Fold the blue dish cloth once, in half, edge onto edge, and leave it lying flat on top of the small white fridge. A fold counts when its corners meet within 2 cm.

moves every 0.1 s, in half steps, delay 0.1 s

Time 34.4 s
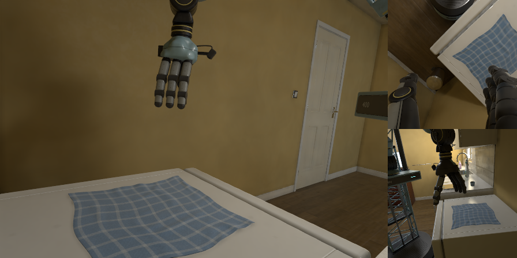C507 R488503429501600500485500401152t500408676i530590678m500590678r470590678e579362431

hold
Ri500503499r500503499
Ri500513494r500513494
Ri500520490r500520490
Ri500528483r500528483
Ri500522485r500522485
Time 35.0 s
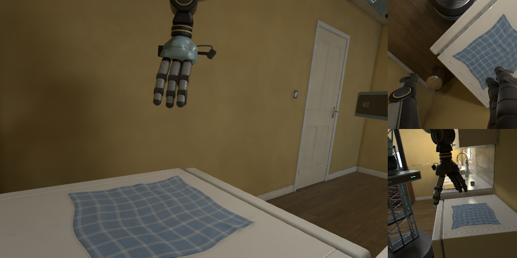C507 R488503429501600500485500401152t500408676i530611668m500590678r470611668e579362431

Ri500511491r500511491
Ri500505495r500505495
Ri500504497r500504497
hold
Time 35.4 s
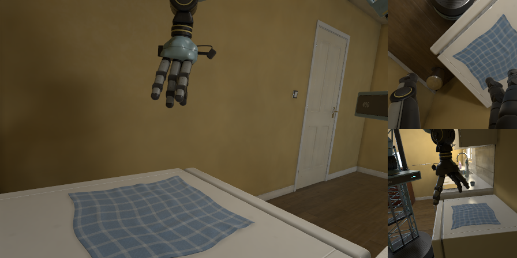C507 R488503429501600500485500401152t500407676i530622659m500590678r470622659e579362431

R494500494500504500500t500504500m500497500
R485502484500510500500t500507500m500493500
R474504470500518500500t500510500m500490500
R465506460500526500500t500510499m500490499
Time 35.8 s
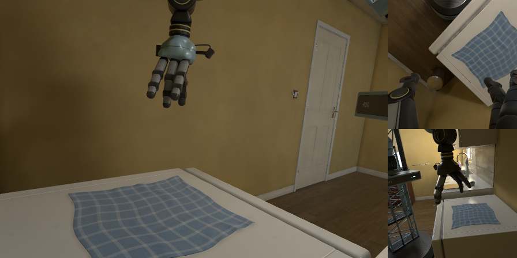C507 R486504427501600500481500402149t500413676i530625657m500585679r470625657e578363430

R459506454500532500500t500510499m500490499
R455508449500536500500t500508500m500490500
R455510449500536500500t500507500m500490500
R455510449500536500500t500506500m500489500
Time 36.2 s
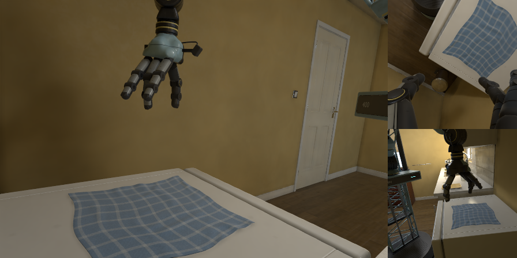C507 R478505417501600500459500409124t500424676i530625657m500571678r470625657e572367424

R456512453500536500500t500507500m500489500
R457512455501536502500t500507500m500489500
R459512456501536502500t500508499m500489500
R461512455501536502500t500508500m500488500
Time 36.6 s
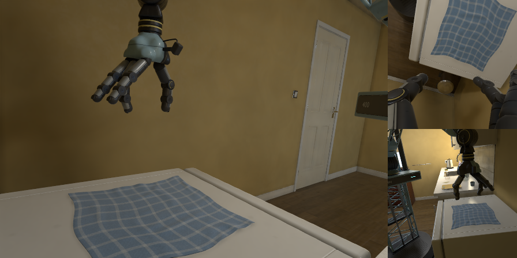C507 R469508408501600500436501423104t500431676i530625657m500558678r470625657e565373416

R464514457500536500500t500509500m500488500
R462516459498538501500t500509500m500488500
R466516462498538501500t500509500m500489500
R468516464501536502500t500509500m500489500
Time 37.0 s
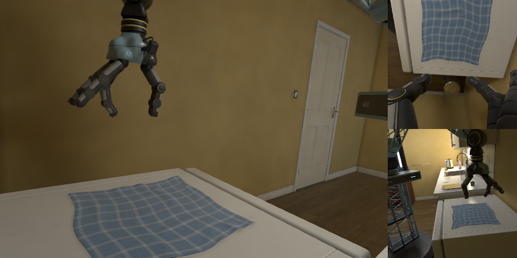C507 R461511399501600500418501443080t500441676i530625657m500544678r470625657e560380409

R469516466501536502500t500509500m500488500
R468516464501536502500t500510500m500488500
R470518469500536500500t500511500m500490500
R474520468500536500500t500511500m500495500
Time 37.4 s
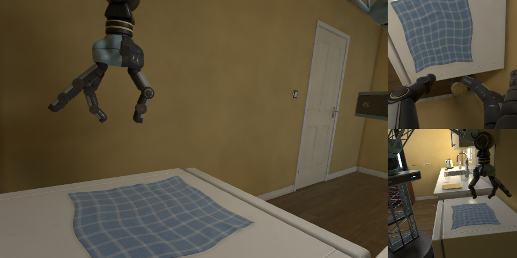C507 R454514392501600500406501466056t500451676i530625657m500530678r470625657e555386402

R475522472498536501500t500512500m500497500
R475522472499536502500t500512500
R476520476501536502500t500512500
R480522475500536500500t500503499i500499501m500494499r500499501
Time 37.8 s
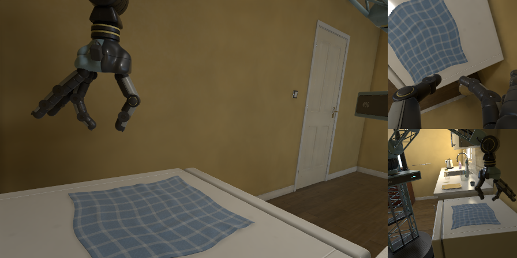C507 R449518386501600499400501491039t500464676i530625657m500526678r470625657e551394396

R480522477500536500500t500510497i500495505m500483495r500495505
R480524481500536500500t500503500i500501500m500501500r500501500
R481524479501536502500t500504500i500500499m500500499r500500499
R484526482501538502500t500501501i500502498m500509502r500502498
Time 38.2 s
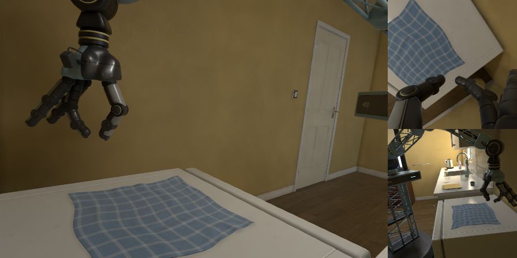C507 R445523382501600500402501517024t500472675i530624658m500519676r470624658e548401391

R487526483498538501500i500502498r500502498
R488528487498536501500i500505496m500504502r500505496
R488528487500536500500m500502501
R490528486500536500500i500502498r500502498
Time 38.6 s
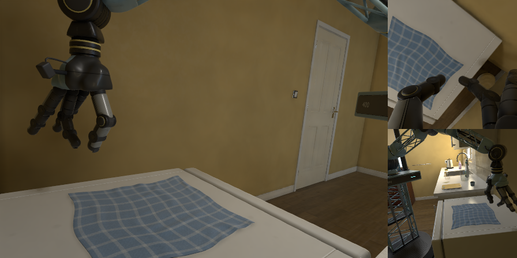C507 R442529378501600499411501546030t500472676i530625657m500525678r470624657e545409386

R490528488501536502500
R491530492501536502500
R494530495500536500500
R494530495500538500500
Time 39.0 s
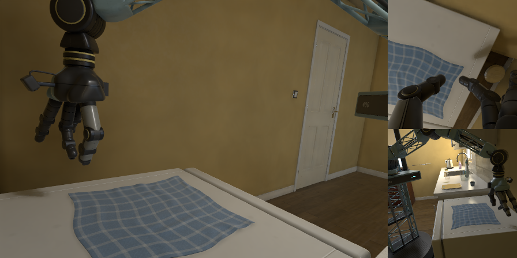C507 R440535376501600500426501567030t500472676i530625657m500525678r470625657e543414383

R497530497500534500500
R499526496500528500500
R499520498500522500500
R500514500501516502500
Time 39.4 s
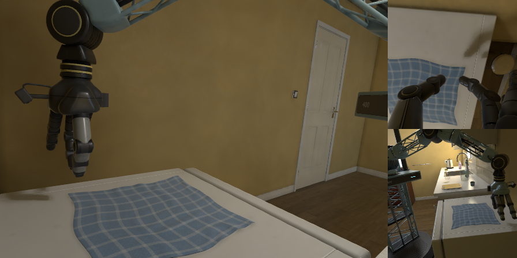C507 R440540375501600500441501580030t500472676i530625657m500525678r470625657e542418381

R500508500
R500502500498504501500
R501500502
R499500502500500500500
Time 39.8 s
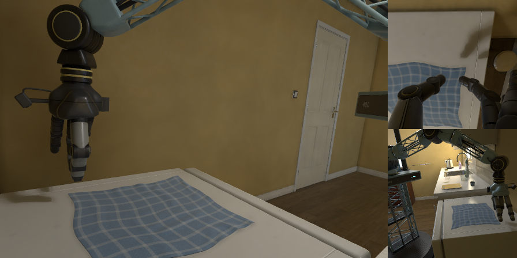C507 R439542375501600499446501584030t500472676i530625657m500525678r470625657e542419381

hold
R501506502
R500516506500498500500
R500530508500494500500
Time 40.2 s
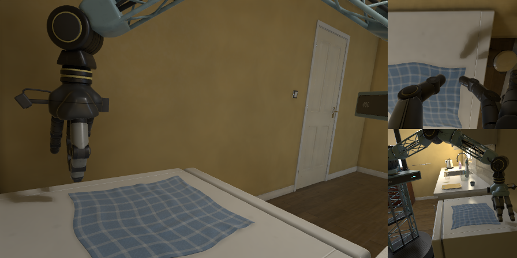C507 R439543376500600499445501584030t500472676i530625657m500525678r470625657e542419381

R500542508500492500500
R502546506500492500500
R499542504500494500500
R498528501501496502500
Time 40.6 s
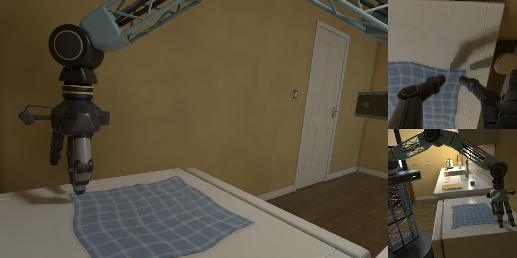C507 R439551377501600500441501581030t500472676i530625657m500525678r470625657e540424382

R500520500501496502500
R502510499
hold
hold
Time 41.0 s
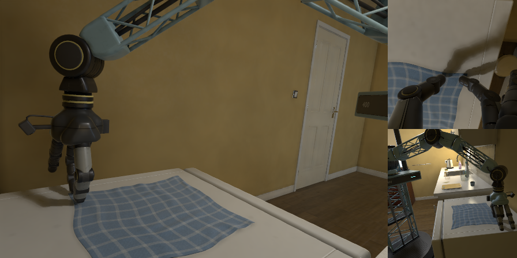C507 R439555377500600500439500579030t500472676i530625657m500525678r470625657e539427382

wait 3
R500504500
R500506500
R500510500
R500508500
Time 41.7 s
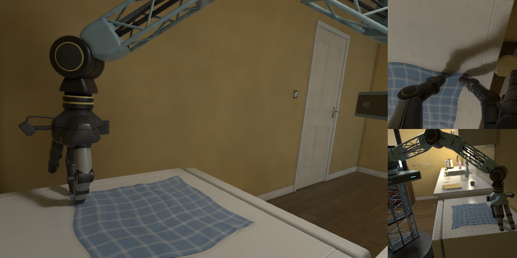C507 R439555377500600500439500579030t500472676i530625657m500525678r470625657e539427382

R501508502
R501510502
hold
hold
Rt500501500m500498500
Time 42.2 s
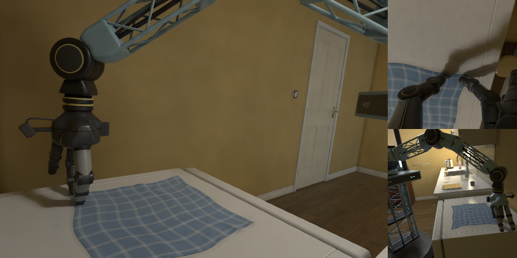C507 R439556377500600499439500579029t500473675i530625657m500525678r470625657e539428382

R502510499t500504500m500496500
R503508497499500498500
R505508496m500496500
R505508496t500504501m500496501
R507508496
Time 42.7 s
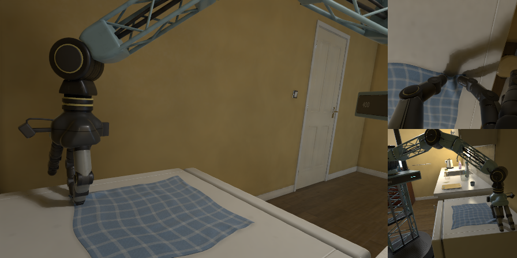C507 R440556377501600499439501579022t500476675i530625657m500521677r470625657e539428382

R505508496t500504501m500496501
R505510496t500504500m500495500
R505510496t500504500m500495500
R505508496t500504500m500495500
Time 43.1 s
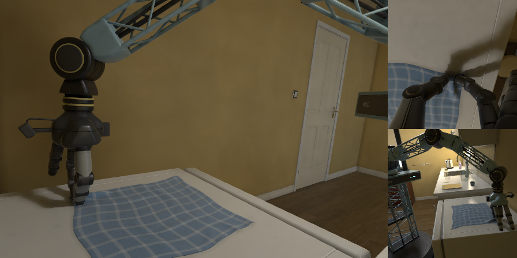C507 R440556376501600499439501579012t500480676i530625657m500516678r470625657e539427382

R505508496t500504500m500496500
R505508496t500504501m500496501
R505508496m500496501
R505508496t500503501m500496501
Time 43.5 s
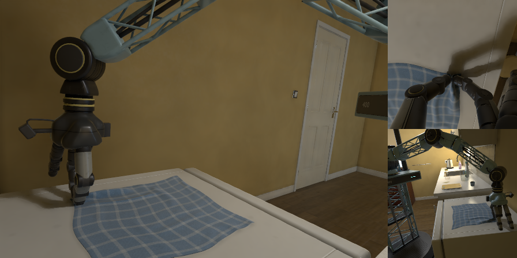C507 R441556375501600499439501579002t500485675i530625657m500510678r470625657e540427381

R507510496t500505500m500498500
R505510496t500506500m500499499
Rt500502499m500496498
Rt500510495i500496503m500481492r500496503
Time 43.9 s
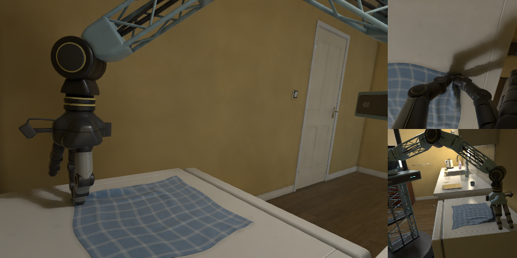C507 R442556374500600499439501579000t500488676i530625657m500511679r470625657e540426380

R502510501t500518490i500493506m500468483r500493506
Rt500524487i500493506m500461477r500493506
Ri500492506r500492506
R502508499i500492506r500492506
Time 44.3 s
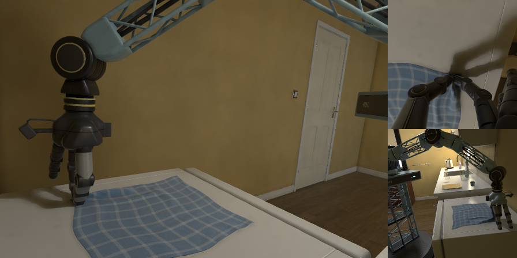C507 R442556374500600499439501579000t500488676i530619662m500510678r470619662e540426380

Ri500492506r500492506
R502506499i500492505r500492505
R504500501i500492505r500492505
R505492503i500492505r500492505
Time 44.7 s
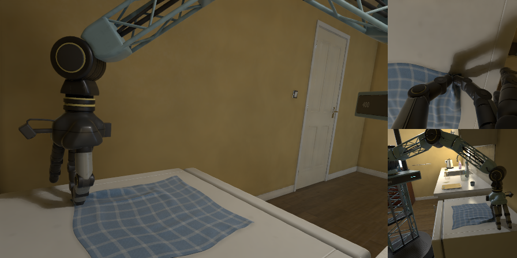C507 R442556374501600499439501579000t500488676i530609669m500510678r470609669e540426380

R506480505i500492504r500492504
R506470505
R506470505i500496502r500496502
R505476503i500495502r500495502
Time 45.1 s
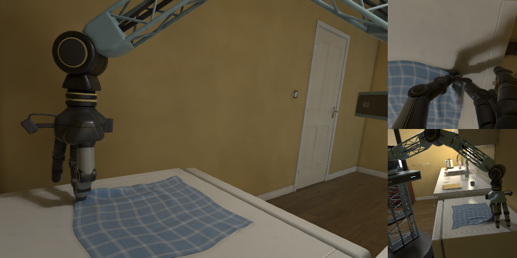C507 R443552374501600499439501579000t500488676i530599674m500510678r470599674e542421380

R502488501
hold
hold
hold
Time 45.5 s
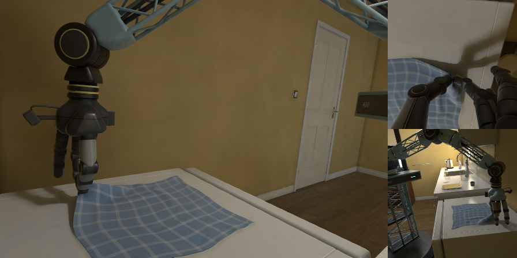C507 R443550375501600499439501579000t500488676i530595676m500510678r470595676e542420380

R501498502
hold
hold
R500500500
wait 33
R500488500
R501474502499500502500
R506456505494500508500
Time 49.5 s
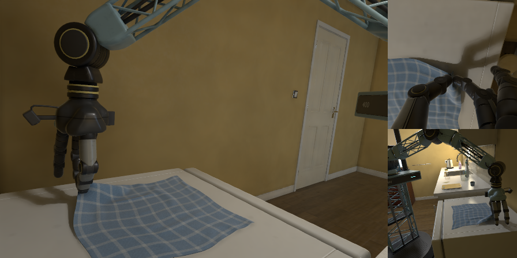C507 R443549375501600499439501579000t500488676i530595676m500510678r470595676e542420380

R513446509490500514500
R528446523485502519500
R544454535482502522500
R558470547480500525500
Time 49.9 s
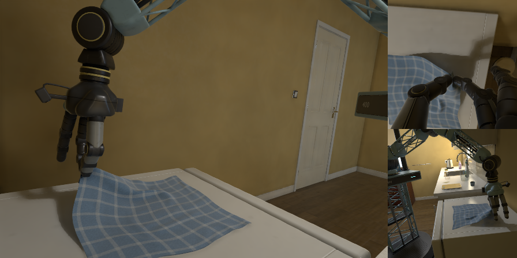C507 R445539376492599493439501579000t500488676i530595676m500510678r470595676e547405385

R566482551481500527500e542404598
R560494546484500522500e534430598
R548498535486502517500e524456593
R538502528488500514500e516472593
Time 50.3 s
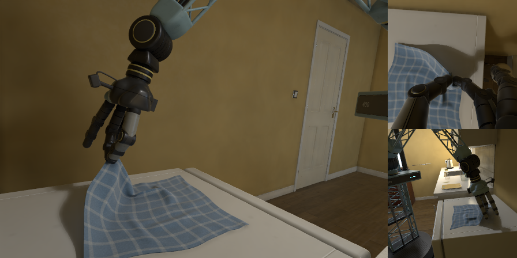C507 R457535385474595481440500580000t500488676i530595676m500510678r470595676e556386402

R535502527489500512500e514480602
R533500527489500512500e513488605
R528502525491500511500e513496605
R527504521490500509500e513504605
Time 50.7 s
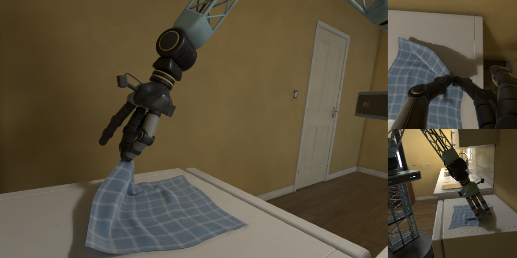C507 R465535391464590473440500580000t500488676i530595676m500510678r470595676e560381426

R527504519490500509500e513512611
R527504521490500509500
R527504521490500509500
R527506521490500509500
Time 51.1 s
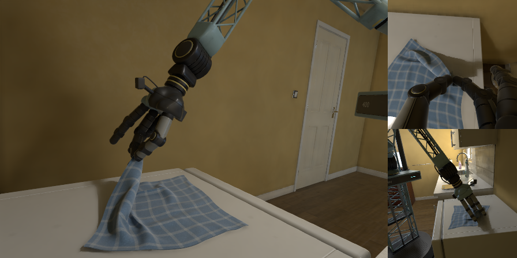C507 R470535394459586469440500580000t500488676i530595676m500510678r470595676e562382442

R525506522491500511500
R528506523491500511500
R527506521491500511500
R528506523491500511500e534556611
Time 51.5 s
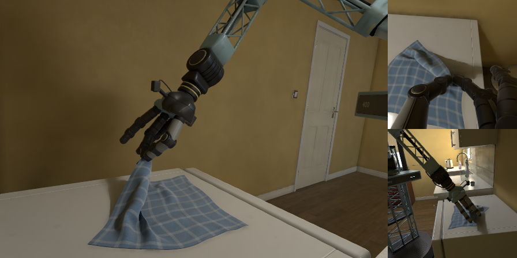C507 R476536399452580464440500580000t500488676i530595676m500510678r470595676e568392472

R533510526489500512500e540568617
R538514528486498515500e549582625
R540516530484500517500
R540520530486500517500
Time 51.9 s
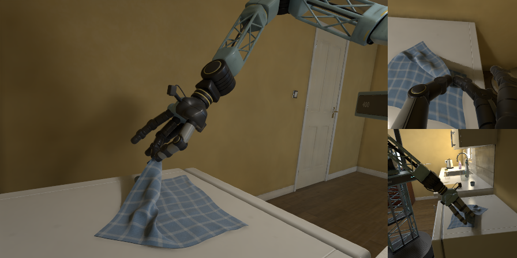C507 R482538404445573459440500580000t500488676i530595676m500510678r470595676e577407495

R537522526486500517500
R529522520490500514500
R519518515490500509500
R509510503
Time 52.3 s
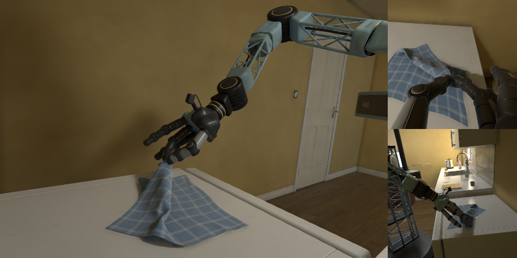C507 R489541409438563454441500580000t500488676i530595676m500510678r470595676e588425512

R504506501
hold
hold
hold
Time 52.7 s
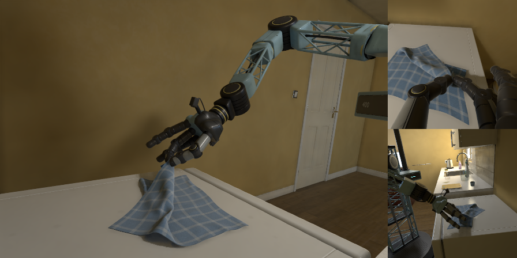C507 R489542409437562453440501580000t500488676i530595676m500510678r470595676e589427514

R507504508499504502500
R513506517495506506500
R520516525493510511500
R523524528493512512500
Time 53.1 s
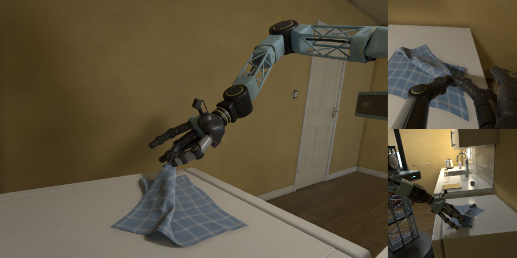C507 R491543412434559454443501582000t500488676i530595676m500510678r470595676e592431517

R520532523493514512500
R515530516493512511500
R509528508494508508500
R506522505495506506500
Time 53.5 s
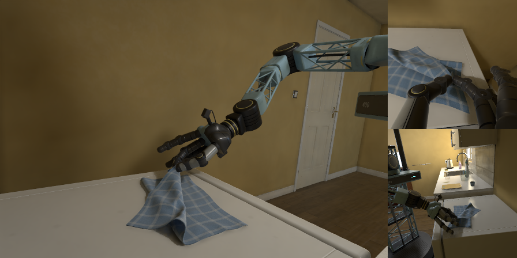C507 R495549416426551457450500587000t500488676i530595676m500510678r470595676e604454527

hold
R502504499
Rt500521489m500465480
Rt500517491i500499501m500471485r500499501
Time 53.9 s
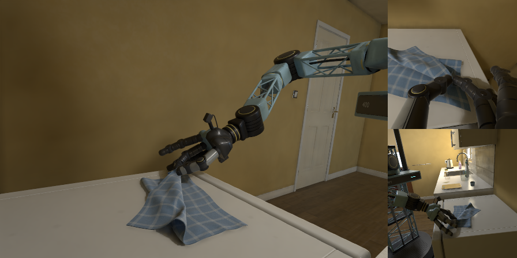C507 R495551416424550458452501588000t500488676i530595676m500510678r470595676e606458527

R500500500m500470485
Rt500517492m500472486
R502496501t500511495i500498500m500480491r500498501
R507494504501500502500i500499500r500499500
R510492505499500504500i500501499
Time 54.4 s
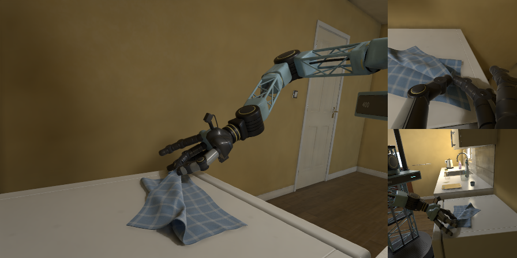C507 R495550417424550458452500588000t500488676i530592677m500510678r470593677e606458527

R513494509t500512495r500501499
R512498507497500503500m500479491
R512502505t500513494m500478490
R507502502499500502500
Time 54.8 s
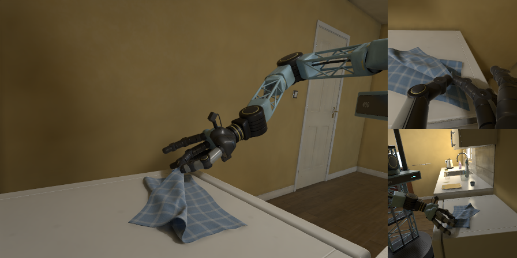C507 R498550418423547457452500588000t500487676i530594676m500509679r470594676e610460529

Rt500514494m500477489
Rt500515493
Rm500476488
hold
R500504500t500510495i500506497m500482491r500506497
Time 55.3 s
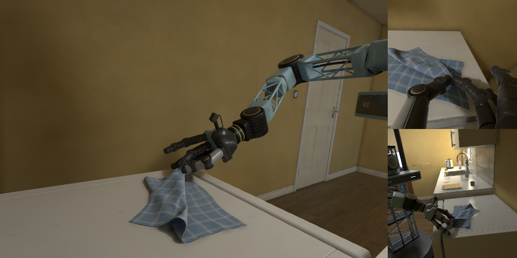C507 R498550418423547457452500588000t500487676i530594676m500509678r470594676e612462530

R500508500t500498498i500519490m500499497r500516491
R500510500t500487499i500524486m500513499r500523487
R500508500t500485500i500520487m500517500r500519488
R502504499t500486501i500514489m500516501r500514490
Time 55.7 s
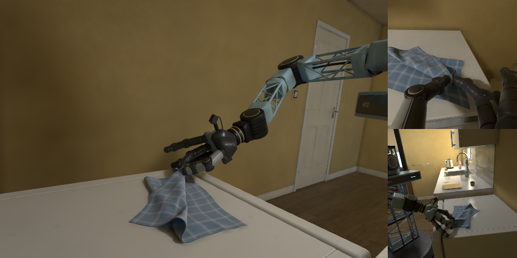C507 R498551418423547457452500588010t500482675i530614666m500515677r470613666e612463530

Rt500493501m500508501r500509492
R502498501m500502500
R503496503
R505492503r500502499
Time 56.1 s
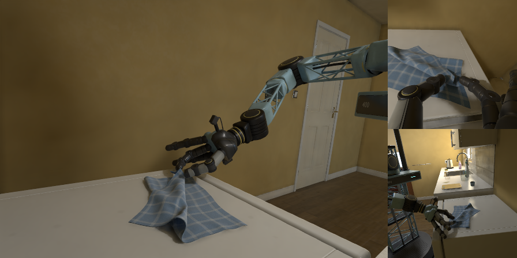C507 R498551419423547457452500588031t500472676i530624657m500526678r470623658e612464530

R507488502
R507484502501502496500
R506478505501506489500
R504468501503512482500e464404484
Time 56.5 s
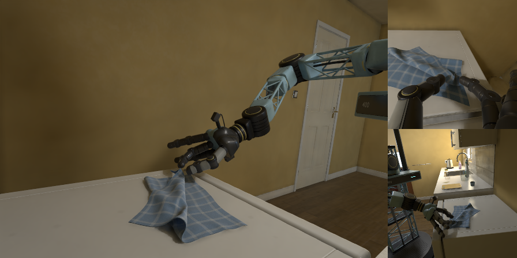C507 R500549419423548458453501588031t500472676i530624657m500526678r470625657e613461530

R506462498504514478500e451382469
R502458493504516474500e443370457
R498458488503518470500e439370443
R491462478505520469500e432378433
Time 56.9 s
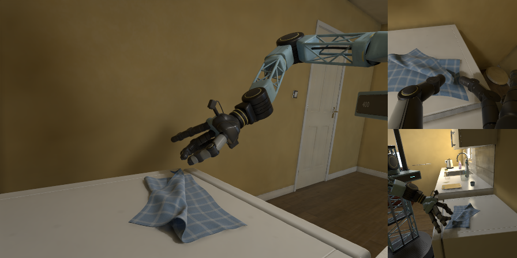C507 R501541419428561467462506592031t500472676i530624657m500526678r470625657e605440525

R488466468505520469500e424374416
R480470456505518469500e415370394
R475474447505518467500e412370374
R473478439505518469500
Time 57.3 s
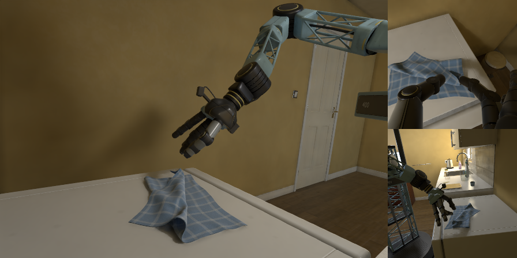C507 R498535412439576477477511597031t500472676i530624657m500526678r470625657e590416510

R470482436506518471500
R468488430504518474500
R467492426504516474500e435448376
R466496423504516474500e437486404
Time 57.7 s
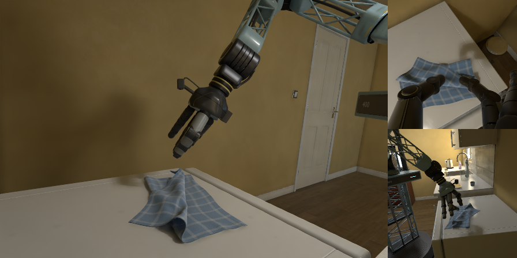C507 R492533399452587486492512599031t500472676i530624657m500526678r470625657e575396484

R464500417504516472500e435514417
R462506409503518470500e428538422
R463510405505518467500e424556423
R464516410505520467500
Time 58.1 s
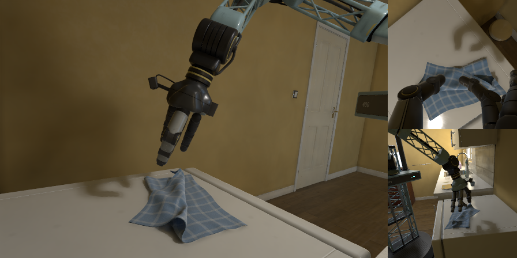C507 R485534382469595492506510599031t500472676i530624657m500526678r470625657e561398466

R468524422503520470500
R471528433504518472500
R481528451503516474500
R489526470502512479500
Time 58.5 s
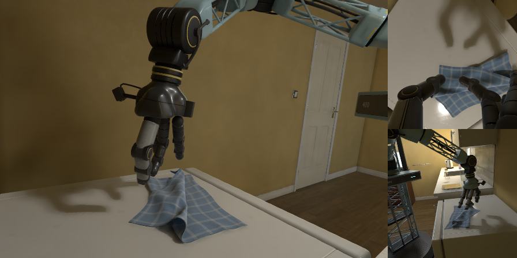C507 R479539367490600498521504598031t500472676i530624657m500526678r470625657e547411452

R494522487502508487500
R496516495501506491500
hold
hold
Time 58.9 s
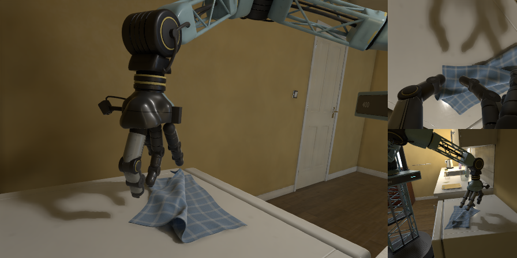C507 R478543364500600499527501596031t500472676i530624657m500526678r470625657e542420446

hold
hold
R499510502
R497522505
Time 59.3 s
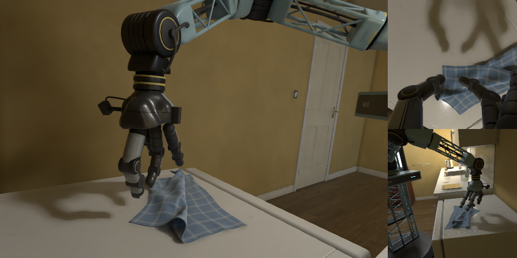C507 R478543364500600499527501596031t500472676i530624657m500526678r470625657e542420446

R498536507500498500500
R497544505500496500500
R499542504498496501500
R499534502498496501500
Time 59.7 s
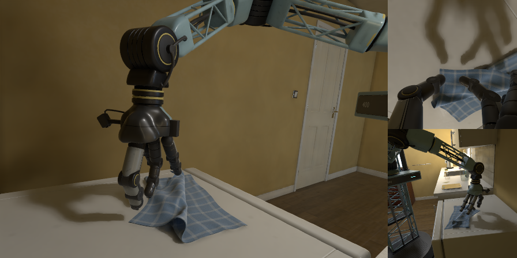C507 R478551365500600499525501597031t500472676i530624657m500526678r470625657e540426446

R501524502
R500514500
R500506500501500502500
hold
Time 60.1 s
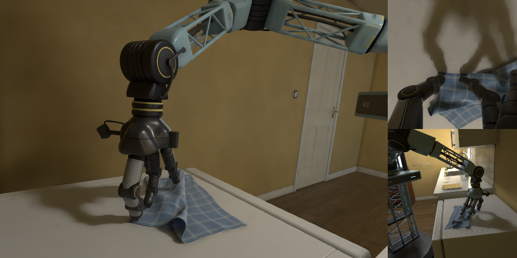C507 R478555366500600499524501597031t500472676i530624657m500526678r470625657e540428446

hold
R500500500
R500504500
R500506500
R500508500
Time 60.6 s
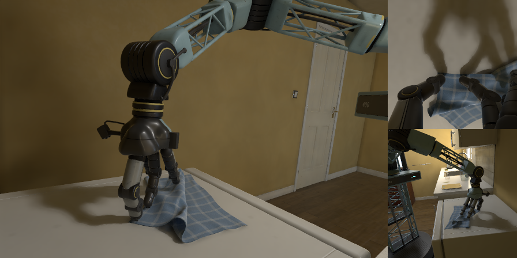C507 R478555366499600499524501597031t500472676i530624657m500526678r470625657e540428446

R500506500
R500508500
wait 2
R501508502t500503500m500498500
R502508506t500504500m500496500
R502506508t500504500
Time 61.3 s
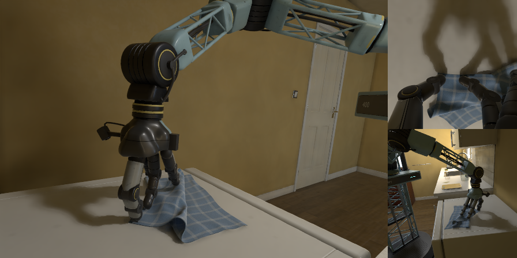C507 R478556365499600499524502597029t500473676i530624657m500525677r470625657e540428446

R502506508t500504501m500497501
R502508508t500504501m500497501
R502508508t500504501m500497501
R503508510t500505500m500496500
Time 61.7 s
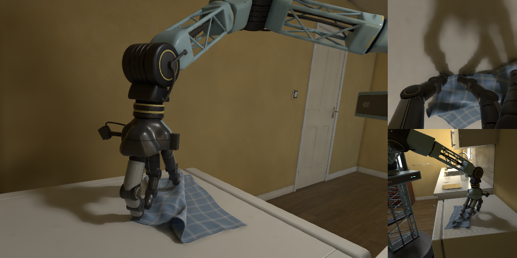C507 R478556366499600498524502597019t500478676i530624657m500520678r470625657e540428447

R503508510t500505500m500495500
R503508510t500505500
R503508510t500505500m500496500
R503508510t500505500m500496500
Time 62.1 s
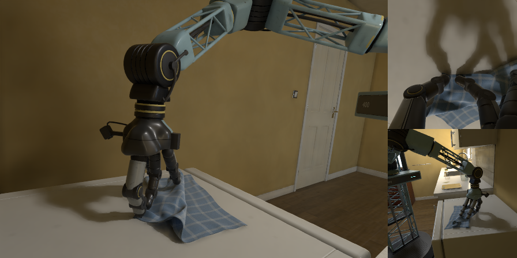C507 R478556368499600498524502597010t500482676i530624657m500515678r470625657e540427447

R503508510t500504500m500496500
R503508510t500504500m500496500
R502508508t500504501m500496501
R502506508m500496501
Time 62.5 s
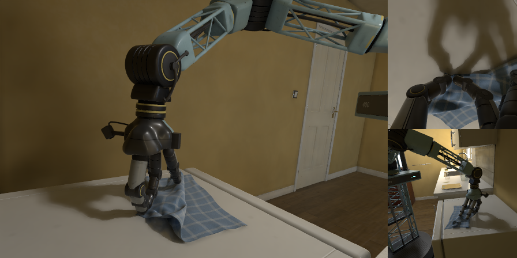C507 R478556369499600498524502597000t500487675i530624657m500511677r470625657e541427449

R504508505t500504500m500496500
Rt500505500m500495500
R501508502t500506500m500494500
Rt500504499m500497499
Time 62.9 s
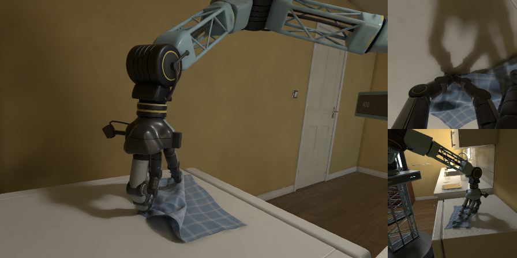C507 R479555370499600498524502597000t500489677i530624657m500508679r470625657e541427449

Rt500511495i500497502m500483492r500498502
Rt500521489i500493506m500470483r500495505
Rt500526485i500492506m500461475r500491508
Ri500492506m500461476r500491507
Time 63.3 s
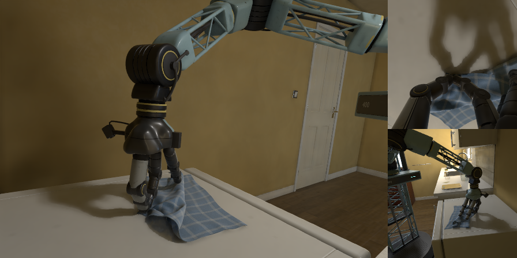C507 R478555370499600499524502597000t500491676i530621659m500508679r470623659e541427449

R502506501t500525486i500492506r500492506
R502500501i500492505r500492506
R504492501i500492505r500492505
R506480498i500492505r500492505
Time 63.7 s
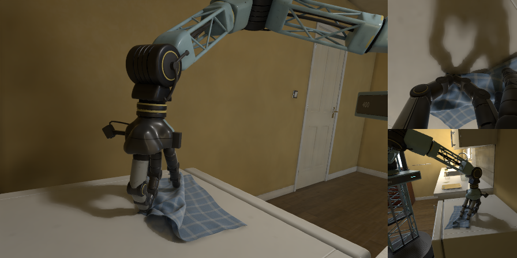C507 R479555370499600499524501597000t500492676i530611667m500508679r470613667e541427449

R506470498i500492504r500495503
R506470498i500492504r500494503
R506478498i500493504r500495503
R504488499r500495502
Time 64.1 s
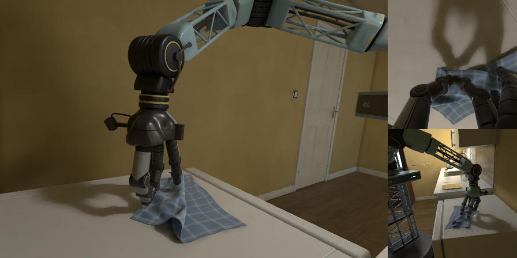C507 R480550369499600499524501597000t500492676i530600673m500508679r470603673e542423449

Ri500495503r500496502
Rt500508496i500503499m500486493r500501499
Ri500508496r500506497
Rt500509495i500510494m500484492r500508495
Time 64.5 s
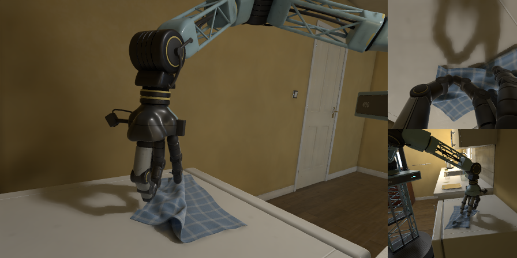C507 R480549369499600499524501597000t500491676i530599675m500508679r470600674e543422450

Rt500511494i500504497m500480490r500503498
R498500499499504498500t500505496i500505497m500489493r500505497
R495502497499506498500t500490499i500513492m500506498r500512492
R493504498500506500500t500481500i500517488m500520500r500518487
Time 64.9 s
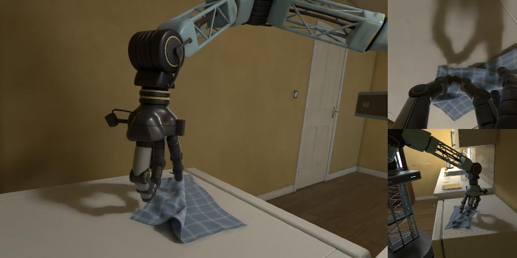C507 R480549369500600499526501597000t500490675i530607670m500508678r470607670e542422449

R493504498t500479501i500515489m500521502r500515489
R493502498t500485501m500516502r500509493
R495504497m500506500
R495504497t500498500
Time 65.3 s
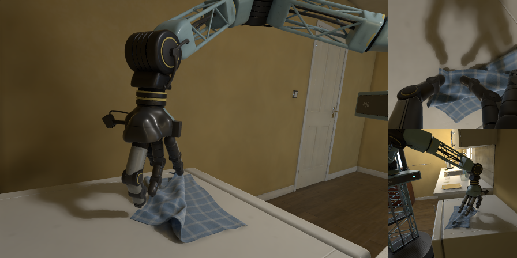C507 R478550369500600499527501596035t500470676i530625657m500529679r470625657e542424448

R495504497
R496506499m500499500
R500512500
R500514500t500501500
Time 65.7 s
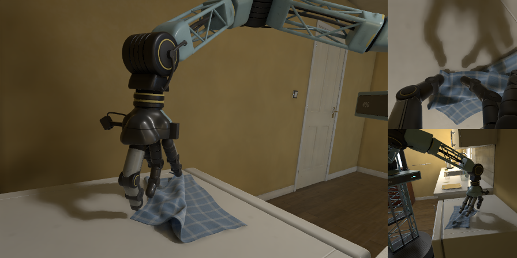C507 R478551368500600499527501596036t500469676i530625657m500528678r470625657e541425448

R500516500m500499500
R500514500
R500510500t500501500
hold
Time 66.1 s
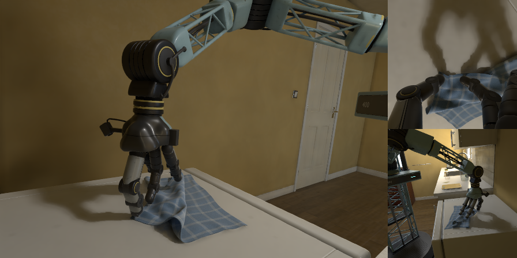C507 R478554368500600499527501596034t500470676i530625657m500527678r470625657e541426447

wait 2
R500502500
R500504500
R500506500
R501506502
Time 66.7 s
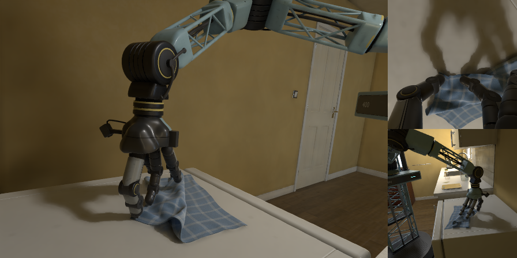C507 R478555368500600499527501596033t500471676i530625657m500527678r470625657e540427447

R501508502
R500508500
R500510500
hold
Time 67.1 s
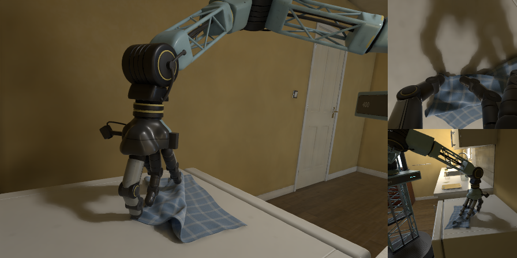C507 R477556368500600499527501596033t500471676i530625657m500527678r470625657e540428447

hold
R501508502t500502500m500498500
R501508504t500504500m500496500
R502508508
R503508510t500504501m500496501
R505506509t500504501m500497501
R504508507t500504501m500497501
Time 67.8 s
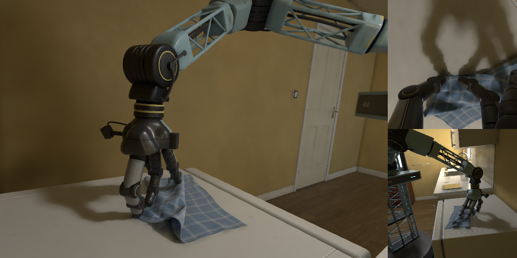C507 R478556369500600498527502596024t500474675i530625657m500522677r470625657e540427448

R502508508t500505500m500496500
R502508508t500505500m500496500
R503508510t500505500m500496500
R505508509t500505500m500496500
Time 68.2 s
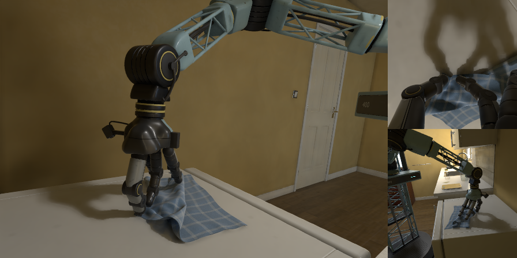C507 R478556370499600498527502596014t500480676i530625657m500517678r470625657e541427449

R505508509t500504500m500496500
R503508510t500504500m500497500
R503508510t500504501m500497501
R503508510m500497501
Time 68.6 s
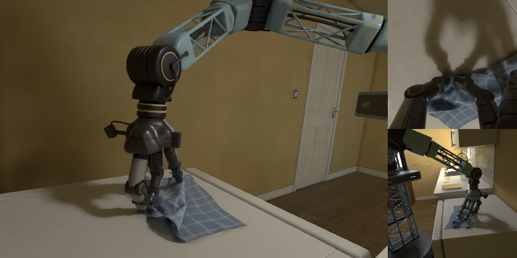C507 R478556371499600498527502596005t500484675i530625657m500512677r470625657e541427450

Rt500504501m500497501
R502508506t500499500m500495500
Rm500495500
Rm500494500
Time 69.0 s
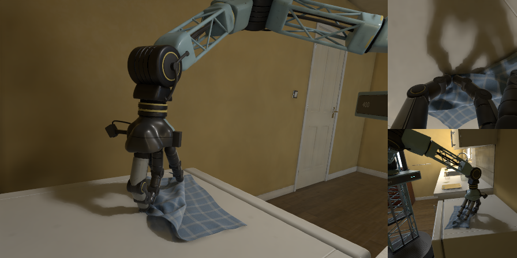C507 R479555372499600498527502596000t500486676i530625657m500510678r470625657e542426451

R501508502t500504499m500495498
Rt500514495i500497502m500482491r500497503
Rt500523490i500493506m500470482r500493506
Rt500526487i500493506m500465477r500491508
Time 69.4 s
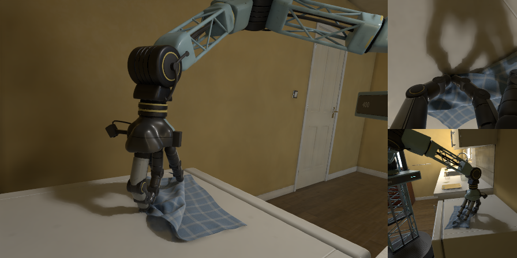C507 R479556373500600498527502596000t500485676i530622659m500507678r470623658e542426451

Ri500492506r500492506
R501506502i500492506r500492506
R502500501i500492506r500493505
R502492501i500492505
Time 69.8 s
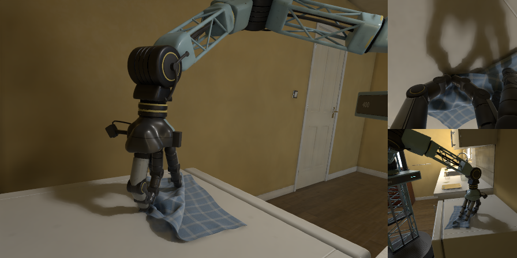C507 R479556373500600498527502596000t500486676i530612667m500506678r470608670e542426451

R504482499i500492505
R506472498r500501499
R508470498i500494504
R506474498i500494503
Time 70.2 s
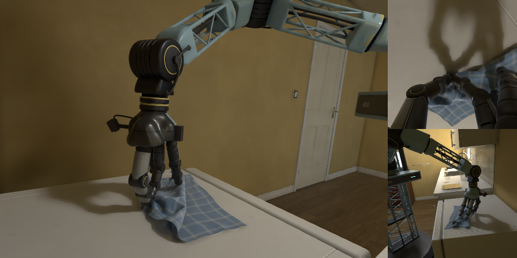C507 R480552373500600499527501596000t500486676i530605672m500506678r470605672e542424451

R503484497i500496502
hold
Ri500498501
hold
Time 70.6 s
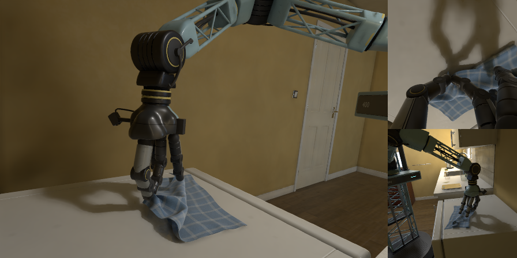C507 R480549372500600499527501596000t500486676i530600674m500506678r470603674e543422451

R500498500
R500488500i500498500
R500476500500498500500
R502470501502492506500i500498501
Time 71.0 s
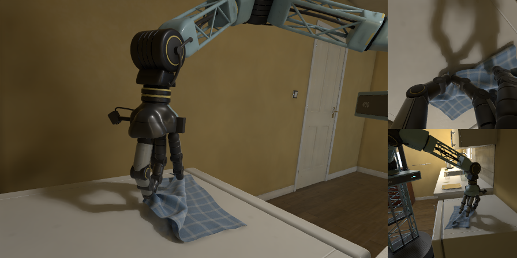C507 R480547372500600499527501596000t500486676i530597675m500506678r470603674e544421452

R506470500502486514500i500498501
R514470498503482522500
R522472496504478528500
R530478495505476530500
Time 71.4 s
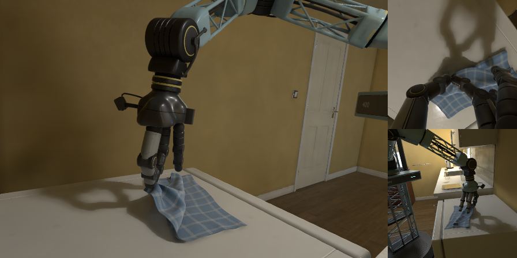C507 R482541372489599500517502598000t500486676i530595676m500506678r470603674e547414452

R535486491504476528500
R538492493504476528500
R539496492504476528500
R539500490502476529500
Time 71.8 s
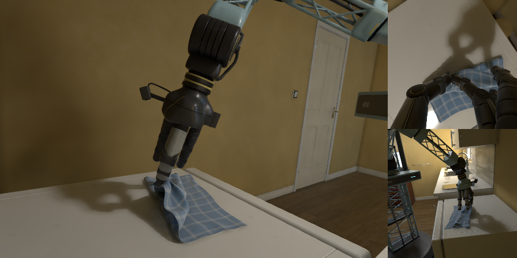C507 R488539370469595500499500600000t500486676i530595676m500506678r470603674e552401450

R539502492502476527500
R539504492504476528500
R539506492504476528500e497516518
R539508490504476528500e491528526
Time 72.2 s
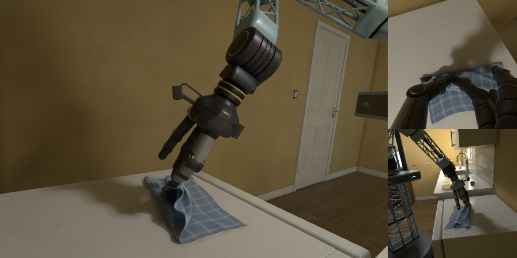C507 R497539368449586494480495598000t500487676i530595676m500506678r470603674e555396450

R536510495502476529500e490534528
R536510495502476529500e487542527
R534512496502478529500e484550530
R527514500503482524500e483552528
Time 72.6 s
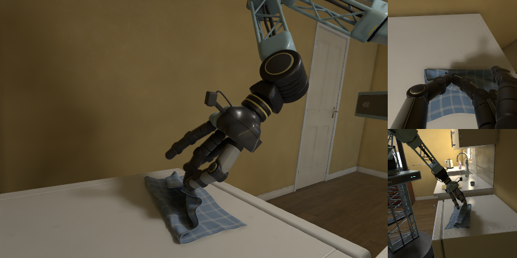C507 R503540366437577487467489594000t500487676i530595676m500506678r470603674e553401454

R521516502502484520500e486546523
R515512502502488514500e491534517
R509508503501492510500m500467479e494524514
hold
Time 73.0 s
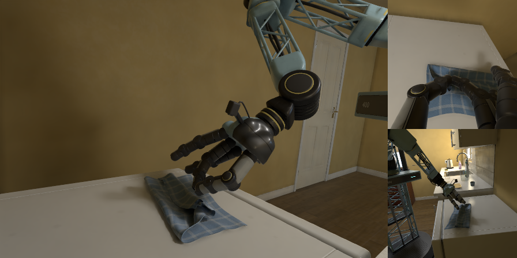C507 R507543366429568481460483590000t500489675i530595676m500504676r470603674e551410458

hold
R500500500
hold
hold
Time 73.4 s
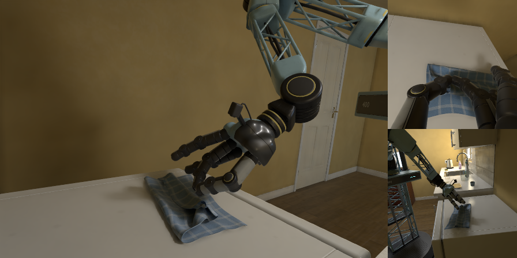C507 R508543367429567481459482589000t500489675i530595676m500505677r470603674e550412459

R504498505502500493500t500521489m500468480r500504498
R507496510504502486500t500512492i500507497m500479486
R513492517506502477500t500495498i500519490m500503497r500512492
R517492520506502471500t500481500i500522487m500522501r500516488
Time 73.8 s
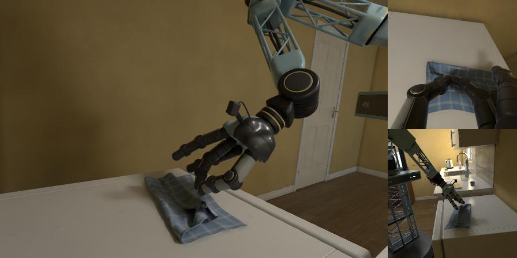C507 R509543369434574483458484589000t500487674i530603673m500505676r470607671e553405458

R520490523507504467500t500480502i500516489m500525503r500513490
R522488525508504464500t500484502i500510492m500520503
R520488525510504464500t500493501i500509492r500505496
R520488523510502464500i500507494m500502500r500505496e546400411
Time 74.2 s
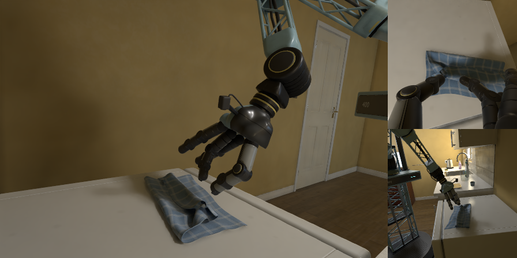C507 R513541373450586487458488590035t500470675i530619662m500528678r470617664e558392453

R517490520509502468500r500505496e540414406
R512488513506502473500r500505495e534434421
R510492514506502477500t500501500m500499500e522460449
R509492516504502478500r500504496e513478475
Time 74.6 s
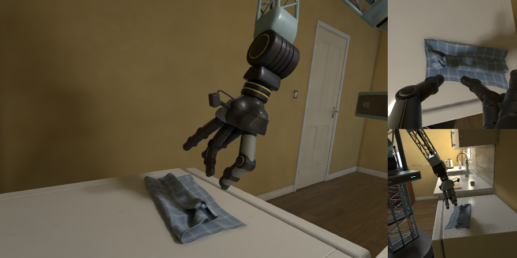C507 R517540377468594492457493590037t500469676i530625657m500529678r470621660e566376438

R512494517506502477500r500503497e504496507
R511494515507502475500t500501500m500499500r500503497e495514537
R515496516506502473500e488532558
R515494516504502474500r500503497e486534558
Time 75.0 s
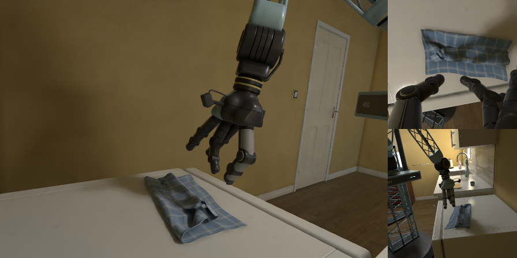C507 R520538381485599497458497591035t500470676i530625657m500528678r470619662e567376441

R515496516505502475500r500503497e488534550
R512496511504502480500r500506495
R507498508504500486500
R504498505502500493500r500507493
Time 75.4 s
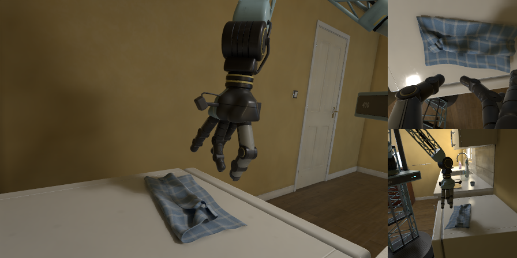C507 R522537383498600499459500591034t500470676i530625657m500528678r470620661e566381448

Rr500503497
Rr500502498
hold
R498500499t500498500m500503500r500504496
R488500495501500498500t500494500m500506500
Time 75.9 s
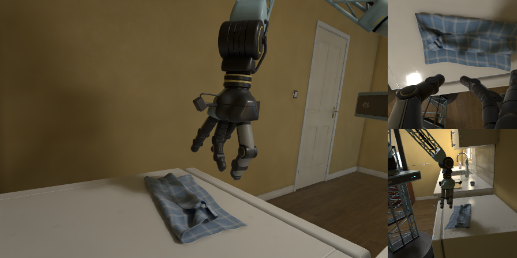C507 R523537383500600500459500591034t500470676i530625657m500528678r470622659e565382449

R479500492505500496500t500491500m500509500
R467500487509498495500t500489500m500511500r500503497
R457500484511498495500t500488500m500511500r500503497
R450500480511498495500t500488500m500512500
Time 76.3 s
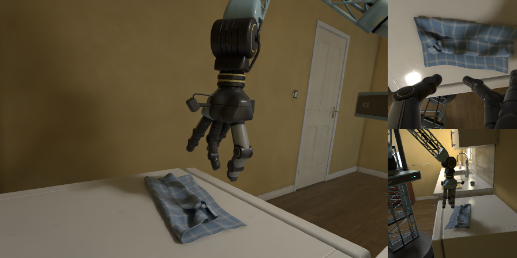C507 R518537382503600504458498591054t500461676i530625657m500538678r470621660e560386446

R446502481512498492500t500488500m500511500
R446502479514498492500r500503497
R446502479516498491500
R446504479518496490500
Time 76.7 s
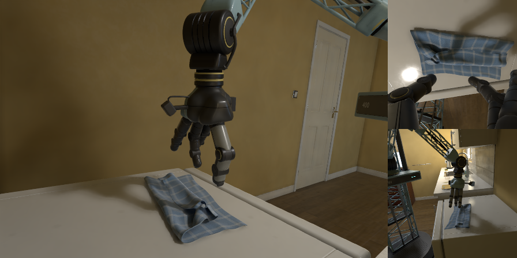C507 R508538378508599511457493590076t500450676i530625657m500549678r470621661e555392441

R446506479520496490500r500503497
R443506478522496489500
R446508479524496489500r500503497
R452512479527496486500r500503497
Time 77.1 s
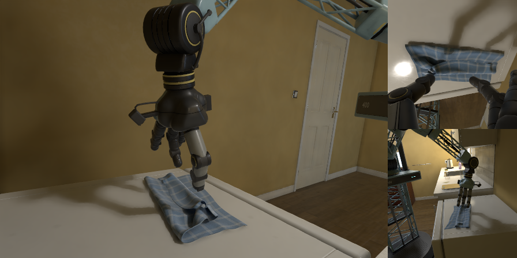C507 R497539375515596524454485587079t500448676i530625657m500550678r470619662e546402429

R459514481529494485500r500503497
R472514483527494486500r500503497
R483512491524496489500r500504497
R493510496517496493500
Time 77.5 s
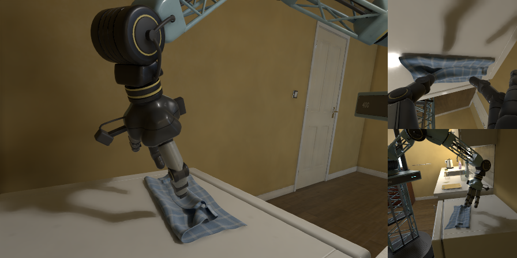C507 R489541371524588542449475582080t500448676i530625657m500550678r470616664e539416413

R496506499511498495500
R500504500506498498500r500505496
Rr500505496
Rr500504496
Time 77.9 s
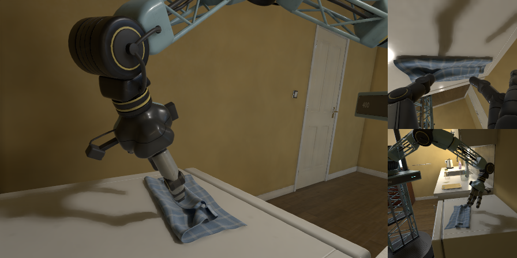C507 R488543371527583549446470579080t500448676i530625657m500550678r470621660e537422406

hold
R502502499r500503497
R504514499502500499500r500503497
R506526498
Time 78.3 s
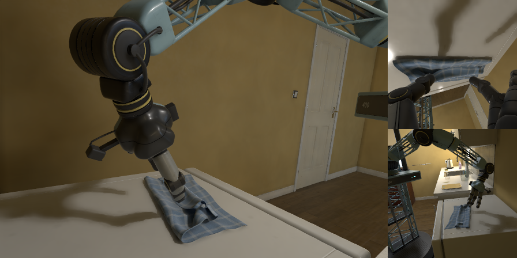C507 R488543371527583550446470579080t500448676i530625657m500550678r470621660e537422406

R506534498
R506532500
R507524502r500503497
R507516502
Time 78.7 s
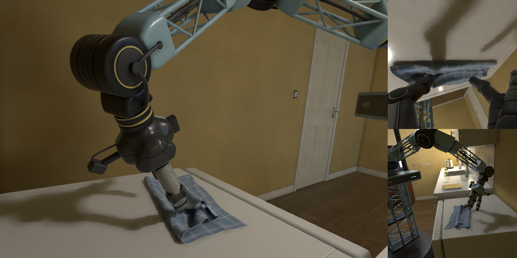C507 R489549371527582550446470579080t500448676i530625657m500550678r470621661e536426405

R512510505e502492501
R517506509r500503497
R522500510
R522498512r500503497
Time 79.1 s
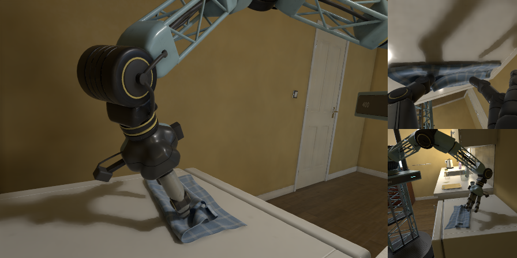C507 R491551372527582550446470579080t500448676i530625657m500550678r470619662e536425405

R524496511r500506495
R524496511
R524494511r500505496
R525492513r500503497
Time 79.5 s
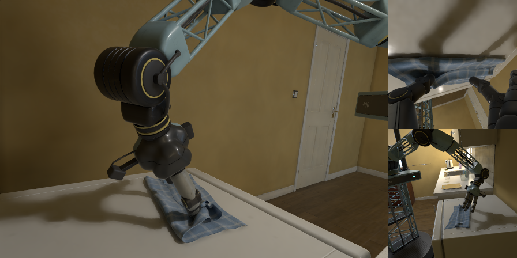C507 R496551374527582550446469579080t500448676i530625657m500550678r470622660e537421408

R529488512
R531488513
R531488513
R530492516
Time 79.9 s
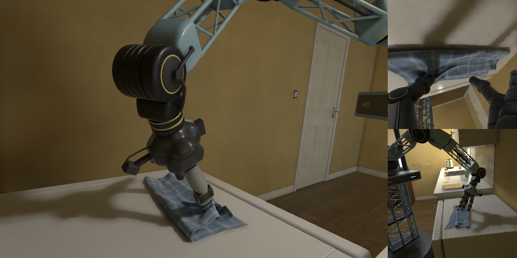C507 R502549376527582550446469579080t500448676i530625657m500550678r470624657e539417411

R532498515
R532502515
R534506515
R532508517
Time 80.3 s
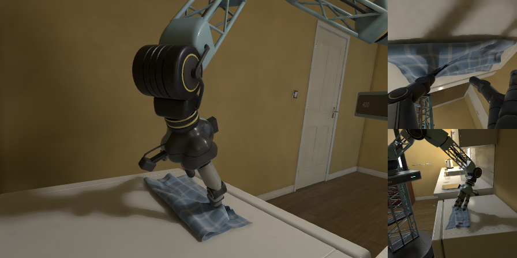C507 R508548379527582550446469579080t500448676i530625657m500550678r470625657e540413414

R532510517
R532510515
R531506513
R529500512
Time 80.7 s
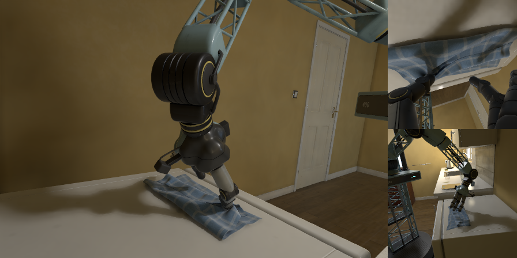C507 R515550382527582550446470579080t500448676i530625657m500550678r470625657e541411416

R524490511
R519478507
R510458505
R503448503
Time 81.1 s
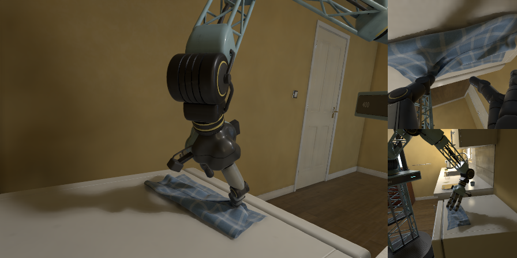C507 R520548384527582550446470579080t500448676i530625657m500550678r470625657e543407418

R500464500
hold
R500500500
hold
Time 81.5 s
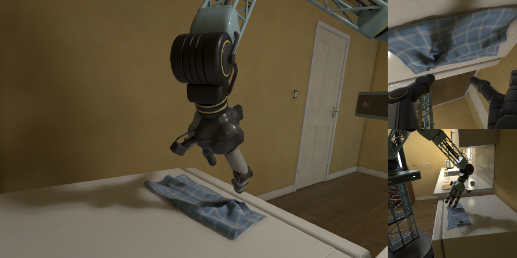C507 R520541385527582550446470579080t500448676i530625657m500550678r470625657e545402420

R501498502500498500500t500502500m500498500
R500498500498494499500t500505500m500495500
R499496498495486497500
R502494499491478497500t500505500m500495500
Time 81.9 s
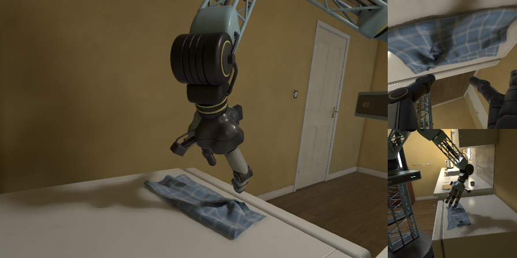C507 R520541385526582550445470578077t500449676i530625657m500549678r470625657e545402420

R502492501489472497500t500501500m500499500
R502492501488468495500t500507499i500497503m500489498r500497502
R502492499488466495500t500502500i500499500m500498500r500501500
R504494499486464494500t500504500m500494500r500501500
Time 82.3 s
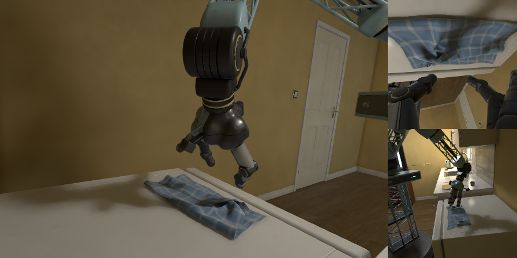C507 R521540385519585548430477568067t500453676i530624657m500543678r470624658e547399423

R504492499486464494500t500500501i500501499m500503501
R504492499486466494500i500503497
R502494499486466496500i500503497e515480523
R504496499486466496500i500505496r500502498
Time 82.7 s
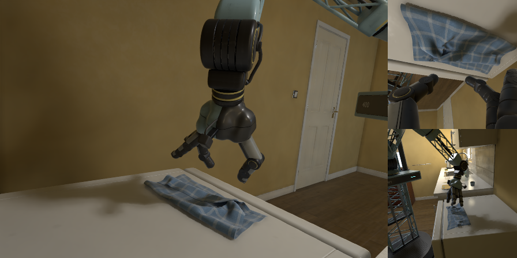C507 R521538384510590543413487548063t500455676i530621661m500542678r470623658e550395430

R504494499486466496500r500502498
R504496499488464493500i500505496
R503496497486464494500i500504497
R503498497486466494500i500502498r500503497
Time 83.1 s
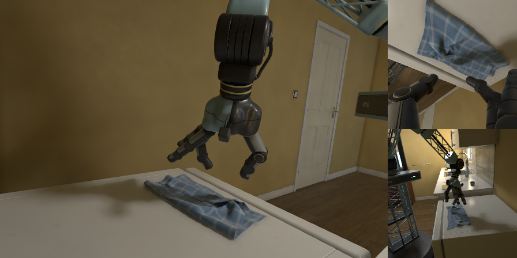C507 R521538383504593537404493528064t500455676i530623659m500542678r470623659e553392434

R503496497486466494500
R503498497486464494500
R503498495486464494500i500502498
R505498494486466496500
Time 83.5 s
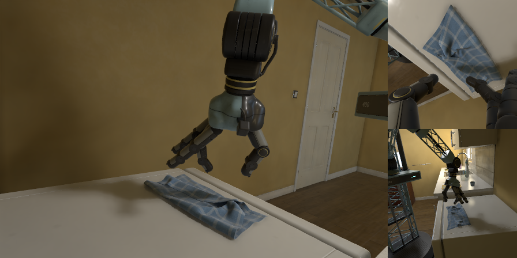C507 R522537382499596527400499500064t500455676i530623659m500542678r470622659e555392443

R505500494486466496500
R505500494486466494500
R505502494486464494500
R503502495486466494500
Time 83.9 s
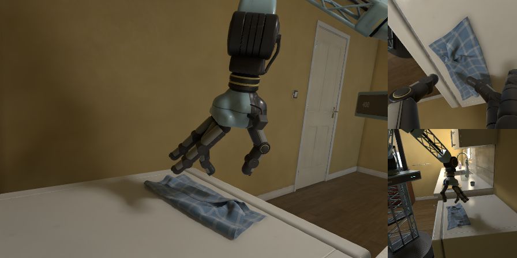C507 R523537381497598517403502475064t500455676i530623659m500542678r470622659e557393451

R504502493486466494500
R504502493486466494500
R505502494488466493500
R505504494488470495500
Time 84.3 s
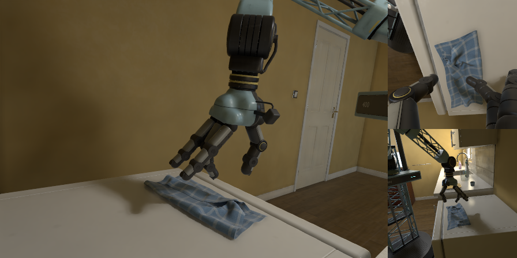C507 R523537379498600508411502454064t500455676i530623659m500542678r470622659e558395457

R505504494491476497500
R503502495493482498500
R503500495495488497500
R501500498
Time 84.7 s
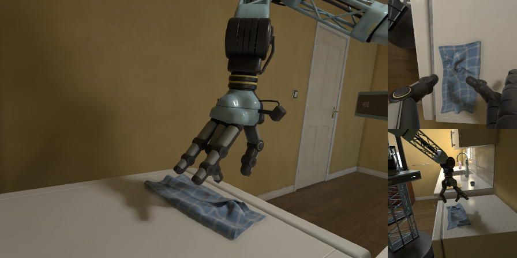C507 R524538378499600501421500439064t500455676i530623659m500542678r470622659e559399463

hold
hold
R492500502501506502500t500501500
R485500507501514502500
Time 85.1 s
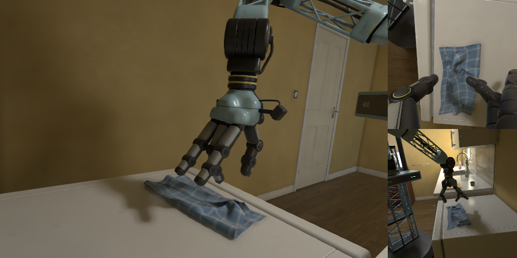C507 R524538378500600500423500437064t500455676i530623659m500542678r470622659e559400464

R476500509499522504500
R471500513500530506500
R465500517502534508500
R463500515502536508500
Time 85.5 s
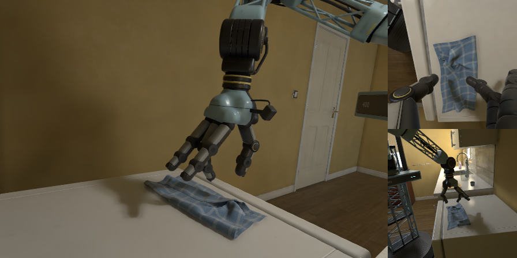C507 R520538379498600500414498448063t500456676i530623659m500542678r470622659e559399464

R462500514503538510500
R465500515503538510500
R465500515501536510500
R467502514500536508500
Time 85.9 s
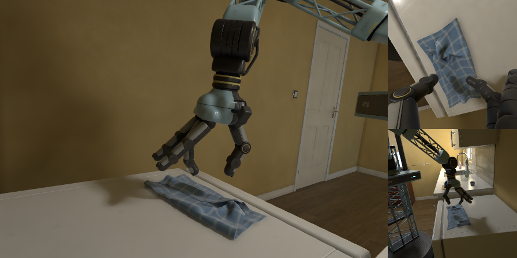C507 R512538383493600504404494473063t500456676i530623659m500542678r470622659e559397460

R469502514502538508500
R468502512502538508500
R471502513503536510500
R472502513503536510500
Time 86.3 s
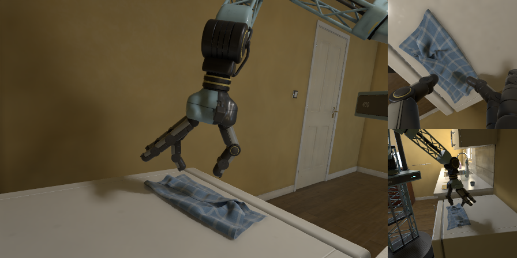C507 R505539385489599507401489499063t500456676i530623659m500542678r470622659e558395457

R472504511503538510500
R473504508502538508500
R478506509500536508500
R478504511501536510500
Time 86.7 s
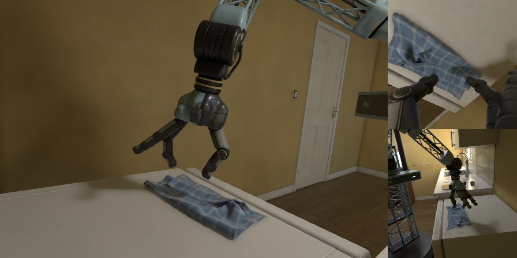C507 R500540388486598512405483525063t500456676i530623659m500542678r470622659e557395452

R480506508503536510500
R481508506502538508500
R483508505502538508500
R485508507502536508500
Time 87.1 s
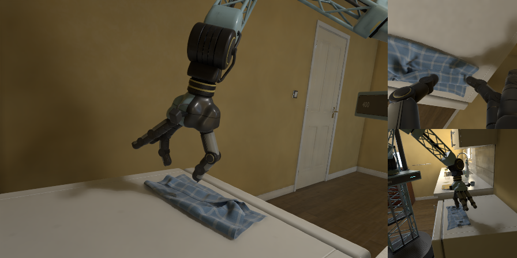C507 R495541390484597517416478549063t500456676i530623659m500542678r470622659e555395448

R489508503502536508500
R489510503502538508500
R489510503503538510500
R490510503503536510500
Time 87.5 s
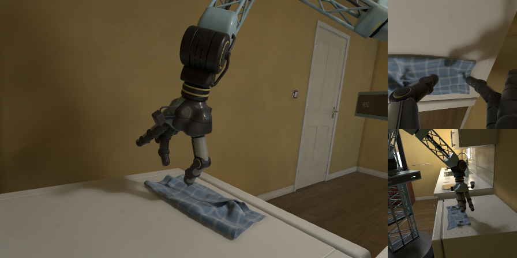C507 R492543391485596524436473572063t500456676i530623659m500542678r470622659e552396441

R492510502502534508500
R494512502502532506500
R494520502502524506500
R494526502501514504500
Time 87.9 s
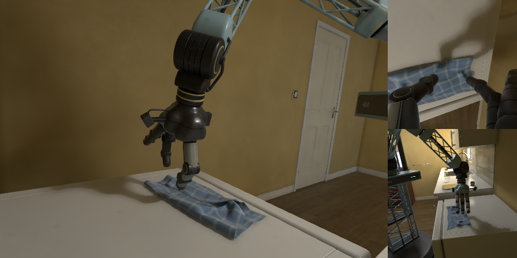C507 R491546392487595528456469584063t500456676i530623659m500542678r470622659e550398437

R496526501501506502500
R498520501
R502512499
hold
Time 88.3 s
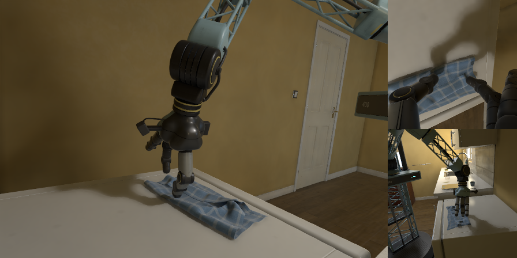C507 R490550392487595529460468586063t500456676i530623659m500542678r470622659e548401436

hold
hold
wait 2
R500502500
hold
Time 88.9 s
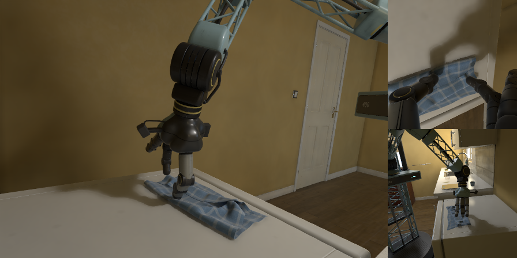C507 R490551392486595529460468586063t500456676i530623659m500542678r470622659e548401436

R500502500
R500502500
R498502499
R494502495
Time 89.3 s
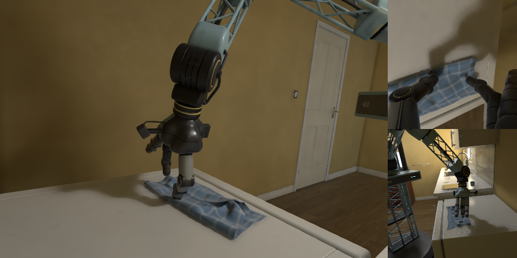C507 R490551392487595529460468586063t500456676i530623659m500542678r470622659e548402436

R489502493
R486502490
R481502487
R478500484
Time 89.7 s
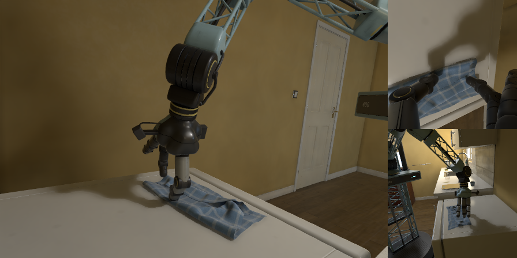C507 R488552390487595529460468586063t500456676i530623659m500542678r470622659e547403435

R476502482
R473502481
R473502481
R473500479t500499500
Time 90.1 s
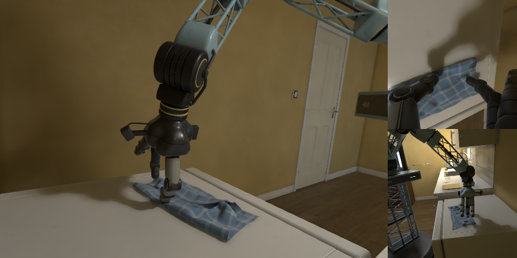C507 R482552386487595529460468586062t500457676i530623659m500542678r470622659e544407432

R473500479
R473502479t500498500
R473500481
R473500481
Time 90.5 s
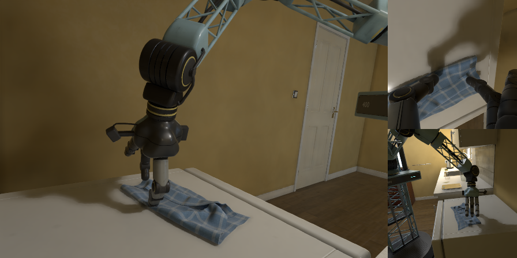C507 R477552382487595529460468586063t500457676i530623659m500542678r470622659e542410429

R478502484
R483502486
R489500491
R489500493t500498500
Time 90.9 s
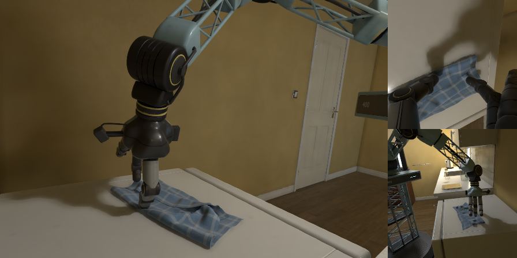C507 R473552379487595529460468586063t500456676i530623659m500542678r470622659e541412427

hold
hold
R500502500
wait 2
R502486499498500499500t500503500i500502498m500496500r500502498
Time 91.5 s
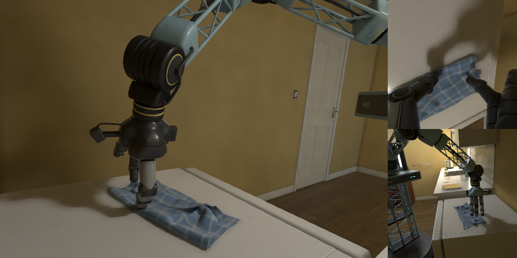C507 R472552379487595529460468586063t500456676i530623659m500542678r470622659e541413426

R506470500493500498500t500506500m500493500
R518456499488500495500t500510500m500490500
R536452495486500494500t500512500m500489500
R553456490485500492500t500503500i500502498m500495499
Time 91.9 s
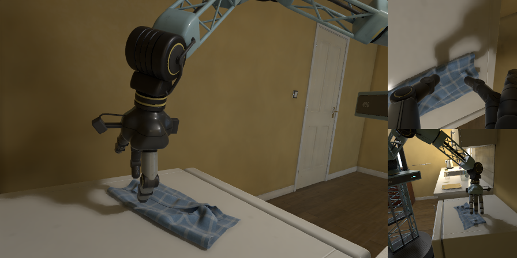C507 R474547378488596525459472587053t500461676i530622659m500536678r470621660e543410430

R567466488485500492500t500510498i500499500m500484496r500500499
R575480486485500492500t500501500i500503497m500498500r500503497
R577488485485500492500
R579496484487500491500t500508499i500504497m500490498r500504497
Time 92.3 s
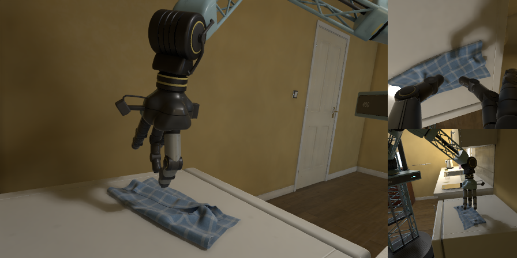C507 R486540375492599515458483589031t500469675i530619662m500524676r470619662e548402438

R578500482488500493500t500500501i500505496m500501501r500505495
R578506482488502493500t500502500m500498500r500504496
R576506483488500493500t500498501m500507502r500503497
R569508487490500495500
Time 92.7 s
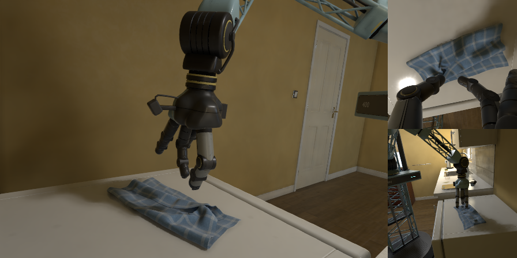C507 R504540371497600505458494591029t500471675i530623658m500524677r470623658e553396445

R557508489492500494500i500502498
R541506492m500501500
R527504494497500497500
R513502496
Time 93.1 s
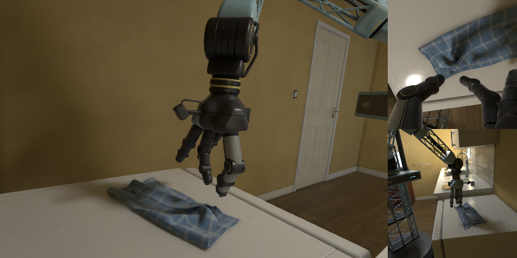C507 R514541369499600501458499591034t500470676i530623659m500527678r470624657e554395446

hold
hold
R495510506500496500500
R490522507500494500500
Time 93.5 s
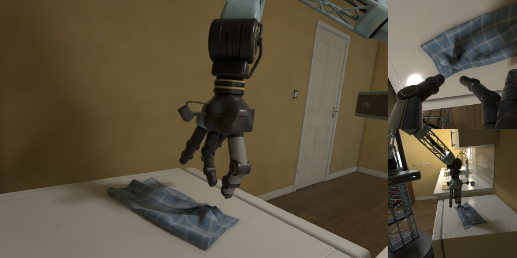C507 R516541368500600500458500591034t500470676i530623659m500527678r470624657e554395447

R485538511500490500500
R483546512500486500500
R488546510502484499500
R494540506502488501500
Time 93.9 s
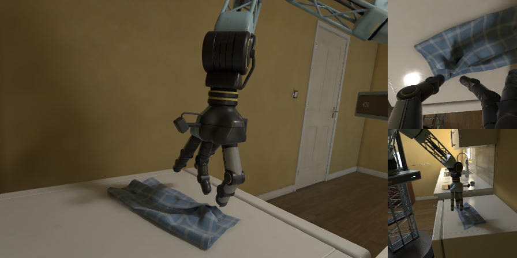C507 R513548370500600500452500588034t500470676i530623659m500527678r470624657e551401448

R496528501501492502500
R498516501501494502500
R501506502
R500502500
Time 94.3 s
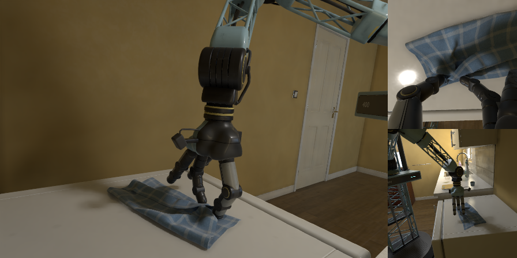C507 R512555371499600501445499584034t500470676i530623659m500527678r470624657e548406447

hold
hold
hold
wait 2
R500502500
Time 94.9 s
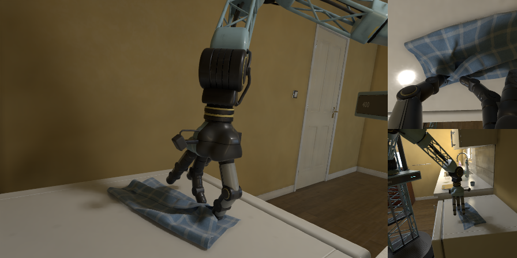C507 R512555371499600501445498584034t500470676i530623659m500527678r470624657e548406447

hold
R500502500
R500502500
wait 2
R502502499t500504500i500502498m500496500
R503502497t500505500m500495500
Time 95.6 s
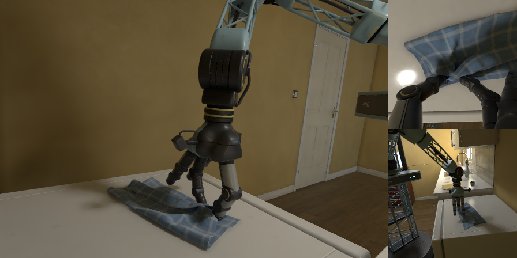C507 R512555371499600501445499584033t500470676i530623659m500527678r470624657e548406447

R503500495t500505500m500495500
R503500495t500505500m500495500
R503502495t500505500m500495500
R505502494t500505500m500495500
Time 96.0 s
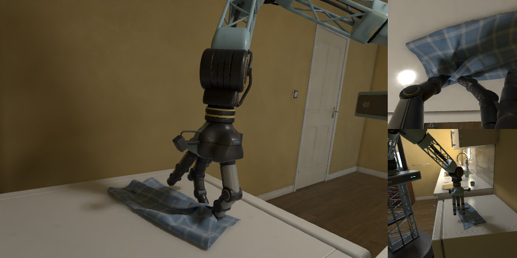C507 R513555370499600501445499584022t500476676i530622659m500521678r470624657e548406446

Rt500505500m500495500
R503500497t500504500m500495500
R503500497t500504500m500495500
R503502495t500504500m500495500
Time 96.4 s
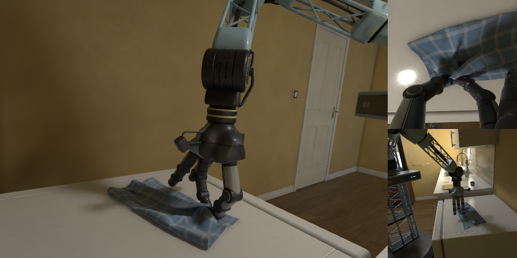C507 R514555369499600501445499584011t500481676i530622659m500515678r470624657e548406445

R503500495t500504500m500495500
R503500495t500504501m500494500
R503502495t500504501m500494500
R503502495t500504500m500494499
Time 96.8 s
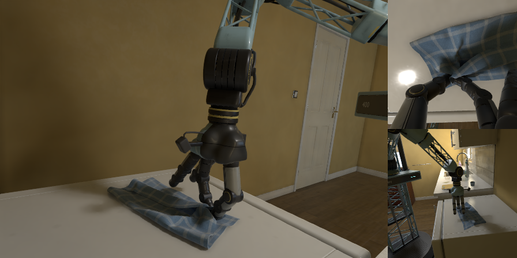C507 R514555368499600501445498584001t500486676i530622659m500510679r470624657e548406444

R503502495t500505500m500493499
R505502494t500506500m500497499
Rt500503499m500492497
Rt500509496i500499500m500482492r500495504
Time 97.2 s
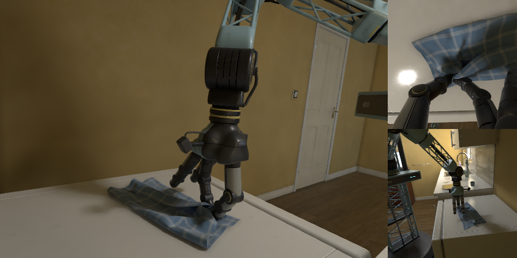C507 R515555367499600501445498584000t500489677i530622659m500512680r470624657e548405444

R502500499t500513494i500496504m500474488r500493506
Rt500515493i500493506m500473487r500492506
Ri500493505r500492506
R500502500i500493505r500492506
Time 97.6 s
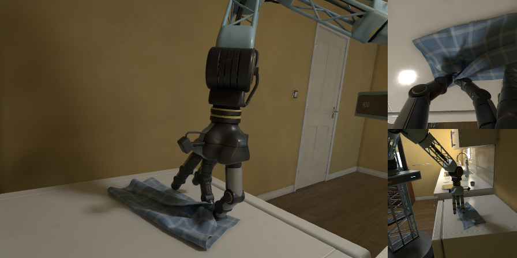C507 R515555367499600501445498584000t500489676i530616664m500511680r470617663e548405444

Ri500493505r500492505
Ri500493505r500492505
Rr500492505
R500500500i500498501r500492505
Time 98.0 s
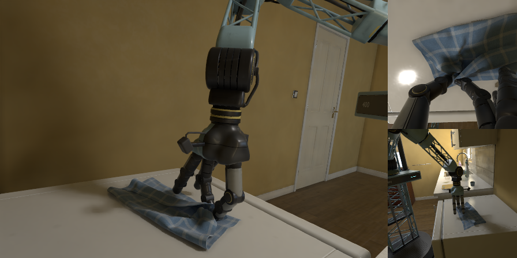C507 R515555367499600501445498584000t500489676i530608670m500511680r470607669e548405444

R501496502i500501499r500492505
R503490503r500491504
R506484505i500498501
R507480504i500496502r500496502
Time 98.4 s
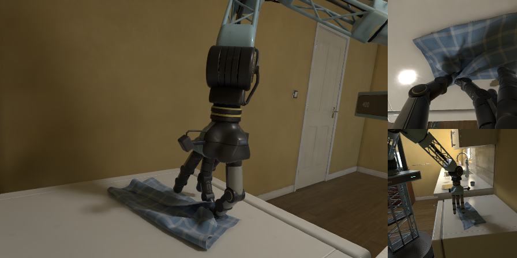C507 R515554367499600501445498584000t500489676i530607671m500511680r470597675e548405444

R507482504
R506484505i500496502
Ri500496502
Ri500496502
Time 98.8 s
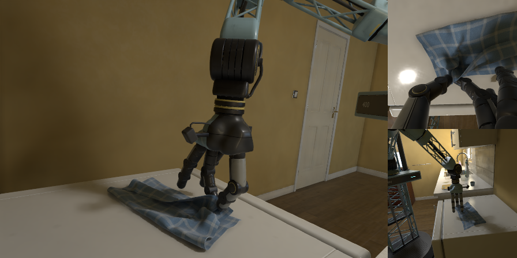C507 R517550368499600501445498584000t500489676i530602673m500511680r470595676e550402445

Ri500496502
Ri500497501
Ri500497501
hold
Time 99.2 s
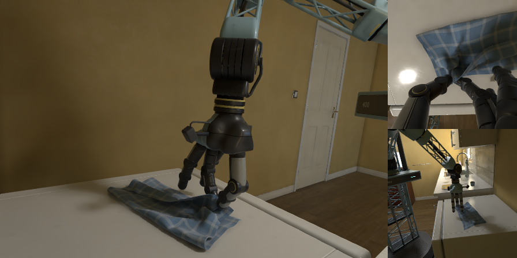C507 R517550368499600501445498584000t500489676i530597675m500511680r470595676e550401445

R500494500i500498501
R502490501
R505482503
R507480504
R510480505
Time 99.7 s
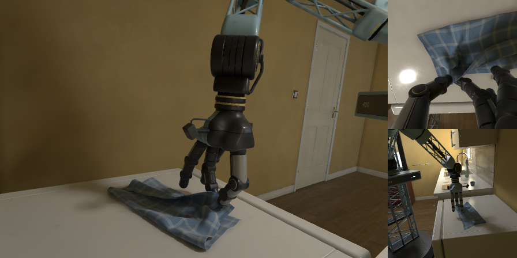C507 R517548368499600501445498584000t500489676i530595676m500511680r470595676e552399446

R515484508
R516492510
R514502510
R511510509
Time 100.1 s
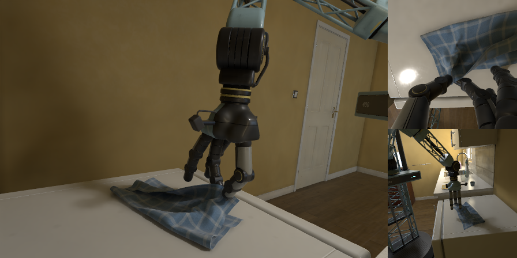C507 R519545370499600501445498584000t500489676i530595676m500511680r470595676e553397447

R508512506
hold
hold
R500500500
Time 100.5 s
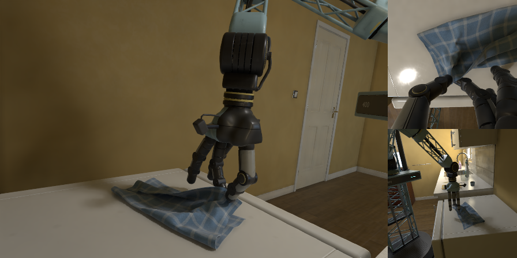C507 R521547371499600501445498584000t500489676i530595676m500511680r470595676e553397448

hold
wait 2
R502506501
R505512503
R509518501
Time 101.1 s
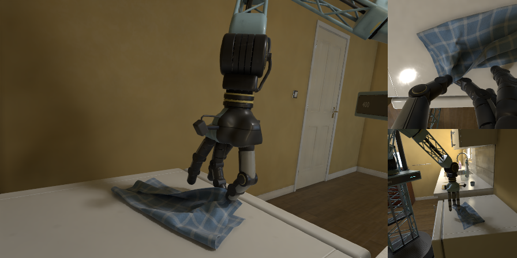C507 R522548371499600501445498584000t500489676i530595676m500511680r470595676e553398447

R509520501
R507522502
R505520503
R504518501
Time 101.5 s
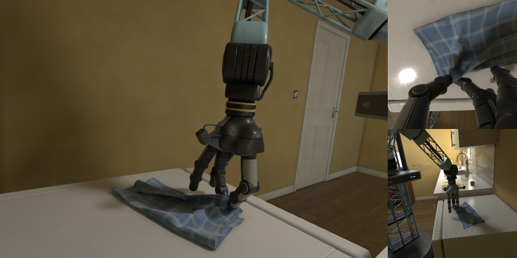C507 R523552371499600501445498584000t500489676i530595676m500511680r470595676e552399447

R504512501t500514493
R504508499t500507496i500508496m500483491r500507496
R503502497t500495498i500517491m500500496r500517491
R505500494t500487500i500527482m500512498r500522487
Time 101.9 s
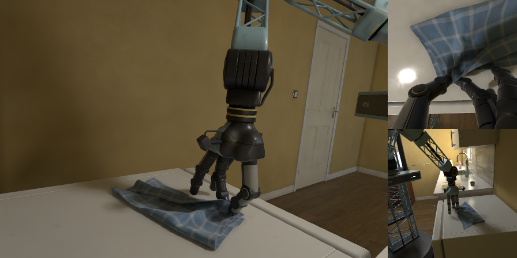C507 R524554371499600501445498584000t500488675i530603673m500510679r470602673e551401446

R505498496t500485500i500521485m500514499r500519487
R508500498m500513501r500513490
R508500500t500494500i500506495m500506500r500509492
R509500501t500498500m500501500
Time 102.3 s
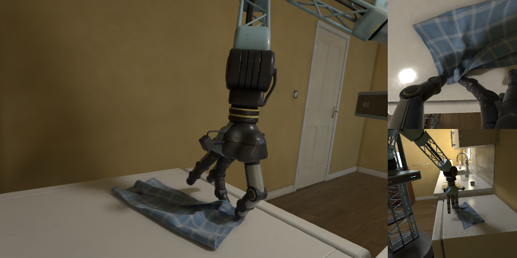C507 R525554371499600501445498584025t500475676i530623659m500523678r470621660e551401445

R512496507
R519494513r500501499
R522490518t500498500m500503500
R521478521500494500500t500497500m500504500
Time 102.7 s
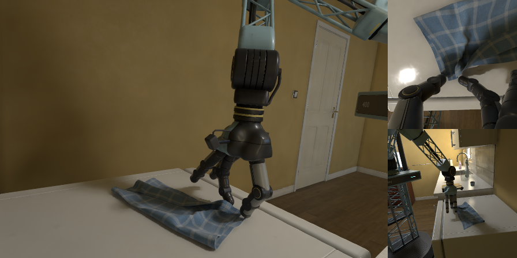C507 R528554372499600501445498584027t500474676i530625657m500524678r470625657e552399446

R511464522499488498500t500497500
R497448524499482498500
R478438525499480498500
R461436524499480498500
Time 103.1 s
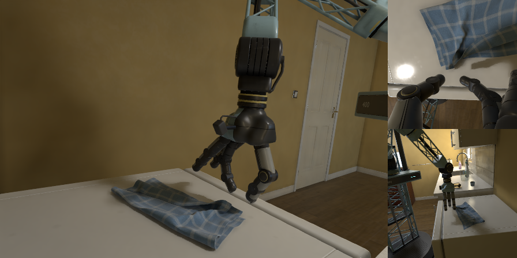C507 R529545377499600501438499578033t500471676i530625657m500527678r470625657e557394451

R448444522499480498500
R443460519499484498500
R446476514499488498500
R457488509499492498500
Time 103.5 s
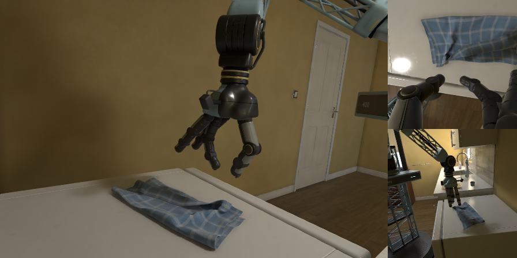C507 R519535381500600500428500570034t500471676i530625657m500527678r470625657e562391459

R470496505500494500500
R484500503
hold
hold
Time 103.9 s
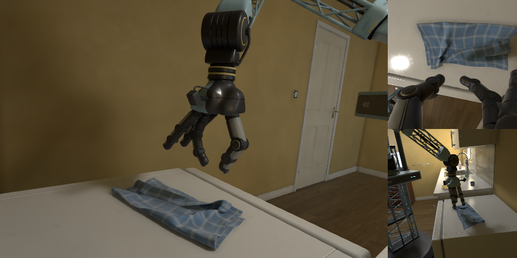C507 R513534382500600500426500567034t500471676i530625657m500527678r470625657e561394461

hold
R487498506501500498500
R469500514505498494500
R448502522508496493500
R437506526512496490500
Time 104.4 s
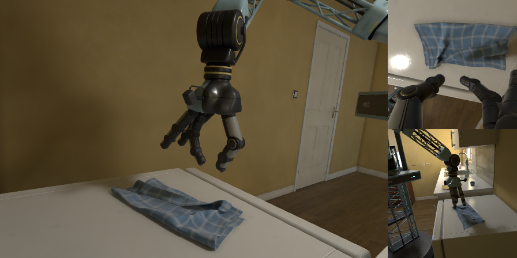C507 R511534383502600501425500567034t500471676i530625657m500527678r470625657e560395461

R427508528514494490500
R421510530515494489500
R418514533515494489500
R420516533515494489500
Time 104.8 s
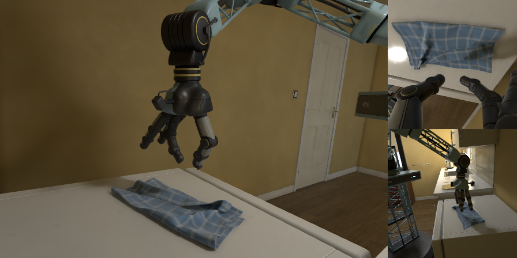C507 R495536390510599511423500564034t500471676i530625657m500528678r470625657e551407456

R422522532515494489500
R424522532516494491500
R433522527514496492500
R444520523513496494500
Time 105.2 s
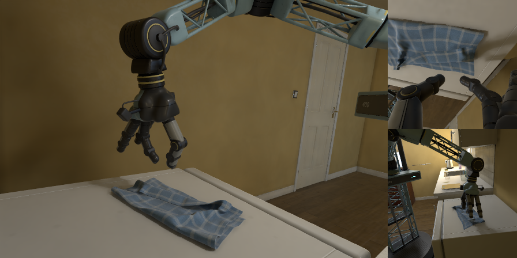C507 R479540398518596522420501561034t500471676i530625657m500528678r470625657e543419448

R459516517510496497500
R472510511508496498500
R487504504
R494502502
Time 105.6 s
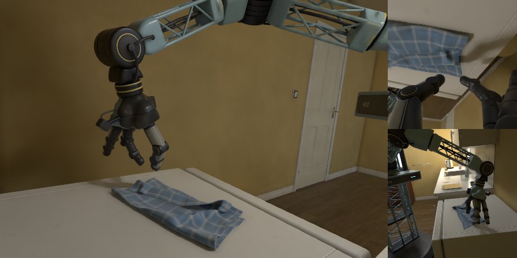C507 R472543401521594527419501559034t500471676i530625657m500528678r470625657e540424444

R501500502501500502500
hold
Rt500498500m500502500
R502494499501504504500t500494500m500505500
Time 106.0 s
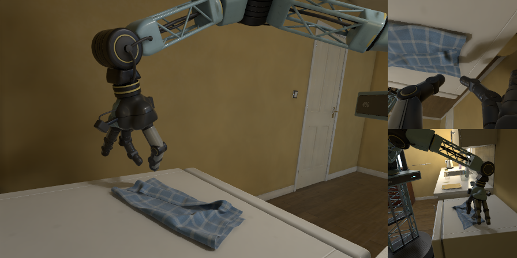C507 R471543401520594528419500559034t500471676i530625657m500528678r470625657e540424443

R508490498501508510500t500491500m500509500
R520484492503514516500t500489500m500511500
R538482486504518520500t500489500m500511500
R558482478505520524500m500507500
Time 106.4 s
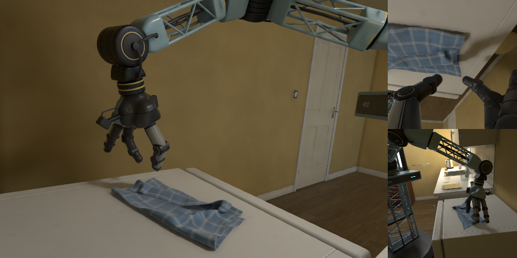C507 R473542400516595528423495563049t500463676i530625657m500536678r470625657e542420444

R577484472505520524500
R589486469504520522500
R590490466504518520500
R588496465504518520500
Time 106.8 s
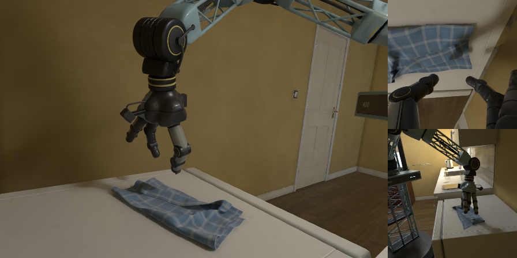C507 R487538395504595530434480573063t500456676i530625657m500542678r470625657e548405444

R588498465504518520500
R588502467504518520500
R588506467504518520500
R588514465504520520500
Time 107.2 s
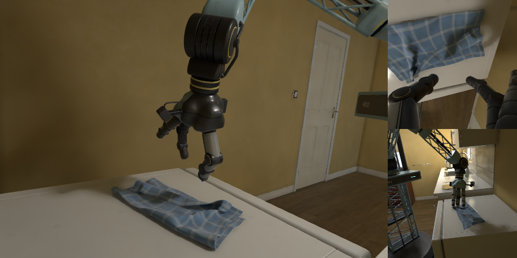C507 R505538388494594533448469580063t500456676i530625657m500542678r470625657e553393437

R584518466504520520500
R569522473503516516500
R550524480503510511500
R530528489
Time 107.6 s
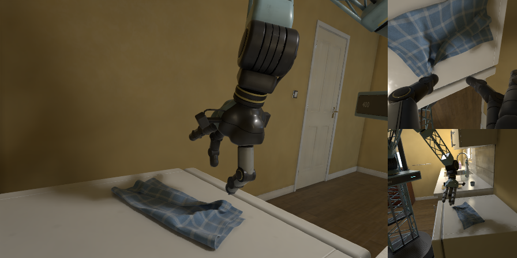C507 R521541381486592537464461584063t500456676i530625657m500542678r470625657e554388426

R517526493
R506514498
R502504501
hold
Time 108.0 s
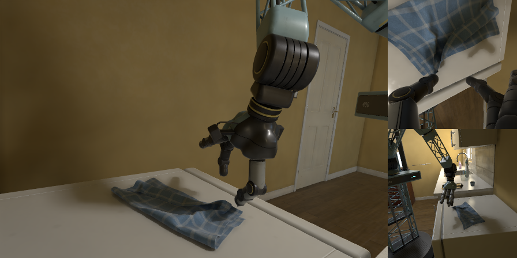C507 R525546380484591538466459585063t500456676i530625657m500542678r470625657e552390422

R500500500
R500502500
R500508500
R501514502
R501518502
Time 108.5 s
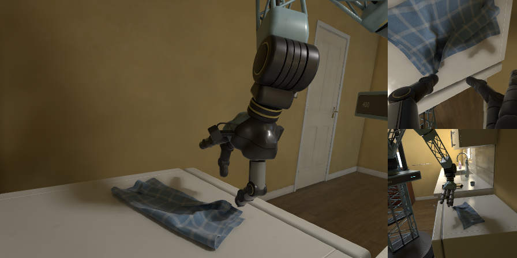C507 R525547380484591538466459585063t500456676i530625657m500542678r470625657e552391422

R502516499
R502512499
R500508500
hold
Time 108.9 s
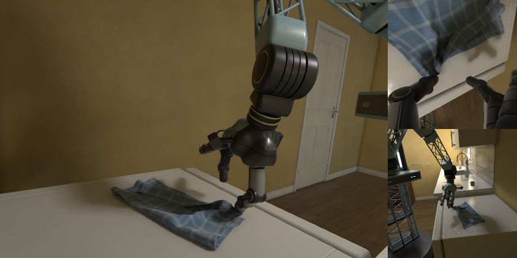C507 R526550380485591538466459585063t500456676i530625657m500542678r470625657e550393421

hold
hold
R501502502
hold
R500502500
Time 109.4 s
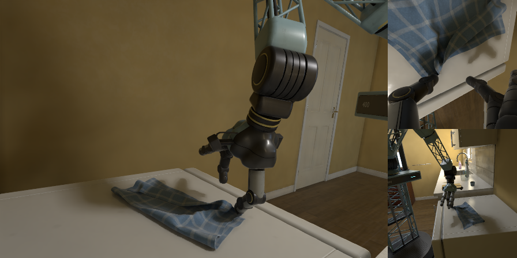C507 R526551380485591538466459585063t500456676i530625657m500542678r470625657e550394421

R500502500
hold
R500502500
R502502499
R506502498
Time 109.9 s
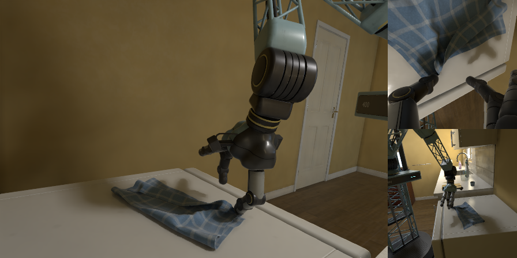C507 R525551380485591538466459585063t500456676i530625657m500542678r470625657e550394421

R509502495
R512502492
R512502492
R514500492
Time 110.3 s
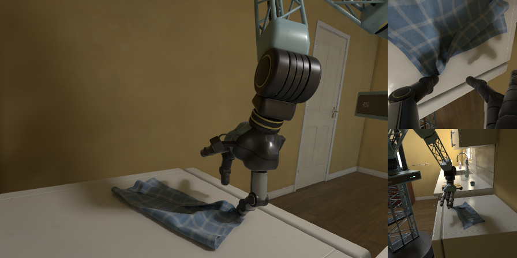C507 R527551379484591538466459585063t500456676i530625657m500542678r470625657e550394420

R514500492t500498501
R516502491t500497501
R514502492
R514502492
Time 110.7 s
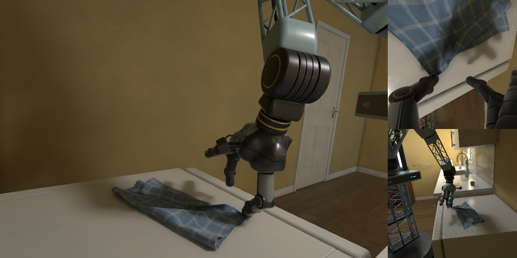C507 R530551377484591538466459585062t500457676i530625657m500542678r470625657e550394419

R510502493
Rt500496500
hold
hold
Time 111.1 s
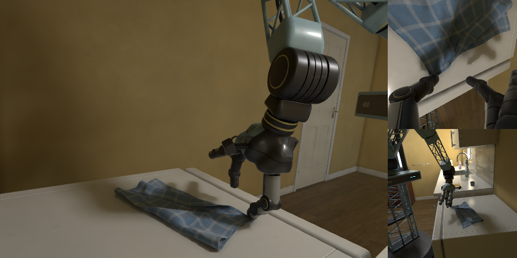C507 R532551376484591538466459585063t500456676i530625657m500542678r470625657e550394417

R500494500t500503500m500497500
R500484500t500507500m500493500
R500472500500500500500t500511500m500490500
R500460500t500512500m500489500
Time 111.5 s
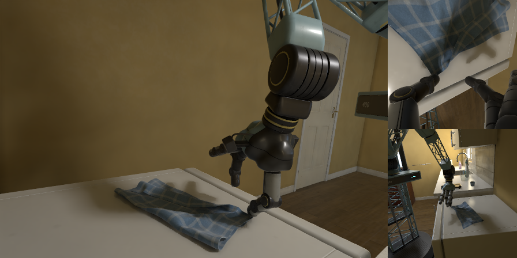C507 R532548376485591538466459585052t500461676i530625657m500537678r470625657e551391418

R500450500t500512500m500488500
R501446502t500512500m500488500
R501450502t500512500m500488500
R501460502t500501500m500498500
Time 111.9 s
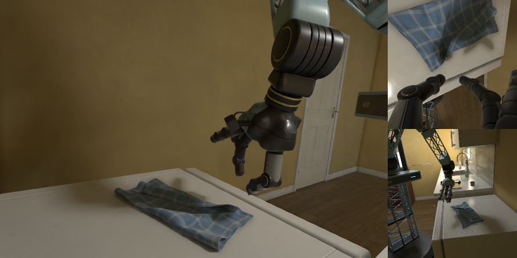C507 R532538376484591537466459585024t500475676i530625657m500522678r470625657e557383420

R500478500t500506498i500496503m500491497r500497503
Rt500502500i500499500m500498500r500500501
Rt500504500i500501499m500496500
R500500500t500503501m500499501r500501499
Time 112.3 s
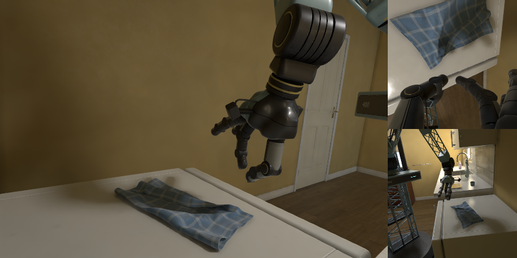C507 R532535376485591538466459585016t500479675i530623658m500518678r470624657e559381421

Rt500503499i500501500m500495498r500499500
R498500501t500500501i500500501m500500501r500501499
R493502498498498501500t500501500m500499500
R483504493497496503500t500506498i500497503m500493497r500501499
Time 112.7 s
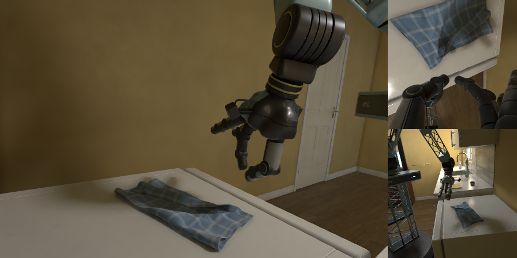C507 R531535376485591538466459585012t500480676i530625657m500516677r470621660e559381421

R472506490495494504500t500501500i500500499m500501500r500504496
R460510485492490507500m500502501e497504497
R448510480490488509500i500502498e498502494
R439510477488484510500e500502492
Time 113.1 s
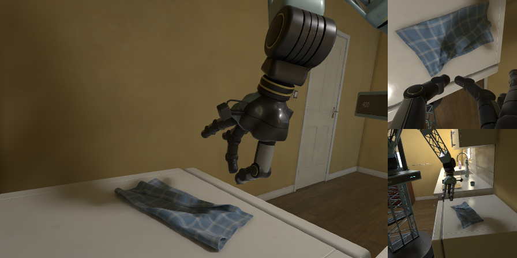C507 R523537373478592532462462584010t500482675i530624657m500516678r470621661e558382420

R431510473489480512500e498502492
R422510471487476512500e498502492
R417508467486474515500e497504490
R412506464486470515500e497504490
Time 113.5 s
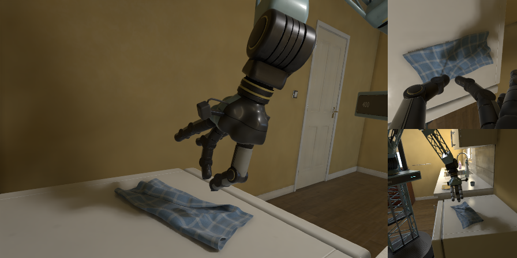C507 R510539367469593522453465581011t500482676i530625657m500516678r470621660e557383419

R409504463486466517500e497504490
R409500461486464517500e497504489
R411498460488460516500e495506489
R412494460490456516500e495506489
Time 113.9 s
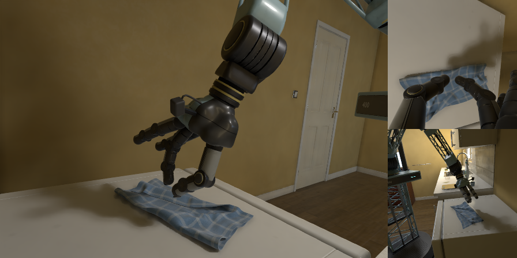C507 R489540358455590503437466570011t500482676i530625657m500516678r470621660e556385416

R417494462492452515500e495508489
R424494464494450514500e495508489
R432494470496448514500e493510492
R442496474499448511500e492510494
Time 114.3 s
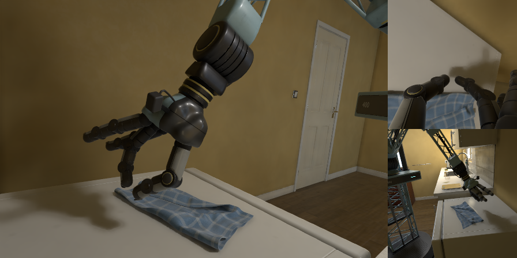C507 R475539351450586486422463549011t500482676i530625657m500516678r470621660e555386413

R452498481503446510500e491512497
R461500489506444506500
R470502499510444505500
R478504509513446502500
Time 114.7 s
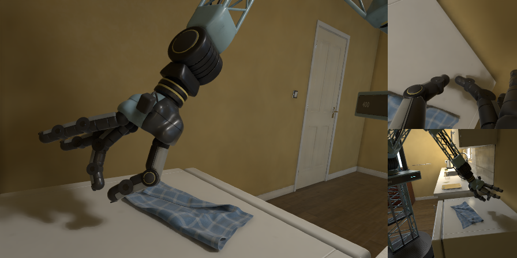C507 R466539348455584470411457515011t500482676i530625657m500516678r470621660e554387410

R487508519515446500500
R492508528518448497500e495508491
R496510541522452496500e495508491
R499510551524454495500
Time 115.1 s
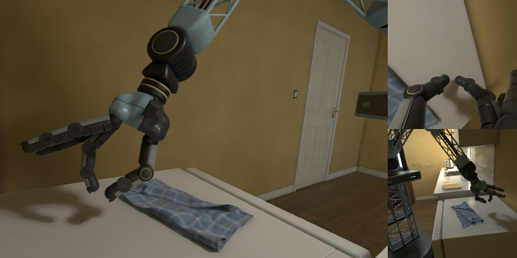C507 R464541353469589466413459472011t500482676i530625657m500516678r470621660e552390407

R502510554523456493500
R504508560524460491500
R503504566526464490500
R504500568526468490500e499504484
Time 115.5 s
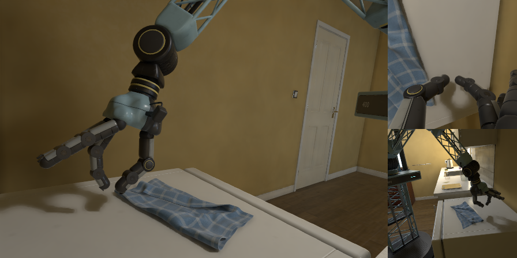C507 R465543364482594472423469445011t500482676i530624657m500516678r470621660e552391406

R504498568526470490500e498504488
R504496568524474491500
R502494560522478491500
R502492556520482492500
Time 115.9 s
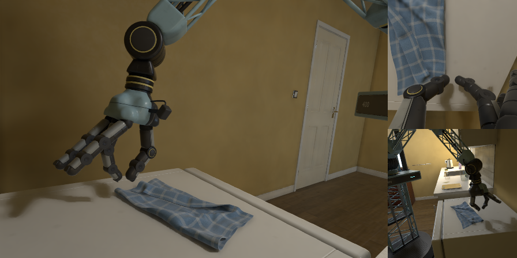C507 R466543378492599486435484426011t500482676i530624657m500516678r470621660e551392404

R500492548519484492500
R500492542515488493500
R501492529513490494500
R501494523509494495500
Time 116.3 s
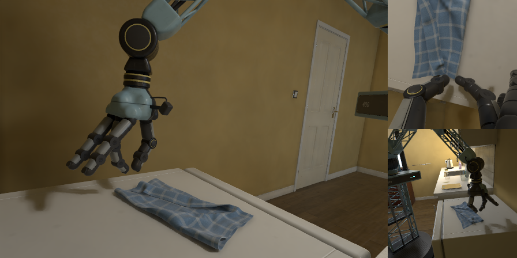C507 R466541388499600498443498418011t500482676i530625657m500516678r470621660e551392401

hold
R502500506502500499500
hold
hold
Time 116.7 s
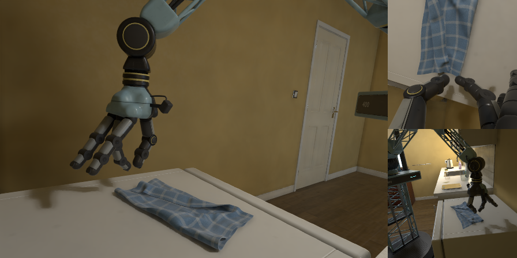C507 R466541390500600500444500417011t500482676i530625657m500516678r470621660e551393401

hold
R504504493
R507510483
R513520475
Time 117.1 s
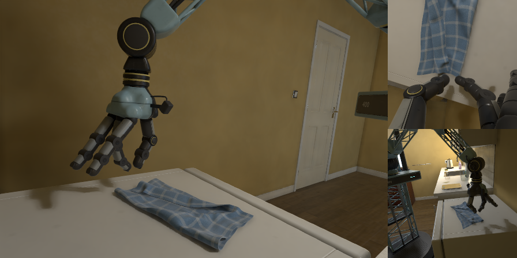C507 R467541389500600500444500417011t500482676i530625657m500516678r470621660e551392400

R515528473502500499500
R515536473
R510540478502500499500
R507538488
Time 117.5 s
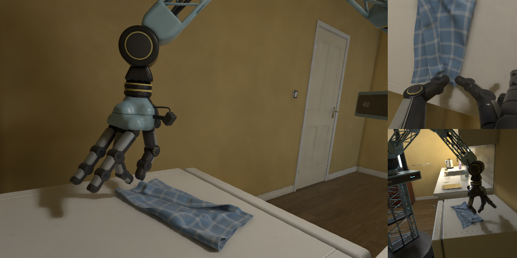C507 R470548383500600501444501417011t500482676i530625657m500516678r470621660e550396395

R504532493
R501522496
R499514498
hold
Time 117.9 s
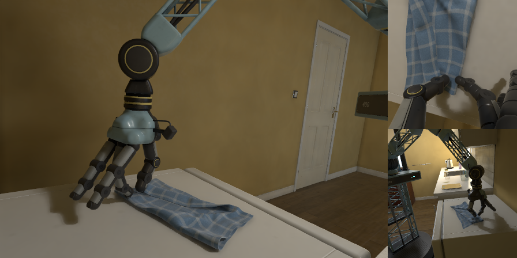C507 R470553382501600501444501417011t500482676i530625657m500516678r470621660e548399394

hold
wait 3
R501502502
R501504502
hold
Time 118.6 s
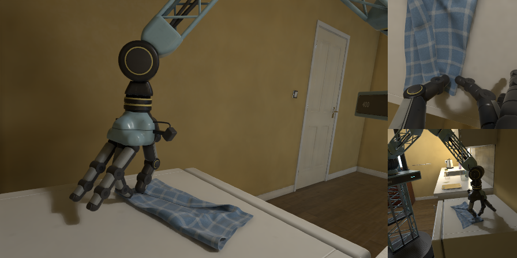C507 R470554382500600501444501417011t500482676i530625657m500516678r470621660e548400394

R500502500
R502502499
hold
hold
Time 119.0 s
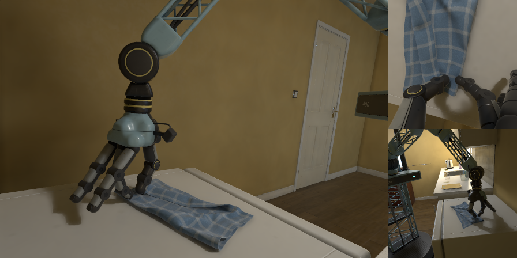C507 R470555382500600501444501417011t500482676i530625657m500516678r470621660e548400394

R500500500
hold
Rt500498500m500502500
R501500502t500497500m500503500
R504502505t500498500m500502500
R504502507t500496500m500504500
R504502505t500498500m500502500
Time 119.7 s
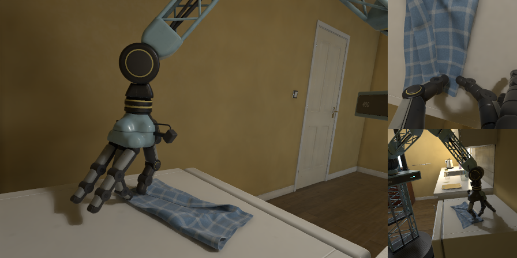C507 R470555383501600501444501417015t500480676i530625657m500518678r470621660e548400394

R504502505t500495500m500505500
R504504505t500498500m500502500
R504504505t500495500m500505500
R504502505t500498500m500502500
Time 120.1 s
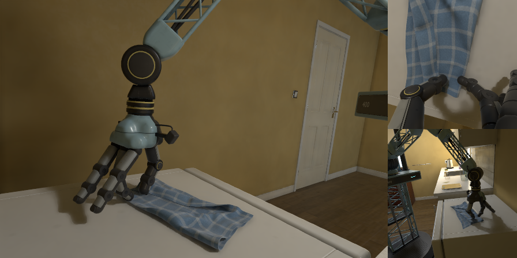C507 R471556384500600501444501417023t500476676i530625657m500522678r470621660e548400395

R504502505t500494500m500505500
R504504507t500496501m500503501
R504502507t500492501m500507501
R504502507t500494501m500506501
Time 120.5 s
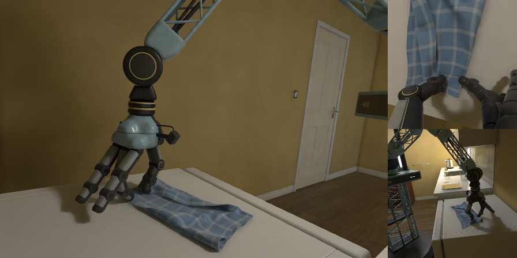C507 R472556385500600501444501417028t500474675i530625657m500524677r470621660e548399396

R504502505t500490501m500510501
R504502505t500487500m500513500
Rt500486500m500513500
Rm500511501
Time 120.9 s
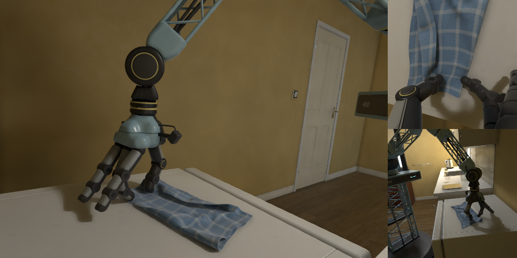C507 R472556386500600501444501417041t500467676i530625657m500531678r470621660e548399396

Rt500493500m500505501
Rt500503499i500499501m500494499r500503497
Rt500512498i500493506m500484497r500499500
Rt500501500i500501500m500501500r500505495
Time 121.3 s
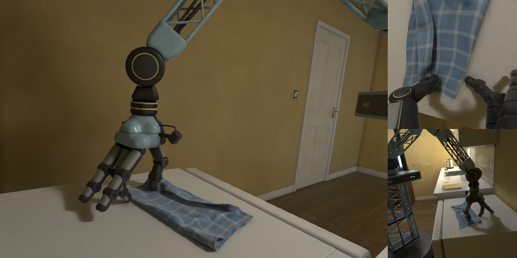C507 R473556386501600501444501417055t500459675i530624657m500537678r470620661e548399396

R500496500t500497501m500506501r500505496
R500488500t500493502r500505496
R500478500r500505496
R501468502t500499500
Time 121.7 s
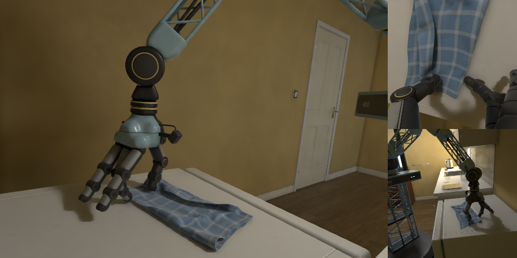C507 R473555386501600501444501417056t500459676i530624657m500538678r470622659e548398396

R499458504
R500452508r500502498
R502456520
R502466533
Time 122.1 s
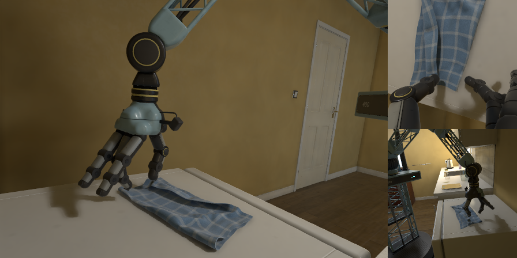C507 R472547387500600501444501417058t500458676i530625657m500539678r470623659e551393397

R499482546r500503497
R499492551498500499500
R502498548
R502500539
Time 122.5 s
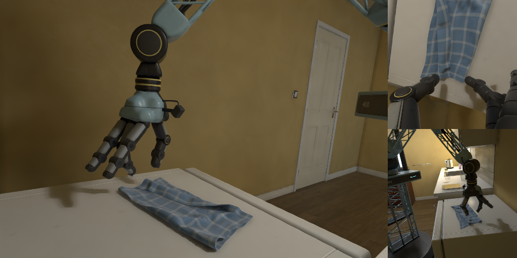C507 R473543396501600500444501417058t500458676i530625657m500539678r470622659e553389405

R501500529
R500500519
R500500513
hold
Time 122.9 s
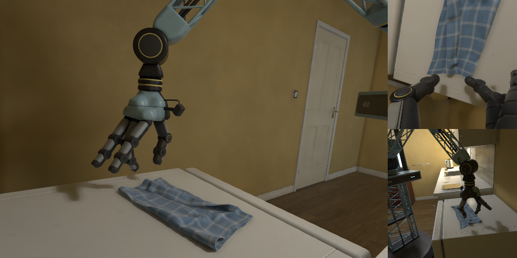C507 R473543401501600500444500417058t500458676i530625657m500539678r470622659e553389408

hold
hold
R501500496t500503500m500497500r500502498
R500500492t500506500m500494500
R500500485t500510500m500491500
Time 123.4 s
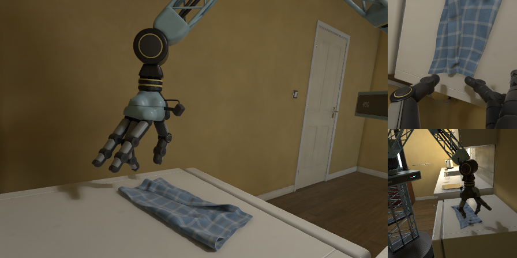C507 R473543402501600500444501417057t500459676i530625657m500539678r470622659e553389408

R499500484t500511500m500489500
R499500482t500512500m500489500
R498500480t500512500m500488500
R497500478m500493500
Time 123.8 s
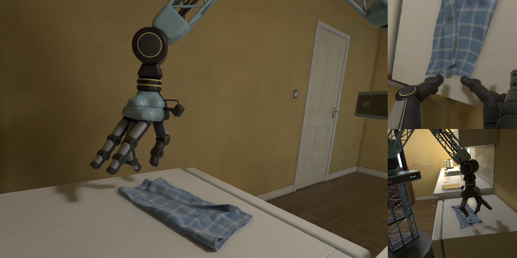C507 R473543399501600500444501417034t500470676i530625657m500527678r470621660e552390406

R497500478t500504499i500498502m500494498r500502498
R498500480t500501500i500500501m500499500r500503497
R498502480t500503500m500497500
R500502479501500502500t500503499i500499500m500497499
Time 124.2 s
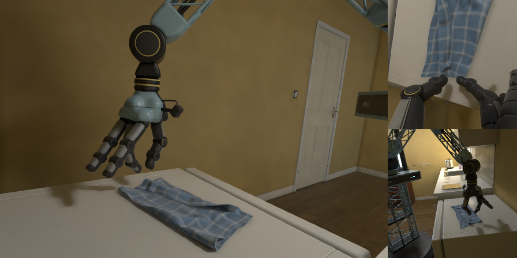C507 R472543394501600500444501417019t500477676i530624657m500519677r470621661e552390403

R499504477t500508497i500496503m500489496r500500499
R498506480t500502500i500501499m500499500r500504496
R497510482t500501500m500499500r500504496
R498514486502500499500t500505499i500503498m500494498r500503497
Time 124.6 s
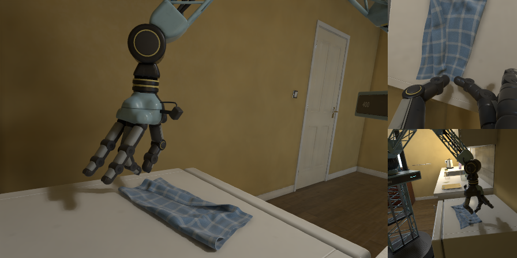C507 R472544390500600501444501417007t500482674i530618663m500513675r470618663e552391400

R500516487t500498501i500505496m500503502r500506494
R501520491t500503499i500502498m500497499r500505496
R499522496t500498502i500503497m500505503r500507493
R500520500i500503497r500505496
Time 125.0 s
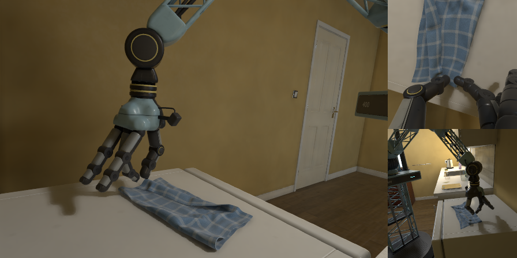C507 R472547387501600502444502417008t500483675i530623659m500514677r470619662e551394398

R499520498t500498501r500505496
R500520500
R500520500i500504496r500503497
R500516500
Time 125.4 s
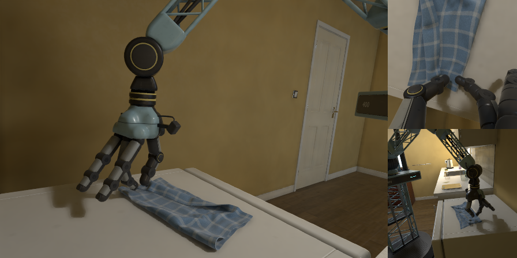C507 R471551387500600502444502417011t500482676i530622660m500516678r470624658e549397398

R500512500
R500508500i500503497
hold
R500502500i500503497
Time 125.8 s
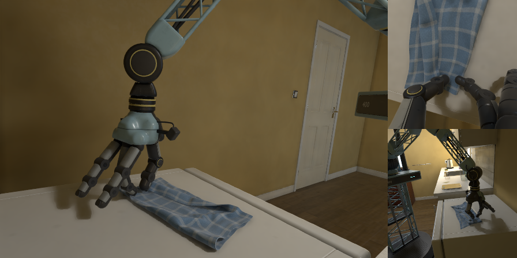C507 R471554387501600502444502417012t500481676i530621660m500516678r470625657e548399398

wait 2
Ri500503497
hold
R500502500
R500504500i500503497
hold
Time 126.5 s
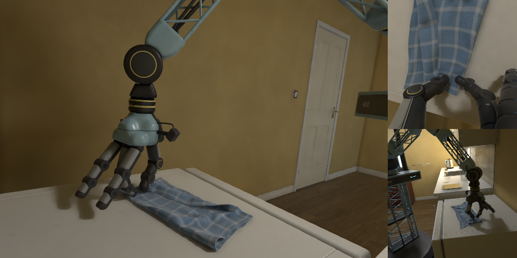C507 R471555387500600502444501417012t500481676i530620661m500516678r470625657e548399398

R501502502i500503497
R501502502i500503497
Ri500506494
hold
hold
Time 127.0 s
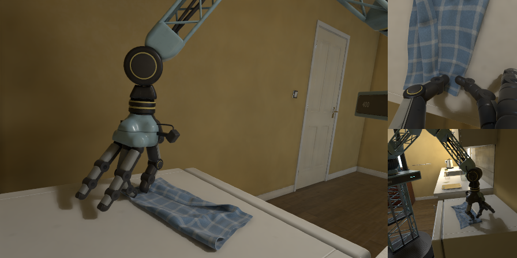C507 R471556387500600502444501417012t500481676i530618662m500516678r470625657e547399398

R502500499
R502502499
R500502500
R500502500
R500504500
Rm500501500
hold
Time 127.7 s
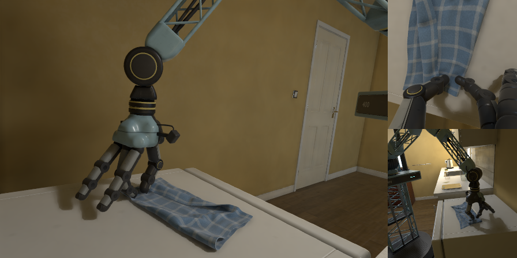C507 R471556387500600502444501417011t500481676i530619662m500516678r470625657e547399398

hold
R501502502t500497500m500504500
R503502503t500496500m500505500
R504502505499500498500t500495501m500506501
R504502505t500493501m500507501
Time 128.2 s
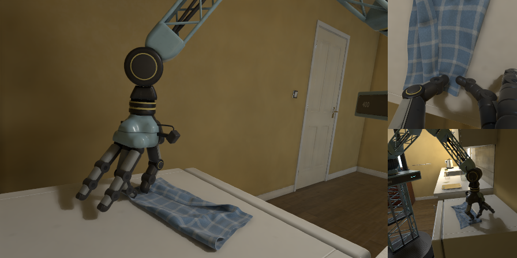C507 R472556387500600502444502417015t500480675i530619662m500518677r470625657e547399398

R504502505t500492501m500507501
R504502505t500491501m500509501
R504502507t500492501
R504502507t500490501m500510501
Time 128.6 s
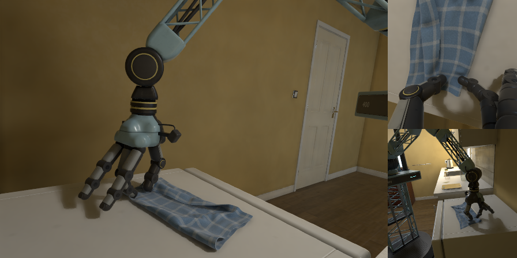C507 R472556389501600501444502417028t500473676i530619662m500524678r470625657e547399399

R504502505m500509501
R504502505t500490500m500511500
R504502505t500492500m500510501
R504502505t500490500m500511501
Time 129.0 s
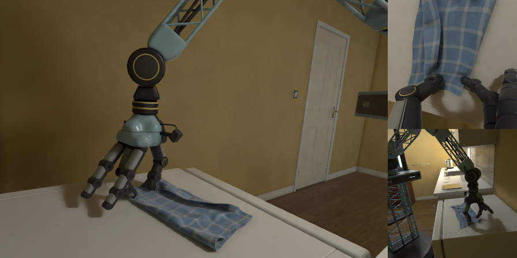C507 R473556390501600501444502417041t500466676i530619662m500531677r470625657e548399399

R504502505t500491500m500511501
R504502505t500492500m500511501
R504502505502500499500t500493500m500511501
R504500505504500499500t500501500
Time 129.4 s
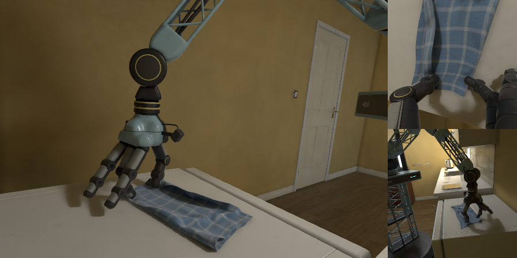C507 R474556391501600501444501417059t500457676i530619662m500539678r470625657e548398400

R504500505505500496500t500501500m500510500
R504500505505500496500t500503500i500505495m500498500r500499501
R504502505505500496500t500501500i500503497m500497500
R504500505507500496500t500499500
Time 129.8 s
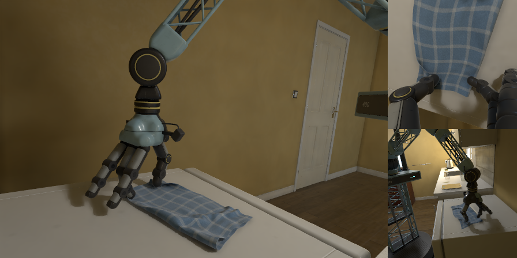C507 R475555392503600504445505417063t500458676i530618662m500543678r470624657e548398398

R504500505t500496500i500503497m500501501r500501500
R504502505505500496500t500495500i500503497m500503501
R504500507505500496500i500504496
R504502507505500496500t500495500m500506500
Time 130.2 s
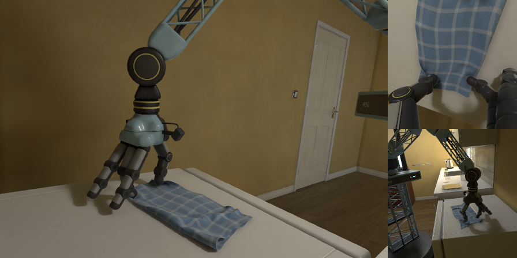C507 R475555393504600507445508417067t500454676i530616665m500545678r470625657e548398397

R504502505t500497500i500506495m500503500
R504502507t500494500m500506500
Rm500506501
R503502503i500505496m500506501
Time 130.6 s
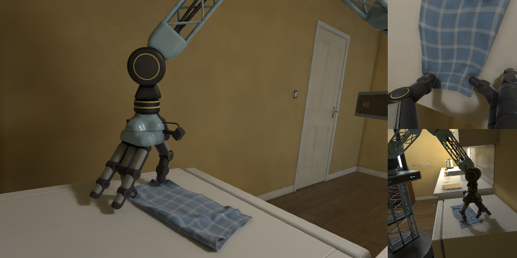C507 R476555394505600508445509417076t500450676i530618663m500549678r470624658e548398396

Ri500505496
Ri500505496
Ri500504496
hold
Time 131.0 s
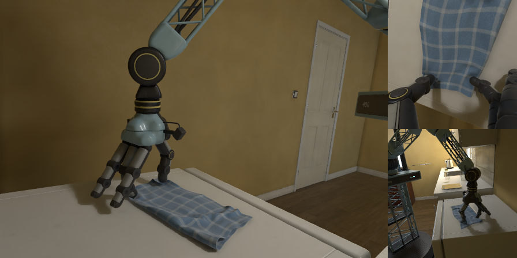C507 R476555394505600508445509417080t500447676i530622659m500551678r470624658e548398396

R500498500502498499500
R500490500502494499500
R500478500500490500500
R501468502498484499500t500503500m500497500
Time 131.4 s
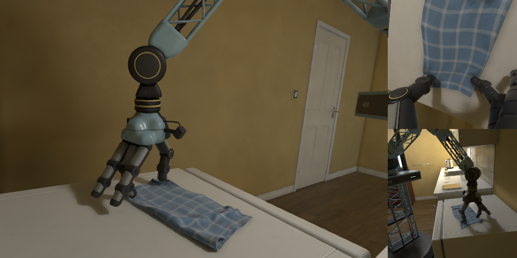C507 R476554394505600508447510416083t500447676i530624657m500554679r470624658e549397396

R501460504496478499500t500507500i500496504m500488499r500498502
R502458506496472501500t500501500i500501500m500500499r500501499
R501462510496470501500t500503500m500499500
R504472513496468501500t500505500m500499500
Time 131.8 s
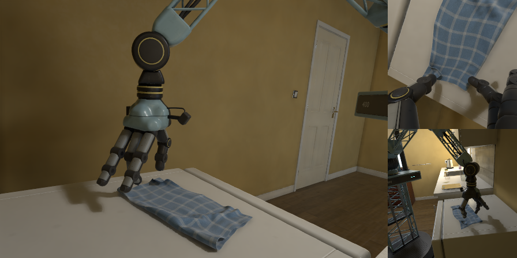C507 R476546394503600507462507408075t500451676i530624658m500549678r470623659e552392400

R504482522496468501500t500508500i500501499m500493500
R506490527496468501500t500511500m500490500
R506496534496472499500t500510500m500489500
R506500534496478499500t500505500m500489500
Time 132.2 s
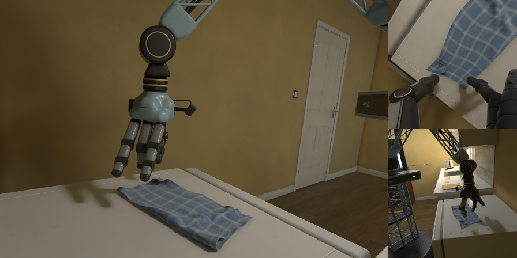C507 R477542399501600504484505401060t500459676i530623659m500542678r470623659e554388408

R504502528496484501500t500504500m500495500
R503500518498490501500t500501500m500499500
R503500510t500507498i500500499m500492498r500500499
R501500504500498500500t500501500i500502498m500499500r500502498
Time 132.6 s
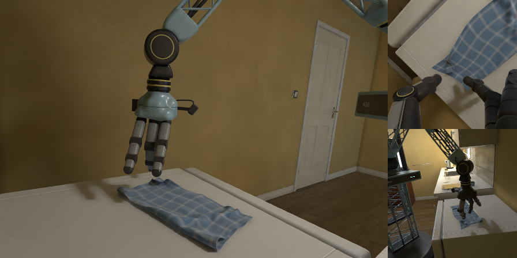C507 R478542404501600502494502400049t500463676i530623659m500535678r470623659e554387415

Rt500503499i500502498m500496499r500502498
Rt500499501i500503497m500502501r500503497
Rt500500501i500504497m500500501r500504497
R501502496t500504501m500497501
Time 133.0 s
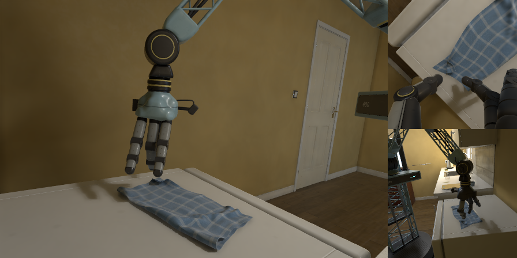C507 R478542404501600502495502400044t500465676i530621661m500532678r470621661e554387415

R501500491t500508500m500492500
R504500486t500511500m500490500
R503500482t500511500m500489500
R504500480t500502499m500498499
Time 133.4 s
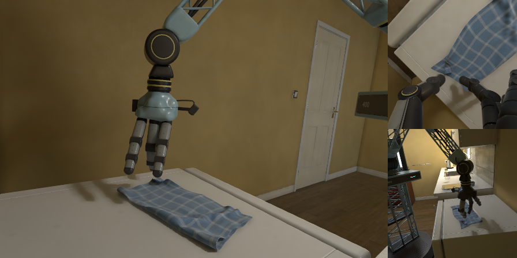C507 R478543402501600502494503400028t500473676i530624657m500524678r470625657e554387415

R504500478t500506498i500497503m500491497r500497503
R505500475t500503500i500500499m500498500r500501500
R503502476t500504501m500497501
R504504478t500503501i500501499m500499502r500501499
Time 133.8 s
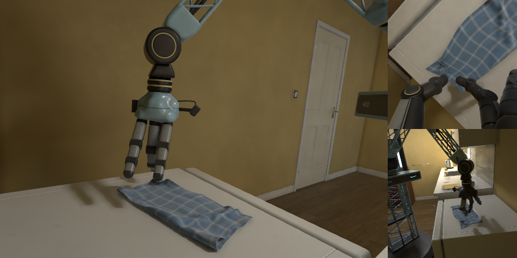C507 R479543398501600503494503400016t500479675i530623659m500518677r470624657e555386412

R504508480t500504499i500502498m500493498r500499501
R503512482498502501500t500501500i500504496m500499500r500501499
R502518487i500505496
R501522491i500503497m500502501r500501499
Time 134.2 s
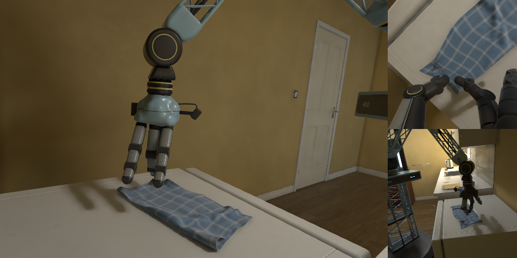C507 R480545393500600502494502400011t500481676i530621660m500516678r470624658e554388409

R501522496i500504496r500501499
R501522498i500502498
R500522500i500501499r500502498
R500524500
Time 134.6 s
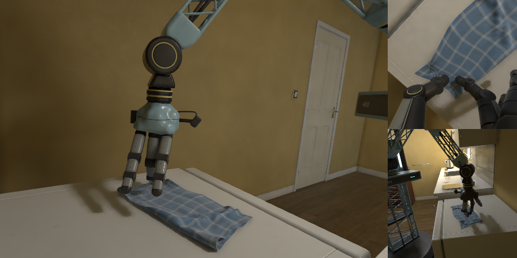C507 R480550393501600502494502400012t500481676i530625657m500516678r470623659e552391409

R500520500
R502518499
R502514499r500503497
R500510500
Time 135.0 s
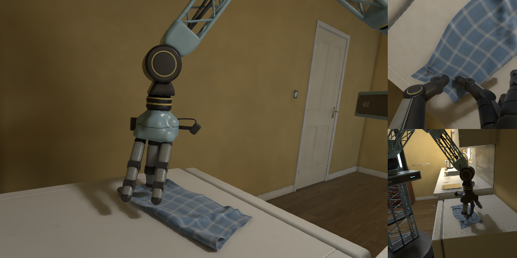C507 R480554392500600502494502400012t500481676i530624657m500516678r470623659e550393408

R500506500
hold
hold
R500500500
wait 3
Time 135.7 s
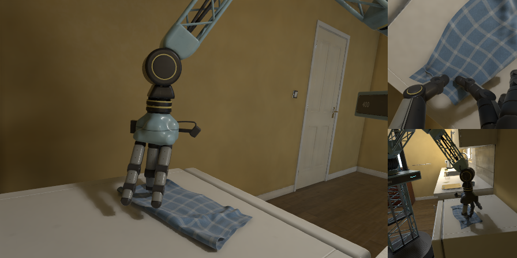C507 R480555392500600502494502400012t500481676i530624657m500516678r470622659e550394408

R500502500
hold
R500504500
hold
R500502500
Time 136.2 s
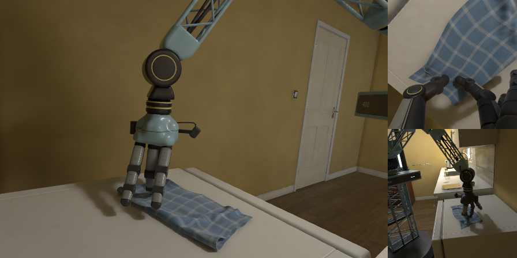C507 R480555392500600502494502400012t500481676i530624657m500516678r470622659e549394408

hold
hold
R501500502
hold
hold
R500500500
R500502500
R500504500
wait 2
Rt500498500m500503500
R501502504t500497500m500504500
R500502506501498502500t500496500m500505500
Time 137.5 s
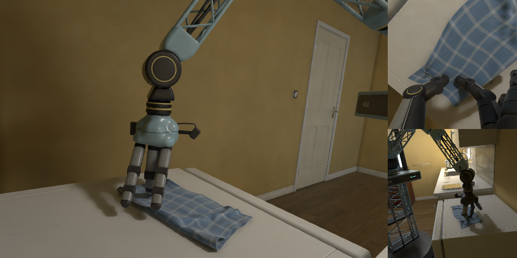C507 R480556392500600502494502400013t500481676i530624657m500517678r470622659e549395408

R500502508t500494500m500507501
R502502508t500494501
R500502508t500491501m500508501
R500502506m500507501
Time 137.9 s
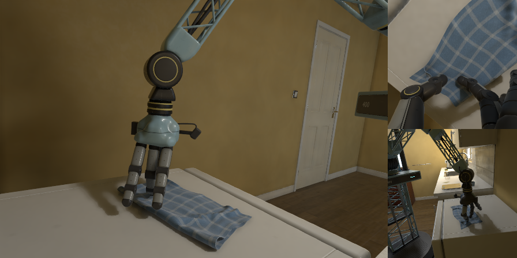C507 R480556394499600502494502400024t500475676i530624657m500522678r470622659e549394409

R500502506t500490500m500510501
R502502508t500493500
R500502508t500491500m500511501
R500502506502500499500t500495500m500510501
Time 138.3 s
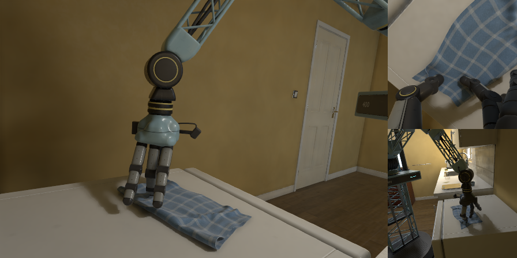C507 R480556395499600502495502400037t500468676i530624657m500528678r470622659e549394409

R500502506506500498500m500511501
R501500504508500498500m500511501
R501502504508500500500t500499500m500510500
R501502504506500500500t500497500m500510500
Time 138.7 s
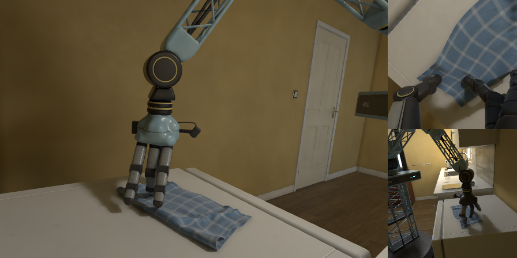C507 R480555397500600506495506400051t500464676i530624657m500538678r470622659e550394407

R502502506506500500500t500496500m500509501
R500500506506500500500t500495500m500509501
R500500506506500500500t500496500m500508501
R501502504t500495500m500508501
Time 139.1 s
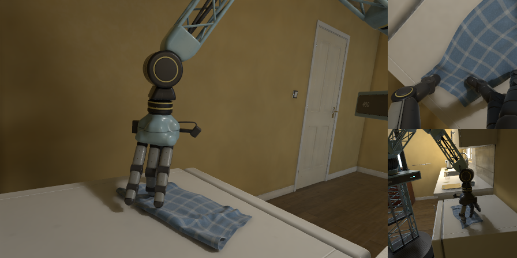C507 R480555398500600509495509401062t500459676i530624657m500545678r470622659e550394405

R502504506t500495500
R500504506t500494500m500507501
R500504508499500498500m500507500
R500504508498500499500t500495500m500507500
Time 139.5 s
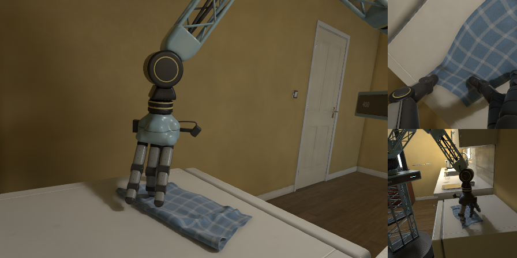C507 R480555399500600509495509401071t500455676i530624657m500549678r470622659e550393405

R500504508t500495500m500507500
R502502506498500501500t500495500m500506500
R502502506498500501500t500495500m500506500
R500504508498500501500t500495500m500506501
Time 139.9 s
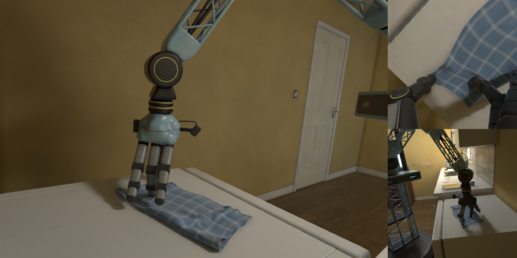C507 R481555400500600507495507400082t500450676i530624657m500554678r470622659e550393408

R500502508498500501500t500495500
R500502506498500499500t500495500m500504501
R500504506t500495500m500504500
R500502506498502501500t500495500m500505500
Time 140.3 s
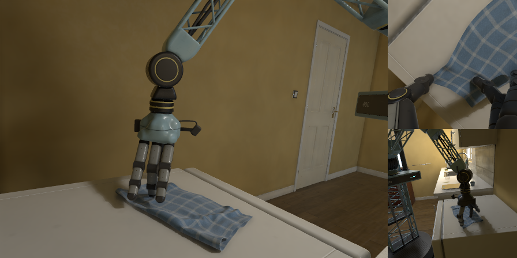C507 R481555402500600505495505400093t500444676i530624657m500560678r470622659e550393411

R500502506t500495500m500504500
R500502506500500500500t500495500m500505500
R502502508t500495500
R502502506500500500500
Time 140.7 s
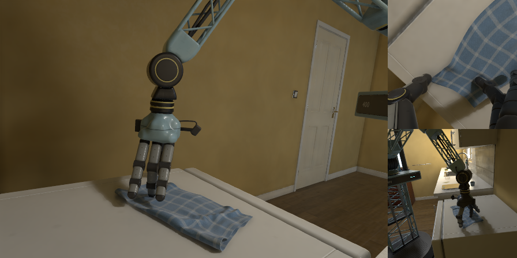C507 R481555403500600504494504400102t500439676i530624657m500564678r470622659e550393412

R501502504m500501500
Rm500499500
Rm500498500
Rm500497500
R501500502500502500500m500497500
R500496500500504500500m500497500
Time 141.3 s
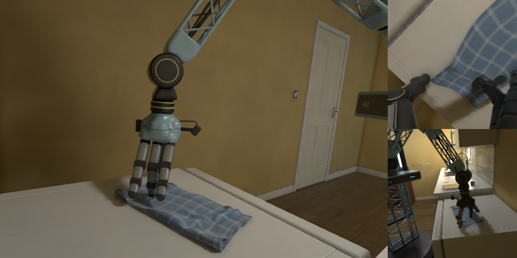C507 R481555403500600504494504400105t500437676i530624657m500565678r470622659e550393413

R500490500500510500500m500497500
R500484500500518500500
R500480500500526500500
R500474500500534500500
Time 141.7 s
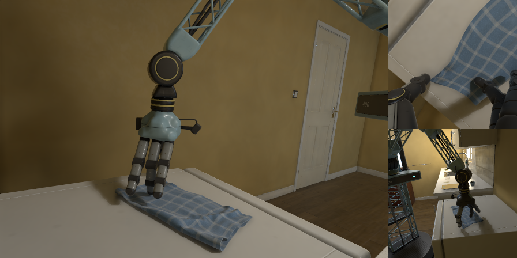C507 R481554404500600503487503401102t500436676i530624657m500562678r470622659e551392413

R500470500500538500500
R500470500501538502500
R502474499500538500500
R502474499500538500500
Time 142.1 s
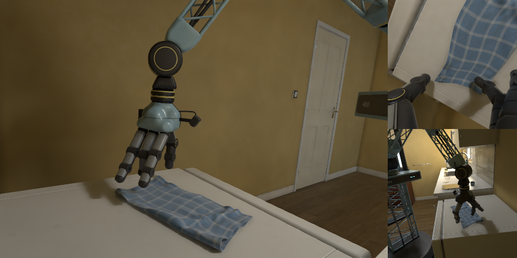C507 R481548404500600504460503409102t500436676i530624657m500562678r470622659e554388409

R502474499500538500500
R504476501500538500500
R504478501498538501500
R504478499498538501500
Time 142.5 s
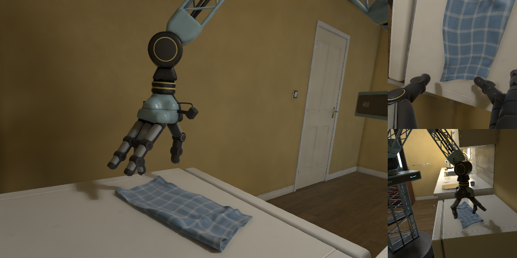C507 R481543404501600503436503423102t500436676i530624657m500562678r470622659e556384406

R504478499500538500500
R506480498500538500500
R508482500500538500500
R510482499501538502500
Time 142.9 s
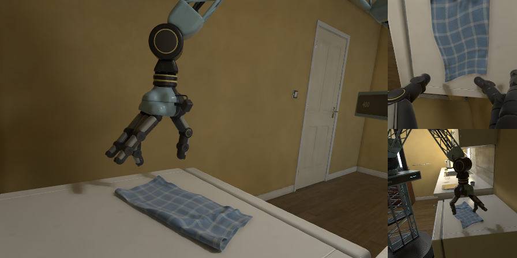C507 R482538403501600502418502443102t500436676i530624657m500562678r470622659e559381402

R510484499501538502500
R511486497498538501500
R513486500498538501500
R513484500500538500500
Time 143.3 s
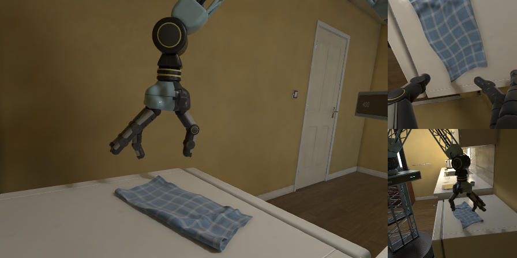C507 R484536403501600502406501465102t500436676i530624657m500562678r470622659e561379399

R516486497500538500500
R518488497500538500500
R521490500500538500500
R522490497498538501500e518488476
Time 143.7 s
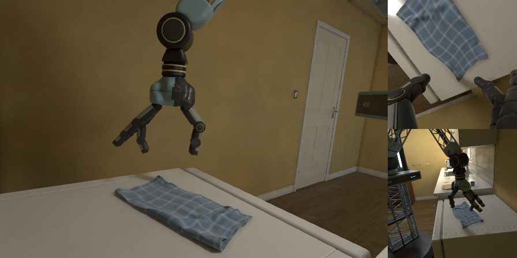C507 R487533403501600502400501492102t500436676i530624657m500562678r470622659e564377396

R524490497498538501500e518488476
R524490495500538500500e518488478
R528492496500538500500e517486480
R530494497500538500500
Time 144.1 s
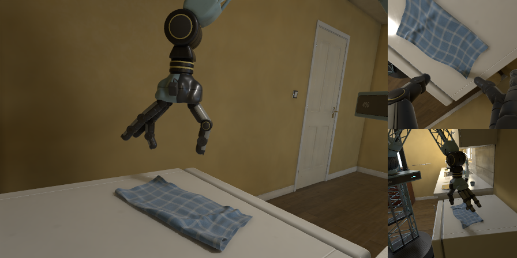C507 R492531402501600501402500519102t500436676i530624657m500562678r470622659e568374391

R532494496500538500500
R534494496500538500500
R534496496500534500500
R530498495500530500500
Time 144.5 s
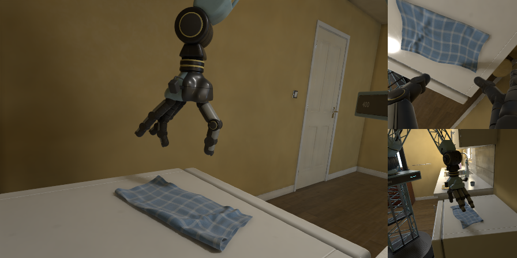C507 R498529401500600501411500545102t500436676i530624657m500562678r470622659e571371387

R526498496500524500500
R520498498500518500500
R512498498500510500500
hold
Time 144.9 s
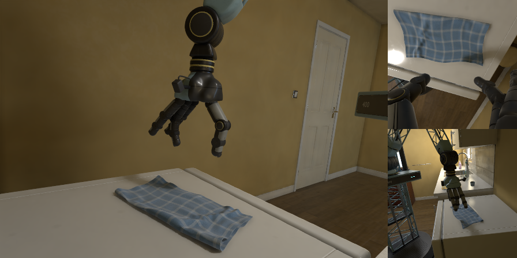C507 R504529400500600501421500561102t500436676i530624657m500562678r470622659e575369385

hold
hold
R508500491500494500500m500498500r500502498
R514500479499486502500t500504500m500494500
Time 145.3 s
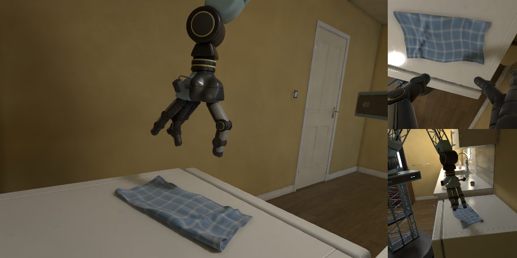C507 R504529400500600501422500562102t500436676i530624657m500562678r470622659e575369384

R523500466499478504500t500507500m500491501
R527500458499472504500t500510500m500489501r500503497
R530502453500468506500t500510500m500489500
R531502451500466506500m500488500
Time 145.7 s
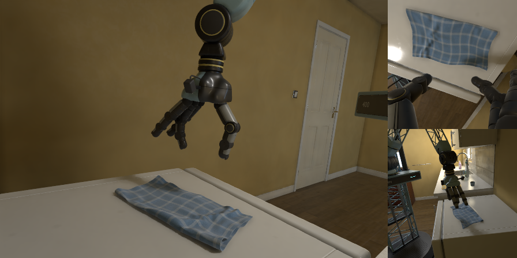C507 R509529393497600500412498548085t500443676i530624657m500552678r470621660e579365384

R532504453500464506500t500506500m500488500
R530504453497464505500t500507500m500495500
R527506458497464505500t500509500m500495500
R526506463498464507500t500501500m500498500
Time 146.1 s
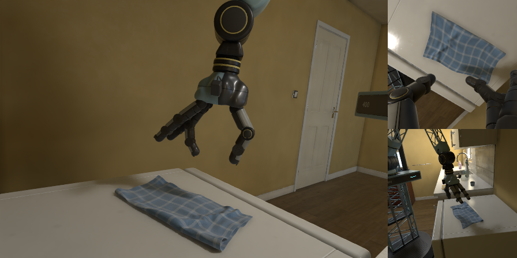C507 R515530383493600498403494524067t500451676i530624657m500541678r470621660e582362385

R524506463498464507500t500503500i500498502m500491499r500503498
R524506463500464506500i500501500m500499500r500504496
R521508466500464506500t500505500r500503497
R520510469499464504500t500505500m500503500
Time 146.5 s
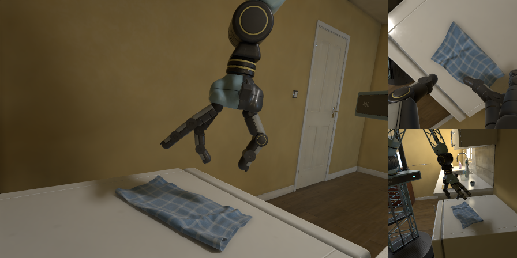C507 R519531376490599496401490502058t500454676i530624657m500535678r470623659e583361387

R517512474497464505500t500504499i500499501m500495499r500499501
R518512476498464507500t500503500i500501499m500501500r500501499
R516512478498466507500i500501499
R514512479498466507500r500501499
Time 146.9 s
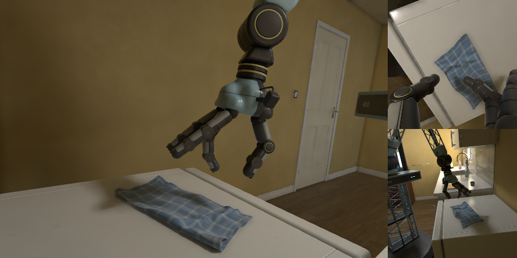C507 R523534370487599492404485476054t500458676i530624658m500535678r470624658e582361390

R511514482499464504500
R510516486499464504500
R509516487498464507500
R509518489498464507500
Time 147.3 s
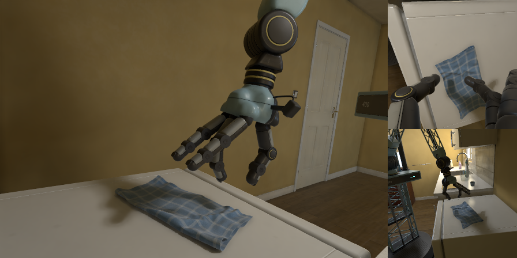C507 R525536366486598488414482453056t500459676i530623658m500538678r470625657e579362394

R506518492498464507500
R504518493499466504500
R503516495499470504500
R502514499499474504500
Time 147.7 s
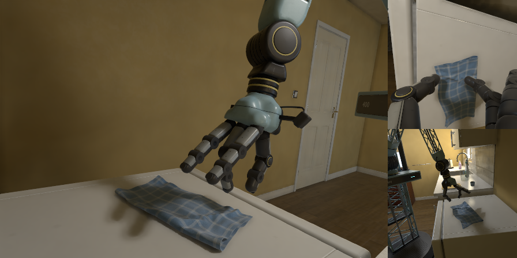C507 R527540364485597483429478433056t500460676i530623658m500538678r470625657e575365400

R502512499499482502500
R500508500499488502500
hold
hold
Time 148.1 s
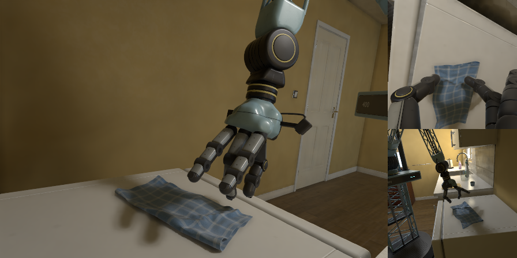C507 R527543364485597481441476423056t500460676i530623658m500538678r470625657e572368404

hold
R485498513
R468498526
R450496542
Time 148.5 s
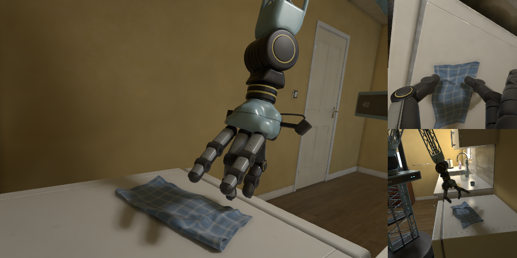C507 R526542364485597481441475423056t500460676i530623658m500538678r470625657e571368405

R436496551
R426494558500498500500
R419496564
R416498567
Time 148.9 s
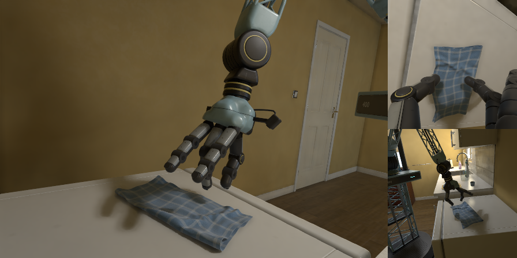C507 R512541376485597481441476423056t500460676i530623658m500538678r470625657e567371418

R416500567
R415500565e478530553
R417504565e477534547
R417508565e476538545
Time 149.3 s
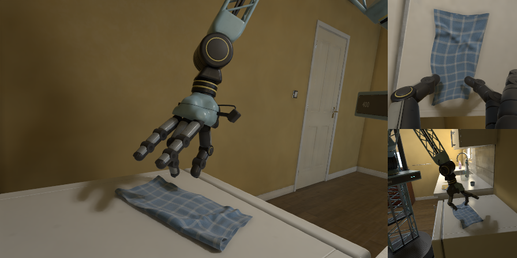C507 R495541389486597480441476423056t500460676i530623658m500538678r470625657e563378429

R417512565e474544546
R421518562e473546542
R429524555e471550536
R450534540e472546525
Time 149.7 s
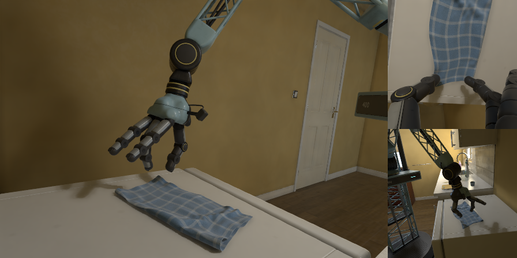C507 R478545402486597480441476423056t500460676i530623658m500538678r470625657e557388438

R468540524e475542514
R485534511e481530506
R495524504e490518501
R501510502e496506499
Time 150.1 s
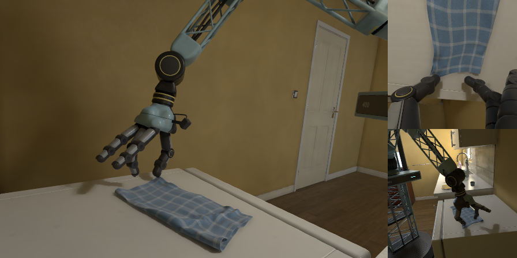C507 R472551407486597480441476423056t500460676i530623658m500538678r470625657e553394440

Re499500498
R500500500
hold
hold
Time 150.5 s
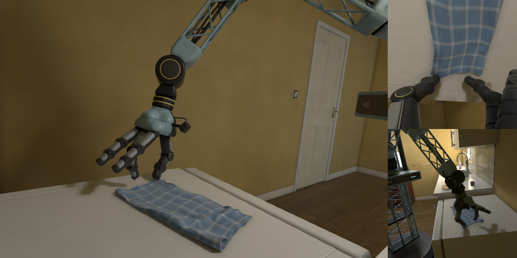C507 R472553407485597480441475423056t500460676i530623658m500538678r470625657e553395440

R500500500
R502502499
R500506500
R500506500
R500506500
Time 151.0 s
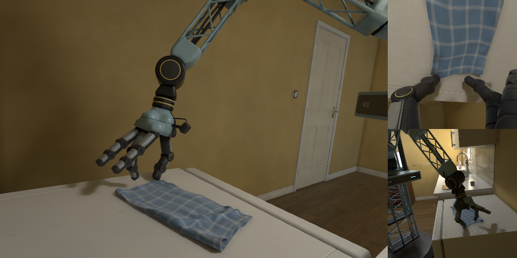C507 R472553407485597481441475423055t500460676i530623658m500538678r470625657e552395440

hold
hold
R499504498t500499500
hold
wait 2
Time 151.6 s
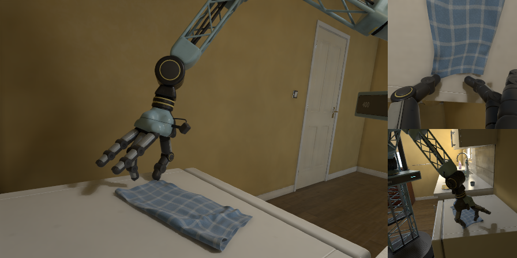C507 R472553407485597481441476423055t500460676i530623658m500538678r470625657e552395439

Rt500498501
hold
hold
hold
R500506500
hold
hold
R499504498
Rt500497500
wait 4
Rt500498501
hold
hold
R500500500
R502494499
R502484499
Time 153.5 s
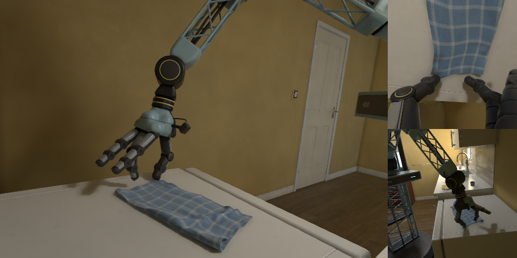C507 R472553407485597481441476423056t500460676i530623658m500538678r470625657e552395439

R502472499498500501500
R502462501t500501500
R503458503
R503460503
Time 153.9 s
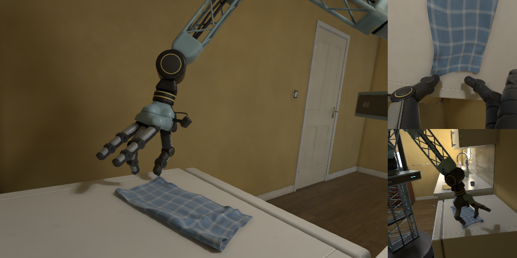C507 R473548407485597480441475423057t500458676i530623658m500538678r470625657e555391440

R503466503
R504476501498498501500
R502482501
R501490502500500500500
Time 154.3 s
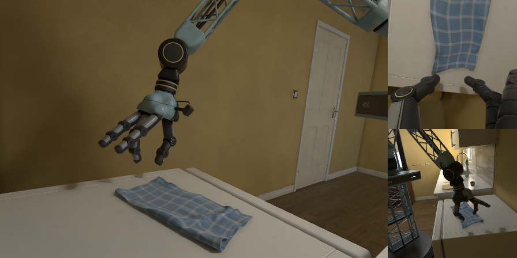C507 R473541407485597479442474423056t500459676i530623658m500538678r470625657e559386442

hold
hold
hold
R501488502502500499500t500499500m500501500
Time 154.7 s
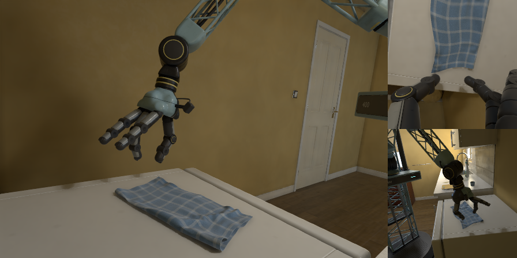C507 R473540408485597480442475423056t500459676i530623658m500538678r470625657e559386441

R499472504503500497500t500495500m500505500
R498456515506500494500t500492500m500508500
R496450528508500493500t500489500m500511500
R491448540508500493500
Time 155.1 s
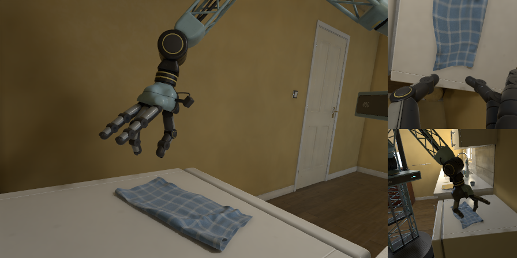C507 R473535409487597482441477422063t500456676i530623658m500542678r470625657e561383439

R492452550508500493500
R489456560508500493500
R490464562508500493500
R490470555507500496500
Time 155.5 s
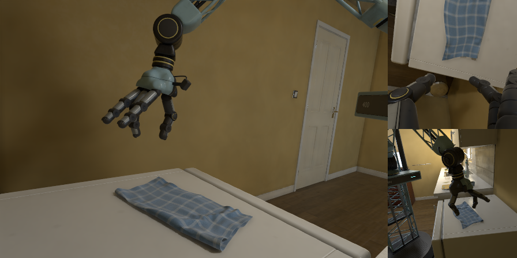C507 R471524421491599488440485421079t500448676i530623658m500550678r470625657e564379440

R491478547505500496500
R495484537
R496490526
R498494513502500499500
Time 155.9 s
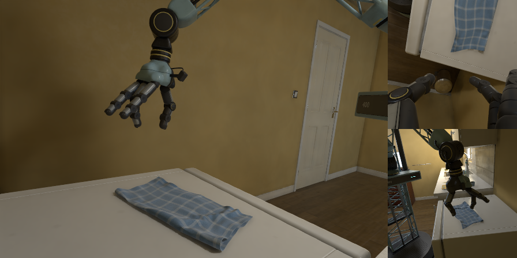C507 R470520430494599491440489421079t500448676i530623658m500550678r470625657e565379442

hold
hold
hold
hold
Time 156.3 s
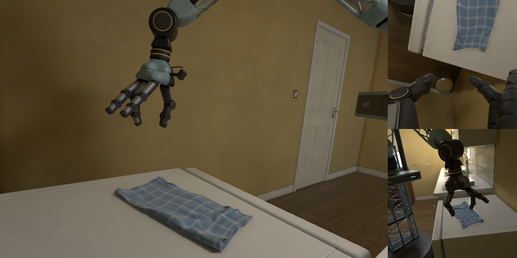C507 R470520431494599492440490421079t500448676i530623658m500550678r470625657e565378442

hold
hold
hold
hold
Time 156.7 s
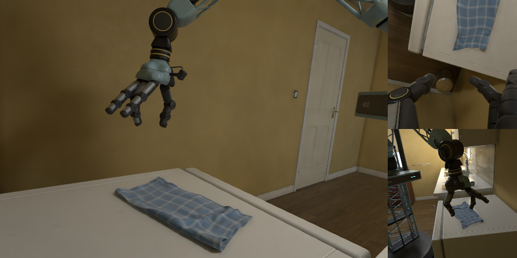C507 R470520431494599492440490421079t500448676i530623658m500550678r470625657e565378441

hold
hold
hold
hold
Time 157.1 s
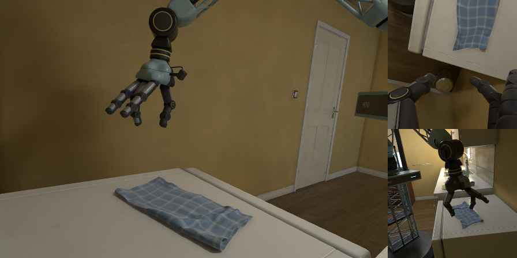C507 R470520431494599492440490421079t500448676i530623658m500550678r470625657e565378441

done
